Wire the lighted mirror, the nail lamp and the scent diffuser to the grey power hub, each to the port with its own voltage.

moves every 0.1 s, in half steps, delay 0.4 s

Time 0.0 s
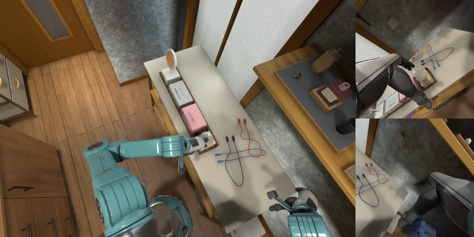C567 R599659244500600500590500544096t515488623i521606624m504606625e594635166 L528696293500600500410500456096t515512623i521394624m504394625e437671281

hold
Rm500498500
Ri498500500m500481499
Ri496500500m500456485
Ri495500500m501445462
Rm502459456
Ri498500500m502482469
Rm501496487
Rm500499493
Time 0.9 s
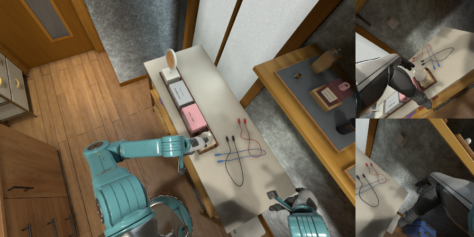C567 R599659244500600500590500544086t515488623i518605624m504572617e594635166 L528696293500600500410500456096t515512623i521394624m504394625e437671281

Ri499499500m500500495
R506508487502496501500t500506501i499494501e509502477 L489496509492502497500
R513522467507488505500t500511501i500489501e518512442 L471490524483504493500
R523538445512480508500t500512501i500486501e521532403 L453480540470506487500
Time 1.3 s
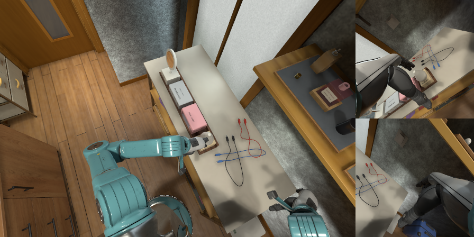C567 R599659244500600500590500544072t515488623i516605624m506544579e594635166 L528696293500600500410500456096t515512623i521394624m504394625e437671281

R532550425515474510500t500513500i500487500e514544371 L437472553459508482500
R536558416518470512500t500512500i500487500e502544353 L436470558459508482500e459470486
R539560415518470512500t500513500i500488500 L443476551464506482500
R541562416516468516500t500513500i500487500 L457484538470504487500
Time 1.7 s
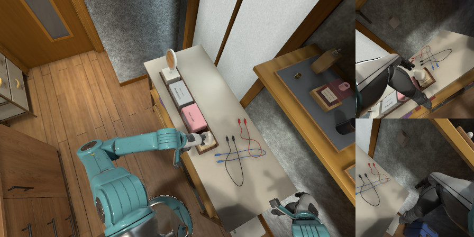C567 R601662240498600503587500550059t515496624i515596625m506544574e596636160 L524695296503600491409499458096t515512623i521394624m504394625e433668281

R539562415515468517500t500511500i500488500 L469488527478504492500
R539560415515470517500t500510500i500490500 L483494515488502496500
R539560415513470516500t500509500i500495500 L494498505
R539560415513468516500t500499500
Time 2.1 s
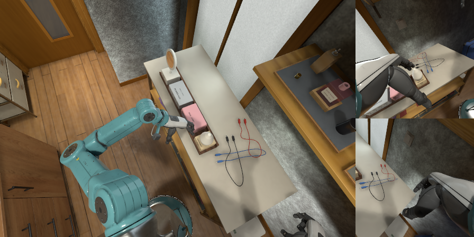C567 R608675222487598514574500567036t515511624i515580625m506544574e596645131 L511689307515592463407500463096t515512623i521394624m504394625e424662278

R539562415512468518500t500508498i501488497m500500499
R535558415511468520500t500502500i500498500m500500501
R526554413510466521500t500505499i500497499m500499500
R513554414509464523500t501513497i501490497m500500498
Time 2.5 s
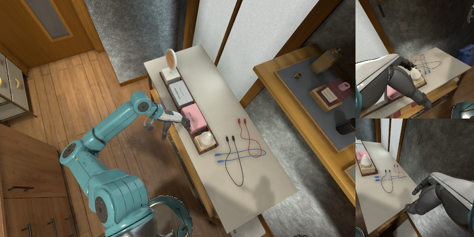C567 R616688204471594519556501583019t515523624i515569625m506544574e590646109 L508687309517588456407500464096t515512623i521394624m504394625e424661279

R501558418507464522500t500501500i500500501m500500499
R499562431505468521500t501506499i501495499m500500498
R510560451503474517500t499494502i499509502m500500502
R513550467501480513500
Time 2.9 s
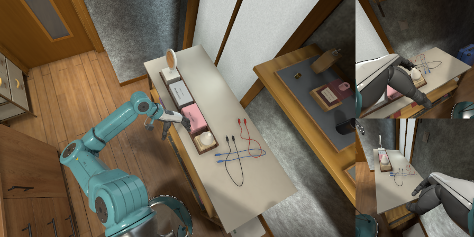C567 R622700185453587517535500594012t515527624i516564624m506543574e587649105 L508687309517588456407500464096t515512623i521394624m504394625e424661279

R509538480500484507500
R505524489498490503500
Rt500499500
hold
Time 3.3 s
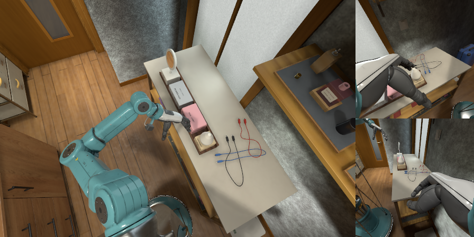C567 R622712171438578510515499599008t515530623i516563624m506543573e589653115 L508687309517588456407500464096t515512623i521394624m504394625e424661279

hold
hold
B500502501
B502509503
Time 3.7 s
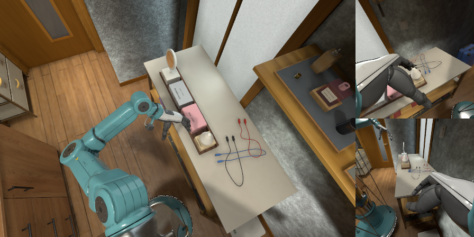C567 R623716169436576506509499600013t515527624i515567625m506543575e592653128 L508687309517588456407500464096t515512623i521394624m504394625e424661279

B503518505
B505527507
B506536509
B507543512
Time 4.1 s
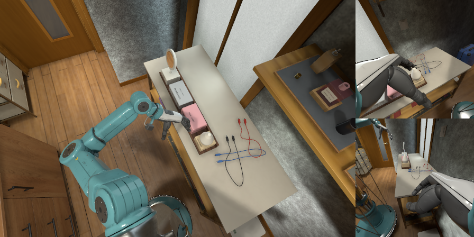C567 R623716170436576506509500600014t515527624i515567625m506543575e592653128 L508687310517588456407500464096t515512623i521394624m504394625e424661279

B508550514
B509555515
B510559516
B510563517
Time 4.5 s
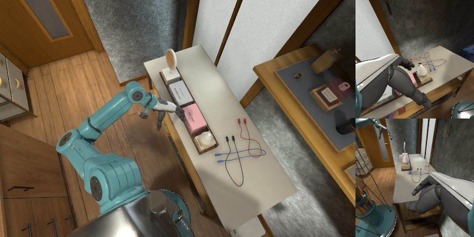C567 R619716186436576504506500600014t515527624i515567625m506543575e590653141 L501687323518588457408500461096t515512623i521394624m504394625e418661288

B510566518
B510566519
B510566519
B510565518
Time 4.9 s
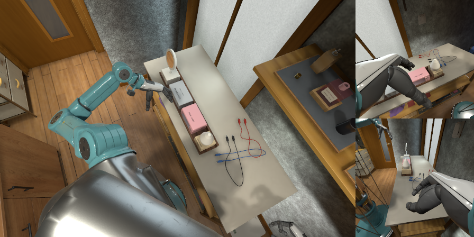C567 R612716217436576501501500600014t515527624i515567625m506543575e584653169 L487687348520588457410500457096t515512623i521394624m504394625e406661308

B510562517
B510558516
B509554515
B508548513
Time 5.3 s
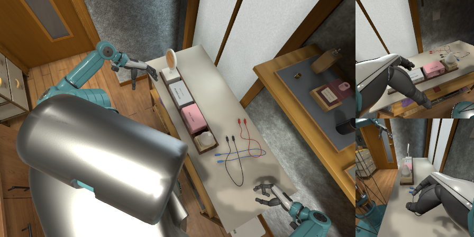C567 R600716252436576497495500600014t515527624i515567625m506543575e576653203 L468687376523588459413500452096t515512623i521394624m504394625e390661331

B507541511
B505533509
B504525507
B503517505
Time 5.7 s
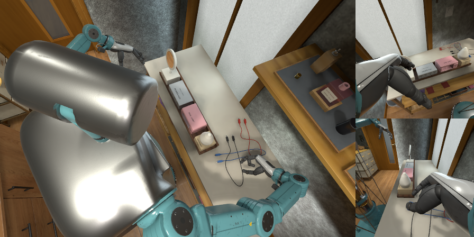C567 R589716282436577494491500600014t515527624i515567625m506543575e567653233 L451688399525588460415500447096t515512623i521394624m504394625e375661352

B502508503
hold
hold
hold
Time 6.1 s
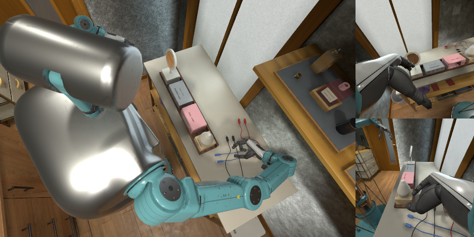C567 R582716298436577492488500599014t515527624i515567625m506543575e561653250 L441688411526588460416500445096t515512623i521394624m504394625e365661363

hold
hold
R500500500
hold
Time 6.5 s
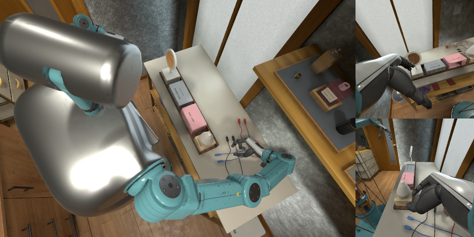C567 R582716299436577492488500599014t515527624i515567625m506543575e560653252 L441687412526588461417500445096t515512623i521394624m504394625e364661364

hold
hold
hold
R500504500e499506502 L500504500
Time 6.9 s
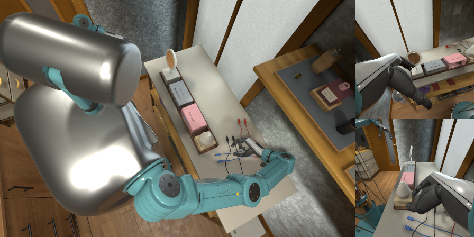C567 R582716299436577492488500599014t515527624i515567625m506543575e560653252 L440687412526588461417500445096t515512623i521394624m504394625e364661364

R500514500e497522501 L500514500e503518499
R500528500e496538499 L500528500e506532499
R500540500e496550499 L500538500e504542498
R500548500e495552507 L502546501e504546498
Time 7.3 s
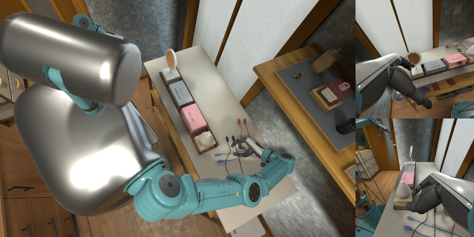C567 R582716299436577492488500599014t515527624i515567625m506543575e560653252 L440687412526588461417500445096t515512623i521394624m504394625e364661365

R500550500e498550511 L502550501e505546496
R500546500e499546504 L500546500e504544498
R500542500e499548497 L500542500e504542498
R500538500e500548493 L500536500e503540499
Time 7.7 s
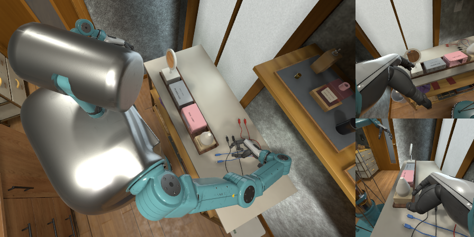C567 R582723299436576492488500599014t515527624i515567625m506543575e559660252 L440694412526588460417500445096t515512623i521394624m504394625e365667364

R500538500e499548494 L500538500e503538499
R501538498e501546496 L500538500e503538499
R500540500e499548497 L500540500e503538499
R500536500e499548494 L500536500e503538499
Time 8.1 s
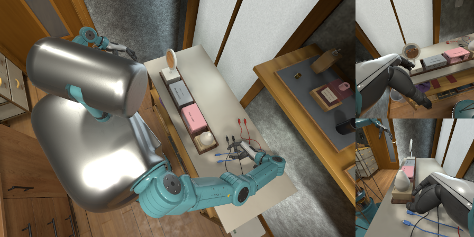C567 R582733299436576492488500599014t515527624i515567625m506543575e559671253 L441704412526588460417500445096t515512623i521394624m504394625e366677363

R500536500e499548494 L500536500e503538499
R500538500e501548496 L500538500e503538499
R500538500e499548494 L500538500e503538499
R502536501e501548496 L500538500e503538499
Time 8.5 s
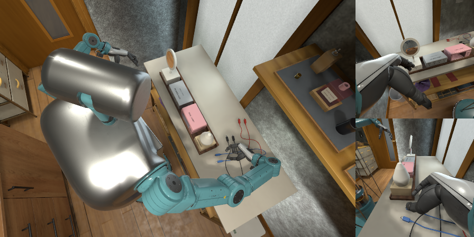C567 R582742299436576492488500599014t515527624i515567625m506543575e559681252 L441713412526588460417500445096t515512623i521394624m504394625e367685363

R500538500e498550496 L498538499e504540498
R500536500e496552495 L498536499e504540498
R500528500e497552491 L500528500e502538501
R500516500e497540491 L500516500e501526503
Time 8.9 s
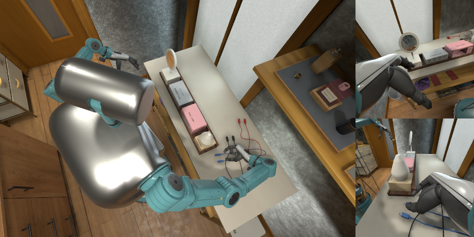C567 R582750299436577492488500599014t515527624i515567625m506543575e558692251 L441721412526588461417500445096t515512623i521394624m504394625e367693363

Re498518496
hold
hold
hold
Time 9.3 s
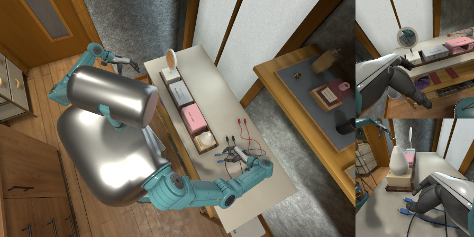C567 R582757299436577492488500599014t515527624i515567625m506543575e558703249 L440728412526588460417500445096t515512623i521394624m504394625e368702362

hold
R491510513500498500500
R481522524
R479532524500498500500
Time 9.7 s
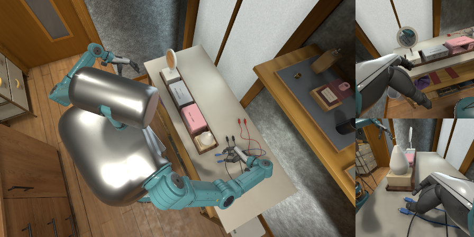C567 R582757299436577492488500599014t515527624i515567625m506543575e557705249 L440728412526588461417500445096t515512623i521394624m504394625e368703362

R480538518500498500500
R489538509500498500500
R495532504
R499522502
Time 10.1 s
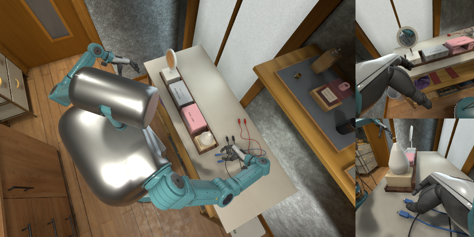C567 R580760302436576491487500599014t515527624i515567625m506543575e557706251 L440728412526588460417500445096t515512623i521394624m504394625e368703362

R500516500
R500508500
hold
hold
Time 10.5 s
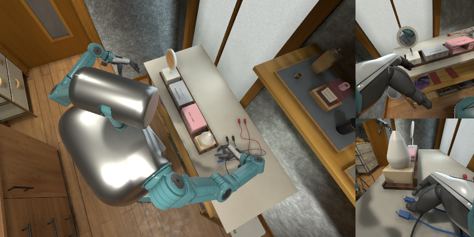C567 R577766304436576491486500599014t515527624i515567625m506543575e556707255 L440728412526588461417500445096t515512623i521394624m504394625e368703362

Rt499504500i500497500
hold
Rt499505500i500496500
Rt498505500i499496500
Ri499496500
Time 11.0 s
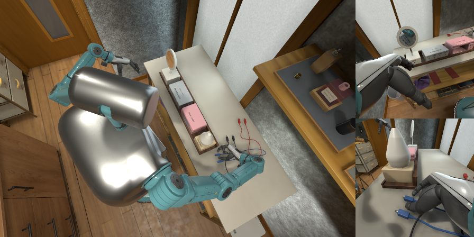C567 R578768304436576491485500599014t516526624i516567625m506543575e556706257 L440728412526588461417500445096t515512623i521394624m504394625e368703362

Rt498505500i500495500
Rt499505500i501494500
Rt499505500i501493500
R498508496t498506499i500493499
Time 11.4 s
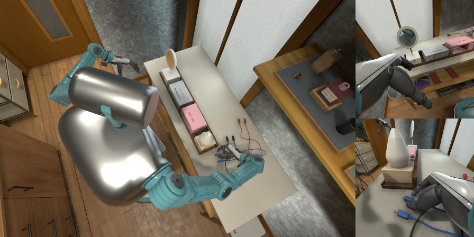C567 R578767305436576491486499599009t517530625i516565626m506543575e556706257 L440728412526588460417500445096t515512623i521394624m504394625e368703362

Rt498506499i500492499
R498506496t498504498i500494498
R498500496t500510497i502489496m500500497
R499492494t501516494i503483493
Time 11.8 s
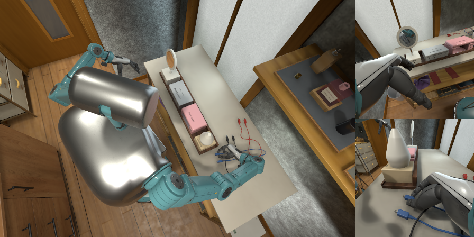C567 R578767305436576491486499599002t517535625i516560626m506543575e556706257 L440728412526588461417500445096t515512623i521394624m504394625e368703362

R498480496t501517494i503483493m500500497
R498468499t501512496i502488496m500500497
R500456500t500508498i501493498m500500497 L500500500
R502450501m500500497
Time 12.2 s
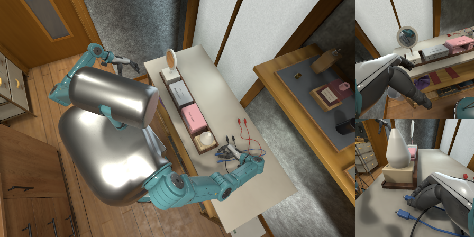C567 R577767304436576491486500599000t516536625i516558626m506544573e556707256 L440728412526588460417500445096t515512623i521394624m504394625e368703362

R499452502i501491497m500500497
R499464502t501510497i501489497m500500497
R500482500t501509497i501491497m500500497
Rt501508497i501492497m500500497
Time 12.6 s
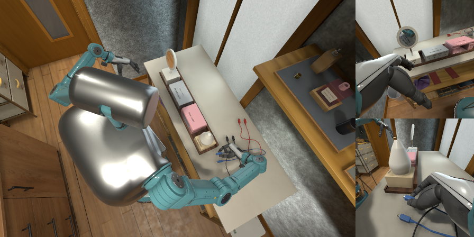C567 R577759304436577491486500599000t516536625i516558626m506544569e555708251 L440728412526588460417500445096t515512623i521394624m504394625e368703362

Rm500500497
Rm500501498
Rt501508498
hold
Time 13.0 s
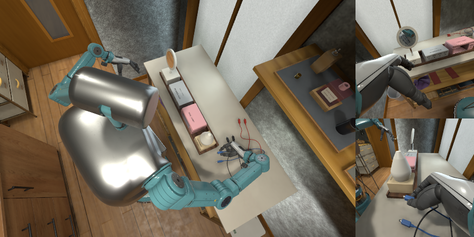C567 R577753304436577491486500599000t516536625i516558626m506544566e555708248 L440728412526588460417500445096t515512623i521394624m504394625e368703362

hold
hold
hold
R500500500498502499500 L504500501
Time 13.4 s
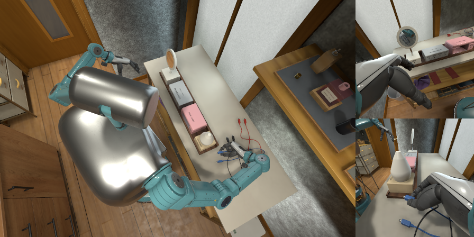C567 R577753304436576491486500599001t516536624i516558626m507545564e555707248 L440728412526588461417500445096t515512623i521394624m504394625e368703362

R500498493491508499500 L523502499500502500500
R502496487482514498500 L548502497500504500500
R503494478472522495500 L578502496500504500500
R502492472465528495500 L598500495500506500500
R504492469461530497500t502510497i502491497 L604504487500506500500
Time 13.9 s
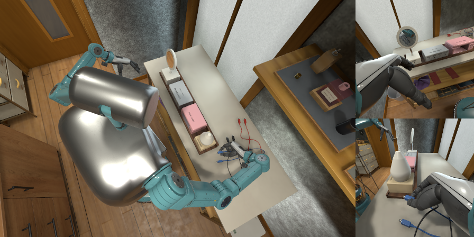C567 R577753304436577491486500599001t516536625i516558626m507545564e555708248 L441728412526588460417500445096t515512623i521394624m504394625e368703363

R504492469461530500500t502512496i502489496 L606510476501506498500
R503492468462532503500t502513496i502488496m500500499 L604516465501506498500
R500492468462532506500t502514495i502486495 L601520453501506498500e555526533
R498496464461532507500t502516495i503485495 L590524440501506498500e556534514
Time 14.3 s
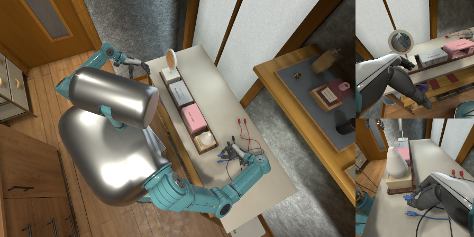C567 R578752299437576484504524597001t516536625i516558626m507545564e554708241 L459728411524588459414499449096t515512623i521394624m504394625e372704372

R493498461463532508500t501514495i502486495 L578528430501508498500e552538499
R486500461464534509500t501509497i501491497 L567530420499508497500e548542487
R477504462468536512500t501507498i500492497 L561530415498506499500e546544476
R466512472475540512500 L552530410500506500500
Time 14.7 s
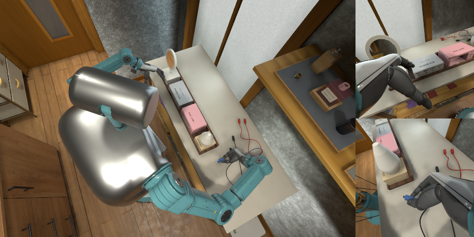C567 R578750292430569479525551583000t516536624i516558626m507545563e554706235 L480732402522588458412499453096t515512623i521394624m504394625e383707383

R458518481480544511500m500500501 L543532406501506498500
R454520493487548508500 L531534402501506498500
R454518500492550509500 L521536403500508500500
R457514507492550509500 L511534399500508500500
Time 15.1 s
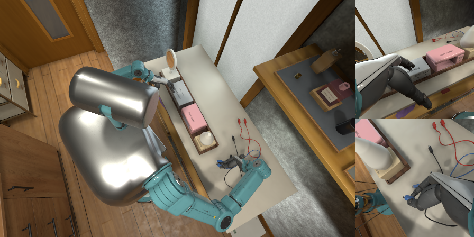C567 R575750284421559481537569562000t516536624i516558626m507545563e552706229 L493738387520588457410500457096t515512623i521394624m504394625e394716381

R459510510490548510500 L503532397500506500500
R462508513492548512500 L496530410500506500500
R465506515494548513500 L495526429
R464504517493548514500 L495518448498504499500
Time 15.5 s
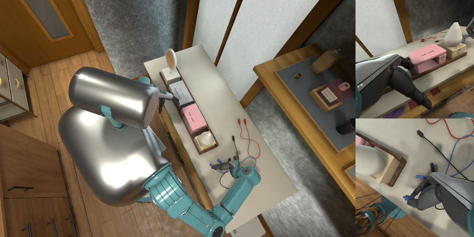C567 R565753283415552504550578538001t516536624i516558626m507545563e544708219 L500745367518588457408500462096t515512623i521394624m504394625e400723371

R464502517494548515500 L496512463
R465500515497548515500 L498506482
R465500515497548515500
R466500518498550518500t499508498i501491498 L500500500
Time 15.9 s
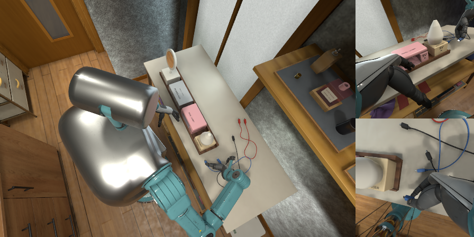C567 R556755287418546535552585511001t516536624i516558626m507545563e534711213 L500752346516588456406500466096t515512623i521394624m504394625e399726358

R465500519500550517500
R463500518501548516500
R465498519503548517500
R465498519505548518500
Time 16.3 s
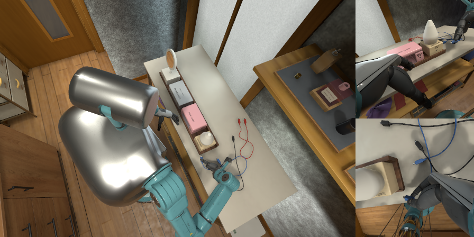C567 R549755292431538562542590491001t516536624i516558626m507545563e523715210 L500753342516588455406500467096t515512623i521394624m504394625e398726355

R464498521506548516500
R462500523507548515500
R464502521507548515500
R465504522508548513500
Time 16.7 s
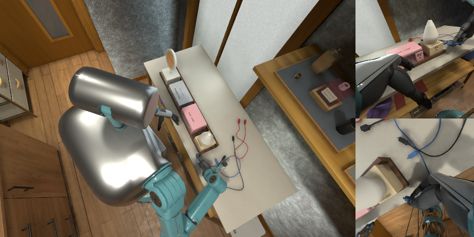C567 R543754296451531581528594481001t515536625i516558626m507545563e508718209 L499753342516588455406500467096t515512623i521394624m504394625e397726355

R466504525511548512500e412486515
R467504526512548511500e427478503
R471508524512546511500e434478508
R485516526510538510500e453488516
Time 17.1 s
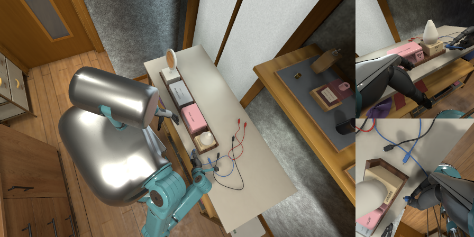C567 R535754302484521596507598479001t515536625i516558626m507545563e489720212 L500753342516588455406500467096t515512623i521394624m504394625e397726355

R499524526508528506500e480500518
R512526518503516502500e511508505
R518522510e532512493
R512512504e527508492
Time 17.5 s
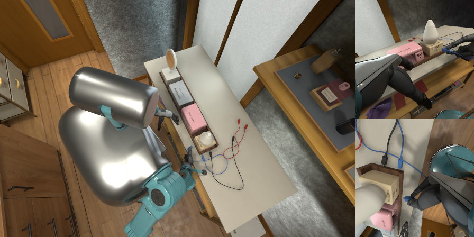C567 R531755307513514598494599487001t515536625i516558626m507545563e472716215 L500753342516588455406500467096t515512623i521394624m504394625e398726355

hold
R499500502
hold
hold
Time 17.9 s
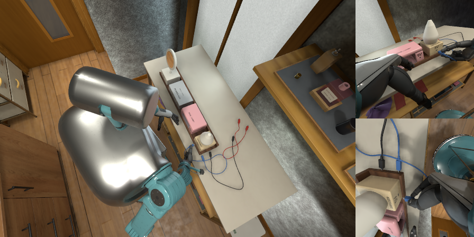C567 R533760311526511596490599491001t515536625i516558626m507545563e472717217 L500753342516588455406500467096t515512623i521394624m504394625e397726355

hold
hold
hold
R507500497499510504500
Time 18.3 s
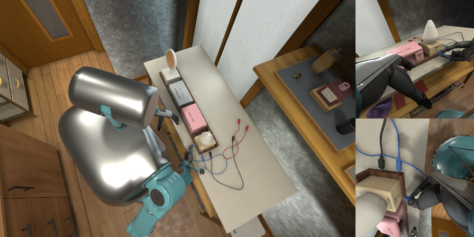C567 R533760311526511596490599491001t515536625i516558626m507545563e474718216 L500753342516588455406500467096t515512623i521394624m504394625e397726355

R514498497496516509500
R512498501497512508500
R511500502
R506502502
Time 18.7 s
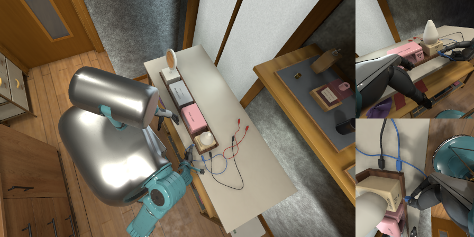C567 R533760311527511596490599491001t515536625i516558626m507545563e474718216 L500753342516588455406500467096t515512623i521394624m504394625e397726355

hold
hold
hold
R502500501
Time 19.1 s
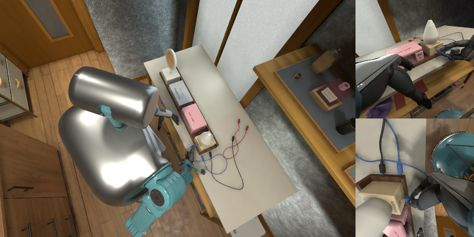C567 R536760311533514593485598491001t515536625i516558626m507545563e471719220 L500753342516588455406500467096t515512623i521394624m504394625e397726355

R504500501
R504498501
R506498502
R507498505
R507500505
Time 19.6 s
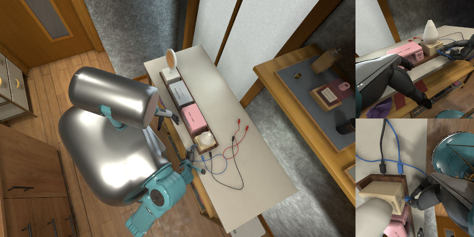C567 R536760312533514593485598491001t515536625i516558626m507545563e472719220 L500753342516588455406500467096t515512623i521394624m504394625e397726355

Rt502510497i502488496
R506498502t502512496i502487495
Rt502513496i502485495m500500499
Rt503515495i503484494
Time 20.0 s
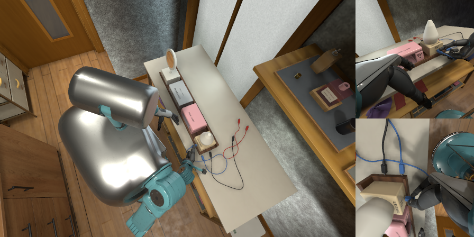C567 R537760312533514593485598491001t514536625i516558626m507545563e472720221 L499753342516588455406500467096t515512623i521394624m504394625e397726355

Rt503517494i503482493 L504498501t500498501i500502501m500503500
L520482502502502501500t500492501i500508501m500508500
L541460504502504501500t500489501i500511501m500512500
L565438508500504500500t500488500i500513500m500512500
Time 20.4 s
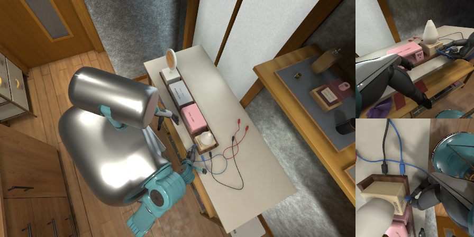C567 R538760312533514593485598491000t514536624i516558626m507545563e473720221 L499753342516588455406500467096t515512623i521394624m504394625e397726355

L578424510500506500500t500488500i500511500m500512500
L585418507502506501500t500488500i500511500m500512500e632504545
L588418507502506501500t500486500i500512500m500512500e632484569
L589420508502506501500t500487500i500511500m500512500e627462590
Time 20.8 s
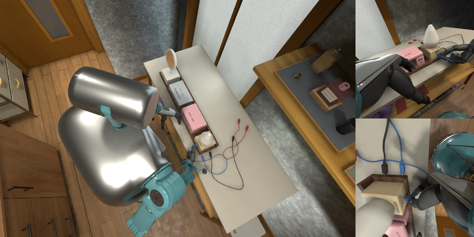C567 R538760312533514593485598490000t514537624i516558626m507545563e473720221 L505747343515588456405500468083t515503624i521404626m504404625e404728356

L588426510506504502500t500489500i500512500m500512500e624446585
L582450508518496505500t500491500i500512500m500512500e611440564
L570484504529486508500t500492500i500506500m500505500e593440545
L542532499532474510500t500498500i500504500m500505500e555460526
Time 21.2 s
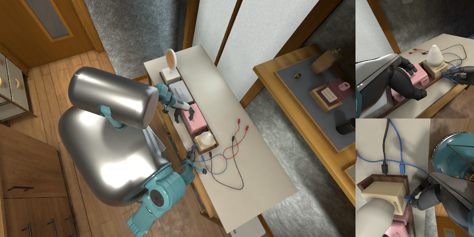C567 R538760312533514593485598491000t514537624i516558626m507545563e473720221 L524730344512589456404500473053t515487624i521419626m504418625e431729366

L516570499529464510500t500497500e523490494
L505576496522464510500i500503499m500502499
L505562493514470507500t500491498i500507498m500503499
L503554495509484504500t500499500i500501500m500501500
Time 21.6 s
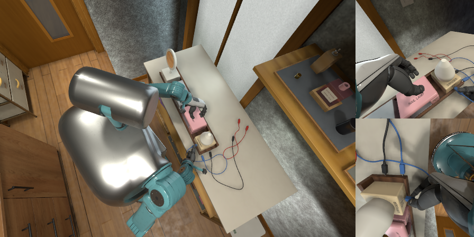C567 R538760312533514593485598490000t514537624i516558626m507545563e473720221 L539722346510594468405499469031t515477624i521431626m504430625e455716381

L501550498t500495499i500503500m500502500
L502540501t500503501i500496501m500499501
L502530501
L500518500
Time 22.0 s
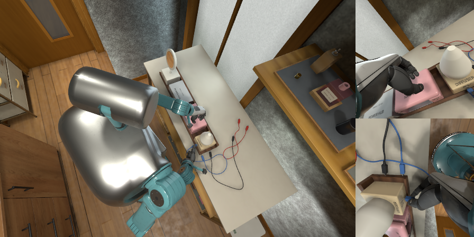C567 R538760312533514593485598491000t514537624i516558626m507545563e473720221 L541738346508599487416500445021t515472624i521436624m504434625e459716377

L498516499i500499500m500497501
hold
Lm500496502
hold
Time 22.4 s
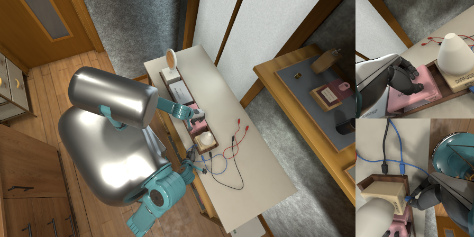C567 R538760312533514593485598491000t514537624i516558626m507545563e473720221 L542745346508599489417501445023t515473624i521433625m504435624e457718375

Lm500495502
Rt503518494i504481493 Lt500502500
R505500506t503519493i504480492 Lm499495503
R508500510 Lt500503501m499494503
R510496510i500479491
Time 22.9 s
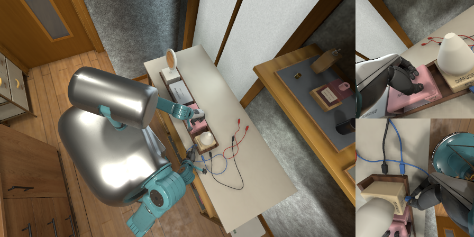C567 R538760312533514593485598491000t514537624i516558626m507545563e473720221 L542745346508599489417501445024t515473624i521433625m504435624e457718375

R512494511 Lt500503501m500493504
R514494512
R511496512 Lt500504501m500493504
R511496512 Lm500492504
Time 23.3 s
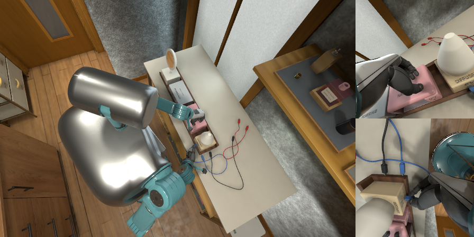C567 R538760312533514593484598490000t513539624i521558627m507545563e473720222 L542745346508599489417501445024t515473624i521433625m504435624e457719375

R513496513 Lt500504501
R514496512 Lm500491504
R515494510
R515496510 Lm500491504
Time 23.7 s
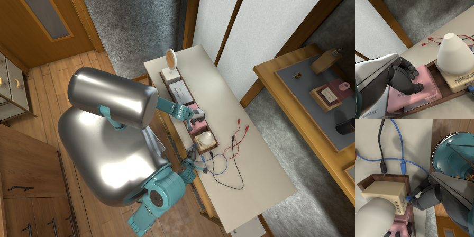C567 R538760313533515593484598490000t512539624i517559626m507545563e474721222 L542745346509599489417501445024t515473624i521433625m504435624e457719375

R513498509 Lm500490504
R510498507
R505498503
R503498502 Lt500503500m500489504
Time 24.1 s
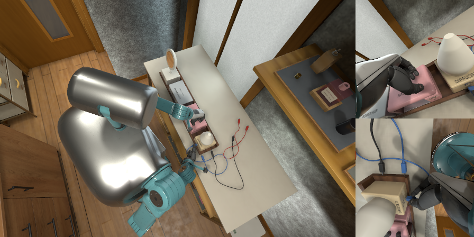C567 R539760313533515593484598490000t511539623i516559626m507545563e474721223 L542745346509599490417501445025t515474625i521433625m504434625e457719375

R503498502
hold
Lm500488504
hold
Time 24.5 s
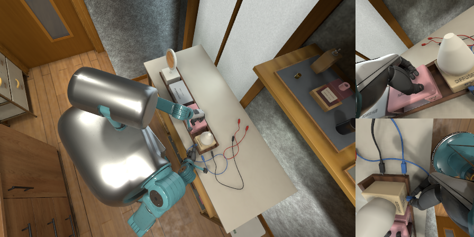C567 R538760313533514593484598490000t511539623i516559626m507545563e474721222 L542745346509599489417501445025t515474625i521433625m504434625e457719375

Lm500487504
Lt500501500
R507500505 Lm500486504
R508502506 Lm500486505
R510502507
R510500510 Lt500501500
R512498511 Lm500486505
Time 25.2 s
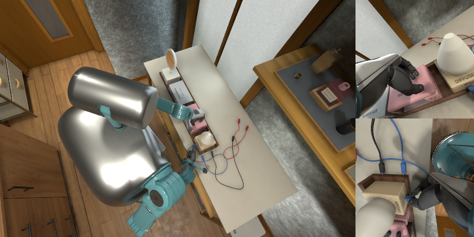C567 R538760313533514593485598491000t512539624i517559626m507545563e473721222 L542745346509599489417501445026t515475624i521433625m504434625e457719375

R512496511 Lt500499500
R514496512
R514496515 Lm500486505
R515496513 Lt500499500
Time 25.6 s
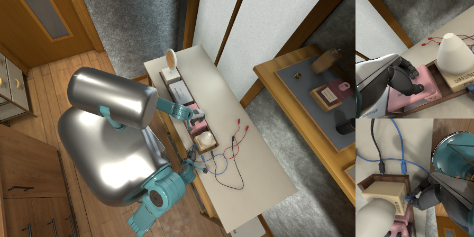C567 R539760313533514593485598491000t511539623i517559626m507545563e474721222 L541745346509599490417502445027t515475624i521433625m504433625e457719375

R516496511 L502518501496500502500m500486505
hold
R513498509 Lm500485505
R508498506
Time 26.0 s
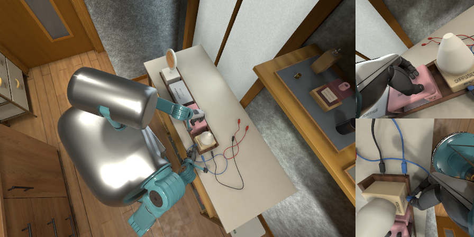C567 R539760313533515593484598490000t511539623i516559626m507545563e474721223 L541745346509599490417502445026t515474624i521433625m504433625e457719375

R503498502
R502498501 Lm499485505
Lm499484505
R503500502
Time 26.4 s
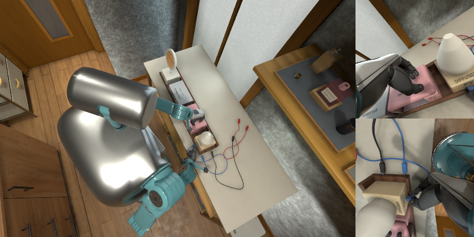C567 R539760313532515593484598490000t510539623i516559626m507545563e474721223 L541745346509599490417502444026t515474624i521433625m504433625e457719375

Lm500483505
hold
hold
Rt505515495i503480492m500500501
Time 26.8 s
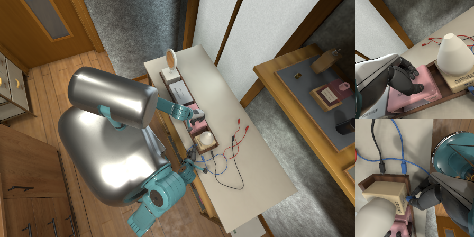C567 R539760313533514593485598491000t512539624i517559626m507545563e473721222 L542745346509599489417502444025t515474624i521433625m504434625e457719375

Rt504506498i501489496m500500504 Lm500482505
Rt503497500i499499498m500499510
Rt503493501i498502499m500500508
Rt503494501i498502499 Lm500482505
Rt502495501i499502500m499500503 Lm500481505
R498502499t501498500i499501500
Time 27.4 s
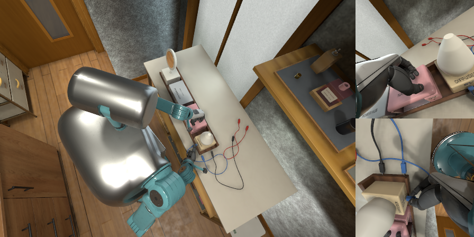C567 R538760313533514593485598491000t512538624i517559626m507545565e473721222 L541745346509599489417502444025t515474624i521433625m504434625e457719375

R496502499
R492502502t500501500i500499500m500500501 Lm500481505
R490500500
R493500500 Lm500481505
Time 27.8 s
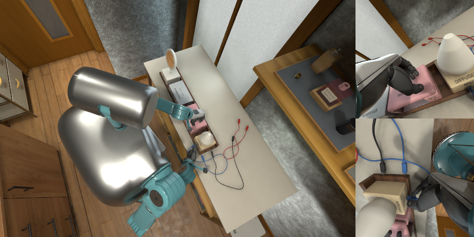C567 R539760313533514593485598491006t515532625i515562625m506544572e473721223 L541745346509599489417502444025t515474624i521433625m504434625e457719375

hold
R499502502
Rm500500501e503500495 Lm500481505
Ri500498500
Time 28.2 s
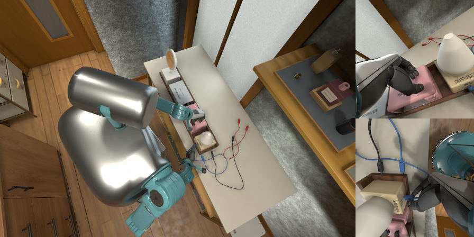C567 R537760313533514593485598491006t516532625i515563626m506544574e472720222 L541745346509599489417502444026t515474624i521433625m504433625e457719374

hold
Ri500498499
Ri500498499
hold
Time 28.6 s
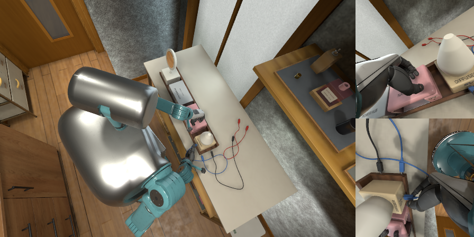C567 R536760313533514593485598491006t516532625i515563626m506544574e472720222 L542745346509599489417502444026t515474624i521433625m504432625e457719375

Lm499481505
Rt499506500i500499500
Ri500499500m500500499
Rt500506500i500499500
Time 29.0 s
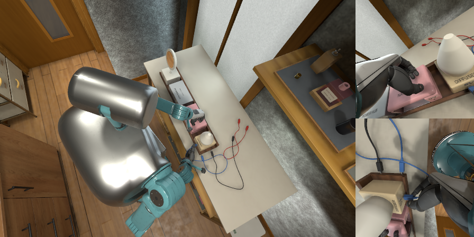C567 R536760313533514593485598491006t516532625i515562625m506544575e472720222 L542745346509599489417502444026t515474624i521433625m504432625e457719375

Rt500506500i500499500
Rt501504499i501496499 Lm500482505
Rt501510496i502488497m500500498
Rt502516494i503482495m500500497
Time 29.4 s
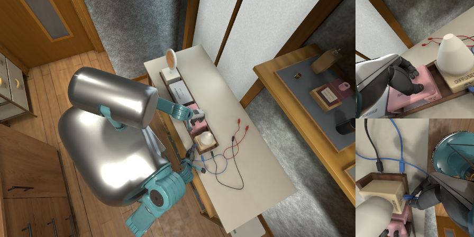C567 R536760313533514593485598491001t515537625i515562626m506544574e472720222 L542745346509599489417502445026t515474624i521433625m504432625e457719374

Rt502517494i503481494m500500497
Rm500500497
Rt502517494m500500497
Rm500500497
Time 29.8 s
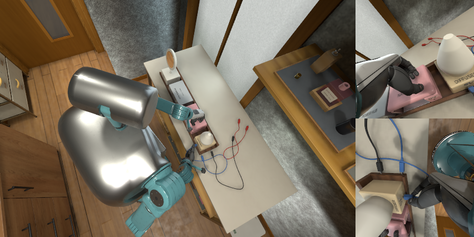C567 R536760313533514593485598491000t515539625i516561626m506544573e472720222 L542745346509599489417502444026t515474624i521433625m504432625e457719374

Rm500500497
hold
Rm500500497
hold
Rm500500497
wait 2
Rm500501498 Lm500483505
R504502501
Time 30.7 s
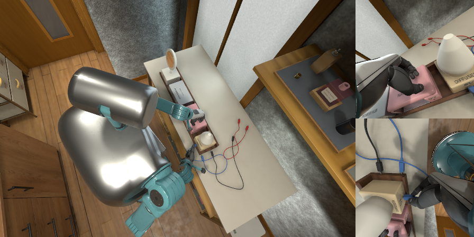C567 R536760313533514593485598491000t515539625i516560626m506544566e472720222 L542745346509599489417502444026t515474624i521433625m504432625e457719375

hold
hold
hold
R501500506500514500500
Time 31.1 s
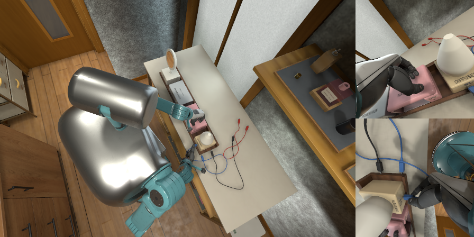C567 R536760313533514593485598491000t515539625i516560626m506545563e472720222 L542745346509599489417502444026t515474624i521433625m504432625e457719375

R499500509500526500500e452492535
R500500510500520500500e474494521
R505500506e501500503
Re508504498
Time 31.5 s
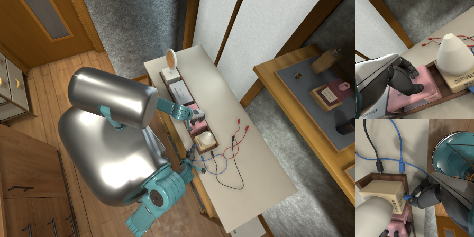C567 R537760313534514593485598491000t515539625i516560626m506545563e472720222 L542745346509599490417502444026t515474624i521433625m504432625e457719375

hold
hold
Lm499484505
hold
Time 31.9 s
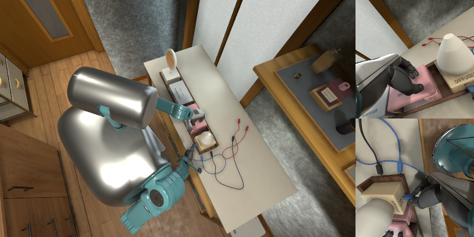C567 R536760314544514589484598493000t514539625i516560626m506545563e466719226 L541745346509599489417502445026t515474624i521433625m504432625e457719374

R508500503t503519493i503481493
R511500502t503520492i503480492
R512500504
R515498506
R516498509
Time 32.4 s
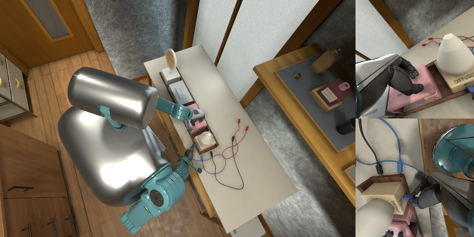C567 R536760314544514589484598493000t514539625i516560626m506545563e467719225 L542744346509599489417502445026t515474624i521433625m504432625e457719375

R516498509 Lm500485505
R516498509
R516498509
R516498511
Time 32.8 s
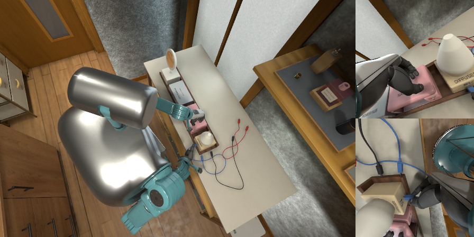C567 R537760314544514589484598493000t513540624i515561626m506545563e467719225 L541744346510599489417502445026t515474624i521433625m504432626e457719375

R518496510 Lm500486504
R517496507
R517498504
R517500504
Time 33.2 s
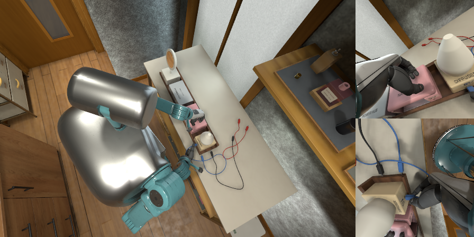C567 R537760314544514589483598493000t511541624i515561626m506545563e468720226 L541744346510599490417502445026t515474624i521433625m504432626e457719375

R512502504 Lm500487504
R508502503
R503502502
R503502502 Lm499487504
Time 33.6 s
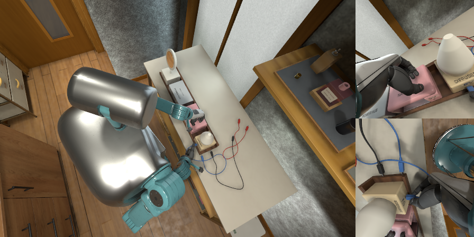C567 R538760314544514589483598492000t510542623i515562626m506545563e468720226 L541744346510599490417502445026t515474624i521433625m504432626e457719375

R503502502
hold
hold
R506500502 Lm500487505
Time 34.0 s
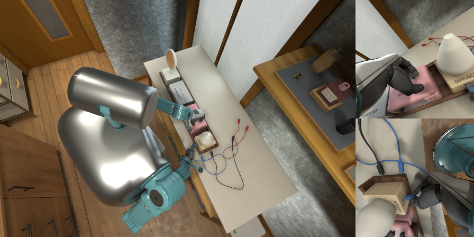C567 R538760314544514589484598493000t511541623i515562626m506545562e468720226 L542745346509599489417502445026t515474624i521433625m504432625e457719375

R509500501
R512500501
R513500502
R514500505
R515500506
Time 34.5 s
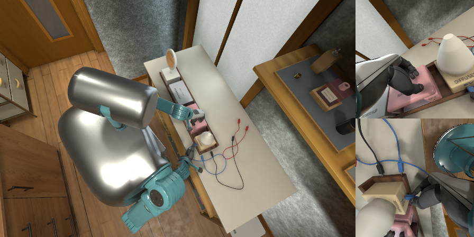C567 R537760314544514589484598493000t511541623i516562626m506545562e467720226 L542745346509599489417502445026t515474624i521433625m504432625e457719375

hold
hold
hold
R511498502
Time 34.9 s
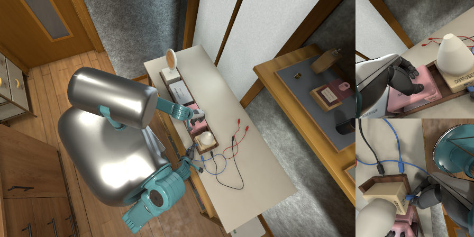C567 R538760314544514589483598493000t510542623i515562626m506545563e468720226 L542744346510599489417502445026t515474624i521433625m504432625e457719375

R510496500
Lm499488504
R512496501
R513496502
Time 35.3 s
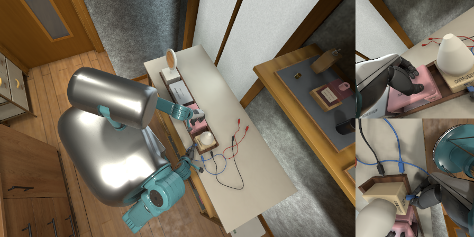C567 R538760314544514589483598493000t510542623i515562626m506545562e468720226 L541744346510599489417502445026t515474624i521433625m504432626e457719375

Lm500488504
R514498505
hold
hold
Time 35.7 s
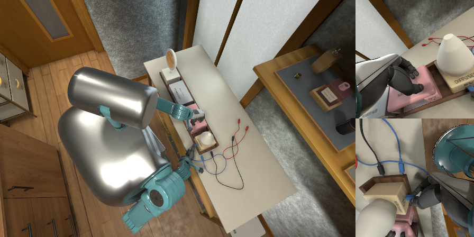C567 R538760314544514589483598493000t510542623i515562626m506545562e468720226 L542744346510599489417502445026t515474624i521433625m504432625e457719375

hold
R515496506
hold
R515496506
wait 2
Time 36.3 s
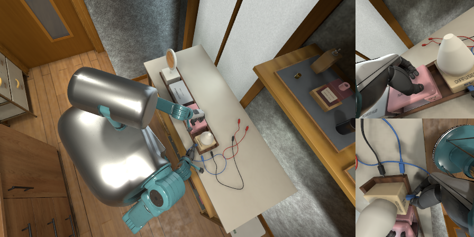C567 R538760314544514589483598493000t510542623i515562626m506545562e468720226 L542744346510599489417502445026t515474624i521433625m504432625e457719375

R515496506
hold
R515498506
hold
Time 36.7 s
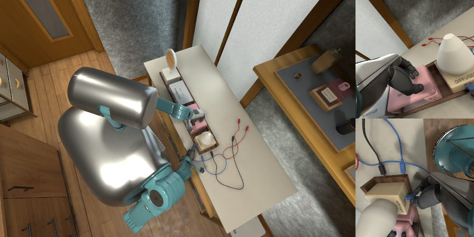C567 R539759314544514589483598492000t510542623i515562626m506545562e469720226 L542744346510599489417502445026t515474624i521433625m504432625e457719375

R511500502
R506500502 Lm499489504
R503500502e502498497
R503500502
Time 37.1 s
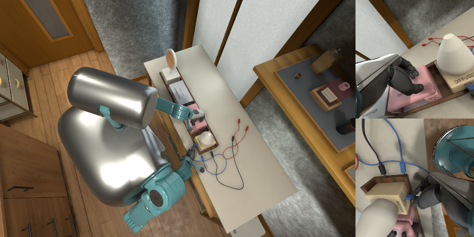C567 R539759314544514589483598492000t510542623i515562626m506545562e469720226 L542744346510599489417502445026t515474624i521433625m504432625e457719375

hold
hold
Lm500488504
Rt506514495i503480493m500500501 L498504503
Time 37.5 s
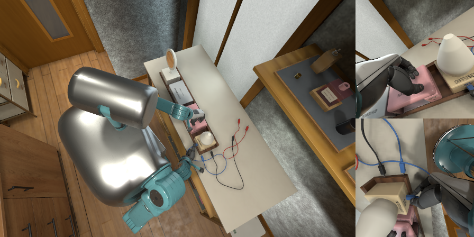C567 R539759314544514589483598493000t511542623i515562626m506545562e469720226 L542745346510599489417502445026t515474624i521433625m504433625e457719375

Rt505503498i502490496m500500502 L497478505
Rt504490501i500501499m500499506 L484456527496500502500e498488528
Rt504486501i500506499m500499510 L460448558494500498500m500504498e468488553
R501494488498498499500t503485501i499506500 L442454581495500497500m500510497
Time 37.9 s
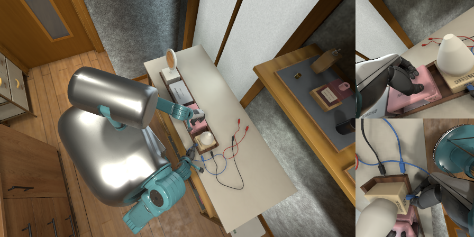C567 R539759314544514589484598493000t511542623i515562626m506545562e469720226 L542745346510599489417502445026t515474624i521433625m504433625e457719375

R493490464495494497500t501491500i499505500m500500505 L435462591495500497500m500510497
R501480445487484494500t501497500i500501500m500500502 L434468593492500497500
R521466442477468487500 L429474592492500497500
R538462448469460481500t500501500m500500501e578500450 L423478590493500495500e392468559
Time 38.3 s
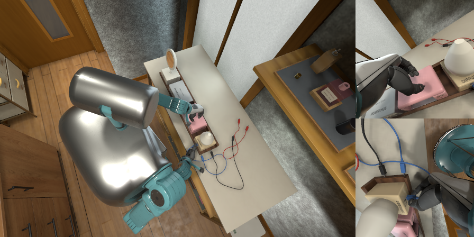C567 R539760314544514589484598493005t514534624i515564625m506544568e469720226 L537737352509599487417500444031t515474624i521433625m504422629e454717380

R549466461466458479500i500499500e588506468 L416480583493500495500
R553470473467458477500e603506474 L410482579492500497500
R557478481469460474500e611500477 L407486572492500497500
R562484484470462472500 L406488566493500495500
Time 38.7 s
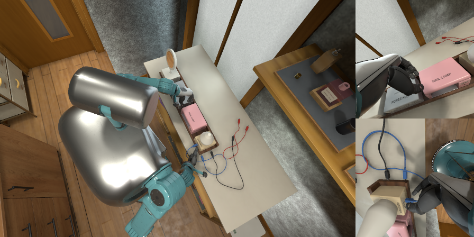C567 R539756306537518591489598485016t515525624i515568625m506544573e475717214 L525730369512598483417500444026t515474624i521433625m504432626e436714394

R562488487472464474500 L405490564492500494500
R557492491477470477500 L415492556493500495500
R544498496485478483500 L440494539495500497500
R533502501490484486500 L461498522
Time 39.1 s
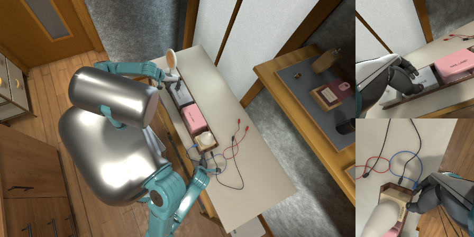C567 R549750298513537592513591461015t515526624i515568625m506544574e496718208 L506726387515596478417500444026t515474624i521433625m504432626e408703403

R529502503494488488500 L472500512497502498500e470472487
R529502503492488490500 L468500515e462536460
R529500503492488490500 L460502519497498501500e464552451
R537502506492486487500 L454502522496498499500e464550443
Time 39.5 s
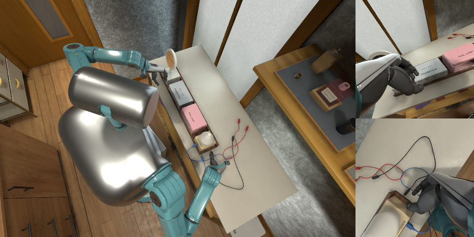C567 R561748295499553585539578452014t515526624i515567625m506544574e513715206 L488724399519595473417501445026t515474624i521433625m504432626e384678406

R566510517491480482500 L429504529494500498500e450556417
R596514527487472477500 L397508536493500495500
R603512537486468471500 L382514530492500494500
R591502543488466468500 L383516522492500494500
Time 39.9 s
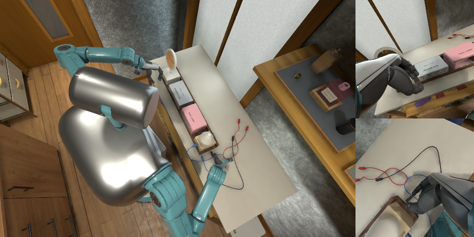C567 R568749295495558581552571452014t515526624i515567625m506544574e519714207 L480723403520593471417500445026t515474624i521433625m504432626e377679399

R553484551489464463500 L400516514492500497500
R516474557488466460500 L419514508494502498500
R498492569491472457500 L442510504494502498500
R501516573493478454500 L462506503
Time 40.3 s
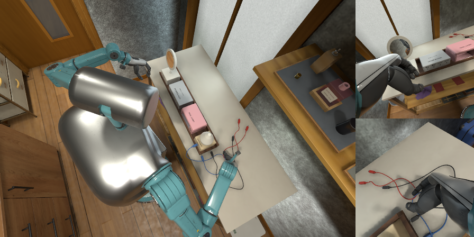C567 R585751301490566574571557459014t515526624i515567625m506544574e533713214 L460725409523591466417501445026t515474624i521433625m504432626e365689379

R506534562495484458500 L482504502
R508538545498490464500 L494502501500500500500
R507532529499494473500
R502524518500496483500
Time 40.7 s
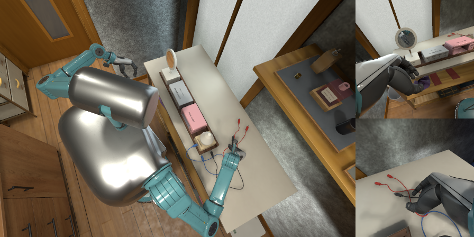C567 R592748311492574566590534473014t515526624i515567625m506544574e539714222 L443727411526589462417501445026t515474624i521433625m504432626e361691365

R500512510501498491500
R501504503e501500498
hold
hold
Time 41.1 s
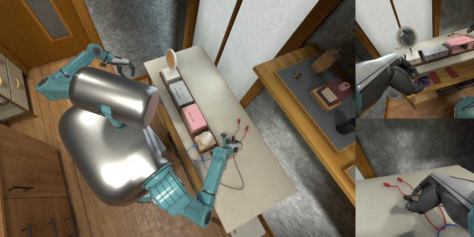C567 R595756323508577563599504484014t515526624i515567625m506544574e535720230 L440728411526588461417500445026t515474624i521433625m504432626e360691364

hold
hold
R498500499
hold
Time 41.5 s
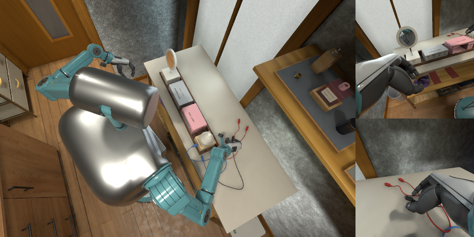C567 R595757324510576564599500485014t515526624i515567625m506544574e534720231 L440728411526588461417500445026t515474624i521433625m504432626e360691364

hold
R502502501
R514508505500508500500i500499500
R525518510500516500500t500505499i500495499m500500499
R528528512500518500500t500501500i500498500m499500500
R523534513500514500500t500503500i500497500
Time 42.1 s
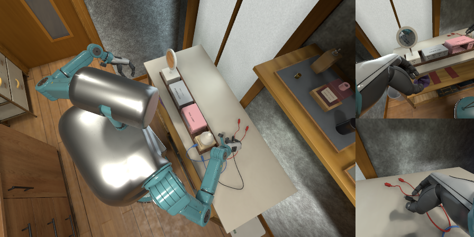C567 R595757324510576564599500484014t515526624i515567625m506544574e534720231 L440728411526588461416500445026t515474624i521433625m504432626e360691364

R513534509t500509498i501492498m500500498
R505530503t500499500i500499500m500500501
R500520500498502499500t500505499i500494499m500500499
R498512499t500496501i499504501m500500502
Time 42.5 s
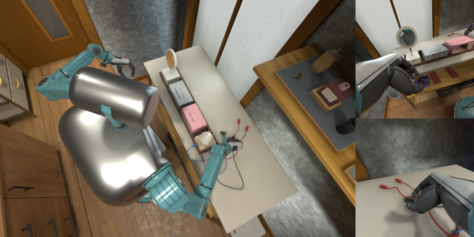C567 R600762326516576562597500475011t515528624i515565625m506544574e533723237 L440728411526588461417500445026t515474624i521433625m504432626e360691364

R500506500m500500501
R500504500
Rt499497501
Rt499497501i500503501
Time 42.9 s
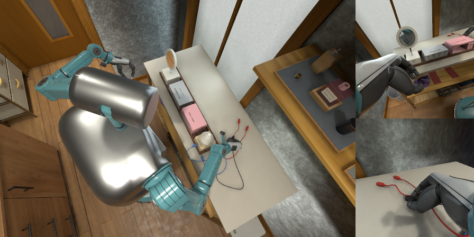C567 R601767327518577562596500472004t515532623i516560624m506543573e531724241 L440728411526588461416500445026t515474624i521433625m504432626e360691364

hold
Rt498499501i499501501
Rt499503500i500496500
Rt499504500i500495500
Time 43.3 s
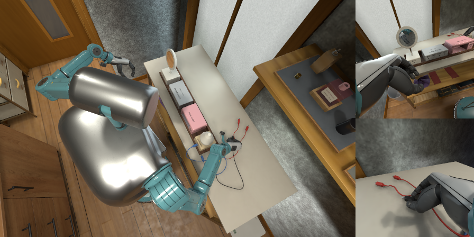C567 R601768327518577562596499472007t516531624i515562625m506543574e531724241 L440728411526588461416500445026t515474624i521433625m504432626e360691364

Rt499505500i500494500
Ri501494500
Rt499505500i501494500
Rt499503499i501496499
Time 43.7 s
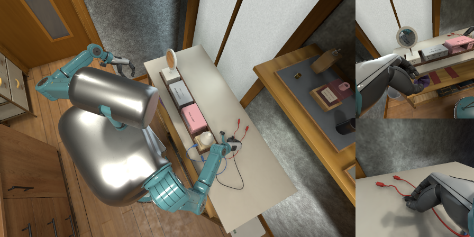C567 R601767327518577562596499472006t516532624i515562626m506543574e531724241 L440728411526588461417500445026t515474624i521433625m504432626e360691364

Rt500509497i502490496m500500498
Rt500515494i502484493m500500497
Rt500517494i502483493m500500497
Rt500518494i503483493m500500497
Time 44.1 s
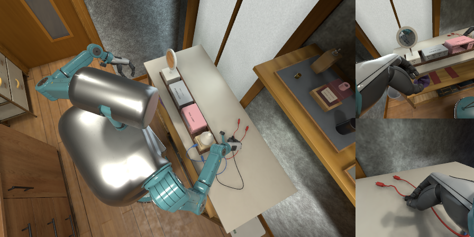C567 R601767327518576562596499472002t516534625i516558627m506543574e531724241 L440728411526588461416500445026t515474624i521433625m504432626e360691364

R500500500m500500497
R500496500m500500497
R500484500t500516495i502485494m500500497
R500472500t500511496i501489496m500500497
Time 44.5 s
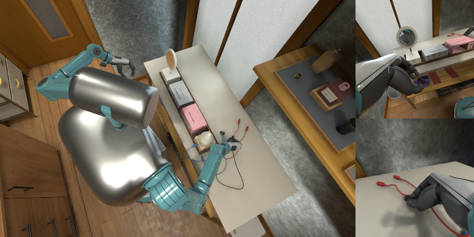C567 R601767327518577562596500472000t517535624i516556625m506544571e531724241 L440728411526588461417500445026t515474624i521433625m504432626e360691364

R500464500t500508498i501492498m500500497e515490489
R500456500m500500497
R500452500m500500497
R501452503i501491497m500501498
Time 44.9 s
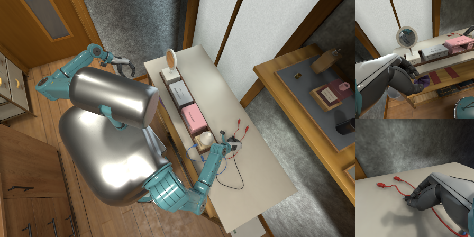C567 R601765327518577562596500472000t516535624i516556625m506544568e531724241 L440728411526588461416500445026t515474624i521433625m504432626e360691364

R501468503
hold
hold
R500500500
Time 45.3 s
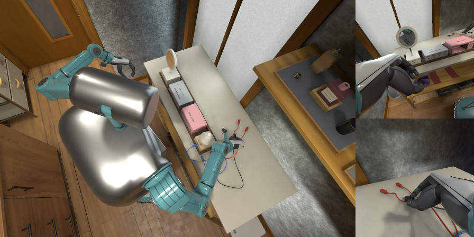C567 R601757327518577561596500472001t516534625i516557626m506544565e534723239 L440728411526588461416500445026t515474624i521433625m504432626e360691364

hold
hold
R497486493500502500500
R494468484500504500500
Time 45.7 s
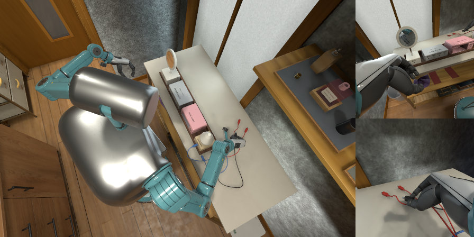C567 R601753327518577561596500472002t516534625i516556626m506545564e535722239 L440728411526588461416500445026t515474624i521433625m504432626e360691364

R489444473500508500500
R488426465500512500500e508492478
R487420462500514500500t500511497m500500499e510490482
R491422464499514502500t500512496i502489496e510492492
R492434473499514502500t501514495i503487495e511494502
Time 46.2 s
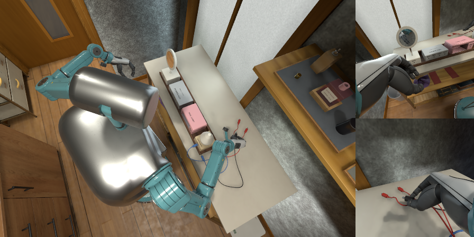C567 R600750326519577561596500471002t516534625i516556626m506545564e535722238 L440728411526588461416500445026t515474624i521433625m504432626e360691364

R494446481500512500500t501515495i502485494e512496508
R498466489500508500500t501517494i502483493
Rt501513496i502487495
R500498500t501508498i502492497
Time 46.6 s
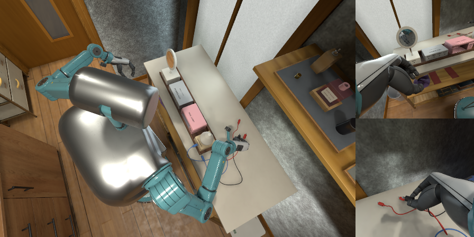C567 R598733318525577559592500462001t515535625i516556626m506545563e536720234 L440728411526588461416500445026t515474624i521433625m504432626e360691364

hold
hold
hold
hold
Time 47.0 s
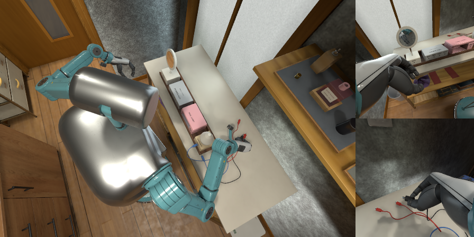C567 R597726315528577558590500456001t515535624i516556626m506545563e538720235 L440728411526588461417500445026t515474624i521433625m504432626e360691364

B500502500
B499508500
B498517500
B497526500
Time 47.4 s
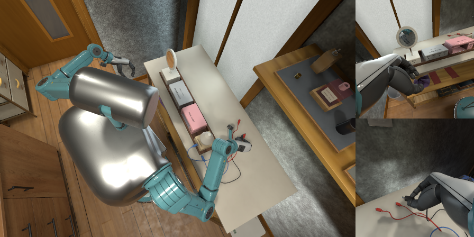C567 R597726315528577558590500456002t515534625i517557626m506545563e538720235 L440728411526588461416500445026t515474624i521433625m504432626e360691364

B496533500
B494540500
B494547500
B493553500
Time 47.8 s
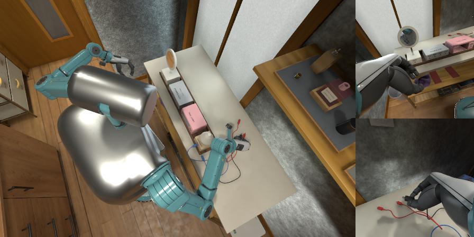C567 R595726317528577558590500456001t515534625i517557626m506545563e535720238 L437728414526588461416500445026t515474624i521433625m504432626e358691367

B493557500
B492561500
B492564500
B492567500
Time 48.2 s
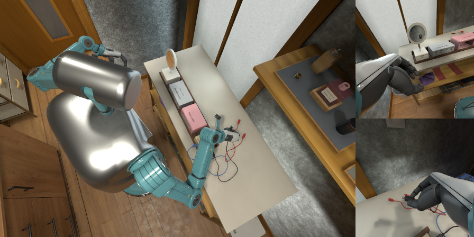C567 R582726329528577558590500456001t515534625i517557626m506545563e522720250 L425728426526588461416500445026t515474624i521433625m504432626e345691379

B492568500
B491567500
B491566500
B492564500
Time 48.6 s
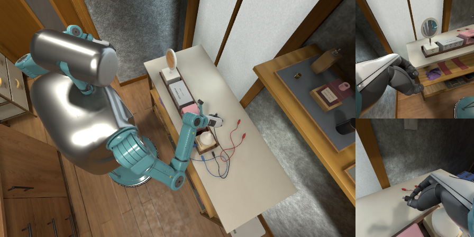C567 R562726349528577558590500456001t515534625i517557626m506545563e503720269 L405728445526588461416500445026t515474624i521433625m504432626e325691398

Rt502509497 B492561500
B493557500
B494552500
B494547500
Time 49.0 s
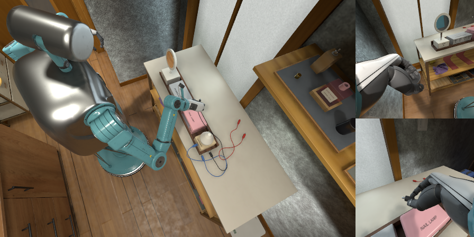C567 R540726370528577558590500456001t515534625i517557626m506545563e481720291 L383728467526588461416500445026t515474624i521433625m504432626e304691419

B495540500
B496533500
B497525500
B498517500
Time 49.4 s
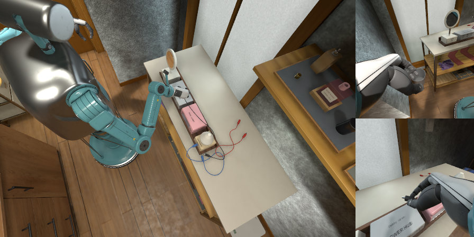C567 R521726389528577557590500456001t516535624i517557626m506545563e462720309 L364728485526588461416500445026t515474624i521433625m504432626e285691438

B499509500
hold
hold
hold
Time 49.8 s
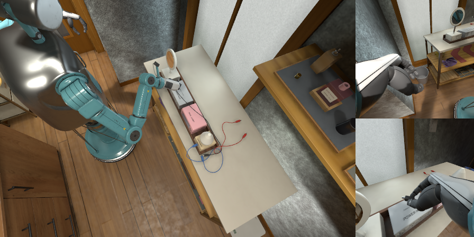C567 R510726400528577557590500456001t516535624i517557626m506545563e451720320 L353728496526588461416500445026t515474624i521433625m504432626e274691449

hold
hold
hold
hold
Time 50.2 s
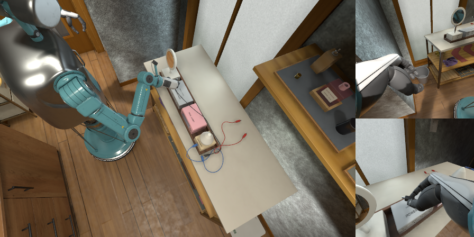C567 R509726401528577558590500456001t516535624i517557626m506545563e450720322 L352728498526588461416500445026t515474624i521433625m504432626e272691450

hold
hold
R491512489500510500500
R478528475500522500500
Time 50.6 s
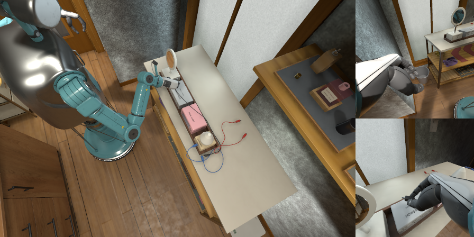C567 R509726401528577558590500456001t516535624i517557626m506545563e450720322 L352728498526588461416500445026t515474624i521433625m504432626e272691450

R472540464500532500500
R472550456500538500500t502510497
R476556454500542500500t503511497i501489497
R477556455498544499500t503513496i501487496e455520508
R477552455498544499500t503514496i502485495e460516512
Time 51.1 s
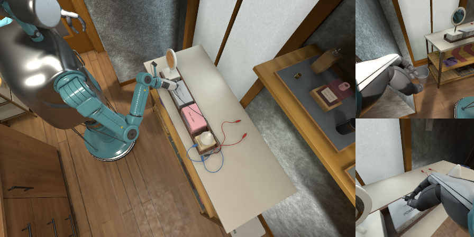C567 R507729398532577555586500449001t516535624i517557626m506545563e446721322 L352728498526588461416500445026t515474624i521433625m504432626e272691450

R478550458500544500500t502516495i503483494e460516516
R479548456500544500500t502517494i503482493
R484548460500540500500i502482492e455516527
R501550477500530500500t501512496i501487495e461512536
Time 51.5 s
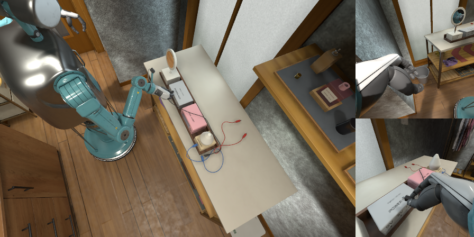C567 R502740388548577543567500426001t516535624i516557626m506545563e436726322 L352728498526588461417500445026t515474624i521433625m504432626e272691450

R521550495499518502500t501510497i501489496
R525536505t501512496i502487495
R520522506500502500500t502514495i503486494
R511510505t501512496i502487495
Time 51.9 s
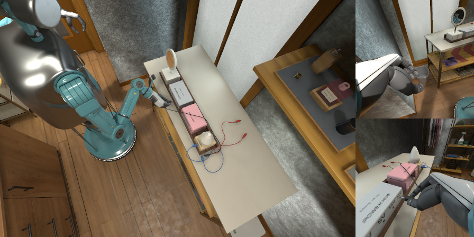C567 R498750378559576527541500409000t516536624i516557626m506545563e426730326 L352728498526588461417500445026t515474624i521433625m504432626e272691450

Rt501508498i501492498
R500500500
hold
Ri502491497
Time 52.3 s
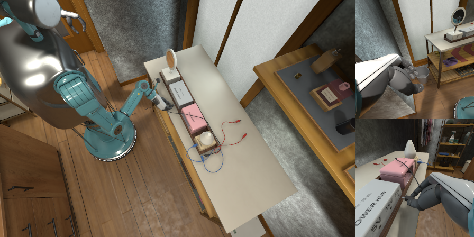C567 R503759378561577521533500406001t516535624i516557626m506545563e425730332 L352728498526588461416500445026t515474624i521433625m504432626e272691450

hold
R503500499
R508502496
R511502495
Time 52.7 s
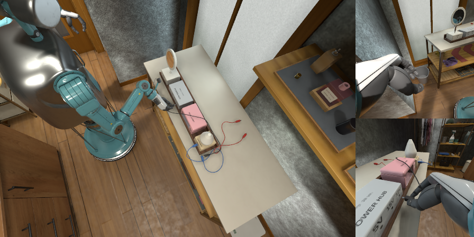C567 R503759378561577521533500406001t516535625i516557626m506545563e426730332 L352728498526588461416500445026t515474624i521433625m504432626e272691450

R510500500
R508498503
R507498505
R505498503
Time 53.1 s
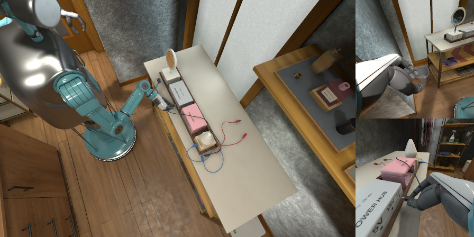C567 R504759378561577521533500406001t516535625i517557626m506545563e426730332 L352728498526588461416500445026t515474624i521433625m504432626e272691450

R506500502
R506500502
R507500505
R505500503
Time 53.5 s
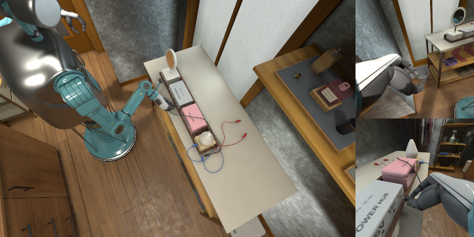C567 R506759378561577521533500406001t516535625i517557626m506545563e427730333 L352728498526588461416500445026t515474624i521433625m504432626e272691450

Rt501509497i501490496
Rt501511497i501488496
Rt501513496i502487495
Rt501514495i502485495
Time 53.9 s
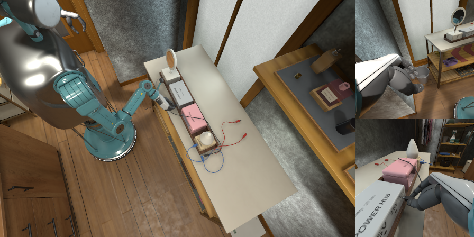C567 R507759379561577521533500406001t516535625i517557626m506545563e428730333 L352728498526588461416500445026t515474624i521433625m504432626e272691450

R505500503t502517494i503482493
R508500506t502518493i503481492
R512500508
R513502509
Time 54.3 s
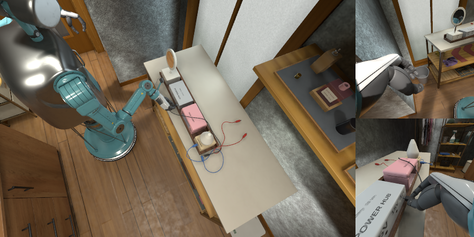C567 R507759379561577521533500406001t515535624i516557626m506545563e428730334 L352728498526588461416500445026t515474624i521433625m504432626e272691450

R513502509
R514502507
R514502505
R512498504
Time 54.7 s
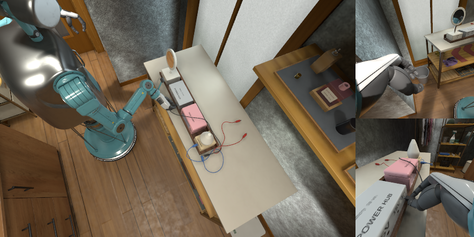C567 R508759379560577521533500406000t514536624i516557626m506545563e429730335 L351728498526588461416500445026t515474624i521433625m504432626e272691450

R511496505
R508496506
R506496509t506517494
R505498511
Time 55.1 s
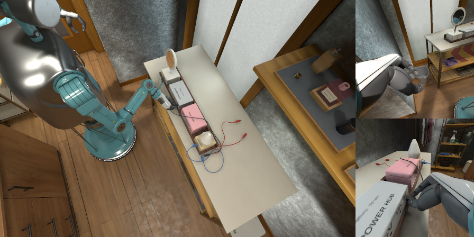C567 R509759380560577521533500406000t514537624i516557626m506545563e430730336 L351728498526588461416500445026t515474624i521433625m504432626e272691450

R505500511
R506502509
R504502505
R500502500
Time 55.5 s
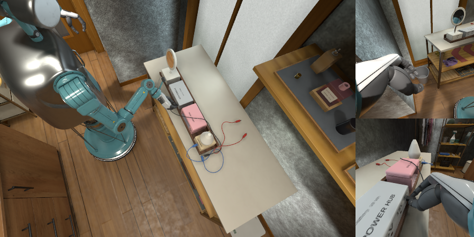C567 R509759380560577521533500406000t513537624i516558626m506545563e430730336 L352728498526588461416500445026t515474624i521433625m504432626e272691450

R498500499
R498502499
R498502499
hold
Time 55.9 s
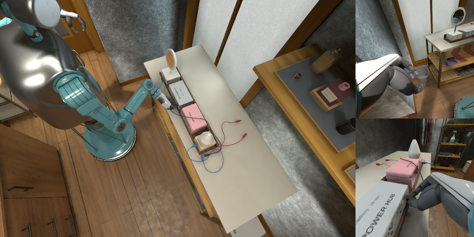C567 R509759380561577521533500406000t514537624i516558626m506545563e430730336 L351728498526588461416500445026t515474624i521433625m504432626e272691450

Rt503510497i503485495
Rt503506499i502490497
Ri502489496
R500500500t501504499i500494498
Rt499501499i499500500
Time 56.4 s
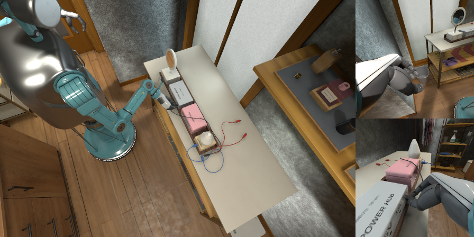C567 R509759380561577521533500406000t515537624i516558626m506545563e429730335 L352728498526588461417500445026t515474624i521433625m504432626e272691450

Rt499500499i499501500
Rt500499500i500502500
Rt500499500i500502500
Rt500498500i500503500
Rt500492500i499508499m500499504
hold
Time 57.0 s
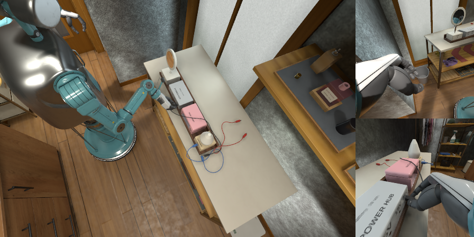C567 R509759380561577521533500406003t515535624i516559626m506545563e429730335 L352728498526588461416500445026t515474624i521433625m504432626e272691450

Rt500495500m500499508
Rt500498500i500501500
hold
Rm500500502
R495490497m500500502
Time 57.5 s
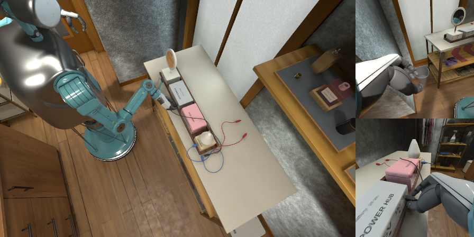C567 R509759380561577521533500406012t515528624i515566625m506544566e429730335 L352728498526588461416500445026t515474624i521433625m504432626e272691450

R484474491m500500502e497500486
R469458486m500500502e492502480
R454448483e483502479
R451448483
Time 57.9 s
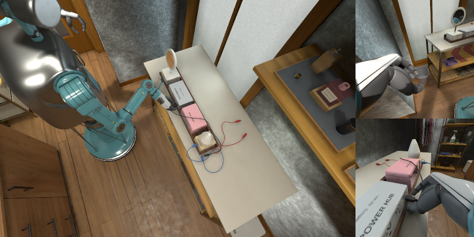C567 R509759380561577521533500406014t515527624i515568625m506543571e429730335 L352728498526588461416500445026t515474624i521433625m504432626e272691450

R456454487
R470470491
R488488496
hold
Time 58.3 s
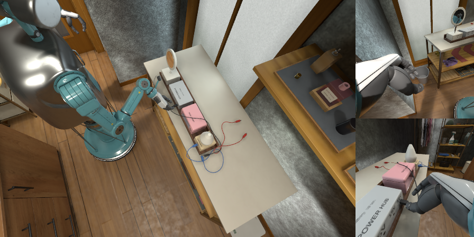C567 R502751377561577522533500406014t515526624i515568625m506543573e427730331 L352728498526588461417500445026t515474624i521433625m504432626e272691450

hold
hold
B500499500
B498492500
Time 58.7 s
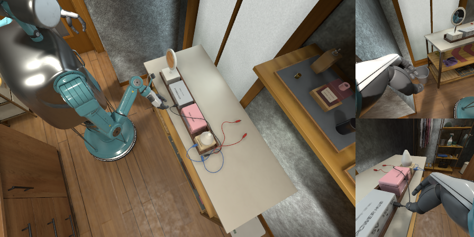C567 R496744375561577521533500406014t515526624i515567625m506543574e424730329 L352728498526588461416500445026t515474624i521433625m504432626e272691450

R500500500 B495479500
B493465500
B490453499
B488446499
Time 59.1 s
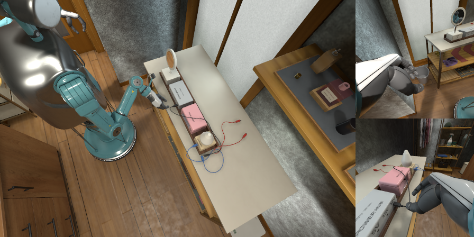C567 R496744375561577521533500406014t515526624i515567625m506543574e424730329 L352728497526588461416500445026t515474624i521433625m504432626e272691450

B488444500
B489447500
B490453499
B492463499
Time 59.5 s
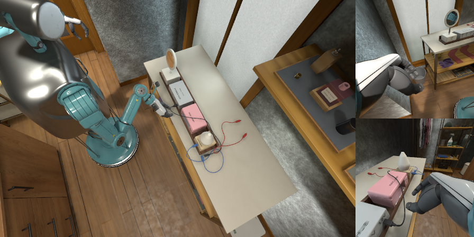C567 R504744359561577521533500406014t515526624i515567625m506543574e430730316 L360728482526588461416500445026t515474624i521433625m504432626e279691437

B495476500
B498490500
hold
hold
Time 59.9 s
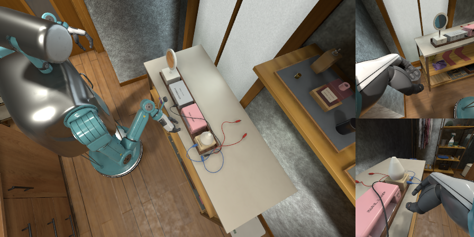C567 R514744338561577521533500406014t515526624i515567625m506543574e441730294 L370728461526588461416500445026t515474624i521433625m504432626e290691416

hold
hold
hold
hold
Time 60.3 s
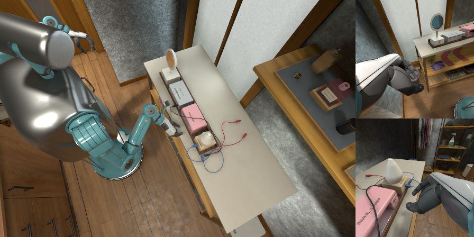C567 R516744334561577521533500406014t515526624i515567625m506543574e444730288 L372728457526588461416500445026t515474624i521433625m504432626e293691410

R516482499500490500500
R538462494500480500500e510498492
R559440492500470500500
R571426488500464500500
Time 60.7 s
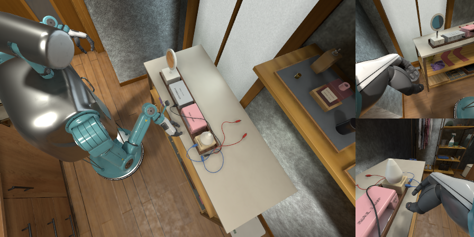C567 R516744334561577521533500406014t515526624i515567625m506543574e444730289 L372728457526588461416500445026t515474624i521433625m504432626e293691410

R578422478500458500500
R578428468500456500500
R571440449501454498500e546456415
R565456430501452498500
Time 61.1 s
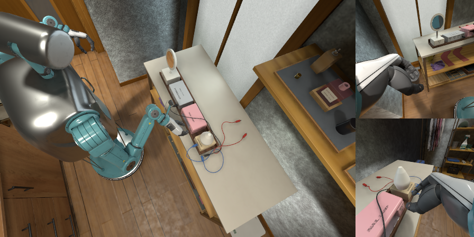C567 R525735333556577531548500412014t515526624i515567625m506543574e447730287 L372728457526588461416500445026t515474624i521433625m504432626e293691410

R550486420500450500500
R537514418500450500500
R521538420500450500500
R511558425500450500500
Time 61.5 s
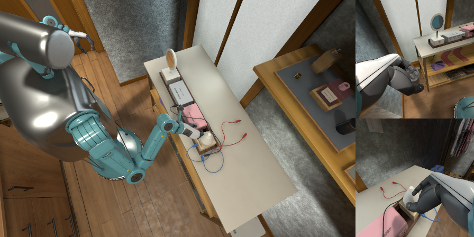C567 R541720325543577548574500433014t515526624i515567625m506543574e460723274 L372728457526588461416500445026t515474624i521433625m504432626e293691410

R506574431503450499500
R508584440503452499500
R509586448500454500500
R507586454500456500500e532482500
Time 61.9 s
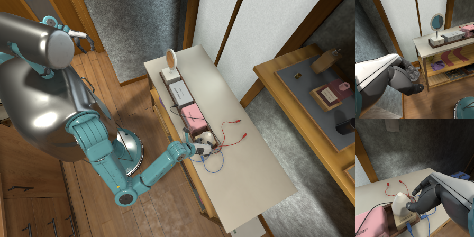C567 R547724309522577560594500466014t515526624i515567625m506543574e456711251 L372728457526588461416500445026t515474624i521433625m504432626e293691410

R507578461500460500500
R505568472501464498500
R502552480500472500500
R501536484498480499500
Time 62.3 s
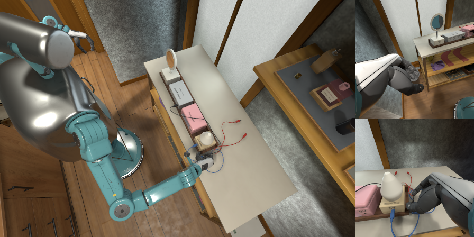C567 R548742297499577564600501501014t515526624i515567625m506543574e455699240 L372728457526588461416500445026t515474624i521433625m504432626e293691410

R500520490498488499500
R499508497
hold
hold
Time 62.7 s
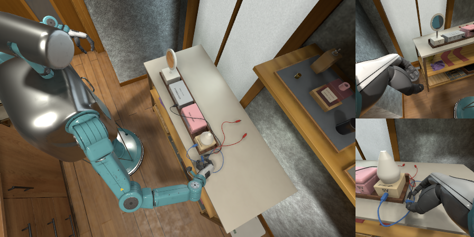C567 R548755291484576563597500524014t515526624i515567625m506543574e463703247 L372728457526588461416500445026t515474624i521433625m504432626e293691410

R511512498t500504500i500496500
R525526495500502500500t500505500i500495500
R531534494t500501500i500498500
R526538494500502500500t501507498i501493498m500501499
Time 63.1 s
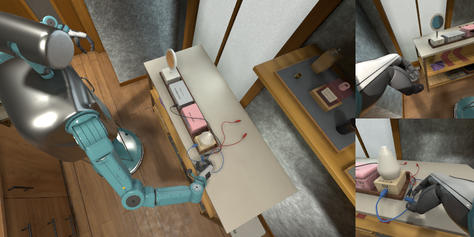C567 R548757290482576562596500528014t515526624i515567625m506543574e465704249 L372728457526588461416500445026t515474624i521433625m504432626e293691410

R514536500t500501500i500498500m500501501
R503532507t501507498i501493498m500500499
R498520511t501511497i502489496m500500497
R496508512t500499500i499500500m500500501
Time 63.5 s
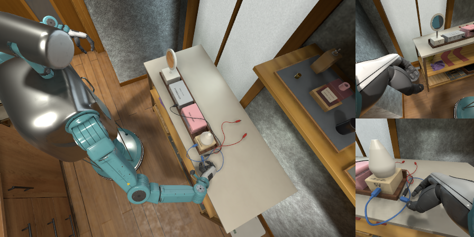C567 R552761290483576562596500527008t515530624i515564625m506543574e470705254 L372728457526588461416500445026t515474624i521433625m504432626e293691410

R495504514t499500500i500499500m499500500
R495502518i499501501m500500498
R494504520t499498501i500500501
R492504522t500496501i500503501m500500497
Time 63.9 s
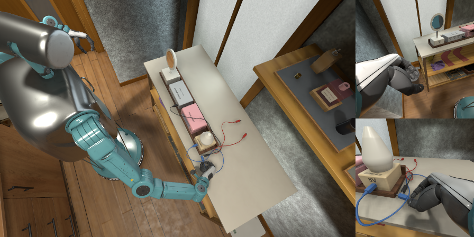C567 R554768291483576562596500526000t516539622i517554622m507544572e473707260 L372728457526588461416500445026t515474624i521433625m504432626e293691410

Rt500496502
R493506517t501496502
Rm500500501
Rm500500502
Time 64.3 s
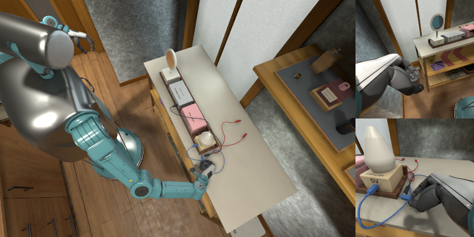C567 R553767293484577562597499526000t514537622i516556624m506544570e472708259 L372728457526588461416500445026t515474624i521433625m504432626e293691410

hold
Rt499498500i499500500m500500502
Rt499499500
Rt499504499i500495499
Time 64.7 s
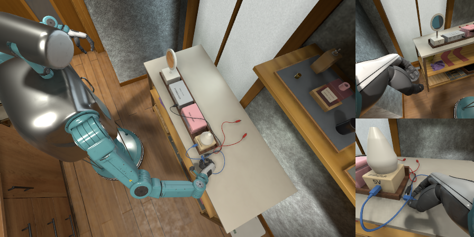C567 R553767295483576562596499526002t514535623i516560625m506544570e471708259 L372728457526588461416500445026t515474624i521433625m504432626e293691410

R500504500t500509498i502489497m500500498
Rt500510497i502489496m500500497
R501504498t500511496i502489496m500500497
Rt500512496i502488496m500500497
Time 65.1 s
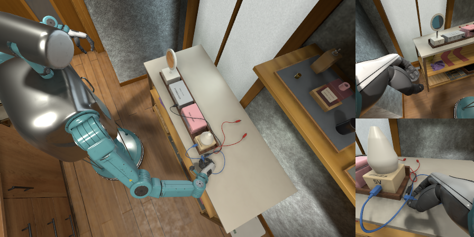C567 R553768295483576562596500527003t516534623i516560625m506544572e471708259 L372728457526588461416500445026t515474624i521433625m504432626e293691410

Rt500513496i502488496m500500497
R501502496t500514495i502487495m500500497
R502500489t500515495m500500497
R506498480
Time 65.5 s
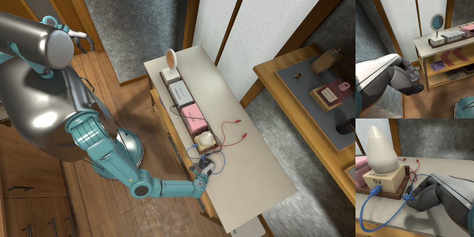C567 R553768295483576562596500527000t517535623i516557624m506544569e471708259 L372728457526588461416500445026t515474624i521433625m504432626e293691410

R509496470t500513496i502488496m500500497
R512498462t499508498i501493498m500501498
R512498457t499505499i500495499m500501498
R511496459t500506498i501494498
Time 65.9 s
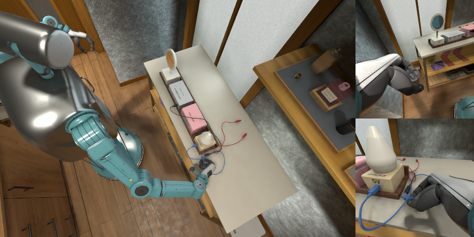C567 R553768294483576562596500526000t517535623i516557624m506544566e472708259 L372728457526588461416500445026t515474624i521433625m504432626e293691410

R509496465t500506498i501494498
R505492475
R504488483
R502490489
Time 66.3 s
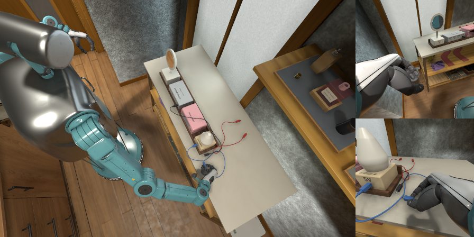C567 R555767286483576563596500526001t516535624i516558625m506545563e476705260 L372728457526588461416500445026t515474624i521433625m504432626e293691410

hold
hold
hold
R493480495498504499500
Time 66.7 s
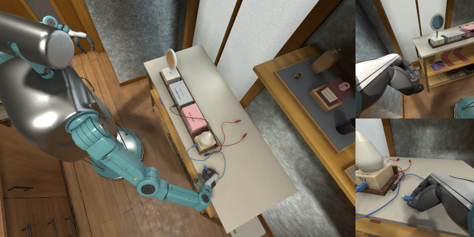C567 R557765280483576562596500526002t515535624i516558625m506545563e480702261 L372728457526588461416500445026t515474624i521433625m504432626e293691410

R481458492498506499500
R463446494500510500500t501507498
R451444498502512501500t501508498i501492497e409500430
R435446499502516501500t501510497i501490496e401498436
R422452500502520501500t501512496i502489496
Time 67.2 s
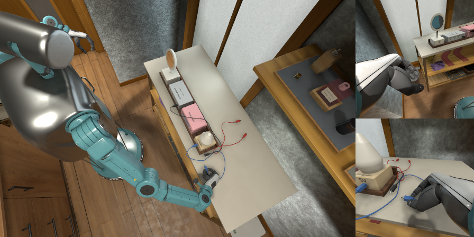C567 R556764280484577562597500525002t515535624i516558625m506545563e477702258 L372728457526588461416500445026t515474624i521433625m504432626e293691410

R415458504502522501500t501513495i502488495
R415464507501520498500t502515495i503486495
R426470509501518498500
R441476508502514501500
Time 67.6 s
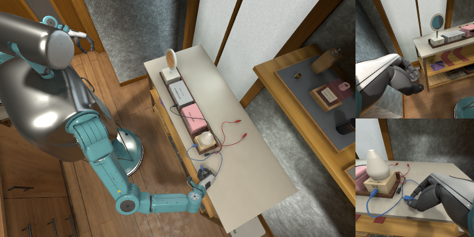C567 R546752279489577563599500516001t516535624i516557625m506545563e458702243 L372728457526588461416500445026t515474624i521433625m504432626e293691410

R461484504502510501500
hold
Rt501511496i500488495
Rt501506498i499493497
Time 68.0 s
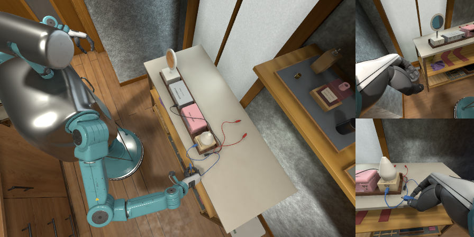C567 R529744280500577563600499501000t516536623i517557625m506545563e435699235 L372728457526588461416500445026t515474624i521433625m504432626e293691410

Rt501504499i499494498
Ri501495498
hold
R499500502t502506498i501494498
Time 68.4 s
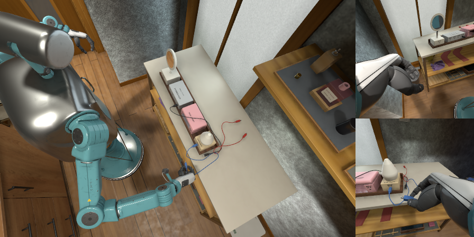C567 R524742280503577564600500496000t516536623i517557625m506545563e429698234 L372728457526588461416500445026t515474624i521433625m504432626e293691410

hold
hold
hold
hold
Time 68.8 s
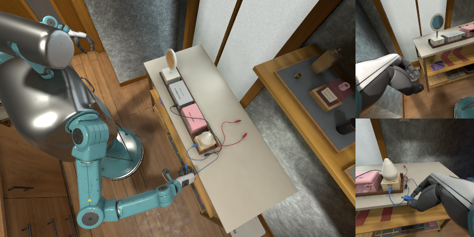C567 R524742280502577564600500496002t516535624i516558625m507545563e429698234 L372728457526588461416500445026t515474624i521433625m504432626e293691410

hold
hold
hold
hold
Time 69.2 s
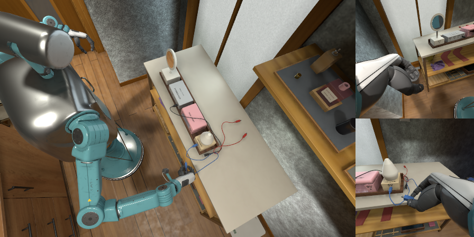C567 R524742281502577564600500496001t516535623i516558625m507545563e429698234 L372728457526588461416500445026t515474624i521433625m504432626e293691410

Rt500506499
hold
B500505500
B499515500
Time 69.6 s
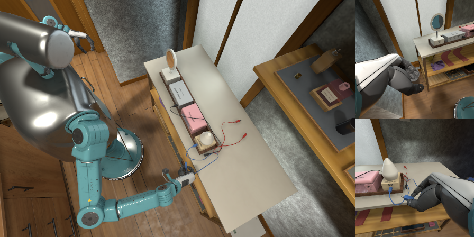C567 R524742281502577564600500496001t517535623i516558625m507545563e429698234 L372728457526588461416500445026t515474624i521433625m504432626e293691410

B497527500
B496538501
B495548501
B495555501
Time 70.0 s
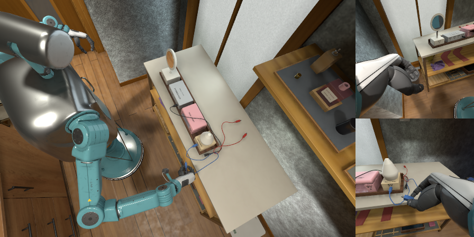C567 R524742281502577564600500496001t516535624i516558625m507545563e428698234 L372728457526588461416500445026t515474624i521433625m504432626e292691410

B495559501
B494561501
B494560501
B495556501
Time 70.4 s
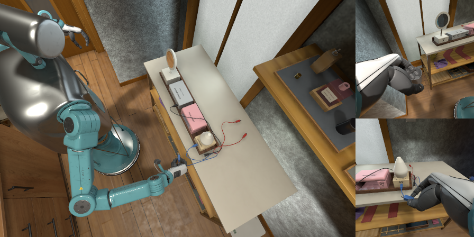C567 R513742293502577564600500497001t516535624i516558625m507545563e417698246 L360728469526588461416500445026t515474624i521433625m504432626e281691422

B495550500
B496541500
B497530501
B498518501
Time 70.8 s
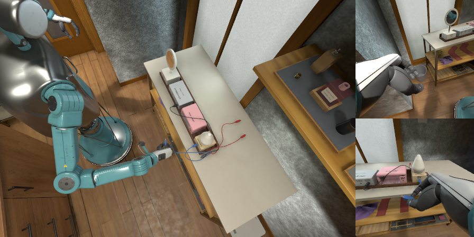C567 R494742313502577564600500497001t516535624i516558625m507545563e399698266 L341728489526588461417500445026t515474624i521433625m504432626e262691441

hold
hold
hold
hold
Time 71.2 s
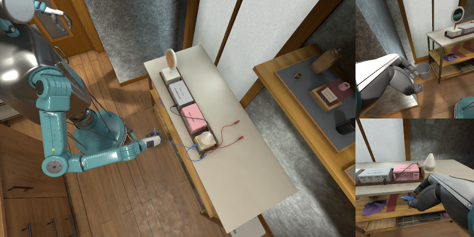C567 R481741327502577564600500497001t515535624i516558625m507545563e386698280 L327728503526588461417500445026t515474624i521433625m504432626e249691455

hold
hold
hold
R502504521500510500500
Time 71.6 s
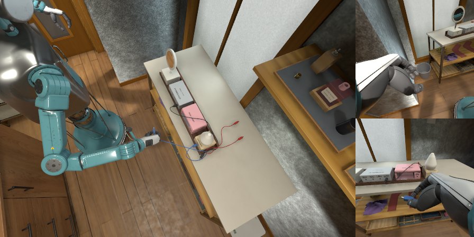C567 R480742328502577564600500497001t515535624i516558625m507545563e385698281 L327728503526588461417500445026t515474624i521433625m504432626e248691456

R504506547500522500500
R507506568500534500500
R506506579500540500500t502507498i501492498e479598587
R509506589500546500500t503509497i502490497
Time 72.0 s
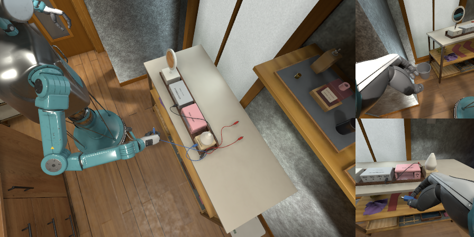C567 R480742328502577564600500497001t515535624i516558625m507545563e385698281 L327728503526588461417500445026t515474624i521433625m504432626e247691456

R510508594500548500500t503511496i502488496
R510508599500548500500t504512496i502486495e500582648
R511508600500548500500t504513496i502484494e514554628
R510508594498546499500t504513495e524536609
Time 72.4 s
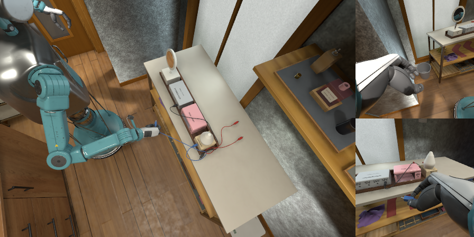C567 R482744341516577562597500475001t515536624i516558625m507545563e382710291 L327728503526588461417500445026t515474624i521433625m504432626e247691456

R510508587498542499500e532524598
R508506576500536500500e535516580
R506504562499528502500e531508560
R501506537499516502500e521502536
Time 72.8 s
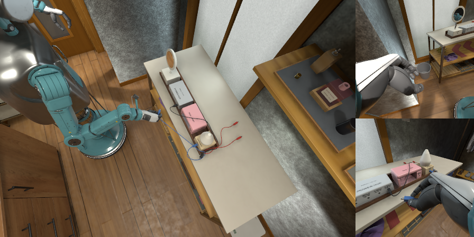C567 R485745361536577553582500443000t514537623i516559625m507545563e382728321 L327728503526588461417500445026t515474624i521433625m504432626e247691456

R500504514e508500513
Re502500501
Rt506512496
hold
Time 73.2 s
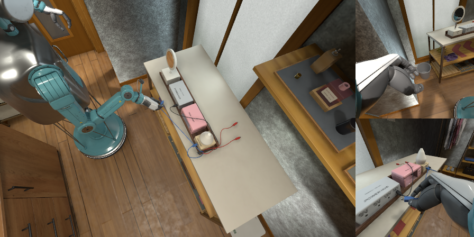C567 R488746377550576541564500423000t514537623i516559626m507545563e389732338 L327728503526588461417500445026t515474624i521433625m504432626e247691456

hold
hold
hold
hold
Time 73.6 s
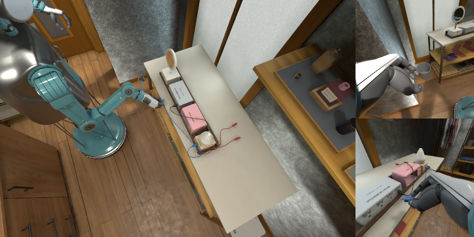C567 R488746378551576540562500421000t514537623i516559625m507545563e390732339 L327728503526588461417500445026t515474624i521433625m504432626e247691456

hold
hold
hold
hold
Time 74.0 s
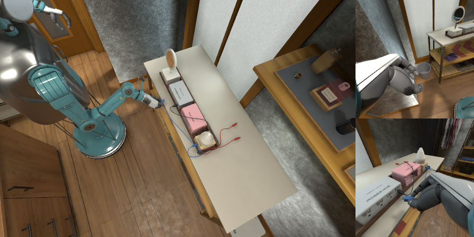C567 R488746378550577540562500422000t515537623i516559625m507545563e390732339 L327728503526588461417500445026t515474624i521433625m504432626e247691456

Rt504511497i502485494
Rt504512496i503483493
Rt504511496i503485494
Rt504508498i502489496
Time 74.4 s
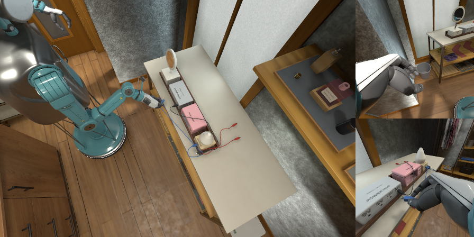C567 R488746378550577540562500422000t516537623i516559625m507545563e390732339 L327728503526588461417500445026t515474624i521433625m504432626e247691456

Rt503507498i501490497
Rt502504499i500493498
Rt503504499
hold
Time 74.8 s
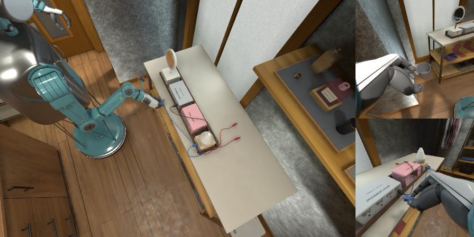C567 R488746378550577540562500422000t516536623i516558625m507545563e390732339 L327728503526588461417500445026t515474624i521433625m504432626e247691456

hold
hold
hold
hold
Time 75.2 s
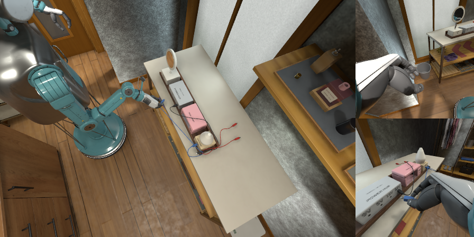C567 R488746378550577540562500422001t516536624i516559625m507545563e390732339 L327728503526588461417500445026t515474624i521433625m504432626e247691456

Rt502505499i501492497
hold
hold
Ri501493498
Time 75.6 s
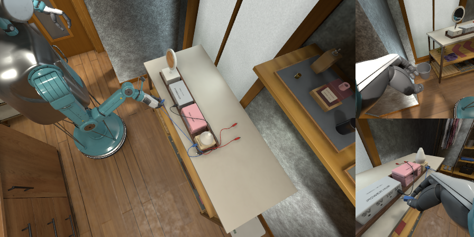C567 R488746378550577540562500422001t516536624i516559625m507545563e390732339 L327728503526588461417500445026t515474624i521433625m504432626e247691456

hold
hold
hold
hold
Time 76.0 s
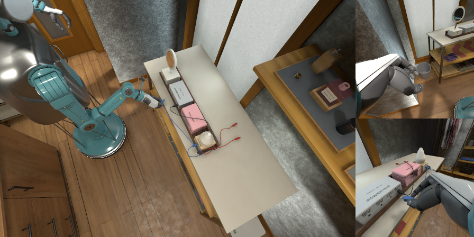C567 R488746378550577540562500422001t516535624i516558625m507545563e390732339 L327728503526588461417500445026t515474624i521433625m504432626e247691456

hold
hold
hold
hold
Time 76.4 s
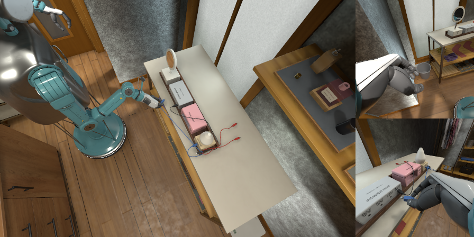C567 R488746378550577540562500422001t516536624i516559625m507545563e390732339 L327728503526588461417500445026t515474624i521433625m504432626e247691456

hold
hold
hold
hold
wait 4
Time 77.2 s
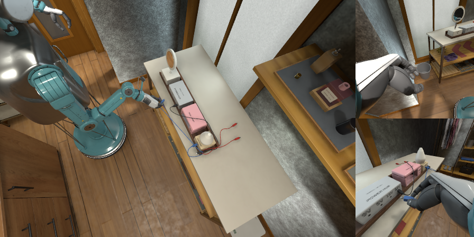C567 R488746378550577540562500422001t516536624i516559625m507545563e390732339 L327728503526588461417500445026t515474624i521433625m504432626e247691456

hold
hold
hold
hold
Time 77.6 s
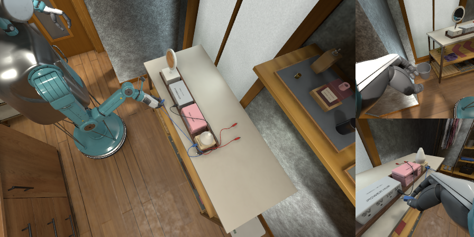C567 R488746378550577540562500422001t516536624i516559625m507545563e390732339 L327728503526588461417500445026t515474624i521433625m504432626e247691456

hold
hold
Rt501504498i501492497
hold
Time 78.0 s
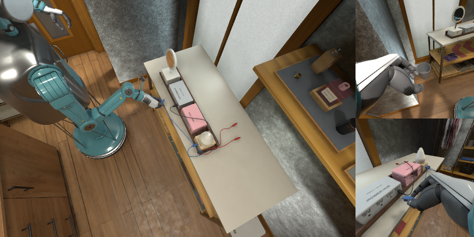C567 R488746378550577540562500422001t516536624i516559625m507545563e390732339 L327728503526588461417500445026t515474624i521433625m504432626e247691456

hold
hold
hold
hold
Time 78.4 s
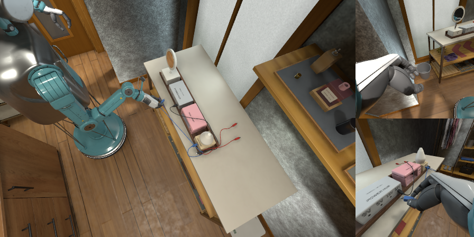C567 R488746378550577540562500422002t516535624i516558625m507545563e390732339 L327728503526588461417500445026t515474624i521433625m504432626e247691456

hold
hold
hold
R504504515500510500500e514500512
R508510530500520500500e530500528
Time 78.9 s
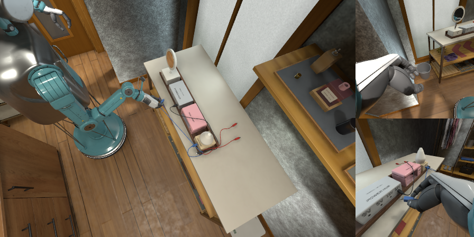C567 R488746378550577540562500422002t515535623i516558625m507545563e390732339 L327728503526588461417500445026t515474624i521433625m504432626e247691456

R513514545500528500500t502507498i501491497e544496545
R512520557500534500500t503509498i502489497e552492558
R500524556500538500500t504510498i502487496e543490564
R491528552500536500500t506511497i503484494e533488562
R501530542500522500500t506511497i503481493e535488541
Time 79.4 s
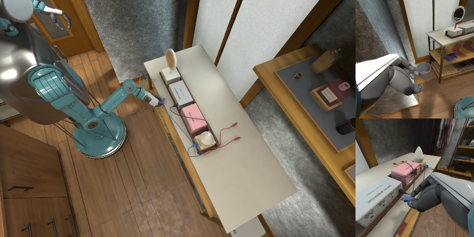C567 R489748382554577535554500416002t515535623i516558625m507545563e393732342 L327728503526588461417500445026t515474624i521433625m504432626e247691456

R517532529500510500500e540488520
R522530518t507511497e536490508
R518522512t507512496i502481492e527490504
R511510505
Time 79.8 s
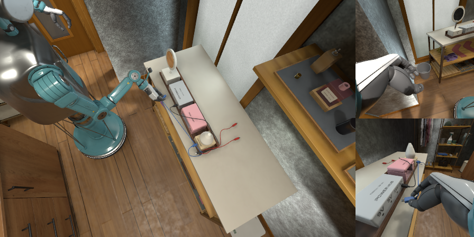C567 R490754392561577520531499405000t513538623i517561626m507545563e402730354 L327728503526588461417500445026t515474624i521433625m504432626e247691456

hold
R500500500t504512496i500486494
Rt503507498i499491497
Rt503506499i500493498
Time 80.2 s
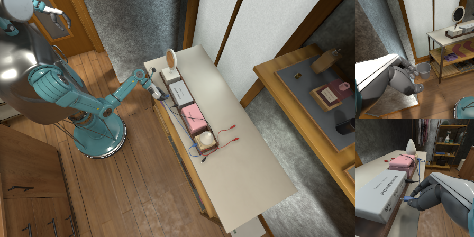C567 R494759396562576518529499404000t515536624i518558625m506545563e409727357 L327728503526588461417500445026t515474624i521433625m504432626e247691456

Rt502508498i501491497
R500500500t502506498i501492497
hold
hold
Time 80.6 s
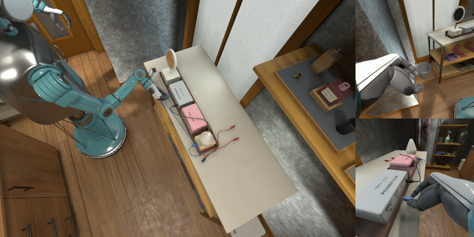C567 R494759396562577518529499404001t516535624i516558625m507545563e410727357 L327728503526588461417500445026t515474624i521433625m504432626e247691456

hold
hold
hold
hold
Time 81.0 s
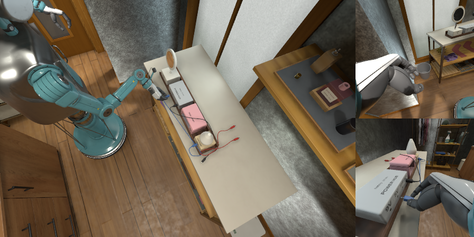C567 R494759396562577518529500404002t516535624i516558625m507545563e410727357 L327728503526588461417500445026t515474624i521433625m504432626e247691456

hold
hold
R502500501
hold
R500500500
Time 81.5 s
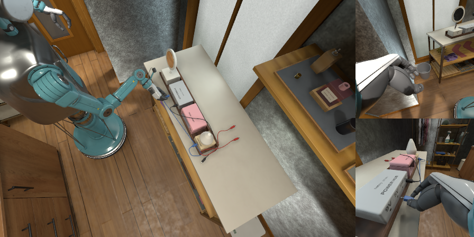C567 R494759395562577518529500404002t516535624i516558625m507545563e410727357 L327728503526588461417500445026t515474624i521433625m504432626e247691456

hold
hold
hold
hold
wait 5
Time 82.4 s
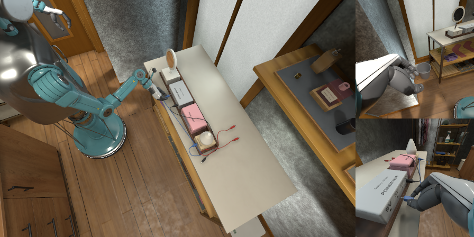C567 R495759395562577518529500404002t516535624i516558625m507545563e410727357 L327728503526588461417500445026t515474624i521433625m504432626e247691456

Rt501507498i501493498
hold
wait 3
R504500501
R508500503e517496497
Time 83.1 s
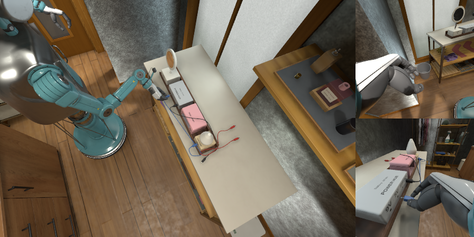C567 R495759395562577518529500404002t516535624i516558625m507545563e410727357 L327728503526588461417500445026t515474624i521433625m504432626e247691456

R509500504e522494496
R509502501e519494496
R508500503
R508500503
R507500505
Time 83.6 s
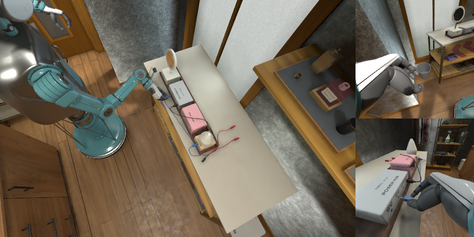C567 R495759396562577518529499404002t516535624i516558625m507545563e411727356 L327728503526588461417500445026t515474624i521433625m504432626e247691456

R505500503
R505500503
R507500505t501508498i501490497
Rt502509497i502489496
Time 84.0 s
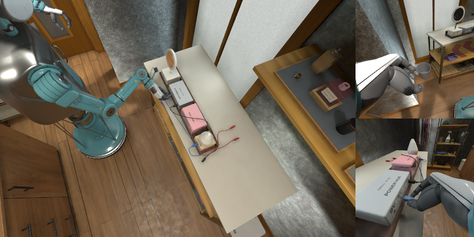C567 R497759396562577518529499404002t516535624i516558625m507545563e414726356 L327728503526588461417500445026t515474624i521433625m504432626e247691456

R505498503t503511497i502487495
Rt503509497i502489496
Rt502510497i502488496
Rt502511496i502487495
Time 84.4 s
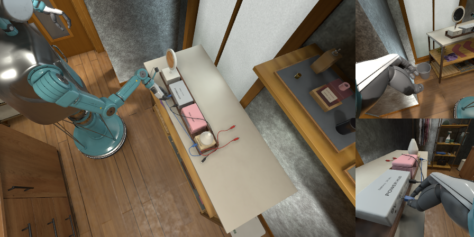C567 R498759397561577518529499404001t515536624i516558625m507545563e415725357 L326728503526588461417500445026t515474624i521433625m504432626e247691456

Rt502513496i502485494
Ri503484494
Rt503514495i503483493
R507500505t503515495
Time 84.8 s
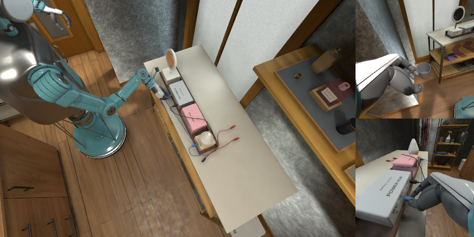C567 R499759397562577518529499404000t516537624i516557625m507545563e415725357 L327728503526588461417500445026t515474624i521433625m504432626e247691456

R512500508
R513500509
R512502511t505515495
R515504510
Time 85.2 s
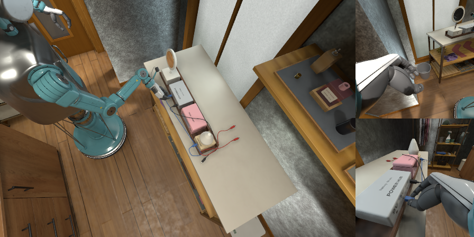C567 R499759397562577518529499404000t515536624i516557625m507545563e415725357 L327728503526588461417500445026t515474624i521433625m504432626e247691456

R517504507
R515500503
R509496501
R508496503
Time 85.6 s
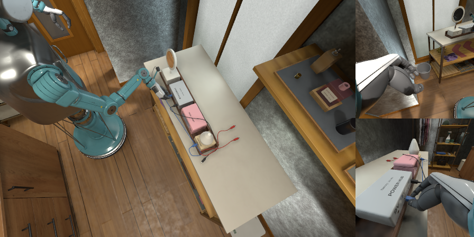C567 R500759398561577518529499404000t513537623i516558625m507545563e416724359 L326728503526588461417500445026t515474624i521433625m504432626e247691456

R505494506
R504496508
R503500509
R503504509
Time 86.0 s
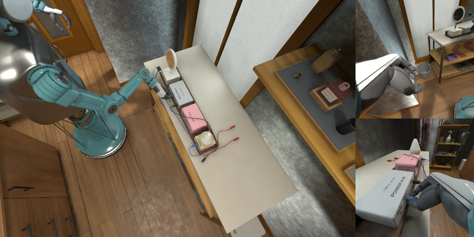C567 R501759398561577518529500404000t514537624i516558625m507545563e417724359 L326728503526588461417500445026t515474624i521433625m504432626e247691456

R504504508
R502502501
R498498499
R498498496
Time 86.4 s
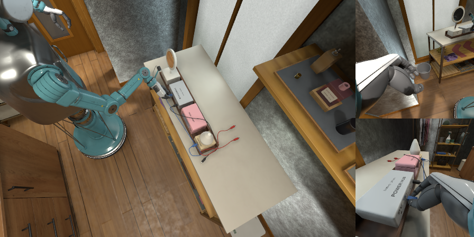C567 R501759399561577518529499404000t514537624i516558625m507545563e417724360 L327728503526588461417500445026t515474624i521433625m504432626e247691456

R496500495
Rt505512496i503485495
Rt504511496i502487495
Rt504513495i502485494
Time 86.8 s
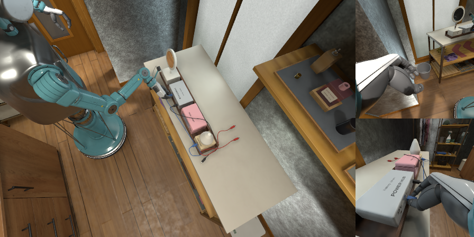C567 R501759399562577518529500404000t515537624i516558625m507545563e417724359 L327728503526588461417500445026t515474624i521433625m504432626e247691456

Rt503512496i502487495
Rt503514495i502486495
Rt503511496i502489496
Rt501504499i500496499
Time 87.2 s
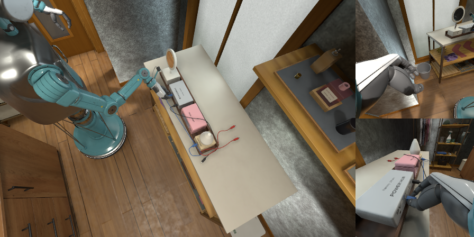C567 R501759398562577519529500404001t516536624i516557625m507545563e416724359 L327728503526588461417500445026t515474624i521433625m504432626e247691456

Rt500499500i500501500
Rt500499500
Rt500498500i500501500
Rt500498500i500502500
Rt500497500
Rt500498500i499502499
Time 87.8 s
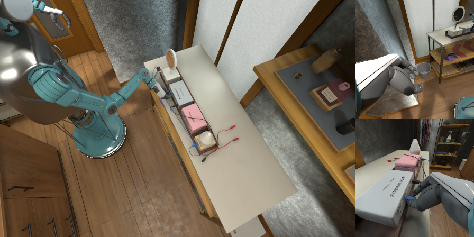C567 R501759398562577519529500404002t516534624i516558625m507545563e416724359 L327728503526588461417500445026t515474624i521433625m504432626e247691456

hold
Ri500502500m500499505
Rm500499504
R497500501m500499508
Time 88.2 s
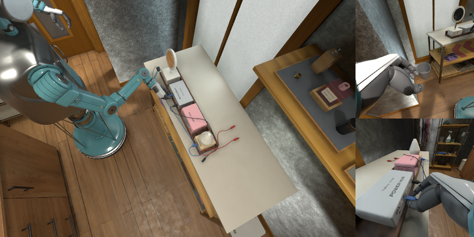C567 R500759398562577518529500404006t516532624i516561625m507545563e416724359 L327728503526588461417500445026t515474624i521433625m504432626e247691456

R494502498t499499500
R492502497i499501500
R493502495m500500502
Rm500500502
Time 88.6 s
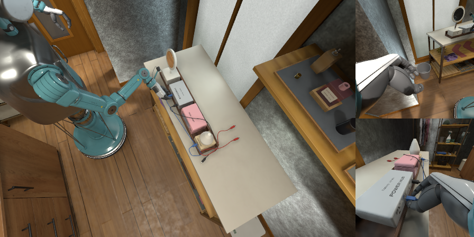C567 R500759398562577518529500404007t516531624i516563625m507544566e416724359 L327728503526588461417500445026t515474624i521433625m504432626e247691456

Rm500500502
Rm500500502
hold
Rt500502500i500498500
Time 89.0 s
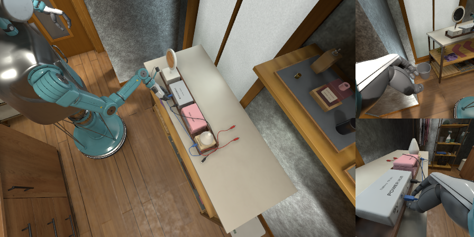C567 R499760398562577518529500404008t515530624i515564625m507543572e415725358 L327728503526588461417500445026t515474624i521433625m504432626e247691456

Rt500504500i501496500
Ri501496500
Rt500504500i501495500
Rt500504500i500496500
Ri499500500
Rt500502499i500497499
Rt501508497i502490496m500500498
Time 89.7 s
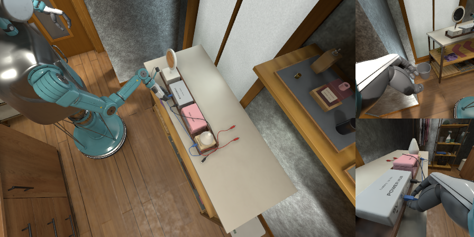C567 R499760397562577518529500404004t515533624i516561625m507543574e415725358 L327728503526588461417500445026t515474624i521433625m504432626e247691456

Rt501513495i503484494m500500497
Rt501515495i503483494m500500497
Rm500500497
Rm500500497
Rm500500497
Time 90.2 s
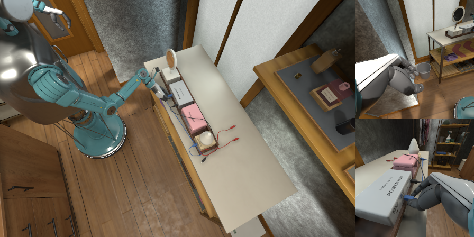C567 R499760397562577518529500404000t515536624i516559625m507543573e415725358 L327728503526588461417500445026t515474624i521433625m504432626e247691456

Rm500500497
hold
Rt502515494m500500497
R502500504
R505500506t502516494m500500497
R509500508
R512500511t502515495i502483493m500501498
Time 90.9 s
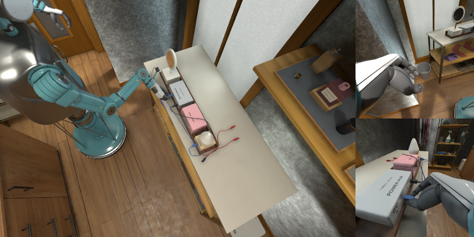C567 R499760397562577518529500404000t515536624i516558625m507543567e415725358 L327728503526588461417500445026t515474624i521433625m504432626e247691456

R513502509
R514502507
R515498506
R515496503t506513495i503482493
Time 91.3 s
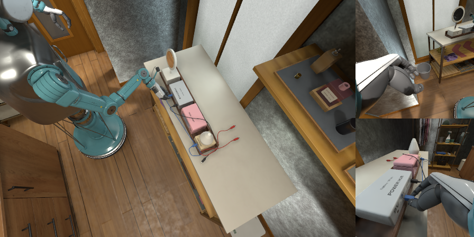C567 R500760398561577518529499404000t514537623i516558625m507544564e416725359 L326728503526588461417500445026t515474624i521433625m504432626e247691456

R511496505
R507496507
R508496510
R506498512
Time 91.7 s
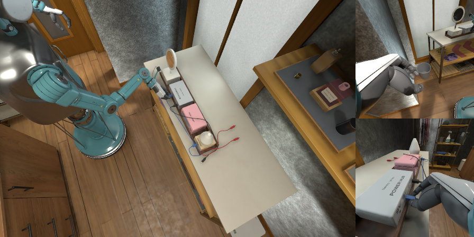C567 R501760398561577518529499404000t511538623i516559625m507545563e416724360 L326728503526588461417500445026t515474624i521433625m504432626e247691456

R506502509
R507506507t508513496
R503504502
R501502498
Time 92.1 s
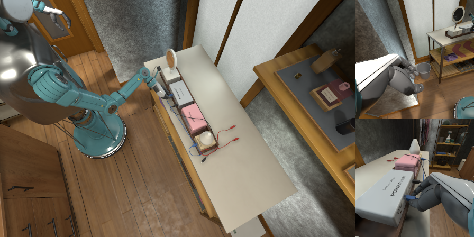C567 R501759399561577518529499404000t512538623i516559625m507545563e417724360 L326728503526588461417500445026t515474624i521433625m504432626e247691456

R501502496
R499502497
hold
hold
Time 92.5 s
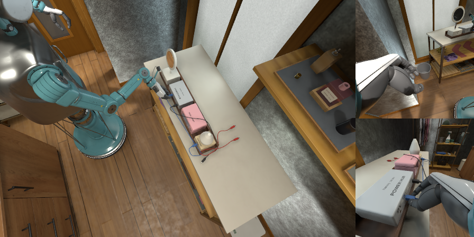C567 R501760399562577518529499404000t514538623i516559625m507545563e416724360 L326728503526588461417500445026t515474624i521433625m504432626e247691456

Rt503508498i501492497
Rt500501500i500501500
Rt500499500
Rt500499500i500501500
Rt500498500i499502500
Rt500497500
R500500500t501492500i500507500m500500503
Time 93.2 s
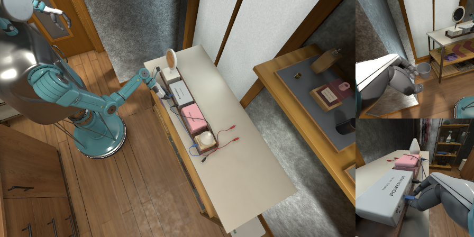C567 R500760398562577519529500404001t514536624i516559625m507544563e416724359 L327728503526588461417500445026t515474624i521433625m504432626e247691456

Rt501493500i500506500m500499504
Rm499499508
hold
hold
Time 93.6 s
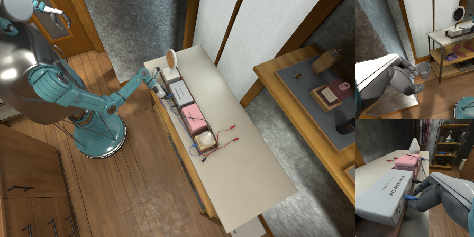C567 R500760398562577518529500404005t514533624i515561625m507544563e416724359 L327728503526588461417500445026t515474624i521433625m504432626e247691456

Rm500500502
R494488498500498500500m500500502e502502487
R483468493500492500500m500500502e503506468
R481458489501480503500m500500502e499508448
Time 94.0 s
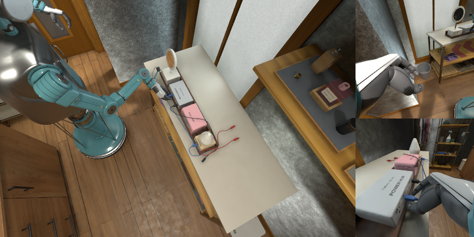C567 R500760398562577518529500404014t515527624i515567625m506543571e416724359 L327728503526588461417500445026t515474624i521433625m504432626e247691456

R487460491498462506500e500508432
R497464493497448505500e507502422
R503468495497444505500m500501501e513494417
R505470496497444505500e518486420
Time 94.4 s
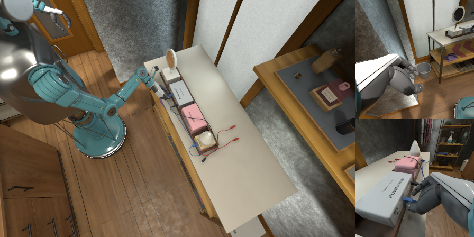C567 R498755397561577521533500406014t515526624i516567625m506543573e416725356 L327728503526588461417500445026t515474624i521433625m504432626e247691456

R503472495497446505500e522480423
R503472495498446503500e527472422
R502470494496444502500
R496472485496444502500
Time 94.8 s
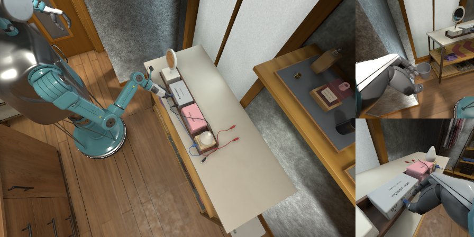C567 R497748397546580540566500424014t515526624i516567625m506543574e417725340 L327728503526588461417500445026t515474624i521433625m504432626e247691456

R485472468495444504500
R470474445495446504500
R454476425496446502500e498398365
R442480414496448502500e477392370
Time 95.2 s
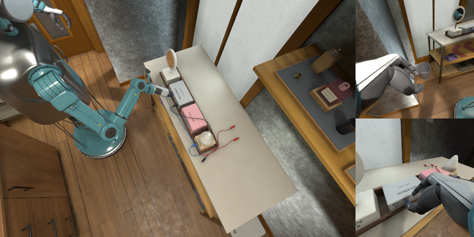C567 R496742396525582552590499457014t515526624i516567625m506544574e423720323 L327728503526588461417500445026t515474624i521433625m504432626e247691456

R435480414496450502500e452414397
R434482416496452499500e428446421
R436484410496452499500e422450434
R436484405496452499500e426444445
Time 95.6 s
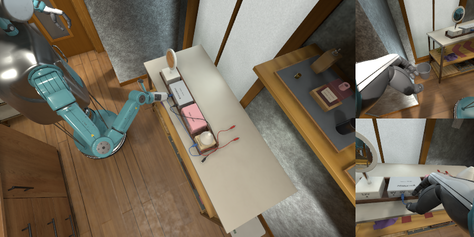C567 R488737383502584554600500496014t515526624i516567625m506544574e425704299 L327728503526588461417500445026t515474624i521433625m504432626e247691456

R436480405494450498500e419476466
R439480412494452498500e419514488
R446482424498458499500e435518496
R455488438497468501500e454518503
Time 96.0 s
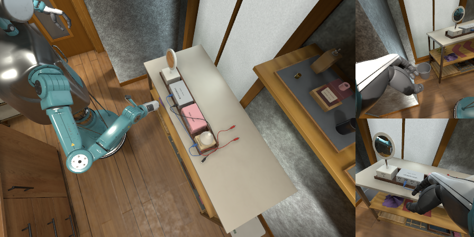C567 R473733365483586548595500533014t515526624i516567625m506544574e411689280 L327728503526588461417500445026t515474624i521433625m504432626e247691456

R468494454497476501500e469518506
R480498469497484501500e482512505
R490500483
hold
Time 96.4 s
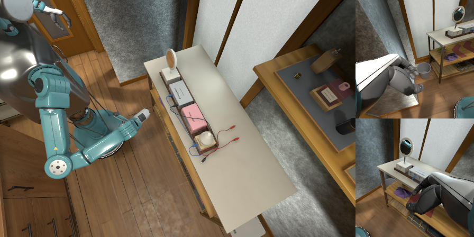C567 R460728348472588538579499561014t515526624i516567625m506544574e395688276 L327728503526588461417500445026t515474624i521433625m504432626e247691456

hold
hold
hold
hold
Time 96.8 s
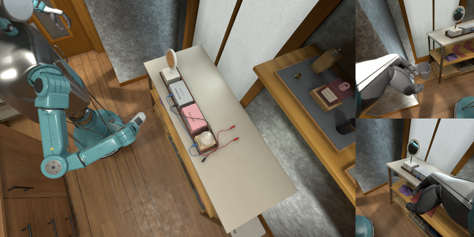C567 R456728342468588534573499569014t515526624i516567625m506544574e391691277 L327728503526588461417500445026t515474624i521433625m504432626e247691456

R501502498
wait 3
B500497499
B501491498
B502483497
B502476496
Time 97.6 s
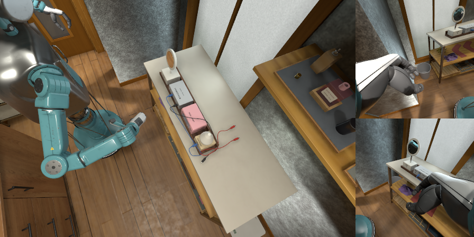C567 R456728342468588534573500568014t515526624i516567625m506544574e391691277 L327728503526588461417500445026t515474624i521433625m504432626e247691456

B503469495
B504463493
B504457492
B504451491
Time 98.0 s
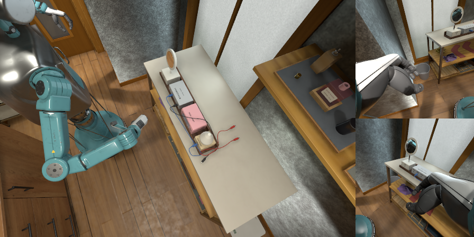C567 R459728338468589534573500568014t515526624i516567625m506544574e393691274 L331728500526588461416500445026t515474624i521433625m504432626e251691453

B504446490
B505442489
B506439489
B506436488
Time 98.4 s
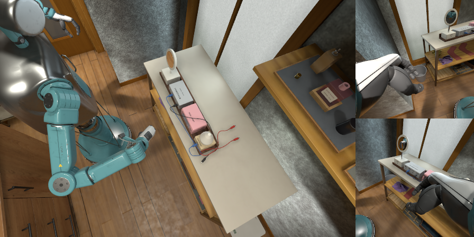C567 R470728322469588535575500566014t515526624i516567625m506544574e402691261 L346728487525588460415500447026t515474624i521433625m504432626e263691443

B506433488
B506431487
B506430487
B506431487
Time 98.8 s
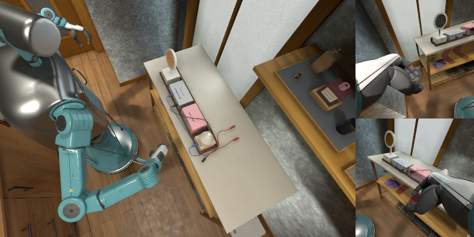C567 R487728298470588536577500564014t515526624i516567625m506544574e416691240 L368728468524588459413500450026t515474624i521433625m504432626e283691427

B506432488
B505433488
B505436488
B505439489
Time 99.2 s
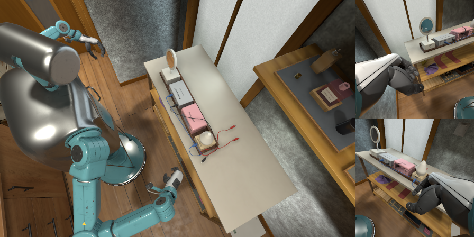C567 R504728269472588537580500561014t515526624i516567625m506544574e431691215 L393728443522588459411500454026t515474624i521433625m504432626e306691407

B505442489
B505447490
B505452491
B504458492
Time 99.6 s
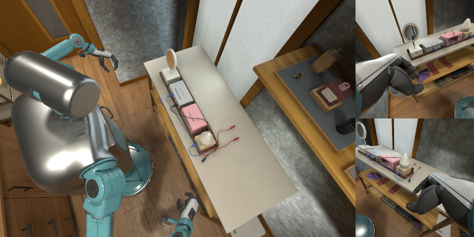C567 R518728245473588538582500558014t515526624i516567625m506544574e445691189 L412728422520588458410500457026t515474624i521433625m504432626e327691386

B503464493
B503470495
B502477496
B501484497
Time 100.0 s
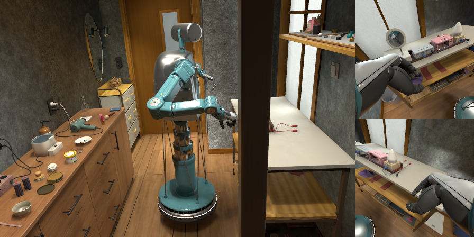C521 R553642589496588547600500508014t515526624i516567625m506544574e461605579 L552642796496588453400500509026t515474624i521433625m504432626e461605808

B501492498
B501496499
B502494499
B504488498
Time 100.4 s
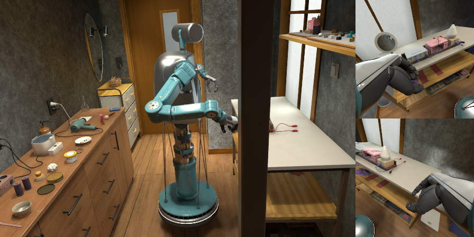C521 R552642573497588547600500506014t515526624i516567625m506544574e461605565 L556642780495588454401500510026t515474624i521433625m504432626e464605795

B506480496
B507473495
B509467494
B511461492
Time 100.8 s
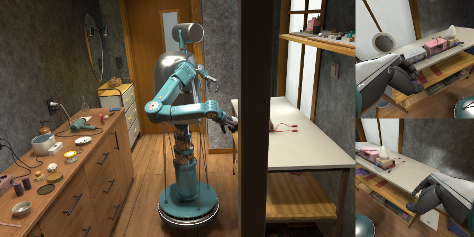C521 R552642571497589546600500506014t515526624i516567625m506544574e461605562 L557642777495588453401500511026t515474624i521433625m504432626e465605792

B513455491
B515450490
B516446489
B516442488
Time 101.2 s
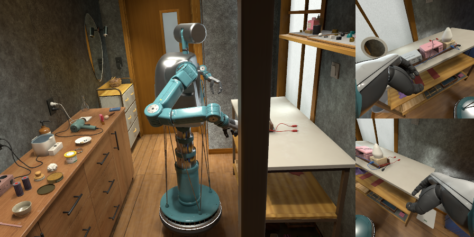C521 R554642557498589547600500504014t515526624i516567625m506544574e462605552 L561642763494588453401500513026t515474624i521433625m504432626e469605781

B517439488
B518436487
B519435487
B519434487
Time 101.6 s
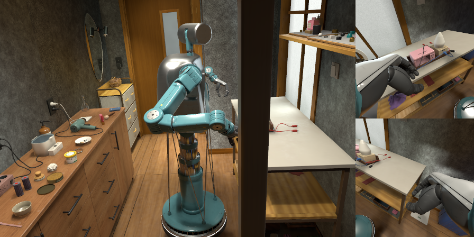C521 R556642531500588547600500501014t515526624i516567625m506544574e464605530 L571642737493588454401500516026t515474624i521433625m504432626e479605759

B519433487
B518433486
B518434487
B518436487
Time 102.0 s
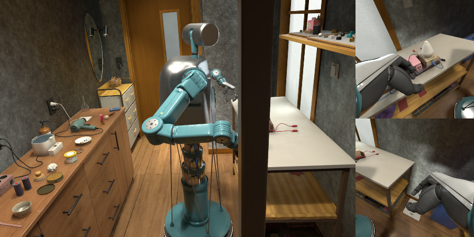C521 R558642499501588547600500497014t515526624i516567625m506544574e465605503 L580642705491588454402500520026t515474624i521433625m504432626e489605731

B518439488
B517442488
B515446489
B514450490
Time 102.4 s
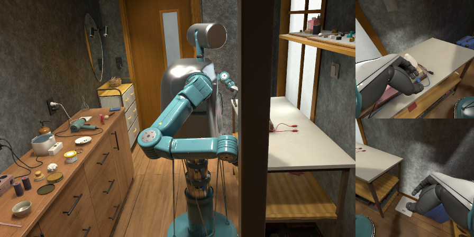C521 R558642470503588547600500493014t515526624i516567625m506544574e465605474 L588642675489588454403500523026t515474624i521433625m504432626e499605700

B513455491
B512461492
B510467493
B508473495
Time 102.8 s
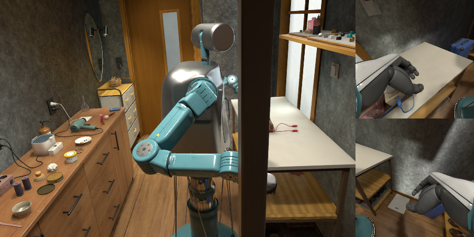C521 R557642438505588547599500489014t515526624i516567625m506544574e465605448 L595642641487588455404500527026t515474624i521433625m504432626e507605674

B506479496
B504486497
B502493499
hold
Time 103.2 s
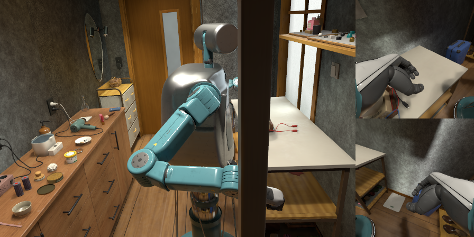C521 R556642421506588546599500487014t515526624i516567625m506544574e464605431 L599642624486588455404500529026t515474624i521433625m504432626e512605655

hold
hold
hold
hold
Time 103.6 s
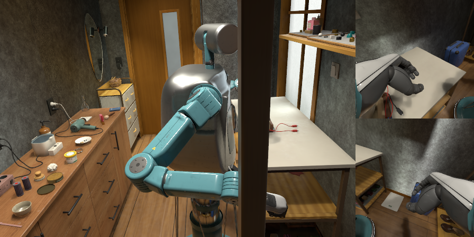C521 R555642414506588546599500486014t515526624i516567625m506544574e463605424 L600642616486588455405500530026t515474624i521433625m504432626e513605648

Lt500501501i500498501m500501499
Lt500510502i499487503m501511492
Lt500524502i497475502m501522475
Lt500532499i495469498m502521461
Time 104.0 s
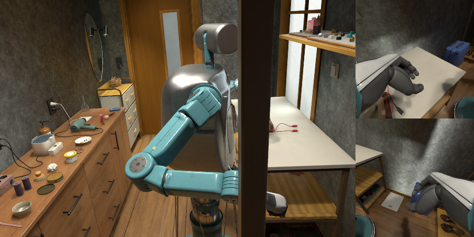C521 R555642414506588546599500486014t515526624i516567625m506544574e464605424 L600642616486588455405500530026t515474624i521433625m504432626e513605648

Lt500528496i495475495m501511464
Lt500517496i498486496m501503478
Li499494498m501500488
Lm500501494
Lm500500496
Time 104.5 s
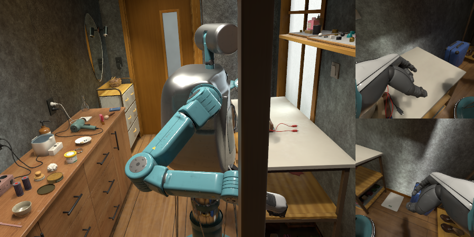C521 R555642414506588546599500486014t515526624i516567625m506544574e464605424 L600642616486588455405500530049t515495627i518408628m505454600e513605648

hold
hold
L514504505498488500500t500492502i500508502
L531508513498474500500t500486502i500514502
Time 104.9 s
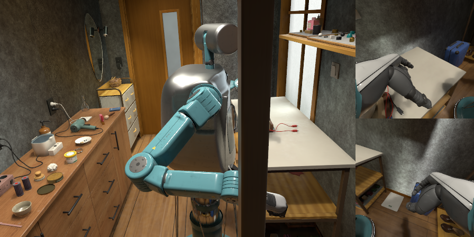C521 R555642414506588546599500486014t515526624i516567625m506544574e464605424 L600642616486588455405500530071t515512623i516394624m506456576e513605648

L548512519496462502500t500484501i500516501
L558514522494452501500t500488500i500512500
L562516524494448499500t500490500i500511500
L560516524494448497500t500488500i500512500
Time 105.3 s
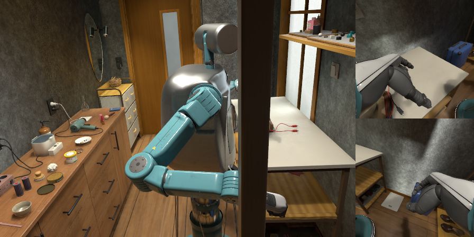C521 R555642414506588546599500486014t515526624i516567625m506544574e464605424 L602643617489588454403500524066t515509624i516399625m506456574e513606648

L560518524494448497500t500487500i500512500
L562520524496446498500t500490500i500512500
L562522524496446498500t500491500i500511500
L562524522496446498500t500491500i500505500
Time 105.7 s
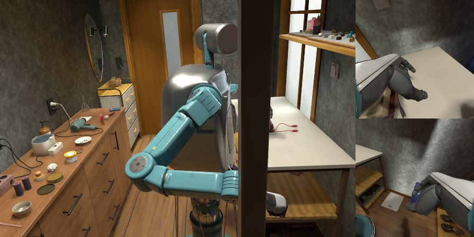C521 R555642414506588546599500486014t515526624i516567625m506544574e464605424 L615646622505586449401500490041t515492625i516416626m506456574e516609647

L564526522496446498500t500499499i500504499
L564526522496446496500t501488497i501515496m500500498
L564526522497446494500t500500499i499500500m500500501
L564528520496446496500t501490498i501507498m500500499
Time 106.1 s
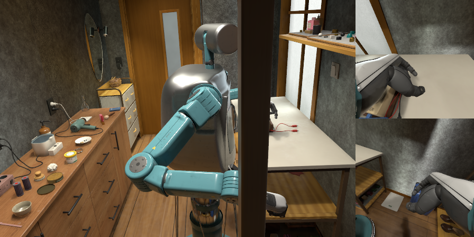C521 R555642414506588546599500486014t515526624i516567625m506544574e464605424 L629650627526584451412500453020t515479625i516431626m506456574e521616643

L561534518498446496500t499503502i499493502m500500501
L557538518498446496500t500498500i500503500
L553544515499446494500t499504501i499495501
L549546513501448494500
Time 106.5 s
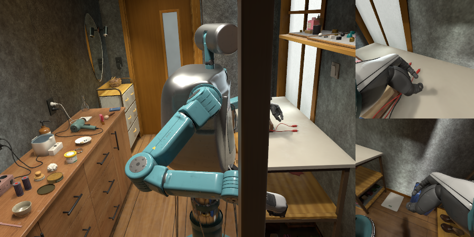C521 R555642414506588546599500486014t515526624i516567625m506544574e464605424 L644655632546581463437500422010t515472623i516437624m506457574e532630632

L543542508500454496500
L537536508500462496500e558502445
L528528505500472498500e543496470
L520518502500482498500e530496485
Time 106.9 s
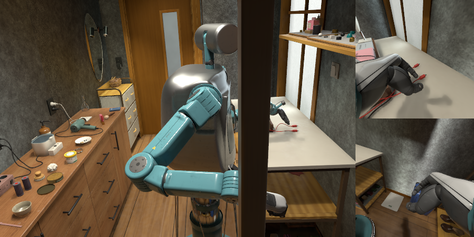C521 R555642414506588546599500486014t515526624i516567625m506544574e464605424 L656664637560578482471499404011t515472624i516436625m506457574e547640614

L510508501500490500500e517498494
hold
hold
L500500500
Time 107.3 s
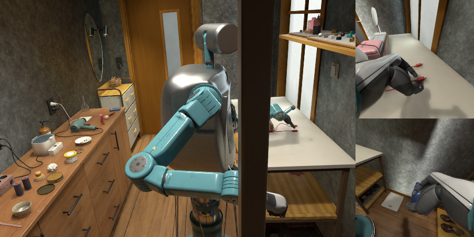C521 R555642414506588546599500486014t515526624i516567625m506544574e464605424 L664670639564577497496500400013t515474624i515433625m506456574e559642602

L502502502
L508510517500506500500
L515518532500512498500
L515526536500514498500
L513532529500512500500
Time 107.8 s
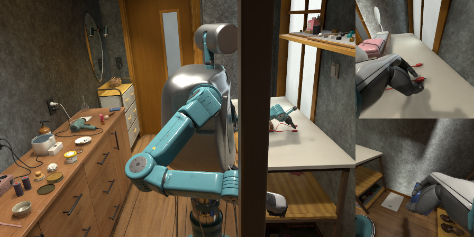C521 R555642414506588546599500486014t515526624i516567625m506544574e464605424 L665671639564577499499500400013t515474624i515433625m506456574e561641601

L508534517500508500500
L505532507
L502524502
L500516500
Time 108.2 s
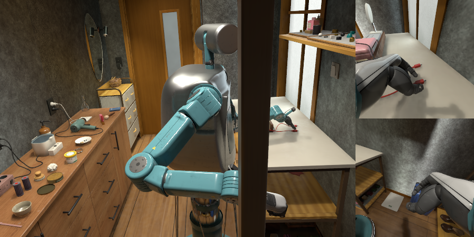C521 R555642414506588546599500486014t515526624i516567625m506544574e464605424 L668676645564576494491500400013t515474624i515433625m506456574e562640606

hold
hold
hold
Lt499496500i500503500
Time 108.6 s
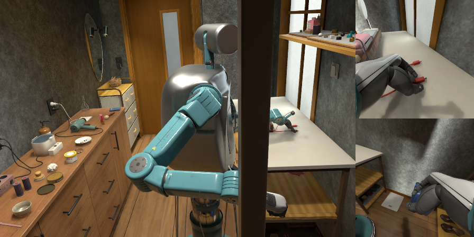C521 R555642414506588546599500486014t515526624i516567625m506544574e464605424 L669681646564576492488500401013t515474624i515433625m506456574e564639607

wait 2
Lt499496500i500503500
Lt499496500i500503500
Lt499496500i500503500
Lt499496500i500504500
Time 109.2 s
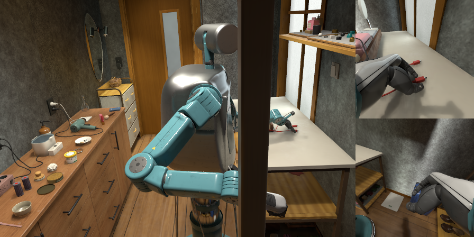C521 R555642414507588546599500486014t515526624i516567625m506544574e464605424 L669682646565576492488500401010t516471624i516436625m506456574e564639607

Lt499495500
Li500504500
Lt498495500i500504500
L500502500i500505500
L500498500t499494498i501505498m500500499
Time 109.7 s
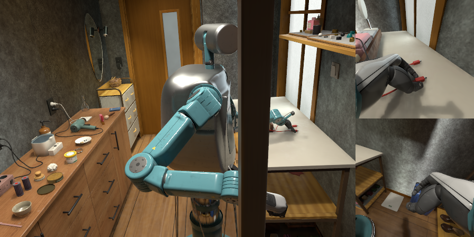C521 R555642414507588546599500486014t515526624i516567625m506544574e464605424 L669682646565576492488500401005t517468625i516439625m506456574e564639607

L500490500t500488495i502511495m500500497
L500478500t501485494i503513494
L500466500t501491497i501508497m500500497
L500456500t501494498i501506498m500500497
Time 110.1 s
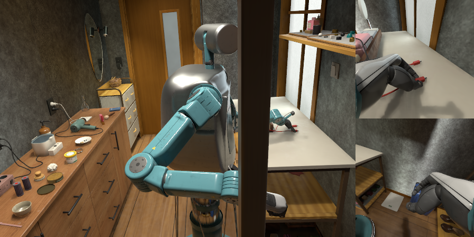C521 R555642414507588546599500486014t515526624i516567625m506544574e464605424 L669681646565576492488500401001t516465625i516441626m506456574e564639607

L500452500m500500497e497496514
L500452500m500500497
L500464500m500500497
hold
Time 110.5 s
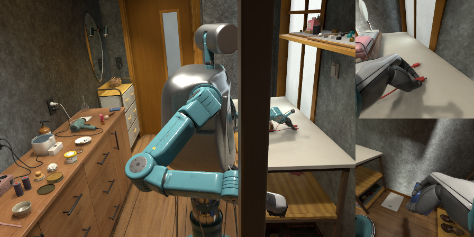C521 R555642414506588546599500486014t515526624i516567625m506544574e464605424 L669677646564576492488500401000t516463624i516442625m506456571e564639607

Lt501493498m500500497
L500500500
hold
L488494495m500499498
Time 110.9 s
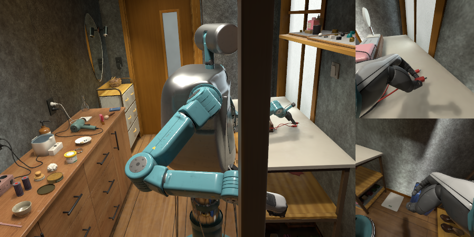C521 R555642414506588546599500486014t515526624i516567625m506544574e464605424 L669668646564576492488500401000t516464624i516441625m506456568e563638610

L471482487
L446468479
L422458474502498500500t501492498
L408454473t501490497i501509497e422516494
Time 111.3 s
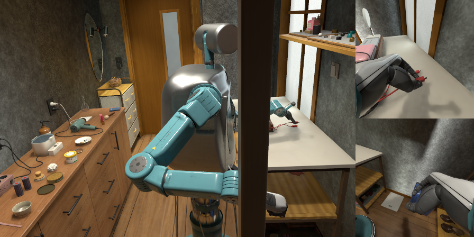C521 R555642414506588546599500486014t515526624i516567625m506544574e464605424 L669667646564576492488500401000t516464624i516441625m506456565e563638610

L402456474500496502500t501489497i501510497e418510496
L397462480t502487496i502512496
L395466488500498500500t502486495i502514495e405496509
L394472495500498500500t502485494i503516494e397484524
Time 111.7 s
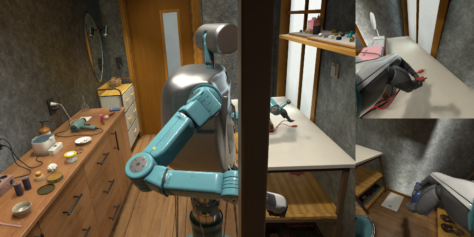C521 R555642414506588546599500486014t515526624i516567625m506544574e464605424 L658661642564576493489500401001t516464624i516441625m506455563e553641608

L395480506e395474522
L398488516498498500500e391458529
L401492528500498500500e388446531
L403494545500498502500t501488496i501513495m500500499e390430537
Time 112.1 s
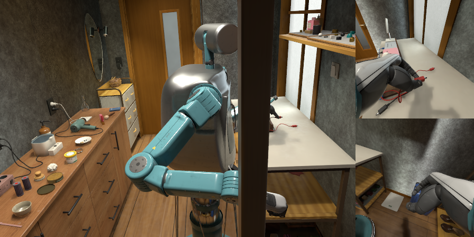C521 R555642414506588546599500486014t515526624i516567625m506544574e464605424 L636652638564576495491501400000t517463624i516441625m506455563e534642608

L410498557500498502500t501493498i500508497e399426528
L426502573500496500500t501495499i500507498e422434518
L445508587e452452515
L468514597500498500500t500493498i501506498e482472520
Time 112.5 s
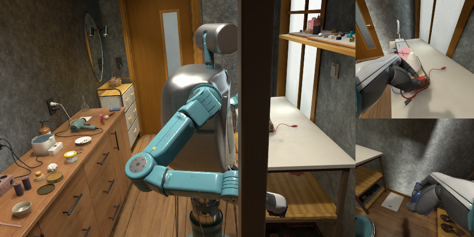C521 R555642414507588546599500486014t515526624i516567625m506544574e464605424 L614649642565576496493501400000t517463624i517441625m506455563e510634614

L488520603500498500500e505482533
L502530603500496500500i501507498e522488540
L508542599t500490497i501509497e532494541
L514548586502496500500t501489496i502511496e539504536
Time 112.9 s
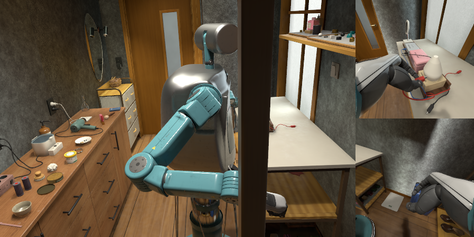C521 R555642414507588546599500486014t515526624i516567625m506544574e464605424 L597649657564576497495500400001t517464624i516442625m506455562e493620619

L518548566t501487496i502512496
L518542546t501486495i502514495
L515532532t501484494i503515494
L508520519
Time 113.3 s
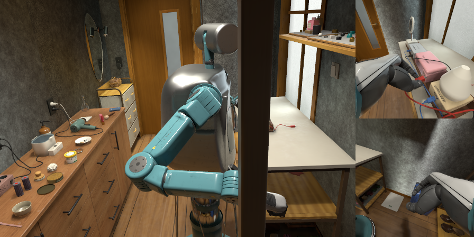C521 R555642414506588546599500486014t515526624i516567625m506544574e464604424 L597655679565576497496499400001t517464624i516441625m506455562e497617627

L503508508t500490497i502511497
Lt499494498i500506498
L500500498500498500500
Lt499494498
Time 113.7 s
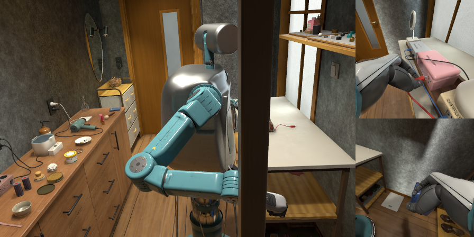C521 R555642414506588546599500486014t515526624i516567625m506544574e464605424 L600664690565576498497500400000t518463624i516442625m506455562e504619632

hold
hold
hold
hold
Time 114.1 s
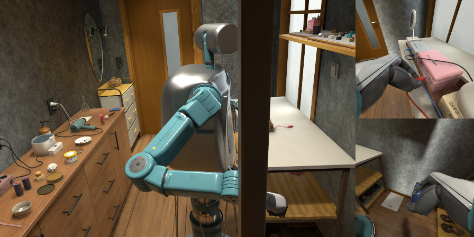C521 R555642414506588546599500486014t515526624i516567625m506544574e464605424 L601665691565576499498500400001t517464624i516441625m506455562e505619632

hold
L504510500500508504500
L506520501501514508500
L504528500501510506500
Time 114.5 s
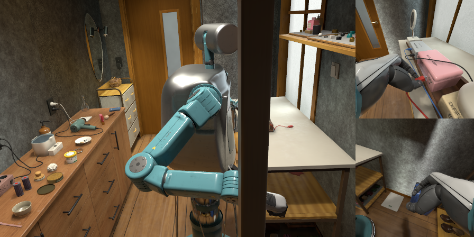C521 R555642414506588546599500486014t515526624i516567625m506544574e464605424 L601665691565576499498500400001t517464624i516441625m506455562e505620632

L502528498500504502500
L502524498
L500518500
L500510502
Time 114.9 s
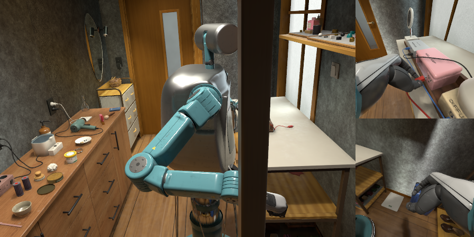C521 R555642414506588546599500486014t515526624i516567625m506544574e464605424 L601668691562578496493500400001t517464624i516441625m506455562e506618634

L498506502
hold
hold
hold
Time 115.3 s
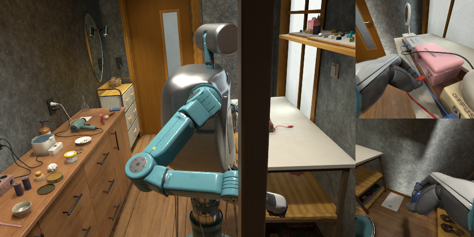C521 R555642414506588546599500486014t515526624i516567625m506544574e464605424 L602673691562579495491500400001t517464624i516441625m506455562e508619634

hold
hold
hold
hold
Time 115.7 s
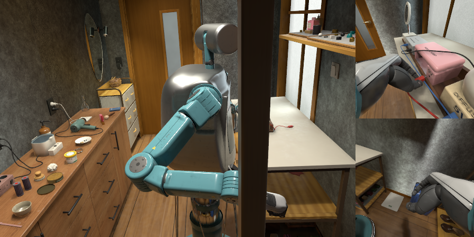C521 R555642414506588546599500486014t515526624i516567625m506544574e464605424 L601673691562579495491500400001t517464624i516441625m506455562e508620634

hold
hold
hold
hold
L504498500501506514500
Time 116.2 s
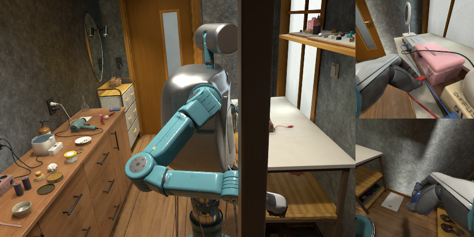C521 R555642414506588546599500486014t515526624i516567625m506544574e464605424 L601673691562579495491500400001t517464624i516441625m506455562e508620634

L508496503504510524500
L508498503502508518500i501508498m500500501
L504502500i501507498
L502500500500500502500
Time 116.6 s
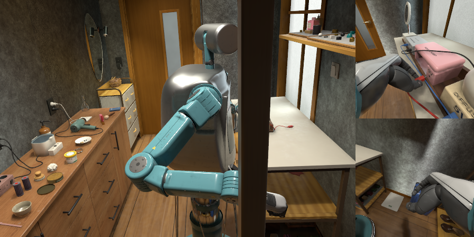C521 R555642414506588546599500486014t515526624i516567625m506544574e464605424 L601673691562579495491500400001t517464624i516441625m506455562e508620634

L502500500
hold
hold
hold
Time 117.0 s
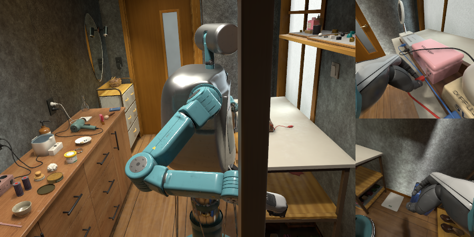C521 R555642414506588546599500486014t515526624i516567625m506544574e464605424 L602673691551585493486500401001t517464624i516441625m507455563e510615639

L502498498
L504498498
L506498499
L506500501
L506500501e504496504
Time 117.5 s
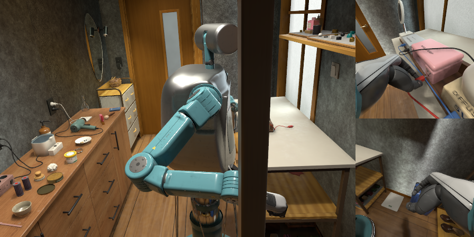C521 R555642414506588546599500486014t515526624i516567625m506544574e464605424 L602674691551586493487500401001t517464624i516441625m507455563e510616639

L506500499e504496504
L506500499
L506500499
Li502508497
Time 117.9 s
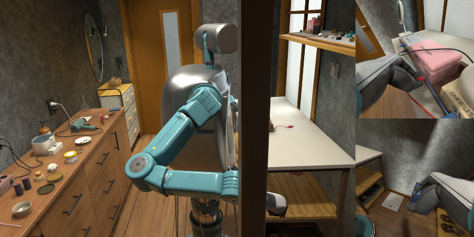C521 R555642414506588546599500486014t515526624i516567625m506544574e464605424 L604673691551586493487500401001t517464624i516441625m507455563e511616639

Lt500491498i502510497
Lt500490497i502511496
Lt501488496i502513495
Lt501486495i502515494
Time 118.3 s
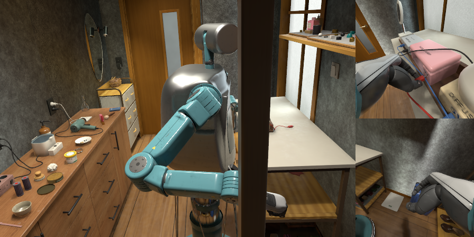C521 R555642414506588546599500486014t515526624i516567625m506544574e464604424 L604673691551586493487500401001t517464624i516441625m507455563e512615640

L496500500t501485494i502516494
L490500501
L488498501t500488496i502513495m500500499
L492492501t500493498i501508497
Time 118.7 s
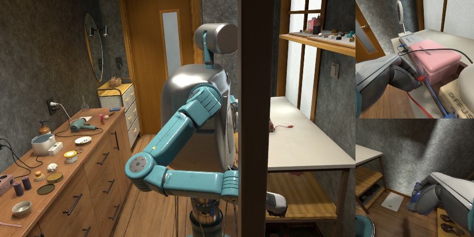C521 R555642414507588546599500486014t515526624i516567625m506544574e464604424 L604673691551586493487500401000t516464624i516442625m507455563e512616640

L496486500t500495499i501507498
L498482500t500494498
L500482500i501506498
L502486500t500493498m500500501
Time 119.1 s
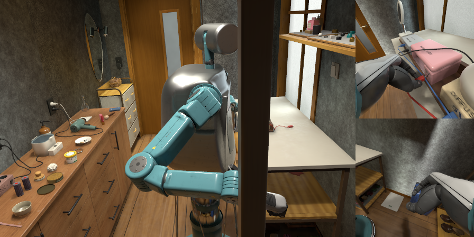C521 R555642414506588546599500486014t515526624i516567625m506544574e464604424 L603673691551586493487500401000t517463624i516442625m507455563e510615640

L502496500
L502506500
L502514500
L502518500
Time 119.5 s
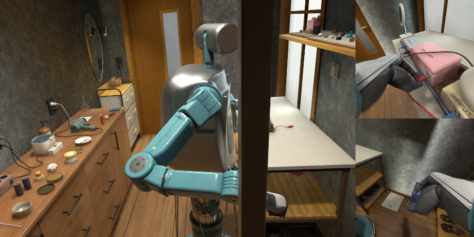C521 R555642414506588546599500486014t515526624i516567625m506544574e464604424 L602670691551586493487500401001t517465624i516442625m507455562e509613640

L500518500
L500514500
hold
hold
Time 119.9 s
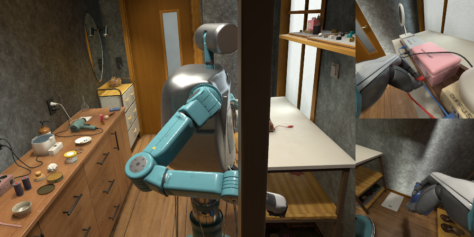C521 R555642414506588546599500486014t515526624i516567625m506544574e464604424 L603670691551586493487500401001t517464624i516442625m507455563e510614640

hold
hold
hold
hold
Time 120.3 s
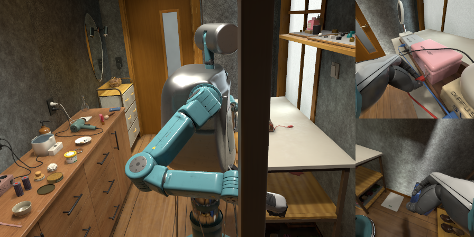C521 R555642414506588546599500486014t515526624i516567625m506544574e464604424 L603673691551586493487500401001t517464624i516442625m507455563e510615639

hold
hold
hold
hold
hold
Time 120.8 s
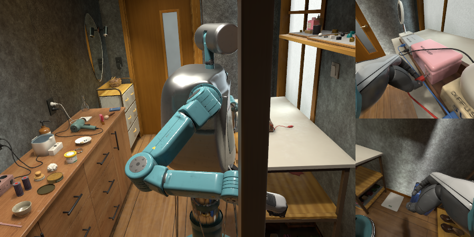C521 R555642414506588546599500486014t515526624i516567625m506544574e464604424 L603673691551586493487500401001t517464624i516442625m507455563e510615639

L500502500502500504500
L502502500501500506500
L504500500
L504498500500500502500
L506498501
L506500501
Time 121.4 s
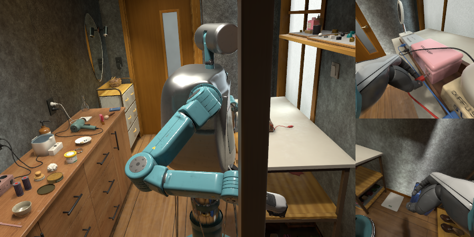C521 R555642414506588546599500486014t515526624i516567625m506544574e464604424 L603673691550587494487500401001t517464624i516442625m507455563e511615640

L504502500
L504500498
L504498498
hold
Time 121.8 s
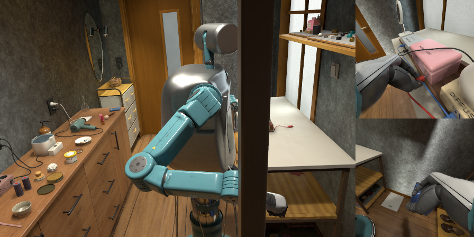C521 R555642414506588546599500486014t515526624i516567625m506544574e464604424 L604673691548587494487500401001t516464624i516442625m507455563e512615640

hold
Lt502492498i501507498
Lt502489497i502510497
L508502499t502487496i502513496
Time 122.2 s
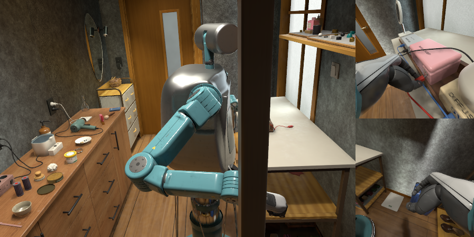C521 R555642414506588546599500486014t515526624i516567625m506544574e464604424 L604673691548587494487500401001t516464624i516442625m507455563e512615640

L514502497t502486495i502515495e511500507
L517502496t502484494i502516493
L517502494i503517493
L519502496
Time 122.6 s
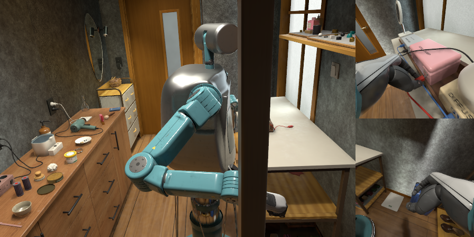C521 R555642414506588546599500486014t515526624i516567625m506544574e464604424 L604673691548587494487500401000t516464624i516441625m507455563e512615640

L518502498t504484494
L518500500t502483494
L518496500
L516494498
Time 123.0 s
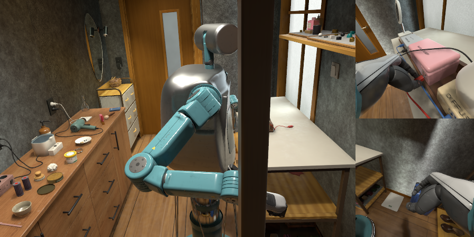C521 R555642414507588546599500486014t515526624i516567625m506544574e464605424 L606674691548588494487500401000t515463624i516442625m507455563e514616641

L515494495
L513496491
L511500489
L511504491
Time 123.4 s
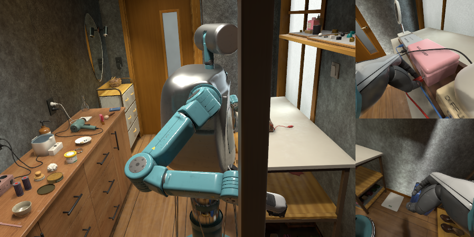C521 R555642414507588546599500486014t515526624i516567625m506544574e464605424 L607674691548588494487500401000t512463624i516442625m507455563e515616642

L511504493
L504502498
L500500502
L498500502
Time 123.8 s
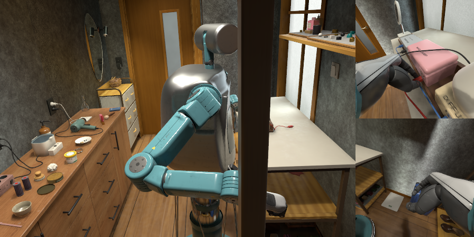C521 R555642414507588546599500486014t515526624i516567625m506544574e464605424 L607673691548588494487500401000t512462623i516441625m507455563e515616641

L498502502
Lt504486495i503515495m500500499
Lt503492497i502510497
Lt503493498i501508498
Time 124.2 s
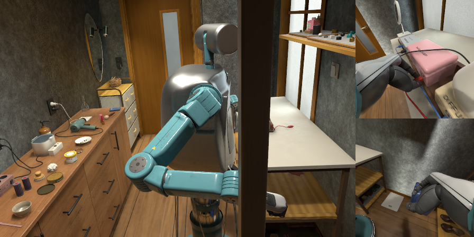C521 R555642414507588546599500486014t515526624i516567625m506544574e464605424 L607673691548587494487500401000t513462624i516441625m507455563e515616641

hold
hold
hold
L500500500t502490497i501510497
L502500498
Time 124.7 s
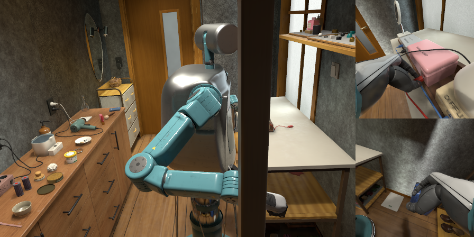C521 R555642414506588546599500486014t515526624i516567625m506544574e464605424 L607673691548587494487500401000t514463624i516441625m507455562e514616641

L504500496
L506498497
L511498495t503489497i502511496
L513498495t503487496i502514495
L513500495t504485495i503516494
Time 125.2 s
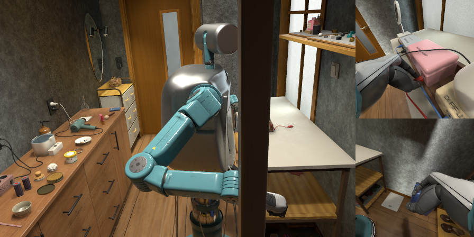C521 R555642414506588546599500486014t515526624i516567625m506544574e464605424 L607673691548587494487500401000t514464624i516441625m507455562e514616641

L515500495t504483494i503518493
L514500497t505481493i504520492
L512498499t505479492i504522491
L512498499
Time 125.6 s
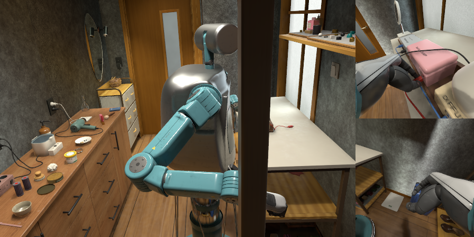C521 R555642414507588546599500486014t515526624i516567625m506544574e464605424 L607673691548588494487500401000t513463624i516441625m507455562e515616641

hold
hold
L508500497t504481493i500521491
L502500498t504484494i500518493
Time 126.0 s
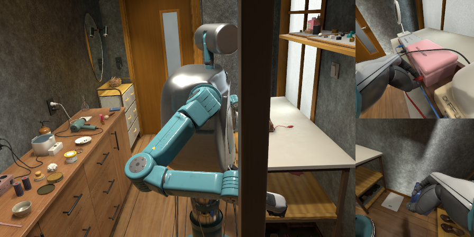C521 R555642414507588546599500486014t515526624i516567625m506544574e464605424 L607673691548588494487500401000t513462624i519441626m507455562e515616641

Lt504486495i502516494
Lt504487496i502515495
Lt504488496i502514495
Li502513495
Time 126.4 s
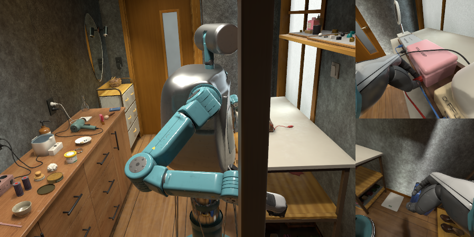C521 R555642414507588546599500486014t515526624i516567625m506544574e464605424 L608673691548588494487500401000t512462624i515441625m507455562e515616641

Lt503489497i502513496m500500501
Lt503493498i501509497m500500502
Lt503501500i500501499m500501504
Lt503507500i500496499m500501509
Lt502507500i499496500m500501506
Lt501507500i499496500
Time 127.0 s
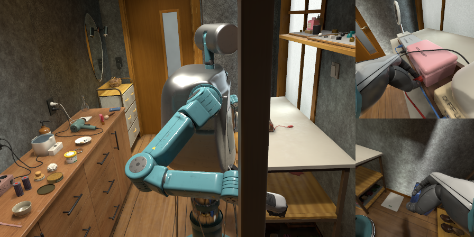C521 R555642414507588546599500486014t515526624i516567625m506544574e464605424 L608673691548587494487500401000t513463624i516441626m507455562e515616641

Lt501505500m500500502
L496500502t501504500i500499500
L492500501i500501500m499500502
L492502501t500502501i500501500m499500502
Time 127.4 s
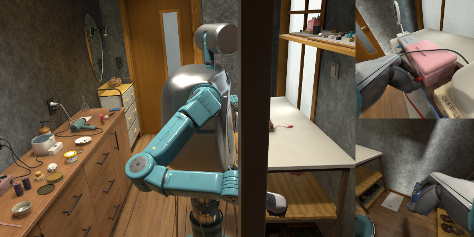C521 R555642414506588546599500486014t515526624i516567625m506544574e464605424 L608673691548587494487500401005t515467624i516438625m507457570e515616641

L494502501t500501501m500500502
Lt500500501m500500502
L498500500
Lt500498500
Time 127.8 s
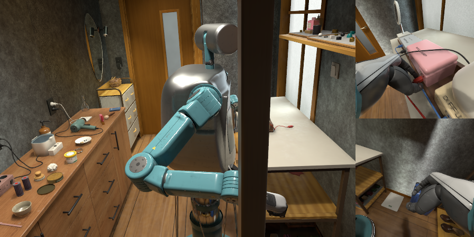C521 R555642414506588546599500486014t515526624i516567625m506544574e464605424 L607673691548587494487500401010t516472624i515436625m507457572e514616641

hold
Lt499496499i500502500
Lt499494499i500504500
Li500504500
Lt500496500i501505500
Lt500497500i500505500
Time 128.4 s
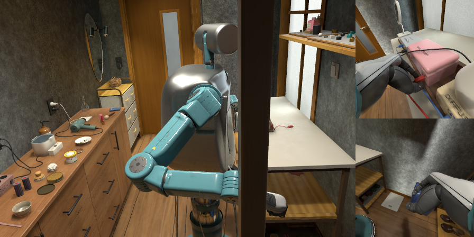C521 R555642414506588546599500486014t515526624i516567625m506544574e464605424 L606674691548587494487500401010t516472625i515436625m506457574e514616641

Lt500497500i500499500
Lt501500500i500502500
Lt501493498i502509497m500500499
Lt501487496i502515495m500500497
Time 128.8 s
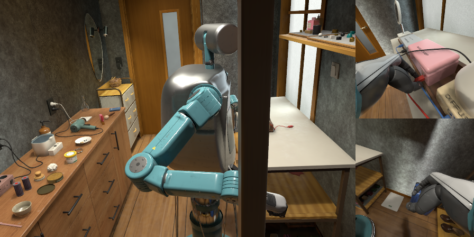C521 R555642414506588546599500486014t515526624i516567625m506544574e464605424 L606674691548587494487500401003t515466624i516440626m506457574e514616641

Lt501483494i503518493
Lm500500497
Lm500500497
Lm500500497
Lm500500497
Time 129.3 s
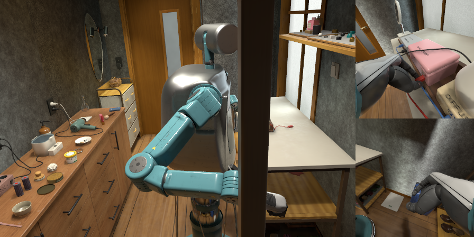C521 R555642414506588546599500486014t515526624i516567625m506544574e464605424 L606674691548587494487500401001t515465624i516442626m506457574e514616641

hold
Li503518493m500500497
L502500498t501483494m500500497
L506500497
L509498495t502483494m500500497
L511498495
L513500495
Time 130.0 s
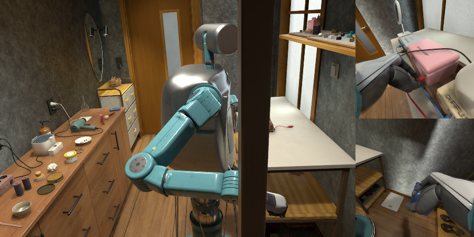C521 R555642414506588546599500486014t515526624i516567625m506544574e464605424 L606674691548587494487500401000t515464624i516443625m506456567e514616641

L515500495m500499499
L514500497
hold
L514498497
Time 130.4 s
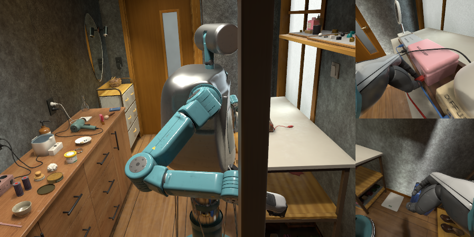C521 R555642414507588546599500486014t515526624i516567625m506544574e464605424 L606674691548588494487500401000t515464624i516442626m506456564e514616641

L512496497
L508498497
L502500496
L500500498
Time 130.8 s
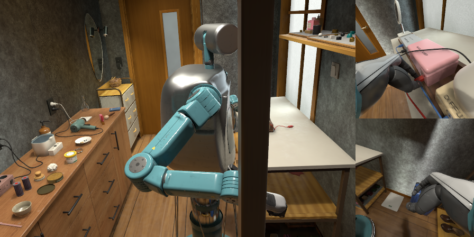C521 R555642414507588546599500486014t515526624i516567625m506544574e464605424 L607674691548588494487500401000t514464624i516442626m506455563e515617641

L500502498e498494504
hold
hold
hold
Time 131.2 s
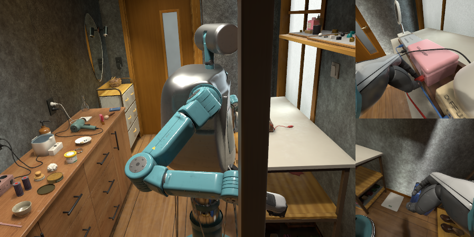C521 R555642414507588546599500486014t515526624i516567625m506544574e464605424 L607673691548588494487500401000t514464624i516442626m506455563e514616641

hold
L502500500t502483494
Lt502488496i503514495m500500502
Lt501499499i501502498m500500504
Lt500508500i499492499m500500507
Lt500510501i498490500m500501509
Lt500510501i498490501
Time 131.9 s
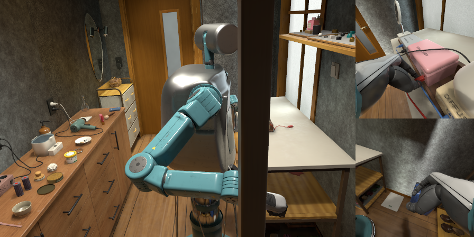C521 R555642414507588546599500486014t515526624i516567625m506544574e464605424 L606673691548587494487500401000t515464624i516442626m506455563e514616641

Lt500507501i499496501m500501504
Lt500505500i500499500
hold
Lt501502500
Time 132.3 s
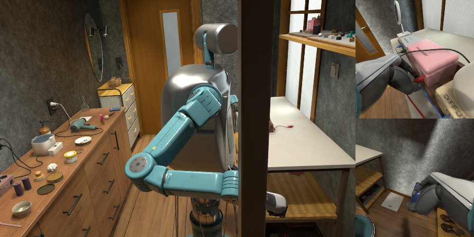C521 R555642414506588546599500486014t515526624i516567625m506544574e464605424 L607673691548587494487500401010t515471624i515435625m507456572e514616641

L498500500
L486484501t501500500
L472462501
L460438502500498500500t500498500
L459422504
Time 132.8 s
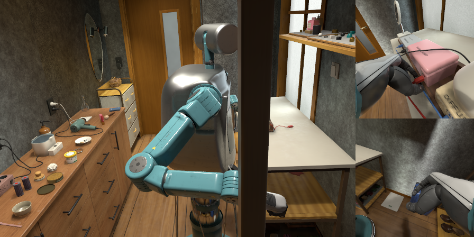C521 R555642414506588546599500486014t515526624i516567625m506544574e464605424 L607673691548587494487500401016t515476624i515432625m507457574e514616641

L501426506500494498500e494494501
L560438506499490494500t499499500
L594450501499488494500
L601456498501486494500
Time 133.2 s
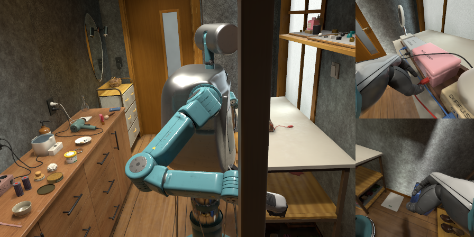C521 R555642414507588546599500486014t515526624i516567625m506544574e464605424 L601666691548587494487500401016t516476624i515432625m507457574e508611641

L599458490501486494500e592504527
L600460484501486494500e594496525
L601474474501486492500e595496517
L600490462501486492500e594502507
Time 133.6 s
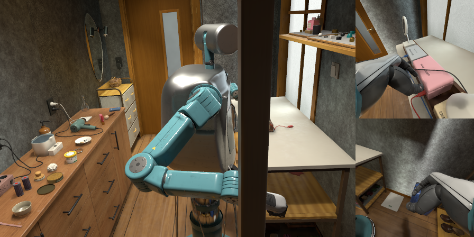C521 R555642414506588546599500486014t515526624i516567625m506544574e464605424 L610652692551586497493500400014t515474624i515432625m507457574e514612644

L592510447501490492500e585510494
L583528436501492492500e576520481
L571546433501494494500
L563560432501494494500
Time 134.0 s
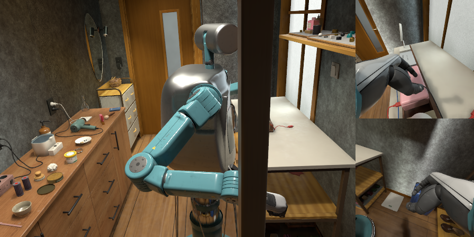C521 R555642414506588546599500486014t515526624i516567625m506544574e464605424 L632644689556583503504500400014t515474624i515432625m507457574e534612649

L559570432501496494500
L553574431501496494500
L542568440501496494500
L533558451
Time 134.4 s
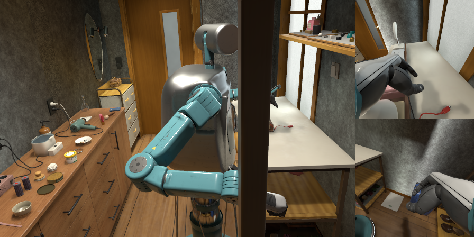C521 R555642414506588546599500486014t515526624i516567625m506544574e464605424 L650649676559580507511501401014t515474624i515432625m507457574e551616645

L522544464500498496500
L515530473
L509516487
L504506496
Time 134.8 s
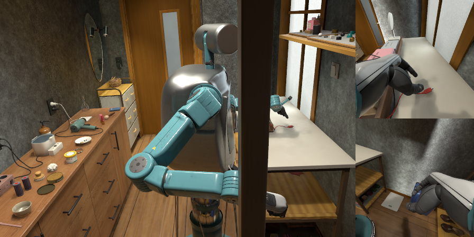C521 R555642414506588546599500486014t515526624i516567625m506544574e464605424 L662664662562578510515501401014t515474624i515432625m507457574e562626633

L500502500
hold
hold
L503506512e505492507
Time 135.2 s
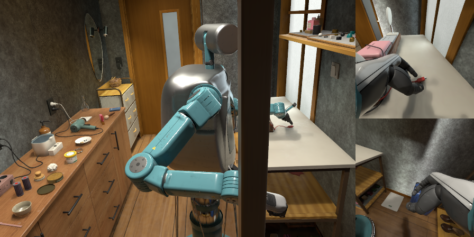C521 R555642414506588546599500486014t515526624i516567625m506544574e464605424 L666671656563577511516501401014t515474624i515432625m507457574e566629627

L509516529
L511526535
L509536529
L506536517
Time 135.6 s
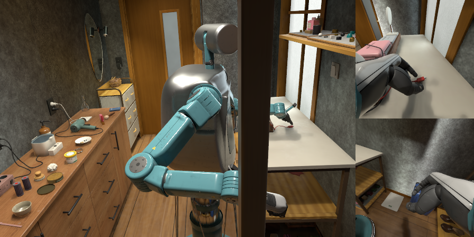C521 R555642414506588546599500486014t515526624i516567625m506544574e464605424 L666671656563577511516501401014t515474624i515432625m507457574e567629626

L503532506
L502524502
L502516500
L500510500
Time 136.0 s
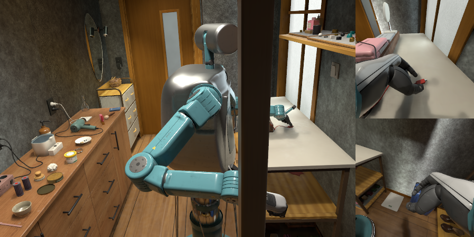C521 R555642414506588546599500486014t515526624i516567625m506544574e464605424 L668677662563577511516500401014t515474624i515432625m507457574e570627626

hold
Lt499500500i500501500
hold
Lt499499500i500502500
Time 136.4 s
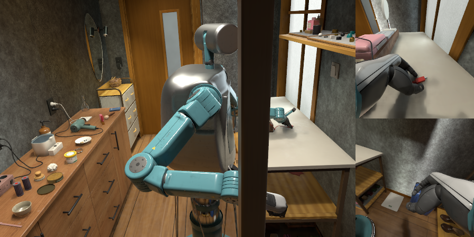C521 R555642414507588546599500486014t515526624i516567625m506544574e464605424 L668681663564576511516500401014t516474624i515432625m507457574e572627624

Lt499495500i500505500
hold
Lt499495500i500506500
Lt498495500i500506500
L498508498498502502500t499495500i501507500
Lt499495500i501508500
Lt499495499i501508499
Lt499498499i500505499
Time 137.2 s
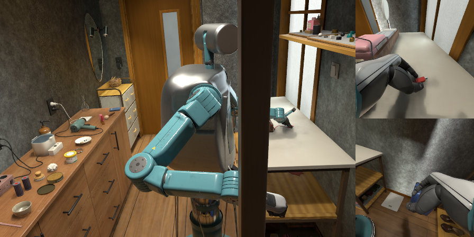C521 R555642414507588546599500486014t515526624i516567625m506544574e464605424 L668681664564576511516501401009t516470625i515435626m507457574e572627624

Lt499492497i501510496m500500499
Lt500485495i502516493m500500497
L500504498t501482494i503519492
L500498498i503517493m500500497
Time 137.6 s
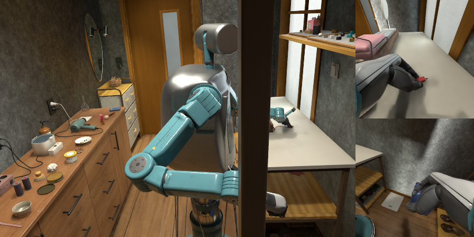C521 R555642414507588546599500486014t515526624i516567625m506544574e464605424 L668681664564576510515500401003t516467625i516441627m507457574e572627625

L500488500m500500497
L500474500t500487496i502513496m500500497
L500462500t500492498i501508498m500500497
L502454500m500500497
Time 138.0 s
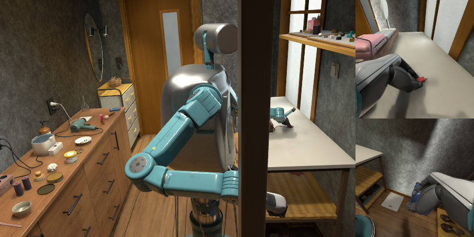C521 R555642414507588546599500486014t515526624i516567625m506544574e464605424 L668682664564576510515500401001t516466624i516443625m507457572e572627625

L500452500m500500497
L498454500m500500497e492488519
L500470500e496490516
L500488500m500499498
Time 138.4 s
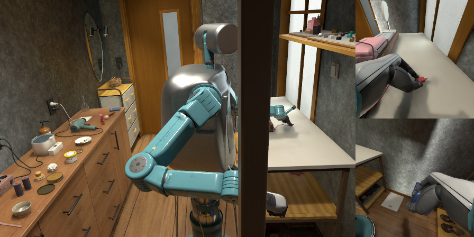C521 R555642414506588546599500486014t515526624i516567625m506544574e464605424 L668677663563577510515500401001t516466624i516442626m507456568e570627626

hold
hold
hold
hold
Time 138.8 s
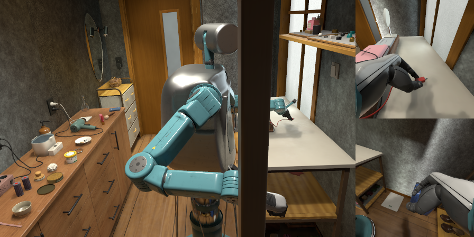C521 R555642414507588546599500486014t515526624i516567625m506544574e464605424 L668668663563577510515500401001t516466625i516442626m507456565e569625630

L502500502
hold
hold
hold
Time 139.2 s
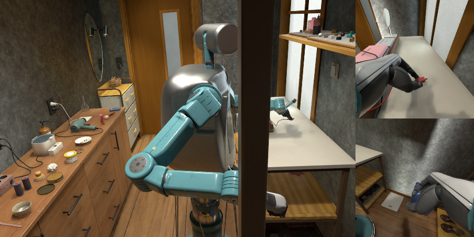C521 R555642414506588546599500486014t515526624i516567625m506544574e464605424 L668667663563577510515500401002t516466625i516442626m507455564e569625630

L494488477
L489476453500502500500
L481464430500504500500
L472456419500506500500t501490497i502511496m500500499
L452460421500506500500t501488496i502512495e459512508
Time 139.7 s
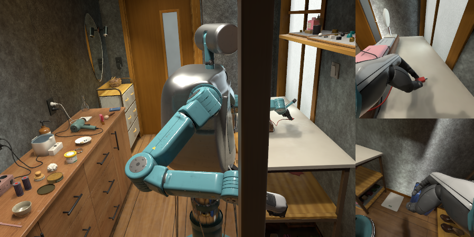C521 R555642414506588546599500486014t515526624i516567625m506544574e464605424 L668667664563577510515500401002t516466625i516442626m507455564e569625630

L431470431500506500500t501487496i502514495e444508515
L415476445500506500500t501485495i502515494e430506517
L403478460500506500500t501483494i503517493e422502520
L398484476500506500500i503518493e411494525
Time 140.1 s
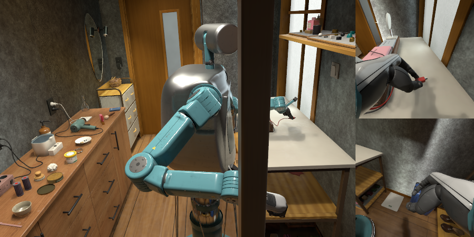C521 R555642414506588546599500486014t515526624i516567625m506544574e464605424 L664660650564577508513500401002t516466624i516443626m507455563e564628629

L395488488500506500500e403484527
L394492499500506502500i503517493e395476524
L391496509500504502500e388466519
L394498518500504500500e382456514
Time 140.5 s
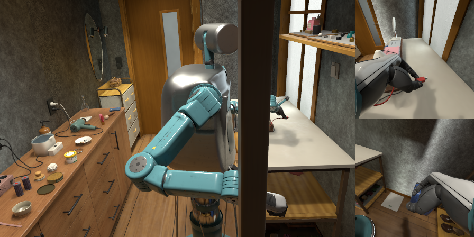C521 R555642414506588546599500486014t515526624i516567625m506544574e464605424 L647654638564576506508500400001t516465624i516443626m507455563e550629633

L397496526500506500500e379444506
L404494539500506500500e379432500
L412492554500506500500t501488496i502512496e383434480
L429490571500506500500t500493498i501508498e399452460
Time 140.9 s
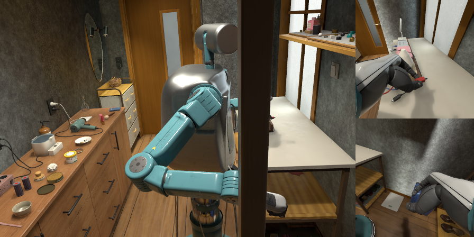C521 R555642414507588546599500486014t515526624i516567625m506544574e464605424 L624652637564576503504500400001t516465624i516443626m507455563e527624638

L445484587500504500500e422468456
L460478599500504500500t501492498e451478467
L472472602502506500500e472484483
L482464599502506500500e490490497
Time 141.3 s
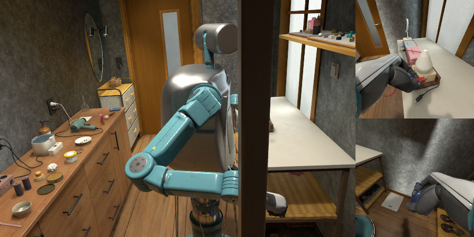C521 R555642414507588546599500486014t515526624i516567625m506544574e464605424 L603651645565576499499500400001t516465624i516443626m507455563e501611638

L491458592500504500500e503498506
L496458578500502500500e513504511
L498466562500502500500e513508509
L498482536e508506505
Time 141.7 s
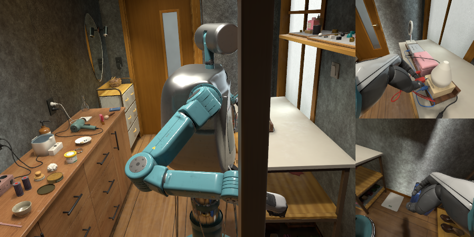C521 R555642414507588546599500486014t515526624i516567625m506544574e464605424 L594646665564577497495500400002t516466624i516442626m507455563e489604631

hold
L500500500502500498500
hold
hold
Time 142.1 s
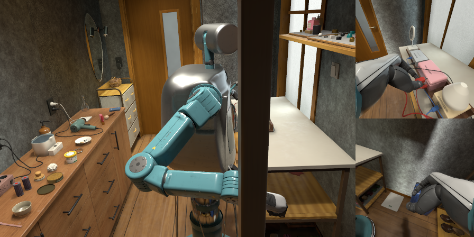C521 R555642414506588546599500486014t515526624i516567625m506544574e464605424 L592638682564577495492499400001t516465624i516442626m507455563e491604633

B500501500
B498508500
B496521500
B494535500
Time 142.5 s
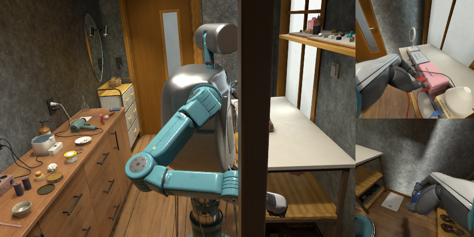C521 R555642414506588546599500486014t515526624i516567625m506544574e464605424 L592637684565576495492500400001t516465624i516442626m507455563e491605633

B492546500
B491553500
B490556500
B490555500
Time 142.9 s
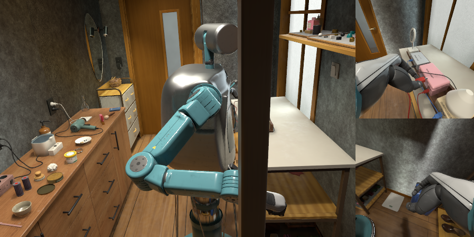C521 R555642418506588547599500486014t515526624i516567625m506544574e464605428 L592636687565576495492501400002t516465624i516442626m507455563e491605637

B491551500
B493542500
B495530501
L500496496 B497517501
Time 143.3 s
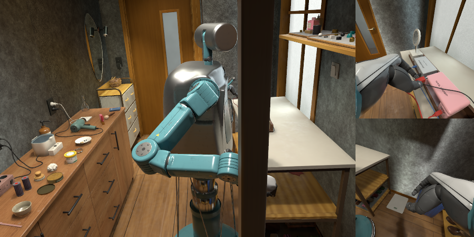C521 R556642441506588546599500486014t515526624i516567625m506544574e465605451 L593637711565576495492500400002t516466624i516442626m507455563e492605660

hold
hold
hold
Lt499492498i502509497
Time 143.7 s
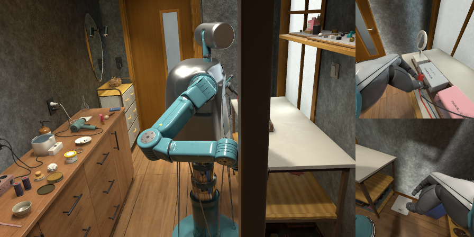C521 R557642462506589546599500486014t515526624i516567625m506544574e466605471 L594638731565576495492500400001t517466625i516442626m507455563e493605680

hold
hold
hold
hold
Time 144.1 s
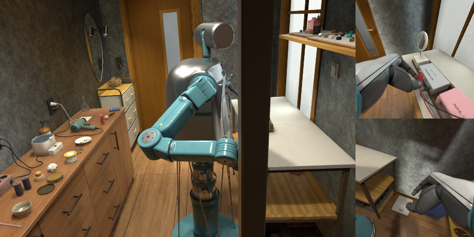C521 R557642462506588546599500486014t515526624i516567625m506544574e466605472 L594637731565576495492500400002t517466625i516442626m507455563e493605681

hold
hold
hold
hold
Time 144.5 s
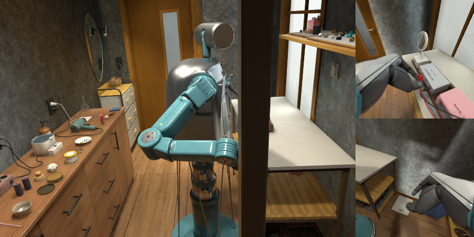C521 R557642462506588546599500486014t515526624i516567625m506544574e466605472 L594637732565576495492500400002t517467625i516443626m507455563e493605681

hold
hold
hold
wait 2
L499492510
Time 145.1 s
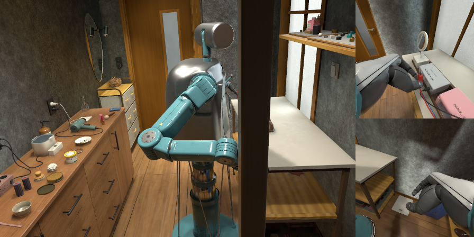C521 R557642462506588546599500486014t515526624i516567625m506544574e466605472 L594637732565576495492500400002t516467625i517443626m507455563e493605681

L500482520e505500507
L499476528e511506507
L499472532e515510508
L500468536e519510510
L500468538t500490497i501508497e523512512
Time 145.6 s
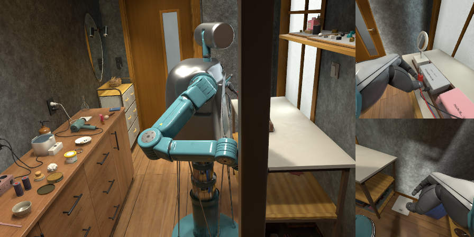C521 R557642462506588546599500486014t515526624i516567625m506544574e466605472 L594636733565576495492500400002t516467625i517443626m507455563e493604682

L500470536t500488496i501509496e523514510
L499472534t501487496i501511496e525514511
L499476532t501486495i502513495e525512511
L499482526t501485495i502515495e519506510
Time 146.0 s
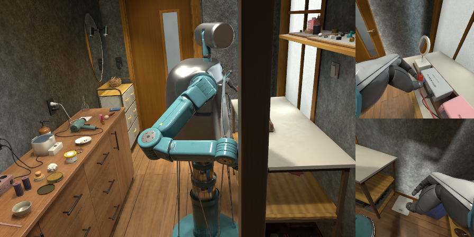C521 R557642462506588546599500486014t515526624i516567625m506544574e466605472 L594631739565576495492500400002t516467625i517443626m507455563e496606683

L501490514t502483494i503517494
Lt501489496i502512496
Lt500492497i501508497
hold
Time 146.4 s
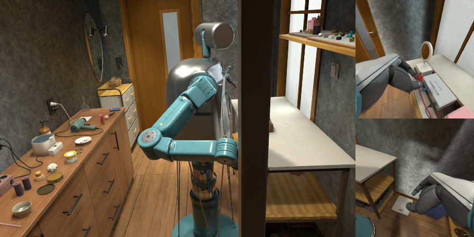C521 R557642462506588546599500486014t515526624i516567625m506544574e466605472 L594625747565576495492500400001t516465624i516442626m507455563e502609686

L500500500t501491498
hold
hold
L500500498
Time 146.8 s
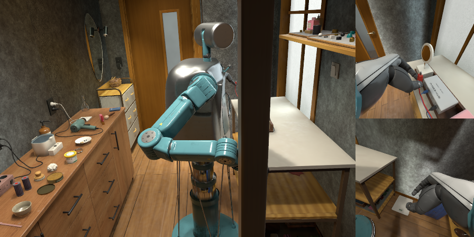C521 R557642462506588546599500486014t515526624i516567625m506544574e466604472 L594623748565576495492500400002t516466624i516443626m507455563e503609687

hold
hold
hold
hold
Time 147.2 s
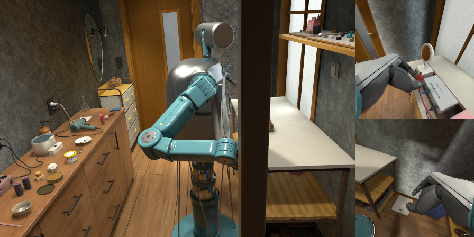C521 R557642462506588546599500486014t515526624i516567625m506544574e466604472 L594623748565576495492500400002t516466625i516442626m507455563e503609687

hold
hold
hold
hold
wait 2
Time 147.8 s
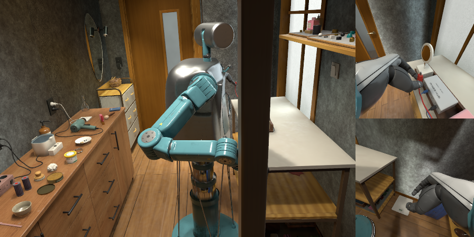C521 R557642462506588546599500486014t515526624i516567625m506544574e466604472 L594623748565576495492500400002t516466625i516442626m507455563e503609686

hold
L502508518
L504518541
L504528561
L507532573
L508536577t501490497
L510540577t501488496i502510497
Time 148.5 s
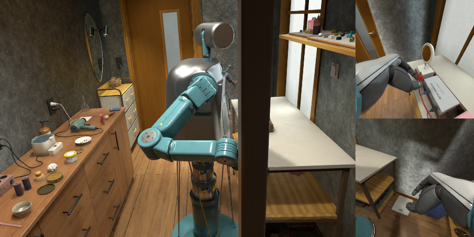C521 R557642462506588546599500486014t515526624i516567625m506544574e466604472 L594625751565576495492500400002t516466625i516442626m507455563e503609687

L513550572t501487495i502512496
L516560558t501485495i502514495
L519568528t501485494i502516494
L522572496t501483494i503518493
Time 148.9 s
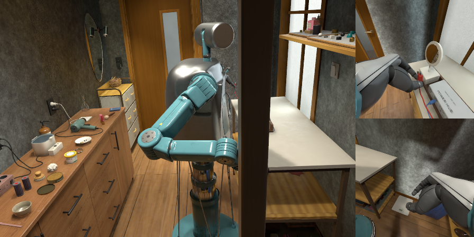C521 R557642462506588546599500486014t515526624i516567625m506544574e466604472 L596632766565576494492500400002t516466625i516442626m507455563e510607692

L523572472t501486495i502515495e509528487
L526568460500500502500t501491497i502510497e506532480
L532558459t501493498i502508498e514534479
L540544464e520530482
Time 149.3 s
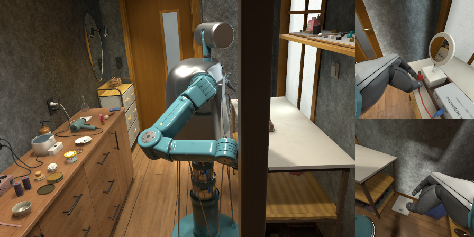C521 R558642463506588546599500486014t515526624i516567625m506544574e466604472 L600645776565576495492500400001t516465624i516442626m507455563e521608697

L535532473i501509497
L528522483
L517510492
hold
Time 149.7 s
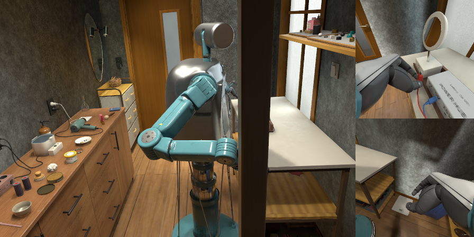C521 R557642463506588546599500486014t515526624i516567625m506544574e466605472 L606659768564577495492500400001t516465624i516442626m507455563e524615693

L500500500
hold
L502500500
L514500499
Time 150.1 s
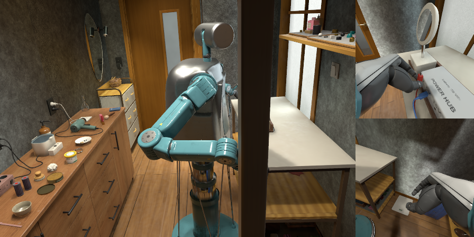C521 R558642462506588546599500486014t515526624i516567625m506544574e466605472 L611663765564577495492500400002t516466624i516442626m507455563e527619691

L526502501
L530502499
L528500497
L526500499
L524500498t501491498i501508498
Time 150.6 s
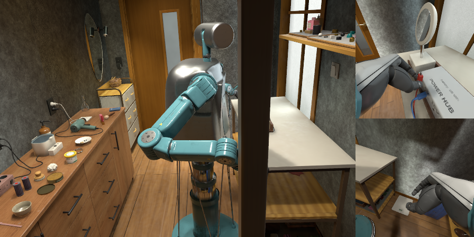C521 R557642462506588546599500486014t515526624i516567625m506544574e466605472 L613663765564577495492500400002t516466624i516442626m507455563e528619691

L522502498
L518506500500498500500
L514506499t500493498
L512506499
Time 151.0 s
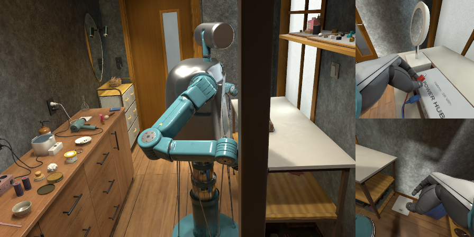C521 R557642462506588546599500486014t515526624i516567625m506544574e466605472 L619663764564577495492500400001t516465624i516443626m507455563e534619692

hold
hold
Lt500492497i501508497
Lt501489496i502510496
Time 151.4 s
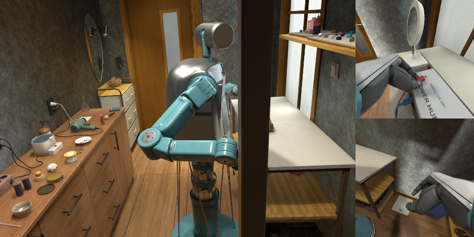C521 R557642462506588546599500486014t515526624i516567625m506544574e466605472 L623664764564577495492500400000t517464624i516444626m507455563e537620692

Lt501487496i502512496
Lt500491498i501507498
hold
Lt500491497i501509497
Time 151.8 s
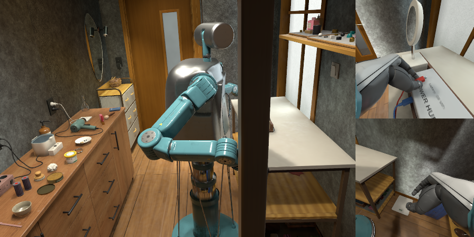C521 R557642462506588546599500486014t515526624i516567625m506544574e466605472 L623664764564577495492500400001t516465624i516443626m507455563e538620692

Li501508497
hold
hold
hold
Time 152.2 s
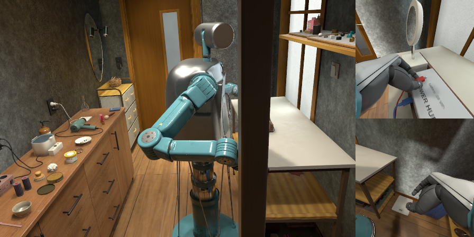C521 R557642462506588546599500486014t515526624i516567625m506544574e466605472 L623664764564577495492500400001t516466625i516442626m507455563e538620691

hold
L500502500500500498500
L500504500499500488500
L500506502498500478500
L500506502499500474500i501509497
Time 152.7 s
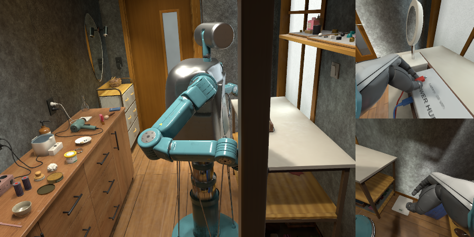C521 R557642462506588546599500486014t515526624i516567625m506544574e466605472 L623664764564577495492500400001t516466624i516442626m507455563e538620691

L498504500498500476500t501489497i502511497
L496496500499500490500t500487496i502512496
L490490501500500504500t501485495i503514495
L473486505501500512500t501487496i502512496
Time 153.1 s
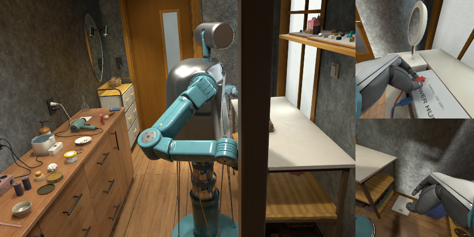C521 R557642462506588546599500486014t515526624i516567625m506544574e466605472 L624664764572569495492500400002t516466624i516443626m507455563e537621691

L457488510502500516500t501492498i501508498
L444496515500500516500
L440508516501500514500
L448522517501502512500i501509497
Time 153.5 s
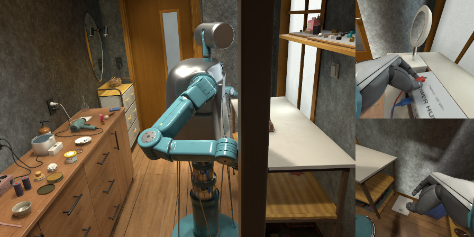C521 R557642463506588546599500486014t515526624i516567625m506544574e466605472 L623663764576565494492500400001t516465624i516443626m507455563e535621690

L460534514501500510500
L481540508
L498540502500500502500
L504532500
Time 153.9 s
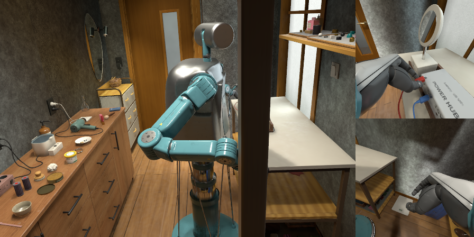C521 R557642462506588546599500486014t515526624i516567625m506544574e466605472 L610663767567574495492500400002t516466624i516442626m507455563e528618691

L504520500
L502510500
hold
hold
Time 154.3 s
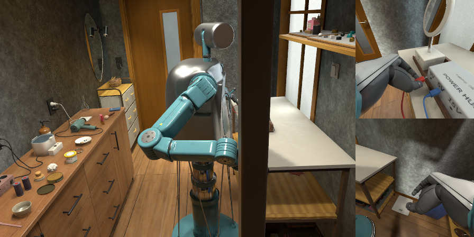C521 R557642462506588546599500486014t515526624i516567625m506544574e466605472 L606671769564576495492500400002t516466625i516443626m507455563e529618692

hold
hold
hold
hold
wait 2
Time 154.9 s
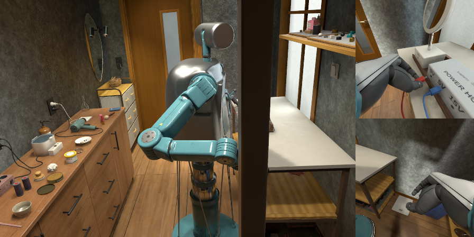C521 R557642462506588546599500486014t515526624i516567625m506544574e466605472 L607674769564576495492500400002t517466625i516443626m507455563e530618692

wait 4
L502500500500500504500
L510496501502500524500
L516490502504500541500
L512492503503500530500t499490497
L508496503501500512500
L504500500t499491497
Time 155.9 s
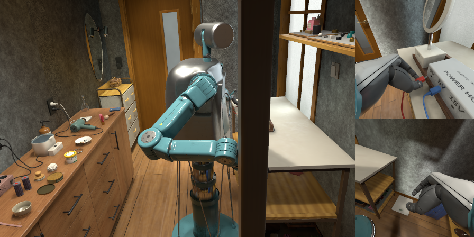C521 R557642462506588546599500486014t515526624i516567625m506544574e466605472 L607674769562579495492500400002t517466625i516443626m507455563e531618692

Lt500491497
hold
hold
hold
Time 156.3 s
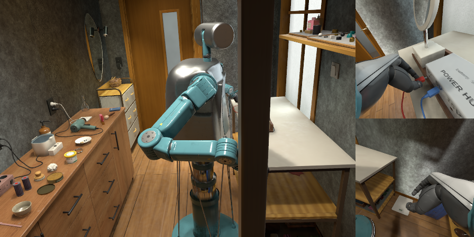C521 R557642462506588546599500486014t515526624i516567625m506544574e466605472 L609673769547588496492500400001t516466624i516442626m507455563e535616694

hold
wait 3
L502502500
L504502498
hold
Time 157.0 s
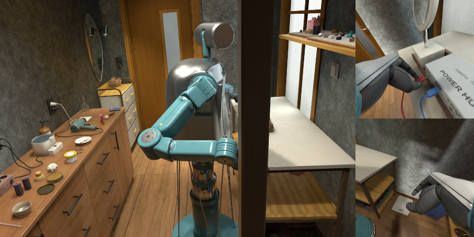C521 R557642462506588546599500486014t515526624i516567625m506544574e466605472 L609673769547588496492500400001t516466624i516442626m507455563e535616694

L506498501
L508498501
L510498499
L508500499
L506500499
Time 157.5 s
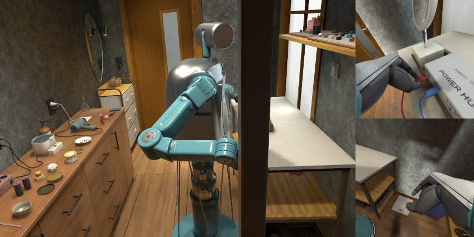C521 R557642462506588546599500486014t515526624i516567625m506544574e466605472 L609673769547588496492500400001t516466624i516442626m507455563e536616694

L506500499
L506500499t503490497i502510496
Lt503488497i502512496
Lt503487496i502514495
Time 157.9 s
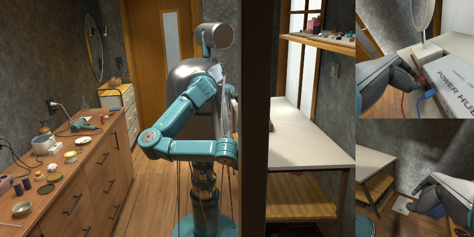C521 R557642462506588546599500486014t515526624i516567625m506544574e466605472 L611673769547588496492500400001t515465624i516442626m507455563e537616694

Lt503485495i503515495
L504500498t503482494i503518493
L510500497t503482493i503519492
L515500495
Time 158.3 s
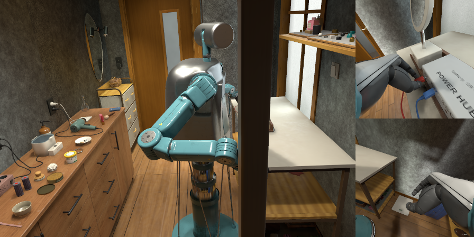C521 R557642462506588546599500486014t515526624i516567625m506544574e466605472 L611673769547588496492500400001t515465624i516442626m507455563e537616694

L517498494
L519498494
L519502496
L518502500
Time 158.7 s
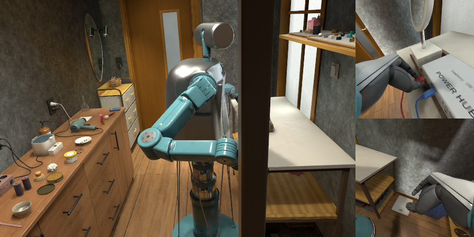C521 R557642462506588546599500486014t515526624i516567625m506544574e466605472 L612673769546589496492500400001t515464624i516442626m507455563e538616694

L514498501
L514496501
L514494497
L515494495t505483494
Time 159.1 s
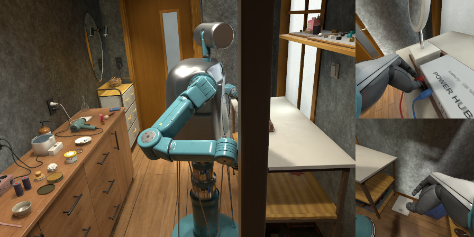C521 R557642463506588546599500486014t515526624i516567625m506544574e466605472 L613673768546589496492500400000t515463623i516442626m507455563e539617694

L513494493
L511496491
L511498491
L511502493
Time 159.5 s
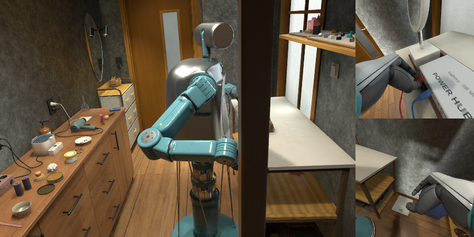C521 R557642462506588546599500486014t515526624i516567625m506544574e466605472 L614673768546589496492500400000t514464623i516442626m507455563e539616694

L508500499t506486495e502496502
L504500502e499492506
L502500502
L502500502
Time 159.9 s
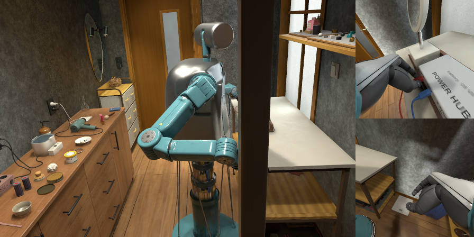C521 R557642463506588546599500486014t515526624i516567625m506544574e466605472 L614673768546589497493500400000t514462623i515440626m507455563e539617694

hold
hold
Lt503487496i503515495
Lt501496499i501505499
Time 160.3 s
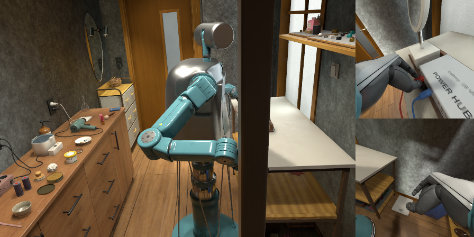C521 R557642462506588546599500486014t515526624i516567625m506544574e466605472 L613673768546589496492500400000t516463624i516441626m507455563e538616695

Lt500501500i500499500
L502500500t500501500i499499500
Lt500502500i499498500
Li500498500
Lt500506500i499493499m500500502
Lt500507500i500493499
Lm500501507
Li500498500m500501504
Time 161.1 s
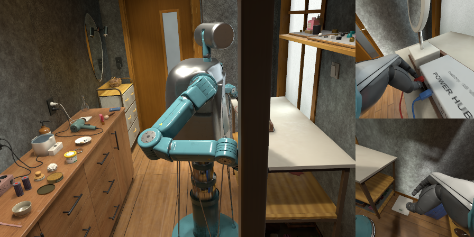C521 R557642462506588546599500486014t515526624i516567625m506544574e466605472 L613673768547588496492500400004t515466624i515440626m507455563e538616695

Lm499501507
Lm499500505
L498496500m500500505
L488478495500502500500
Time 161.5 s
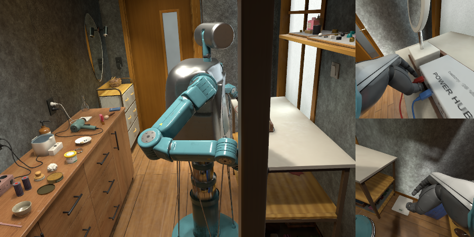C521 R557642462506588546599500486014t515526624i516567625m506544574e466605472 L613673768547588496492500400012t515472624i515434625m507455565e538616695

L477458486500508500500
L476436459500522500500
L481426432500536500500
L488426414500544500500
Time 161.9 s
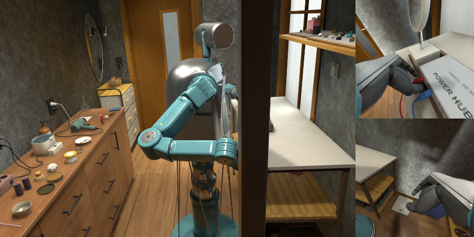C521 R557642462506588546599500486014t515526624i516567625m506544574e466605472 L613673768547588496492500400014t515474624i515432625m506457573e538616695

L493432407498548500500
L494438403498552500500
L494444399498554500500e455478491
L494454395498556500500e467494487
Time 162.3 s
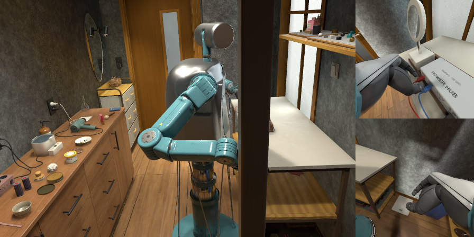C521 R557642463506588546599500486014t515526624i516567625m506544574e466605472 L609660760546588490477501403014t515474624i515432625m507457574e524612695

L499460391498556500500e477500488
L499466389498556500500e489512487
L499470389498558500500e495512489
L497476389498558500500
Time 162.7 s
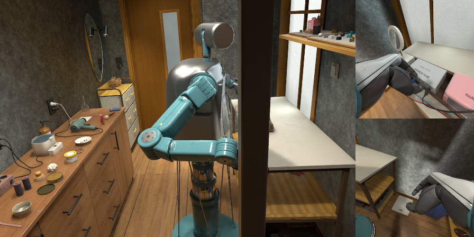C521 R557642463506588546599500486014t515526624i516567625m506544574e466604472 L607647739539589474444501417014t515474624i515432625m507457574e511606694

L495482389498558500500
L495492389498556500500
L497500387498556500500
L497508385498558500500
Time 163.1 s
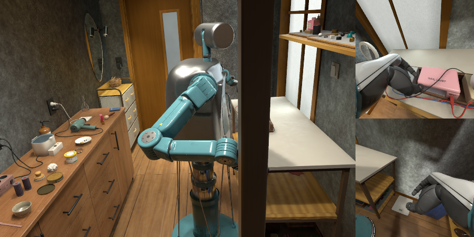C521 R557642462506588546599500486014t515526624i516567625m506544574e466605472 L605639715525589461415500447014t515474624i515432625m507457574e508608691

L497516389498556500500
L499518405498548500500
L500516424498540500500
L500514444498530500500
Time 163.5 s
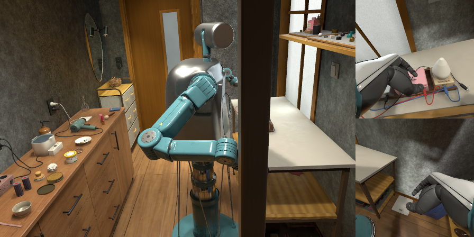C521 R557642462506588546599500486014t515526624i516567625m506544574e466605472 L603637690507589455401500485014t515474624i515432625m507457574e508607691

L502510460498520502500
L502504478
hold
hold
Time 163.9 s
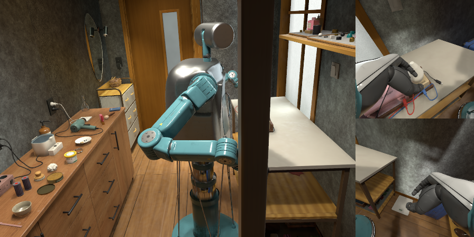C521 R557642462506588546599500486014t515526624i516567625m506544574e466605472 L602640670490589455402500521014t515474624i515432625m507457574e513608693

hold
B500502502
B500511506
B499524512
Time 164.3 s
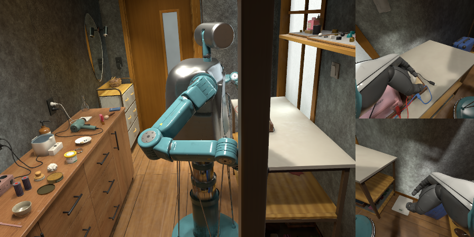C521 R557642462506588546599500486014t515526624i516567625m506544574e466605472 L602642664486588455404500530014t515474624i515432625m507457574e516608694

B498536519
B497546525
B496553529
B496558531
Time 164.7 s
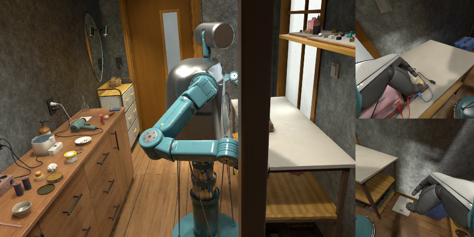C521 R559642464506588547599500487014t515526624i516567625m506544574e467605473 L602641666486588455404500529014t515474624i515432625m507457574e515608696

B496562533
B495562534
B495560533
L498500498 B496555530
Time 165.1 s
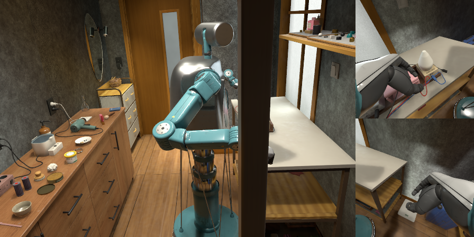C521 R571642491502588547600500496014t515526624i516567625m506544574e478605489 L597642696490588454402500520014t515474624i515432625m507457574e509608715

B497548526
B498539521
B499528515
B499517509
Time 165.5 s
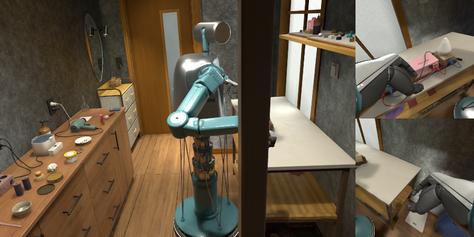C521 R583642525497588547600500506014t515526624i516567625m506544574e490605513 L587642732495588453401500510014t515474624i515432625m507457574e498608741

B500507504
B502508505
B504518510
B506531517
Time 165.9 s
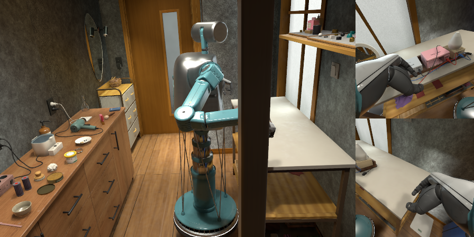C521 R589642544495589546599500512014t515526624i516567625m506544574e497604530 L581642751498588453400500505014t515474624i515432625m507457574e490608757

B508543523
B510551528
B511557531
B511561532
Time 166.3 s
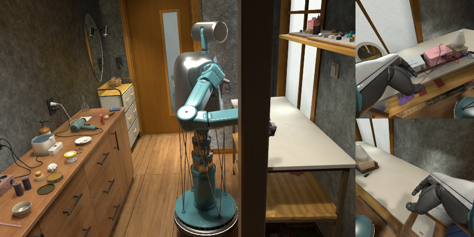C521 R592642552493588547599500514014t515526624i516567625m506544574e500605535 L579641758499588453400500502014t515474624i515432625m507457574e488608762

B511562533
B511560533
B510555531
B509549527
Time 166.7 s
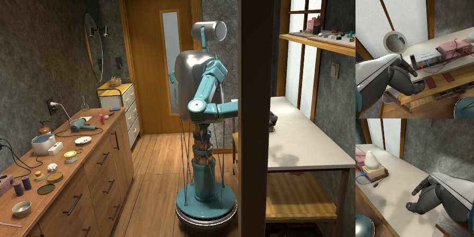C521 R603642583489588546597500523014t515526624i516567625m506544574e513605555 L572642787503588453400500493014t515474624i515432625m507457574e481608781

B508541523
B506531517
B504520511
B502509505
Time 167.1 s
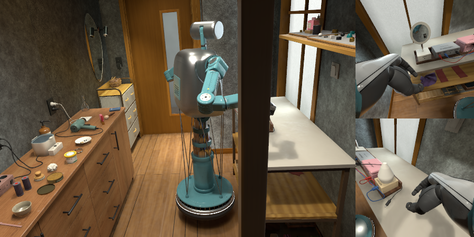C521 R612642618485588544595500533014t515526624i516567625m506544574e525605582 L561642819508588453401500483014t515474624i515432625m507457574e471608803

hold
hold
hold
hold
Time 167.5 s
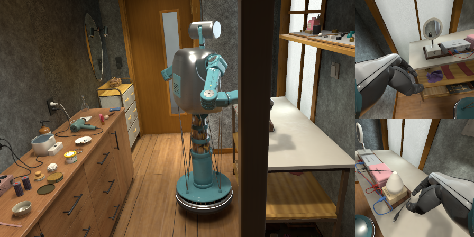C521 R615642635483589543593500537014t515526624i516567625m506544574e531604597 L554642833510588454402500478014t515474624i515432625m507457574e465608815

hold
hold
hold
R500508500502488500500
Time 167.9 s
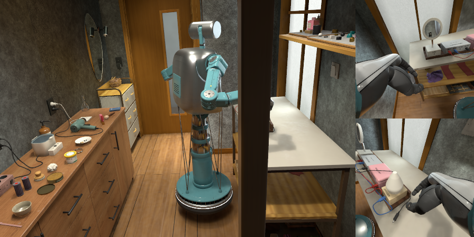C521 R615642635483588543593500537014t515526624i516567625m506544574e531605598 L554642832510588454402500478014t515474624i515432625m507457574e465608816

R502520500504474498500
R502530500508460499500
R502536502508450499500
R502538502510446501500
R502538502510444501500
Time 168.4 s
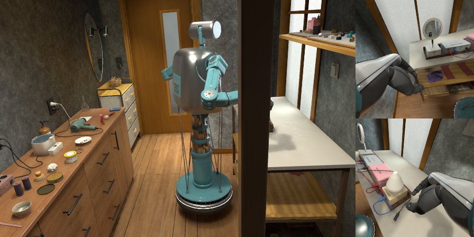C521 R615643635481588543592500540014t515526624i516567625m506544574e532605598 L554642832510588454402500478014t515474624i515432625m507457574e465608816

R504538504508444501500
R503540506508444503500
R501540506508446505500
R504540504508446505500
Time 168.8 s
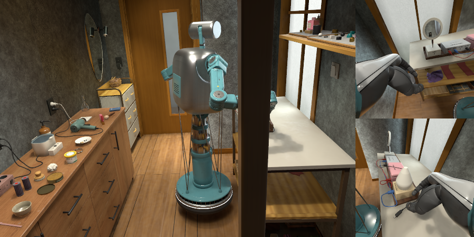C521 R615650635467586540573496569014t515526624i516567625m506544574e545606595 L554642832510588454402500478014t515474624i515432625m507457574e465608816

R502540504506444505500
R502538504506446505500
R503534506506452505500e566524545
R503526508504460504500e557514538
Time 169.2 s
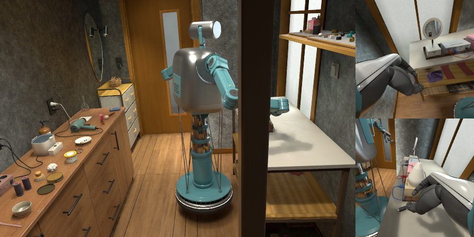C521 R615658636451582529539491592014t515526624i516567625m506544574e564606596 L554642832510588454402500478014t515474624i515432625m507457574e464608816

R501520506500472502500e540506526
R502514504500482502500e526502519
R500508502500490502500
R500502500500496500500
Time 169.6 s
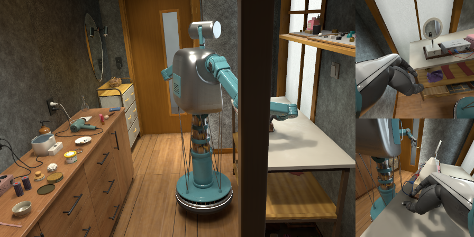C521 R615667636440579511501487599014t515526624i516567625m506544574e581611605 L554642832510588454402500478014t515474624i515432625m507457574e465608816

R500500500
hold
R500502502
R492510515494498495500e493494491
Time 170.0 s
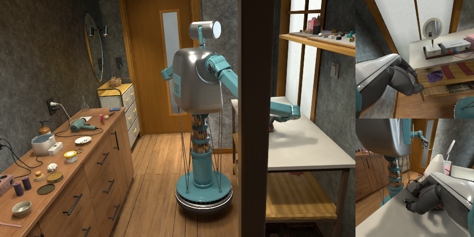C521 R615670637437578502486486598014t515526624i516567625m506544574e587612609 L554642832510588454402500478014t515474624i515432625m507457574e464608816

R483522528491496491500e487490485
R479532530491496491500
R481538526493496493500
R490538515494498495500
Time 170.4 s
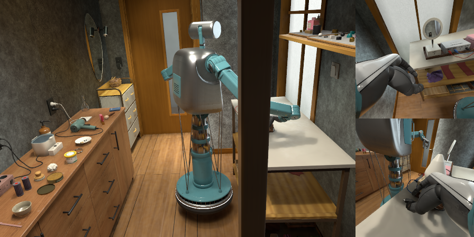C521 R615670637438578501485487598014t515526624i516567625m506544574e587612609 L554642832510588454402500478014t515474624i515432625m507457574e464608816

R496534504
R498526498
R500516498
hold
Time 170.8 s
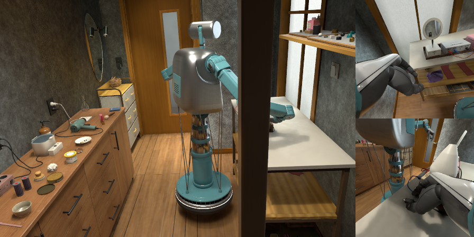C521 R611676642442581494481494598014t515526624i516567625m506544574e584612608 L554642832510588454402500478014t515474624i515432625m507457574e464608816

Rt498499501
R496506500
hold
Rt497500501i499497500
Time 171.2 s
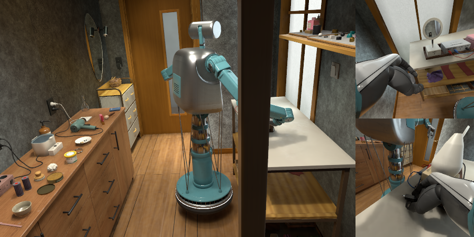C521 R611681642443582493481495598013t517527624i516567625m506544574e585615610 L554642833510588454402500478014t515474624i515432625m507457574e464608816

Rt498504500i500495500
Ri500495500
Rt498505500i501494500
Rt498505500i501494500
Rt498505500i501494500
Rt497506500i500494500
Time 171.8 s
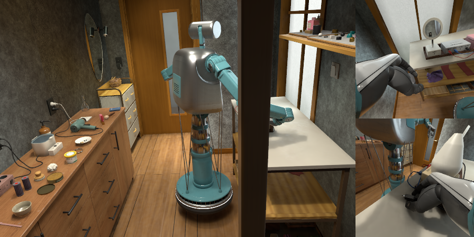C521 R611681642443582493481495598012t517528625i515565626m506544574e585615610 L554642833510588454402500478014t515474624i515432625m507457574e464608816

Rt497507499i500494500
Rt498508498i501494498m500500499
Rt498514495i502488495m500500497
Rt499519493i503483492
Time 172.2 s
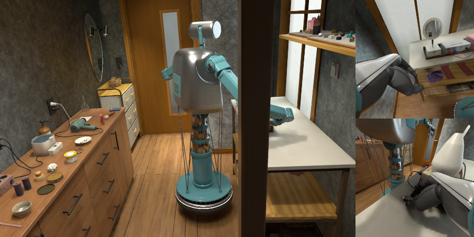C521 R611681642443582493481496598005t518531625i516558626m506544574e585615610 L554642832510588454402500478014t515474624i515432625m507457574e464608816

Ri503484493m500500497
Rt498519493i503483493m500500497
Rm500500497
Rm500500497
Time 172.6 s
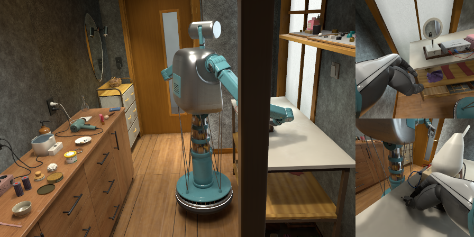C521 R611681642443582493481495598003t518532625i516556626m506544573e585615610 L554642832510588454402500478014t515474624i515432625m507457574e464608816

hold
Rm500500497
hold
hold
R500500502m500500497
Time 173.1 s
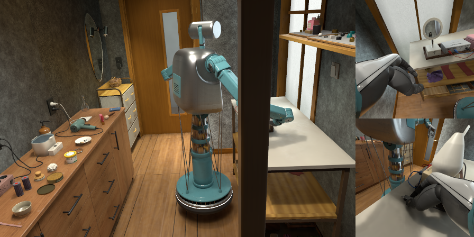C521 R611682642443582493481495598002t519533624i516556625m506544568e585615610 L554642832510588454402500478014t515474624i515432625m507457574e464608816

R500494502
R500484502
R500472500t498513496i502487495m500501498
R500460500t498509498i501491497
R502452500
R502450500t500509497
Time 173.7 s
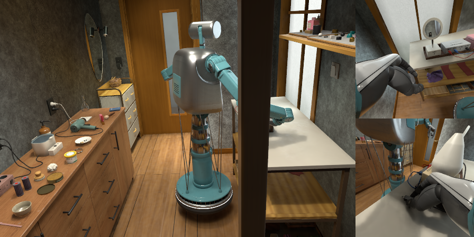C521 R611681642443582493481495598002t518534624i516556626m506544565e585615610 L554642832510588454402500478014t515474624i515432625m507457574e464608816

R500454500t501510497
R500472500
R500490500
hold
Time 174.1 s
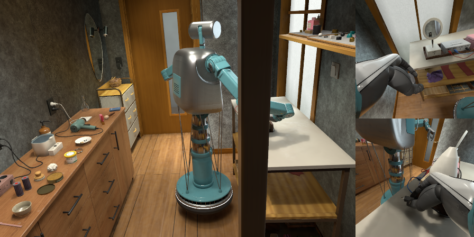C521 R611673643443582493481495598003t515533625i516556626m506545562e584611606 L554642832510588454402500478014t515474624i515432625m507457574e464608816

hold
hold
hold
hold
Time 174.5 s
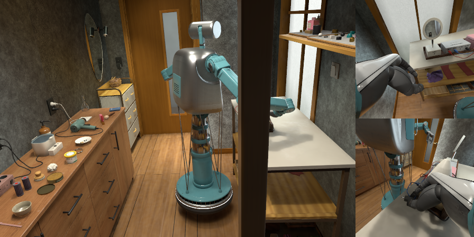C521 R611667643443582493481495598003t515533625i516556626m506545562e583608604 L554642832510588454402500478014t515474624i515432625m507457574e464608816

Rt502510498m500500501
hold
hold
hold
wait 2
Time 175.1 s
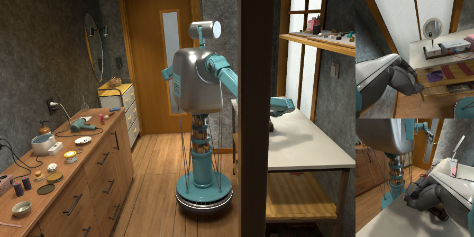C521 R611667643443582493481495598003t516533625i516556626m506545563e583608604 L554642832510588454402500478014t515474624i515432625m507457574e464608816

hold
hold
hold
hold
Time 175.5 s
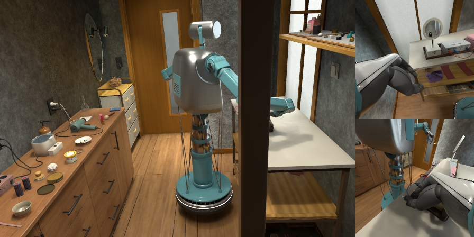C521 R611667643443582493481495598003t516533625i516556626m506545563e583608604 L554642832510588454402500478014t515474624i515432625m507457574e464608816

hold
Rt502510497
hold
hold
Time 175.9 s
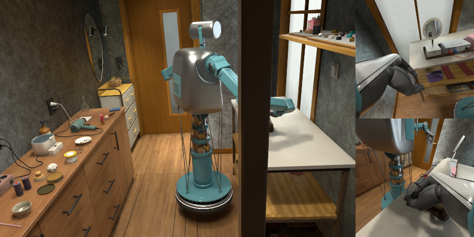C521 R611667643443582493481495598003t516533625i516556626m506545563e583608604 L554642832510588454402500478014t515474624i515432625m507457574e464608816

hold
hold
hold
R513494493500512500500
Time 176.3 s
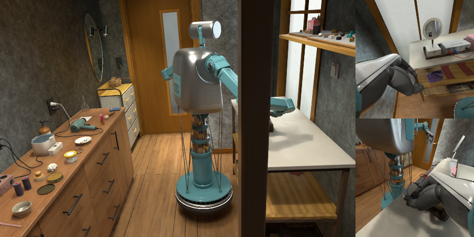C521 R611667643443582493481495598003t517533625i516556626m506545563e583608604 L554642832510588454402500478014t515474624i515432625m507457574e464608816

R528488485500524500500
R540482478500536500500
R549476475498546500500
R555474477498550500500
R556474483498550500500
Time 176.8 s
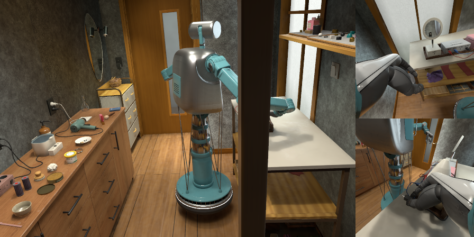C521 R612666642442582495485495599003t517533625i516556626m506545563e583607604 L554642832510588454402500478014t515474624i515432625m507457574e464608816

R553476489498550500500e492476483
R553478493498550500500
R554480499498550500500t501511497i502489497
R556482504500552500500t501513496i502487496
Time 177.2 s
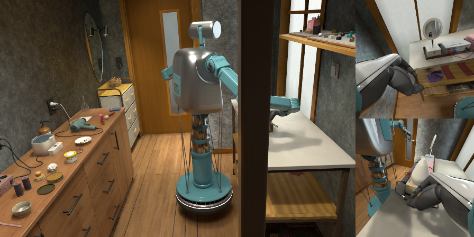C521 R621662638443582510511496599003t518533625i516556626m506545563e582604601 L554642832510588454402500478014t515474624i515432625m507457574e464608816

R555482510500552500500t501514495i502486494
R555484515498550500500t502516495i503484494
R550486523498550500500t502518494i503483493
R547484529500550500500i503482493m500500499
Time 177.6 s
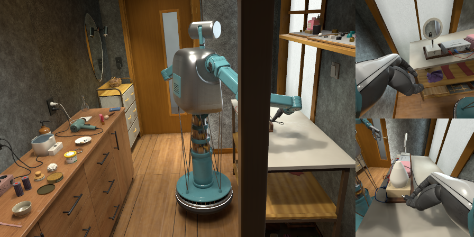C521 R635657637452582531551497586003t518534625i516557626m506545563e580600598 L554642832510588454402500478014t515474624i515432625m507457574e464608816

R543486534500550502500e491468485
R538486540498550502500
R534486546498550500500
R529486547498548500500
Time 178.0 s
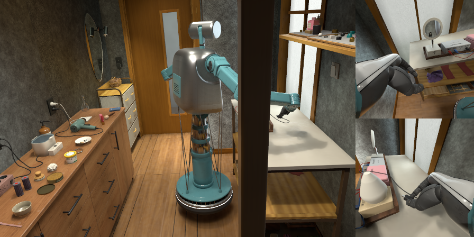C521 R647653641466582547580498561002t518534625i516556626m506545563e577597596 L554642832510588454402500478014t515474624i515432625m507457574e464608816

R524490543500540500500
R521490534502532498500
R512494519502518498500
Rt499513496i502487495
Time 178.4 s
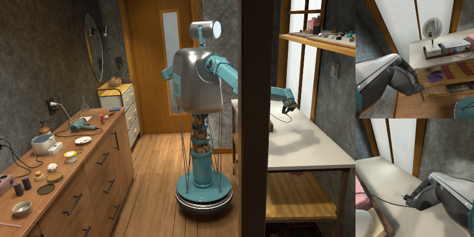C521 R656650650484582555596500527002t519534625i516556626m506545562e577588593 L554642832510588454402500478014t515474624i515432625m507457574e464608816

Rt498508497i501491497
hold
hold
Rt500510498
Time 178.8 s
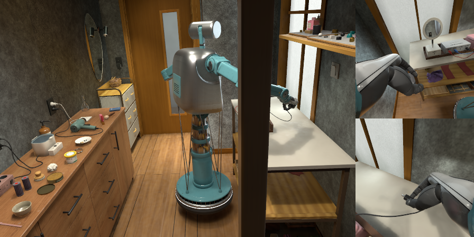C521 R661648657498582557600499505002t519534625i516556626m506545562e580583593 L554642832510588454402500478014t515474624i515432625m507457574e464608816

hold
hold
B499503500
B499509500
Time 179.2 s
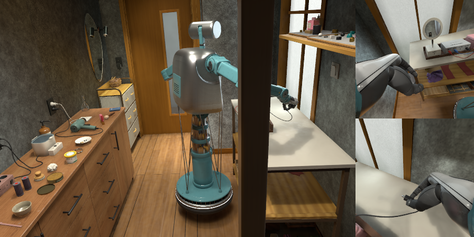C521 R661648657498582558600499504003t518533625i516556626m506545562e580583593 L554642832510588454402500478014t515474624i515432625m507457574e464608816

B498517500
B497524500
B496531500
B495537500
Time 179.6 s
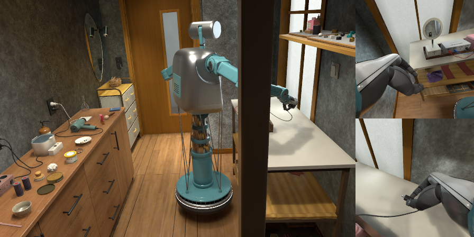C521 R661648657498582558600500504003t518533625i516556626m506545562e580583593 L554642833510588454402500478014t515474624i515432625m507457574e464608816

B495542501
B494547501
B493552500
B493557500
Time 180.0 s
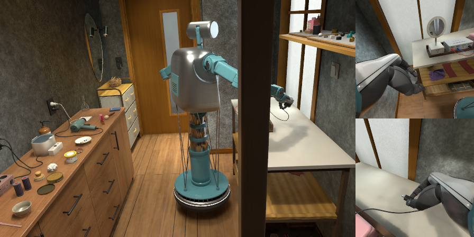C521 R657648666498582558600500504003t518533625i516556626m506545562e576583602 L550642842510588454402500478014t515474624i515432625m507457574e460608825

B493560501
B492563501
B491566500
B491568500
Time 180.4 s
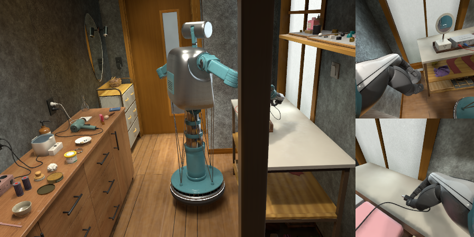C521 R648648686498582558600500505003t518533625i516556626m506545562e567583622 L541642861510588454402500478014t515474624i515432625m507457574e451608844

B491569501
B491569501
B491569501
B492568500
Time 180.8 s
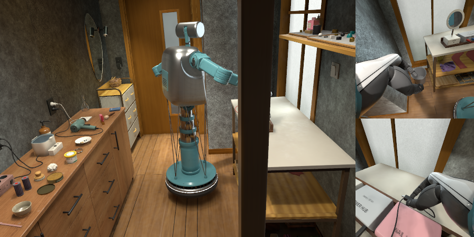C521 R638648708498582558600500505003t518533625i516556626m506545562e555583648 L531642884510588454402500478014t515474624i515432625m507457574e439608870

B492567500
B492564501
B492561501
B492558500
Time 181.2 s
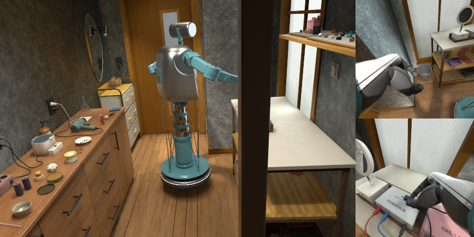C521 R623648741498582558600500505003t518533625i516556626m506545562e543583676 L516642916510588454402500478014t515474624i515432625m507457574e426608899

B493554500
B494549501
B495543501
B495538500
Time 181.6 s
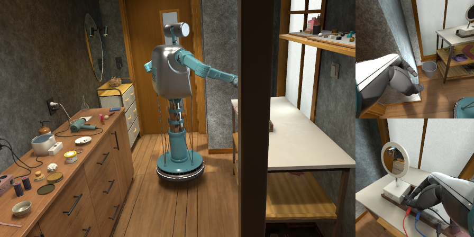C521 R611648768497582557600499505003t518533625i516556626m506545562e531583703 L503642943510588454403500478014t515474624i515432625m507457574e413608925

B496532500
B497526500
B498519500
B498512500
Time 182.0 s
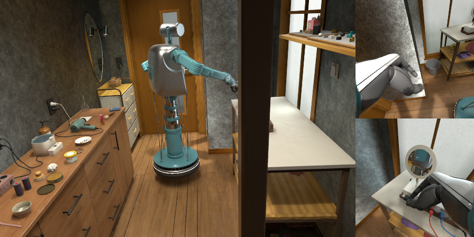C521 R602648789497582557600499505003t518533625i516556626m506545562e521583724 L494642963510588454403500478014t515474624i515432625m507457574e404608946

hold
hold
hold
hold
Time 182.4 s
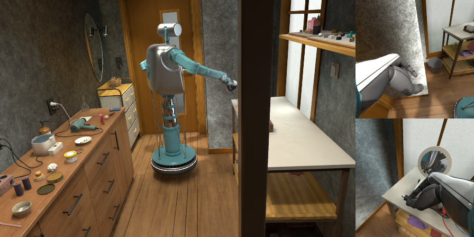C521 R597648800497582557600499505003t518533625i516556626m506545562e516583735 L488642975510588454403500478014t515474624i515432625m507457574e399608957

hold
hold
hold
R500506498500512500500
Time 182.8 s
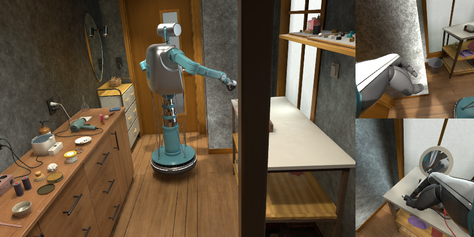C521 R596648800497582558600500505003t518533625i516556626m506545562e516583735 L488642975510588454403500478014t515474624i515432625m507457574e398608958

R498510500500524502500
R494510501500534502500e480526498
R496510500500540500500e464564502
R498512496500548498500e453592511
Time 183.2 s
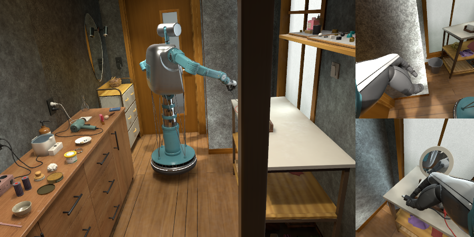C521 R596648800497582558600500505003t518533625i516556626m506545562e516583736 L488642975510588454403500478014t515474624i515432625m507457574e398608958

R501512494500552498500t501511496i502489496e455604526
R500512496500554500500t500513496i502487495
R498514498500554500500t501514495i503486494
R498516500498552500500t501516495i503484494
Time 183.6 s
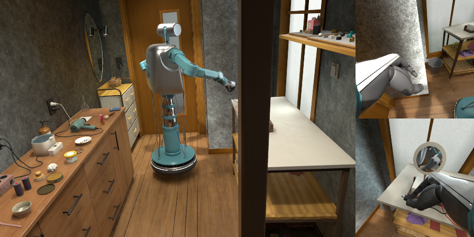C521 R596650800510582557598501483003t518533625i516556626m506545562e512589735 L488642975510588454403500478014t515474624i515432625m507457574e398608958

R498516504498552500500t501518494i503483493
R500516504500552500500i503482493
R504520502500552500500e513564572
R510526501500552502500e523554575
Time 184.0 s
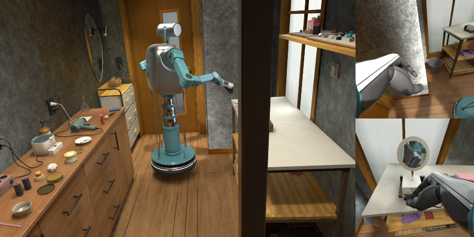C521 R596653799528582550587500450002t518533625i516556626m506545562e503611743 L488642975510588454403500478014t515474624i515432625m507457574e398608958

R516532500500552500500i499481492e526550581
R524542498498552500500e531542588
R530550499498552502500t504518494e539534590
R532548499500548500500e542522583
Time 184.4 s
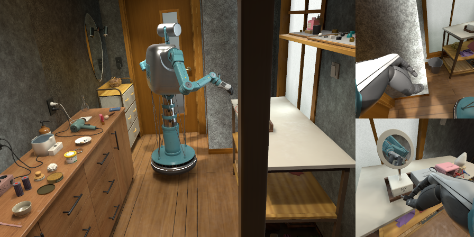C521 R597657798547582533557500418002t518534625i521556626m506545562e503627757 L488642975510588454403500478014t515474624i515432625m507457574e398608958

R528540499500540500500
R522530498500530500500t505518494
R516522498498522500500t505516495i499484493
R508514497498512500500t505514495i499485494
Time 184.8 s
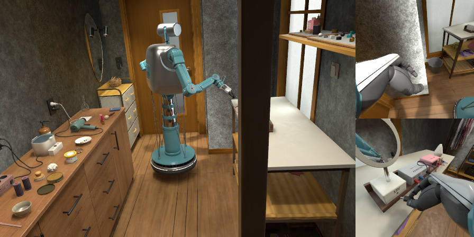C521 R602665796556582512521500402002t516534625i520556626m506545562e510636775 L488642975510588454403500478014t515474624i515432625m507457574e398608958

R502506500500504500500t501509498i499491497
Ri501492497
Rt497509497
hold
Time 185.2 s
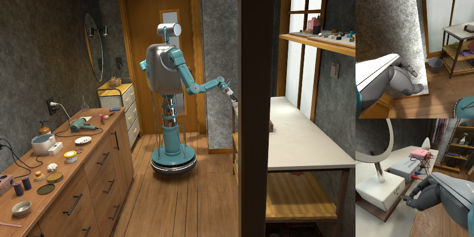C521 R607672795557582498497500400002t518534625i519556626m506545562e517638787 L488642975510588454403500478014t515474624i515432625m507457574e398608958

hold
hold
hold
hold
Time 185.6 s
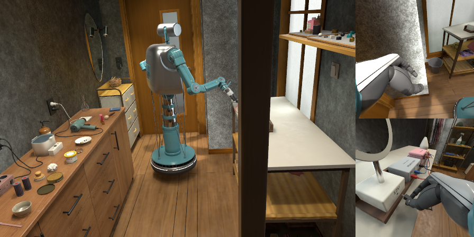C521 R607673795557582497495500400003t520533625i516556626m506545562e517638788 L488642975510588454403500478014t515474624i515432625m507457574e398608958

hold
hold
hold
hold
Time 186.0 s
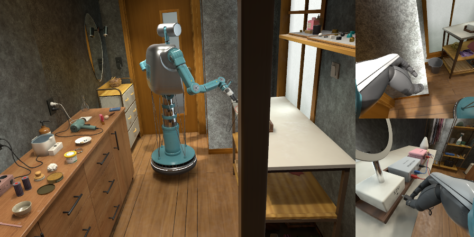C521 R607673795557582497495500400003t518533625i516556626m506545562e517638788 L488642975510588454403500478014t515474624i515432625m507457574e398608958

hold
hold
hold
hold
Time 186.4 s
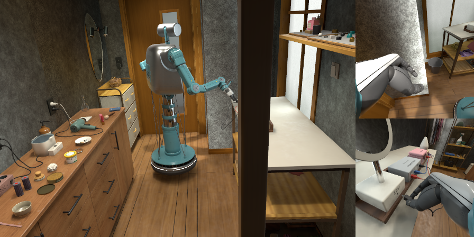C521 R607673795557582497495500400003t518533625i516556626m506545562e517638788 L488642975510588454403500478014t515474624i515432625m507457574e398608958

hold
hold
hold
hold
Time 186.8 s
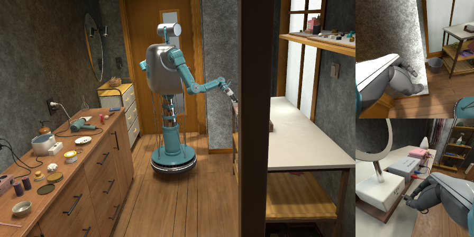C521 R607673795557582497495500400003t518533625i516556626m506545562e517638788 L488642975510588454403500478014t515474624i515432625m507457574e398608958

hold
hold
hold
hold
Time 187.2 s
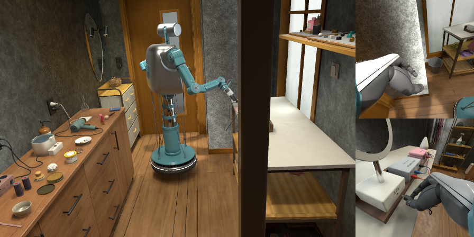C521 R607673795557582497495500400003t518533625i516556626m506545562e517638788 L488642975510588454403500478014t515474624i515432625m507457574e398608958

hold
hold
hold
hold
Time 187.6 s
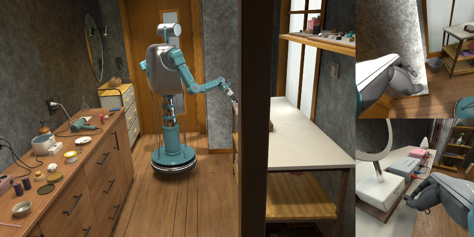C521 R607673795557582497495500400003t518533625i516556626m506545562e517638788 L488642975510588454403500478014t515474624i515432625m507457574e398608958

hold
hold
hold
hold
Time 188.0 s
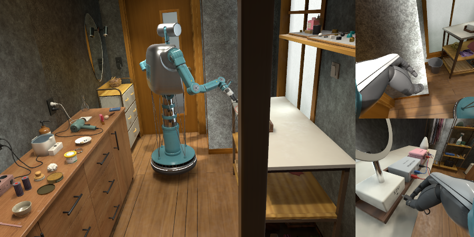C521 R607673795557582497495500400003t518533625i516556626m506545562e517638788 L488642975510588454403500478014t515474624i515432625m507457574e398608958

hold
hold
hold
hold
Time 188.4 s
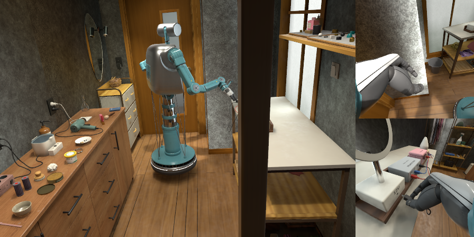C521 R607673795557582497495500400003t518533625i516556626m506545562e517638788 L488642975510588454403500478014t515474624i515432625m507457574e398608958

hold
hold
hold
hold
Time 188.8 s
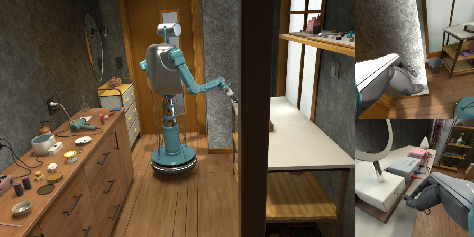C521 R607673795557582497495500400003t518533625i516556626m506545562e517638788 L488642975510588454403500478014t515474624i515432625m507457574e398608958

hold
hold
hold
hold
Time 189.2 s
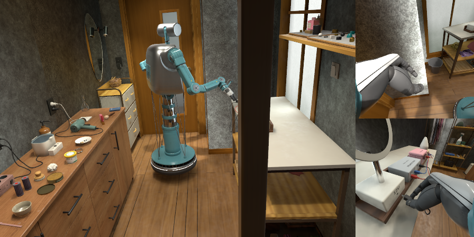C521 R607673795557582497495500400003t518533625i516556626m506545562e517638788 L488642975510588454403500478014t515474624i515432625m507457574e398608958

hold
hold
hold
R509500495501498514500
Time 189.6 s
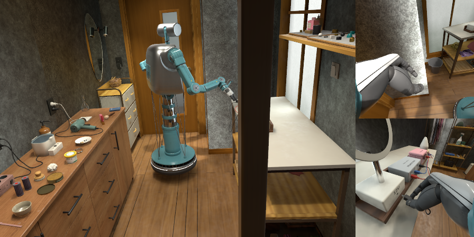C521 R607673795557582497495500400003t518533625i516556626m506545562e517638788 L488642975510588454403500478014t515474624i515432625m507457574e398608958

R517500494501494526500
R519500496502496518500i501489497
R512500497t499509498i501490497
hold
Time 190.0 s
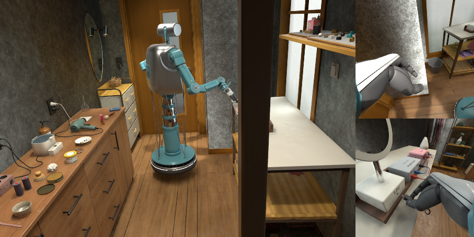C521 R607673795557582497495500400003t518533625i516556626m506545562e517638788 L488642975510588454403500478014t515474624i515432625m507457574e398608958

hold
hold
hold
R502498500
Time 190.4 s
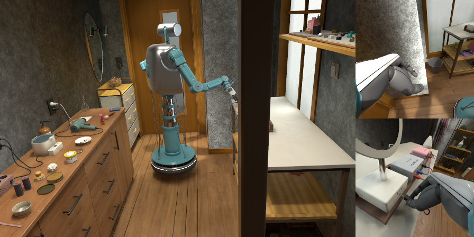C521 R610674794547588499497500400003t518533625i516556626m506545562e522635789 L488642975510588454403500478014t515474624i515432625m507457574e398608958

hold
R502498500
R502498500
R504498500
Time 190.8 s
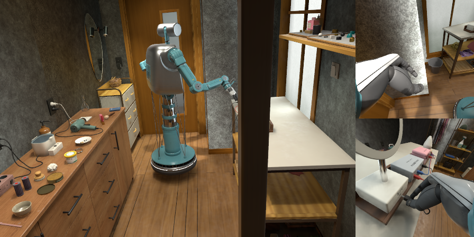C521 R610673794547588499497501400003t518533625i516556626m506545562e522635789 L488642975510588454403500478014t515474624i515432625m507457574e398608958

R506500499
R506500499
R506500499
R508500499
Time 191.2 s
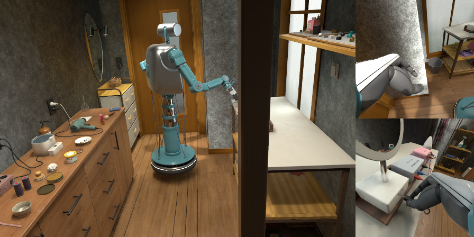C521 R611673794547588499497501400003t518533625i516556626m506545562e523635790 L488642975510588454403500478014t515474624i515432625m507457574e398608958

R510500501
Rt501508497
Rt502510497i502489496
Rt502512496i502487495
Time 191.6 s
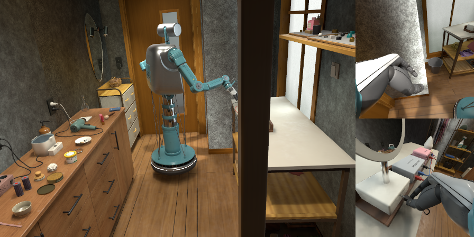C521 R612673794547588499497500400001t517534625i516555626m506545562e524635790 L488642975510588454403500478014t515474624i515432625m507457574e398608958

Rt503514496i503486494
R504500500t503517494i503483492
R508500501t503518494i503481492
R514500499t503519493
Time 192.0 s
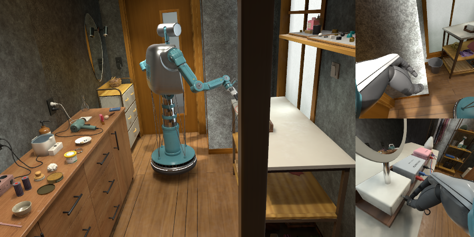C521 R613673794547588499497501400001t517534625i516555626m506545562e525634790 L488642975510588454403500478014t515474624i515432625m507457574e398608958

R516500502
R516500506500498500500t505519494i494479490
R518502504t508519493i492479489
R518504502t510519493
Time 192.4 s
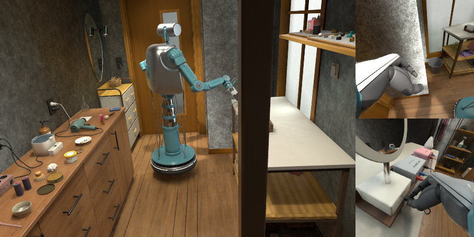C521 R613673794547588499497500400001t516534625i522555626m506545562e525634791 L488642975510588454403500478014t515474624i515432625m507457574e398608958

R512504499t512520493i499481491
R510500499i501483493
R508498501i502485494
R506496503
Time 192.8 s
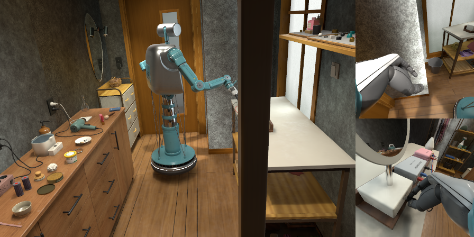C521 R615673794547588499497500400001t512534624i521554626m506545562e527633791 L488642975510588454403500478014t515474624i515432625m507457574e398608958

R508498505i501482492
R507500507
R506504505
R504506502i503483493
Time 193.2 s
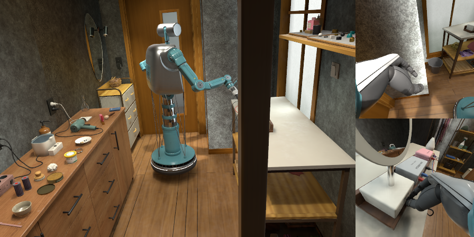C521 R616672794546589499498500400002t517533625i519555626m506545562e527633792 L488642975510588454403500478014t515474624i515432625m507457574e398608958

R498504500
R494502497
R494502497
R494502497t503518494i501484493
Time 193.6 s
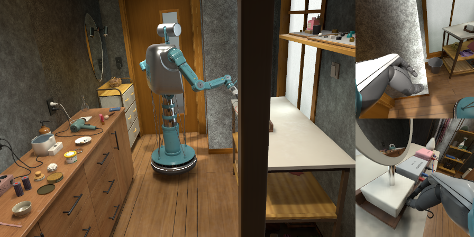C521 R616672794547589499497500400002t519533625i516555626m506545562e528633792 L488642975510588454403500478014t515474624i515432625m507457574e398608958

Rt502520493i501483492
R496500498i502482492
Ri503483493
hold
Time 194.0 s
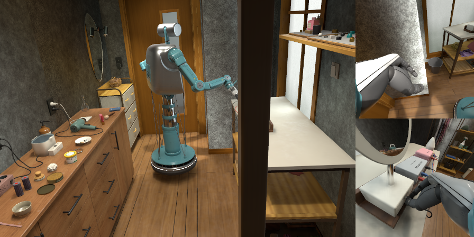C521 R616673794547588499498500400002t521533625i518555626m506545562e526634792 L488642975510588454403500478014t515474624i515432625m507457574e398608958

Rt499515495i497486494
Rt499517495i499485494
Rt500519494i501484493
Rt501521493i503483493
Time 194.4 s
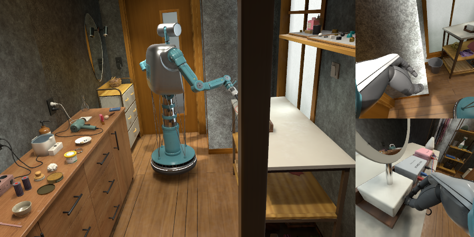C521 R615673794547588499498500400003t522533625i521555626m506545562e526634791 L488642975510588454403500478014t515474624i515432625m507457574e398608958

Ri503483493
R498500500i502482492
R504500500i501481492
R506500501
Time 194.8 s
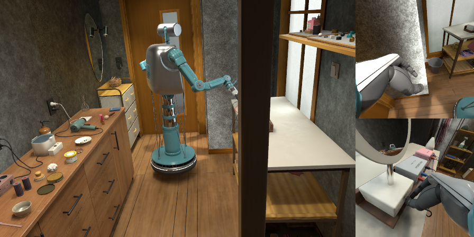C521 R615673794547588499498500400002t520533625i517555625m506545562e526634791 L488642975510588454403500478014t515474624i515432625m507457574e398608958

R510500501t500518494i498482492
R512500501t501520493i499480491
R510502499t503520493i501481492
R508502499i503482493
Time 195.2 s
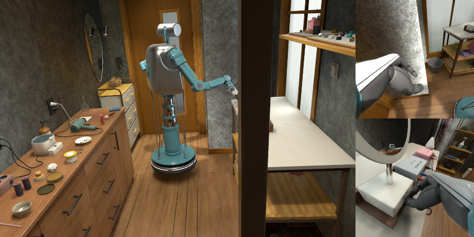C521 R615673794546589499497500400002t521533625i521555626m506545562e526634792 L488642975510588454403500478014t515474624i515432625m507457574e398608958

R508500497
R510498499
R508498501
R508498503
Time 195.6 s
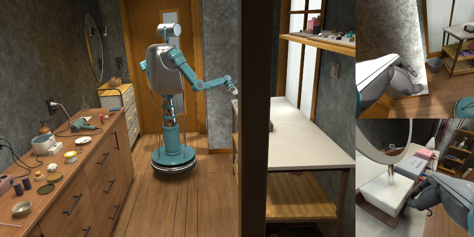C521 R616673794546589499497500400002t518533625i516555626m506545562e527633792 L488642975510588454403500478014t515474624i515432625m507457574e398608958

R508502503
R506502503
R502502500
hold
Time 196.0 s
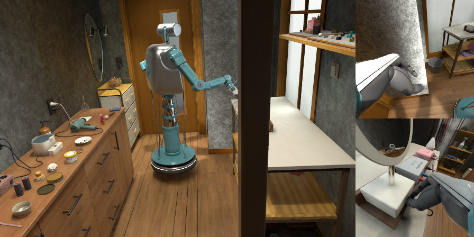C521 R616672794546589499497500400002t518533625i516555626m506545562e528633792 L488642975510588454403500478014t515474624i515432625m507457574e398608958

R502500500
hold
hold
Rt501512497i502489496
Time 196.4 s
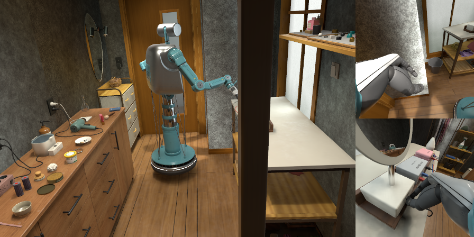C521 R616673794546589499497500400002t519534625i516555626m506545562e527633792 L488642975510588454403500478014t515474624i515432625m507457574e398608958

Rt500502499i500498499
Rt500499500i500501500
Rt500499500i500501500
Rt501498500i500502500
Rt501498500i500502500
Rt499493499i499509499m500499503
Rt497494499i499510499m500500504
Rt497497500i499508500m500499504
Ri500503500m500499507
Rt498501500m500500505
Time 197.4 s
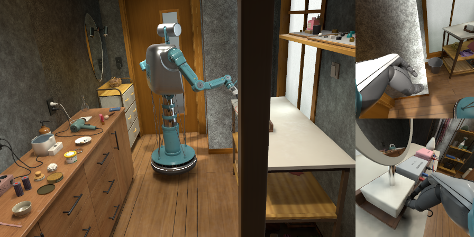C521 R617673794547588499497500400007t519530625i516558626m506545562e527633792 L488642975510588454403500478014t515474624i515432625m507457574e398608958

Rm500501504
R494492499m500500502e499498490
R480472500m500500502
R460450500
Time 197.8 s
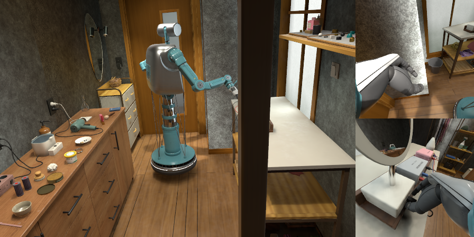C521 R617673794547588499498500400016t516526625i515568626m507544568e527633792 L488642975510588454403500478014t515474624i515432625m507457574e398608958

R440430500m500500502
R430420501
R430420501
R438428502e478512502
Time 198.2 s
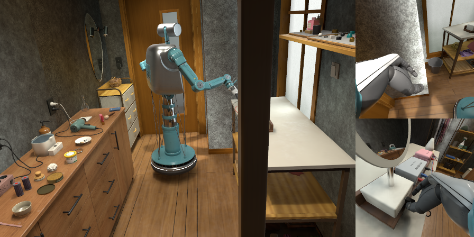C521 R615670794547588499498500400015t515526624i515568625m507544572e526633790 L488642975510588454403500478014t515474624i515432625m507457574e398608958

R451440503e472524543
R464460500e472526562
R480482498e482514538
hold
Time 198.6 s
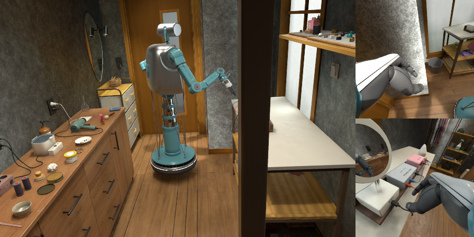C521 R601654795547588499498501400015t515526624i515567625m507544574e520635785 L488642975510588454403500478014t515474624i515432625m507457574e398608958

hold
hold
hold
hold
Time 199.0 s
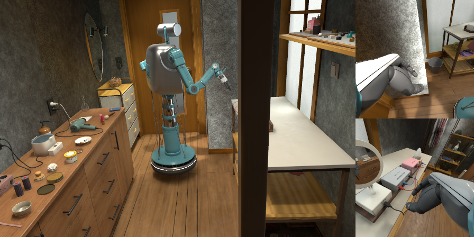C521 R593645795547588500498501400015t515526624i515567625m507544574e515640793 L488642975510588454403500478014t515474624i515432625m507457574e398608958

R500500502
R500498502
hold
hold
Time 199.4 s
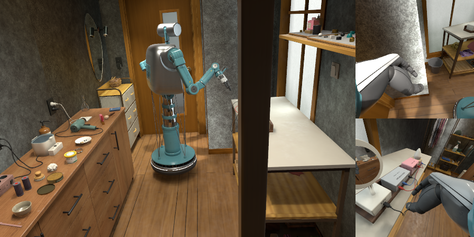C521 R593645795547588499498500400015t515526624i515567625m507544574e515640793 L488642975510588454403500478014t515474624i515432625m507457574e398608958

hold
hold
hold
hold
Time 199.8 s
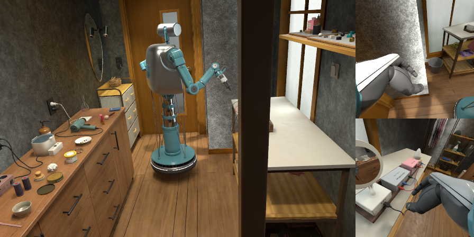C521 R593644795547588499497500400015t515526624i515567625m507544574e515639794 L488642975510588454403500478014t515474624i515432625m507457574e398608958

hold
hold
hold
hold
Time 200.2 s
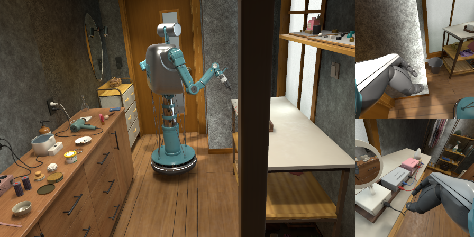C521 R593644795547588499497500400015t515526624i515567625m507544574e515639794 L488642975510588454403500478014t515474624i515432625m507457574e398608958

hold
hold
hold
hold
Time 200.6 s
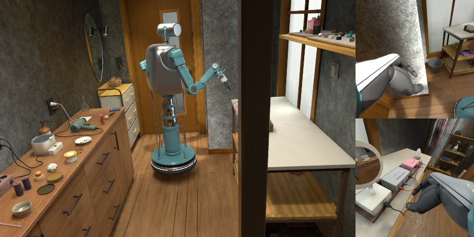C521 R593644795547588499497500400015t515526624i515567625m507544574e515639794 L488642975510588454403500478014t515474624i515432625m507457574e398608958

done
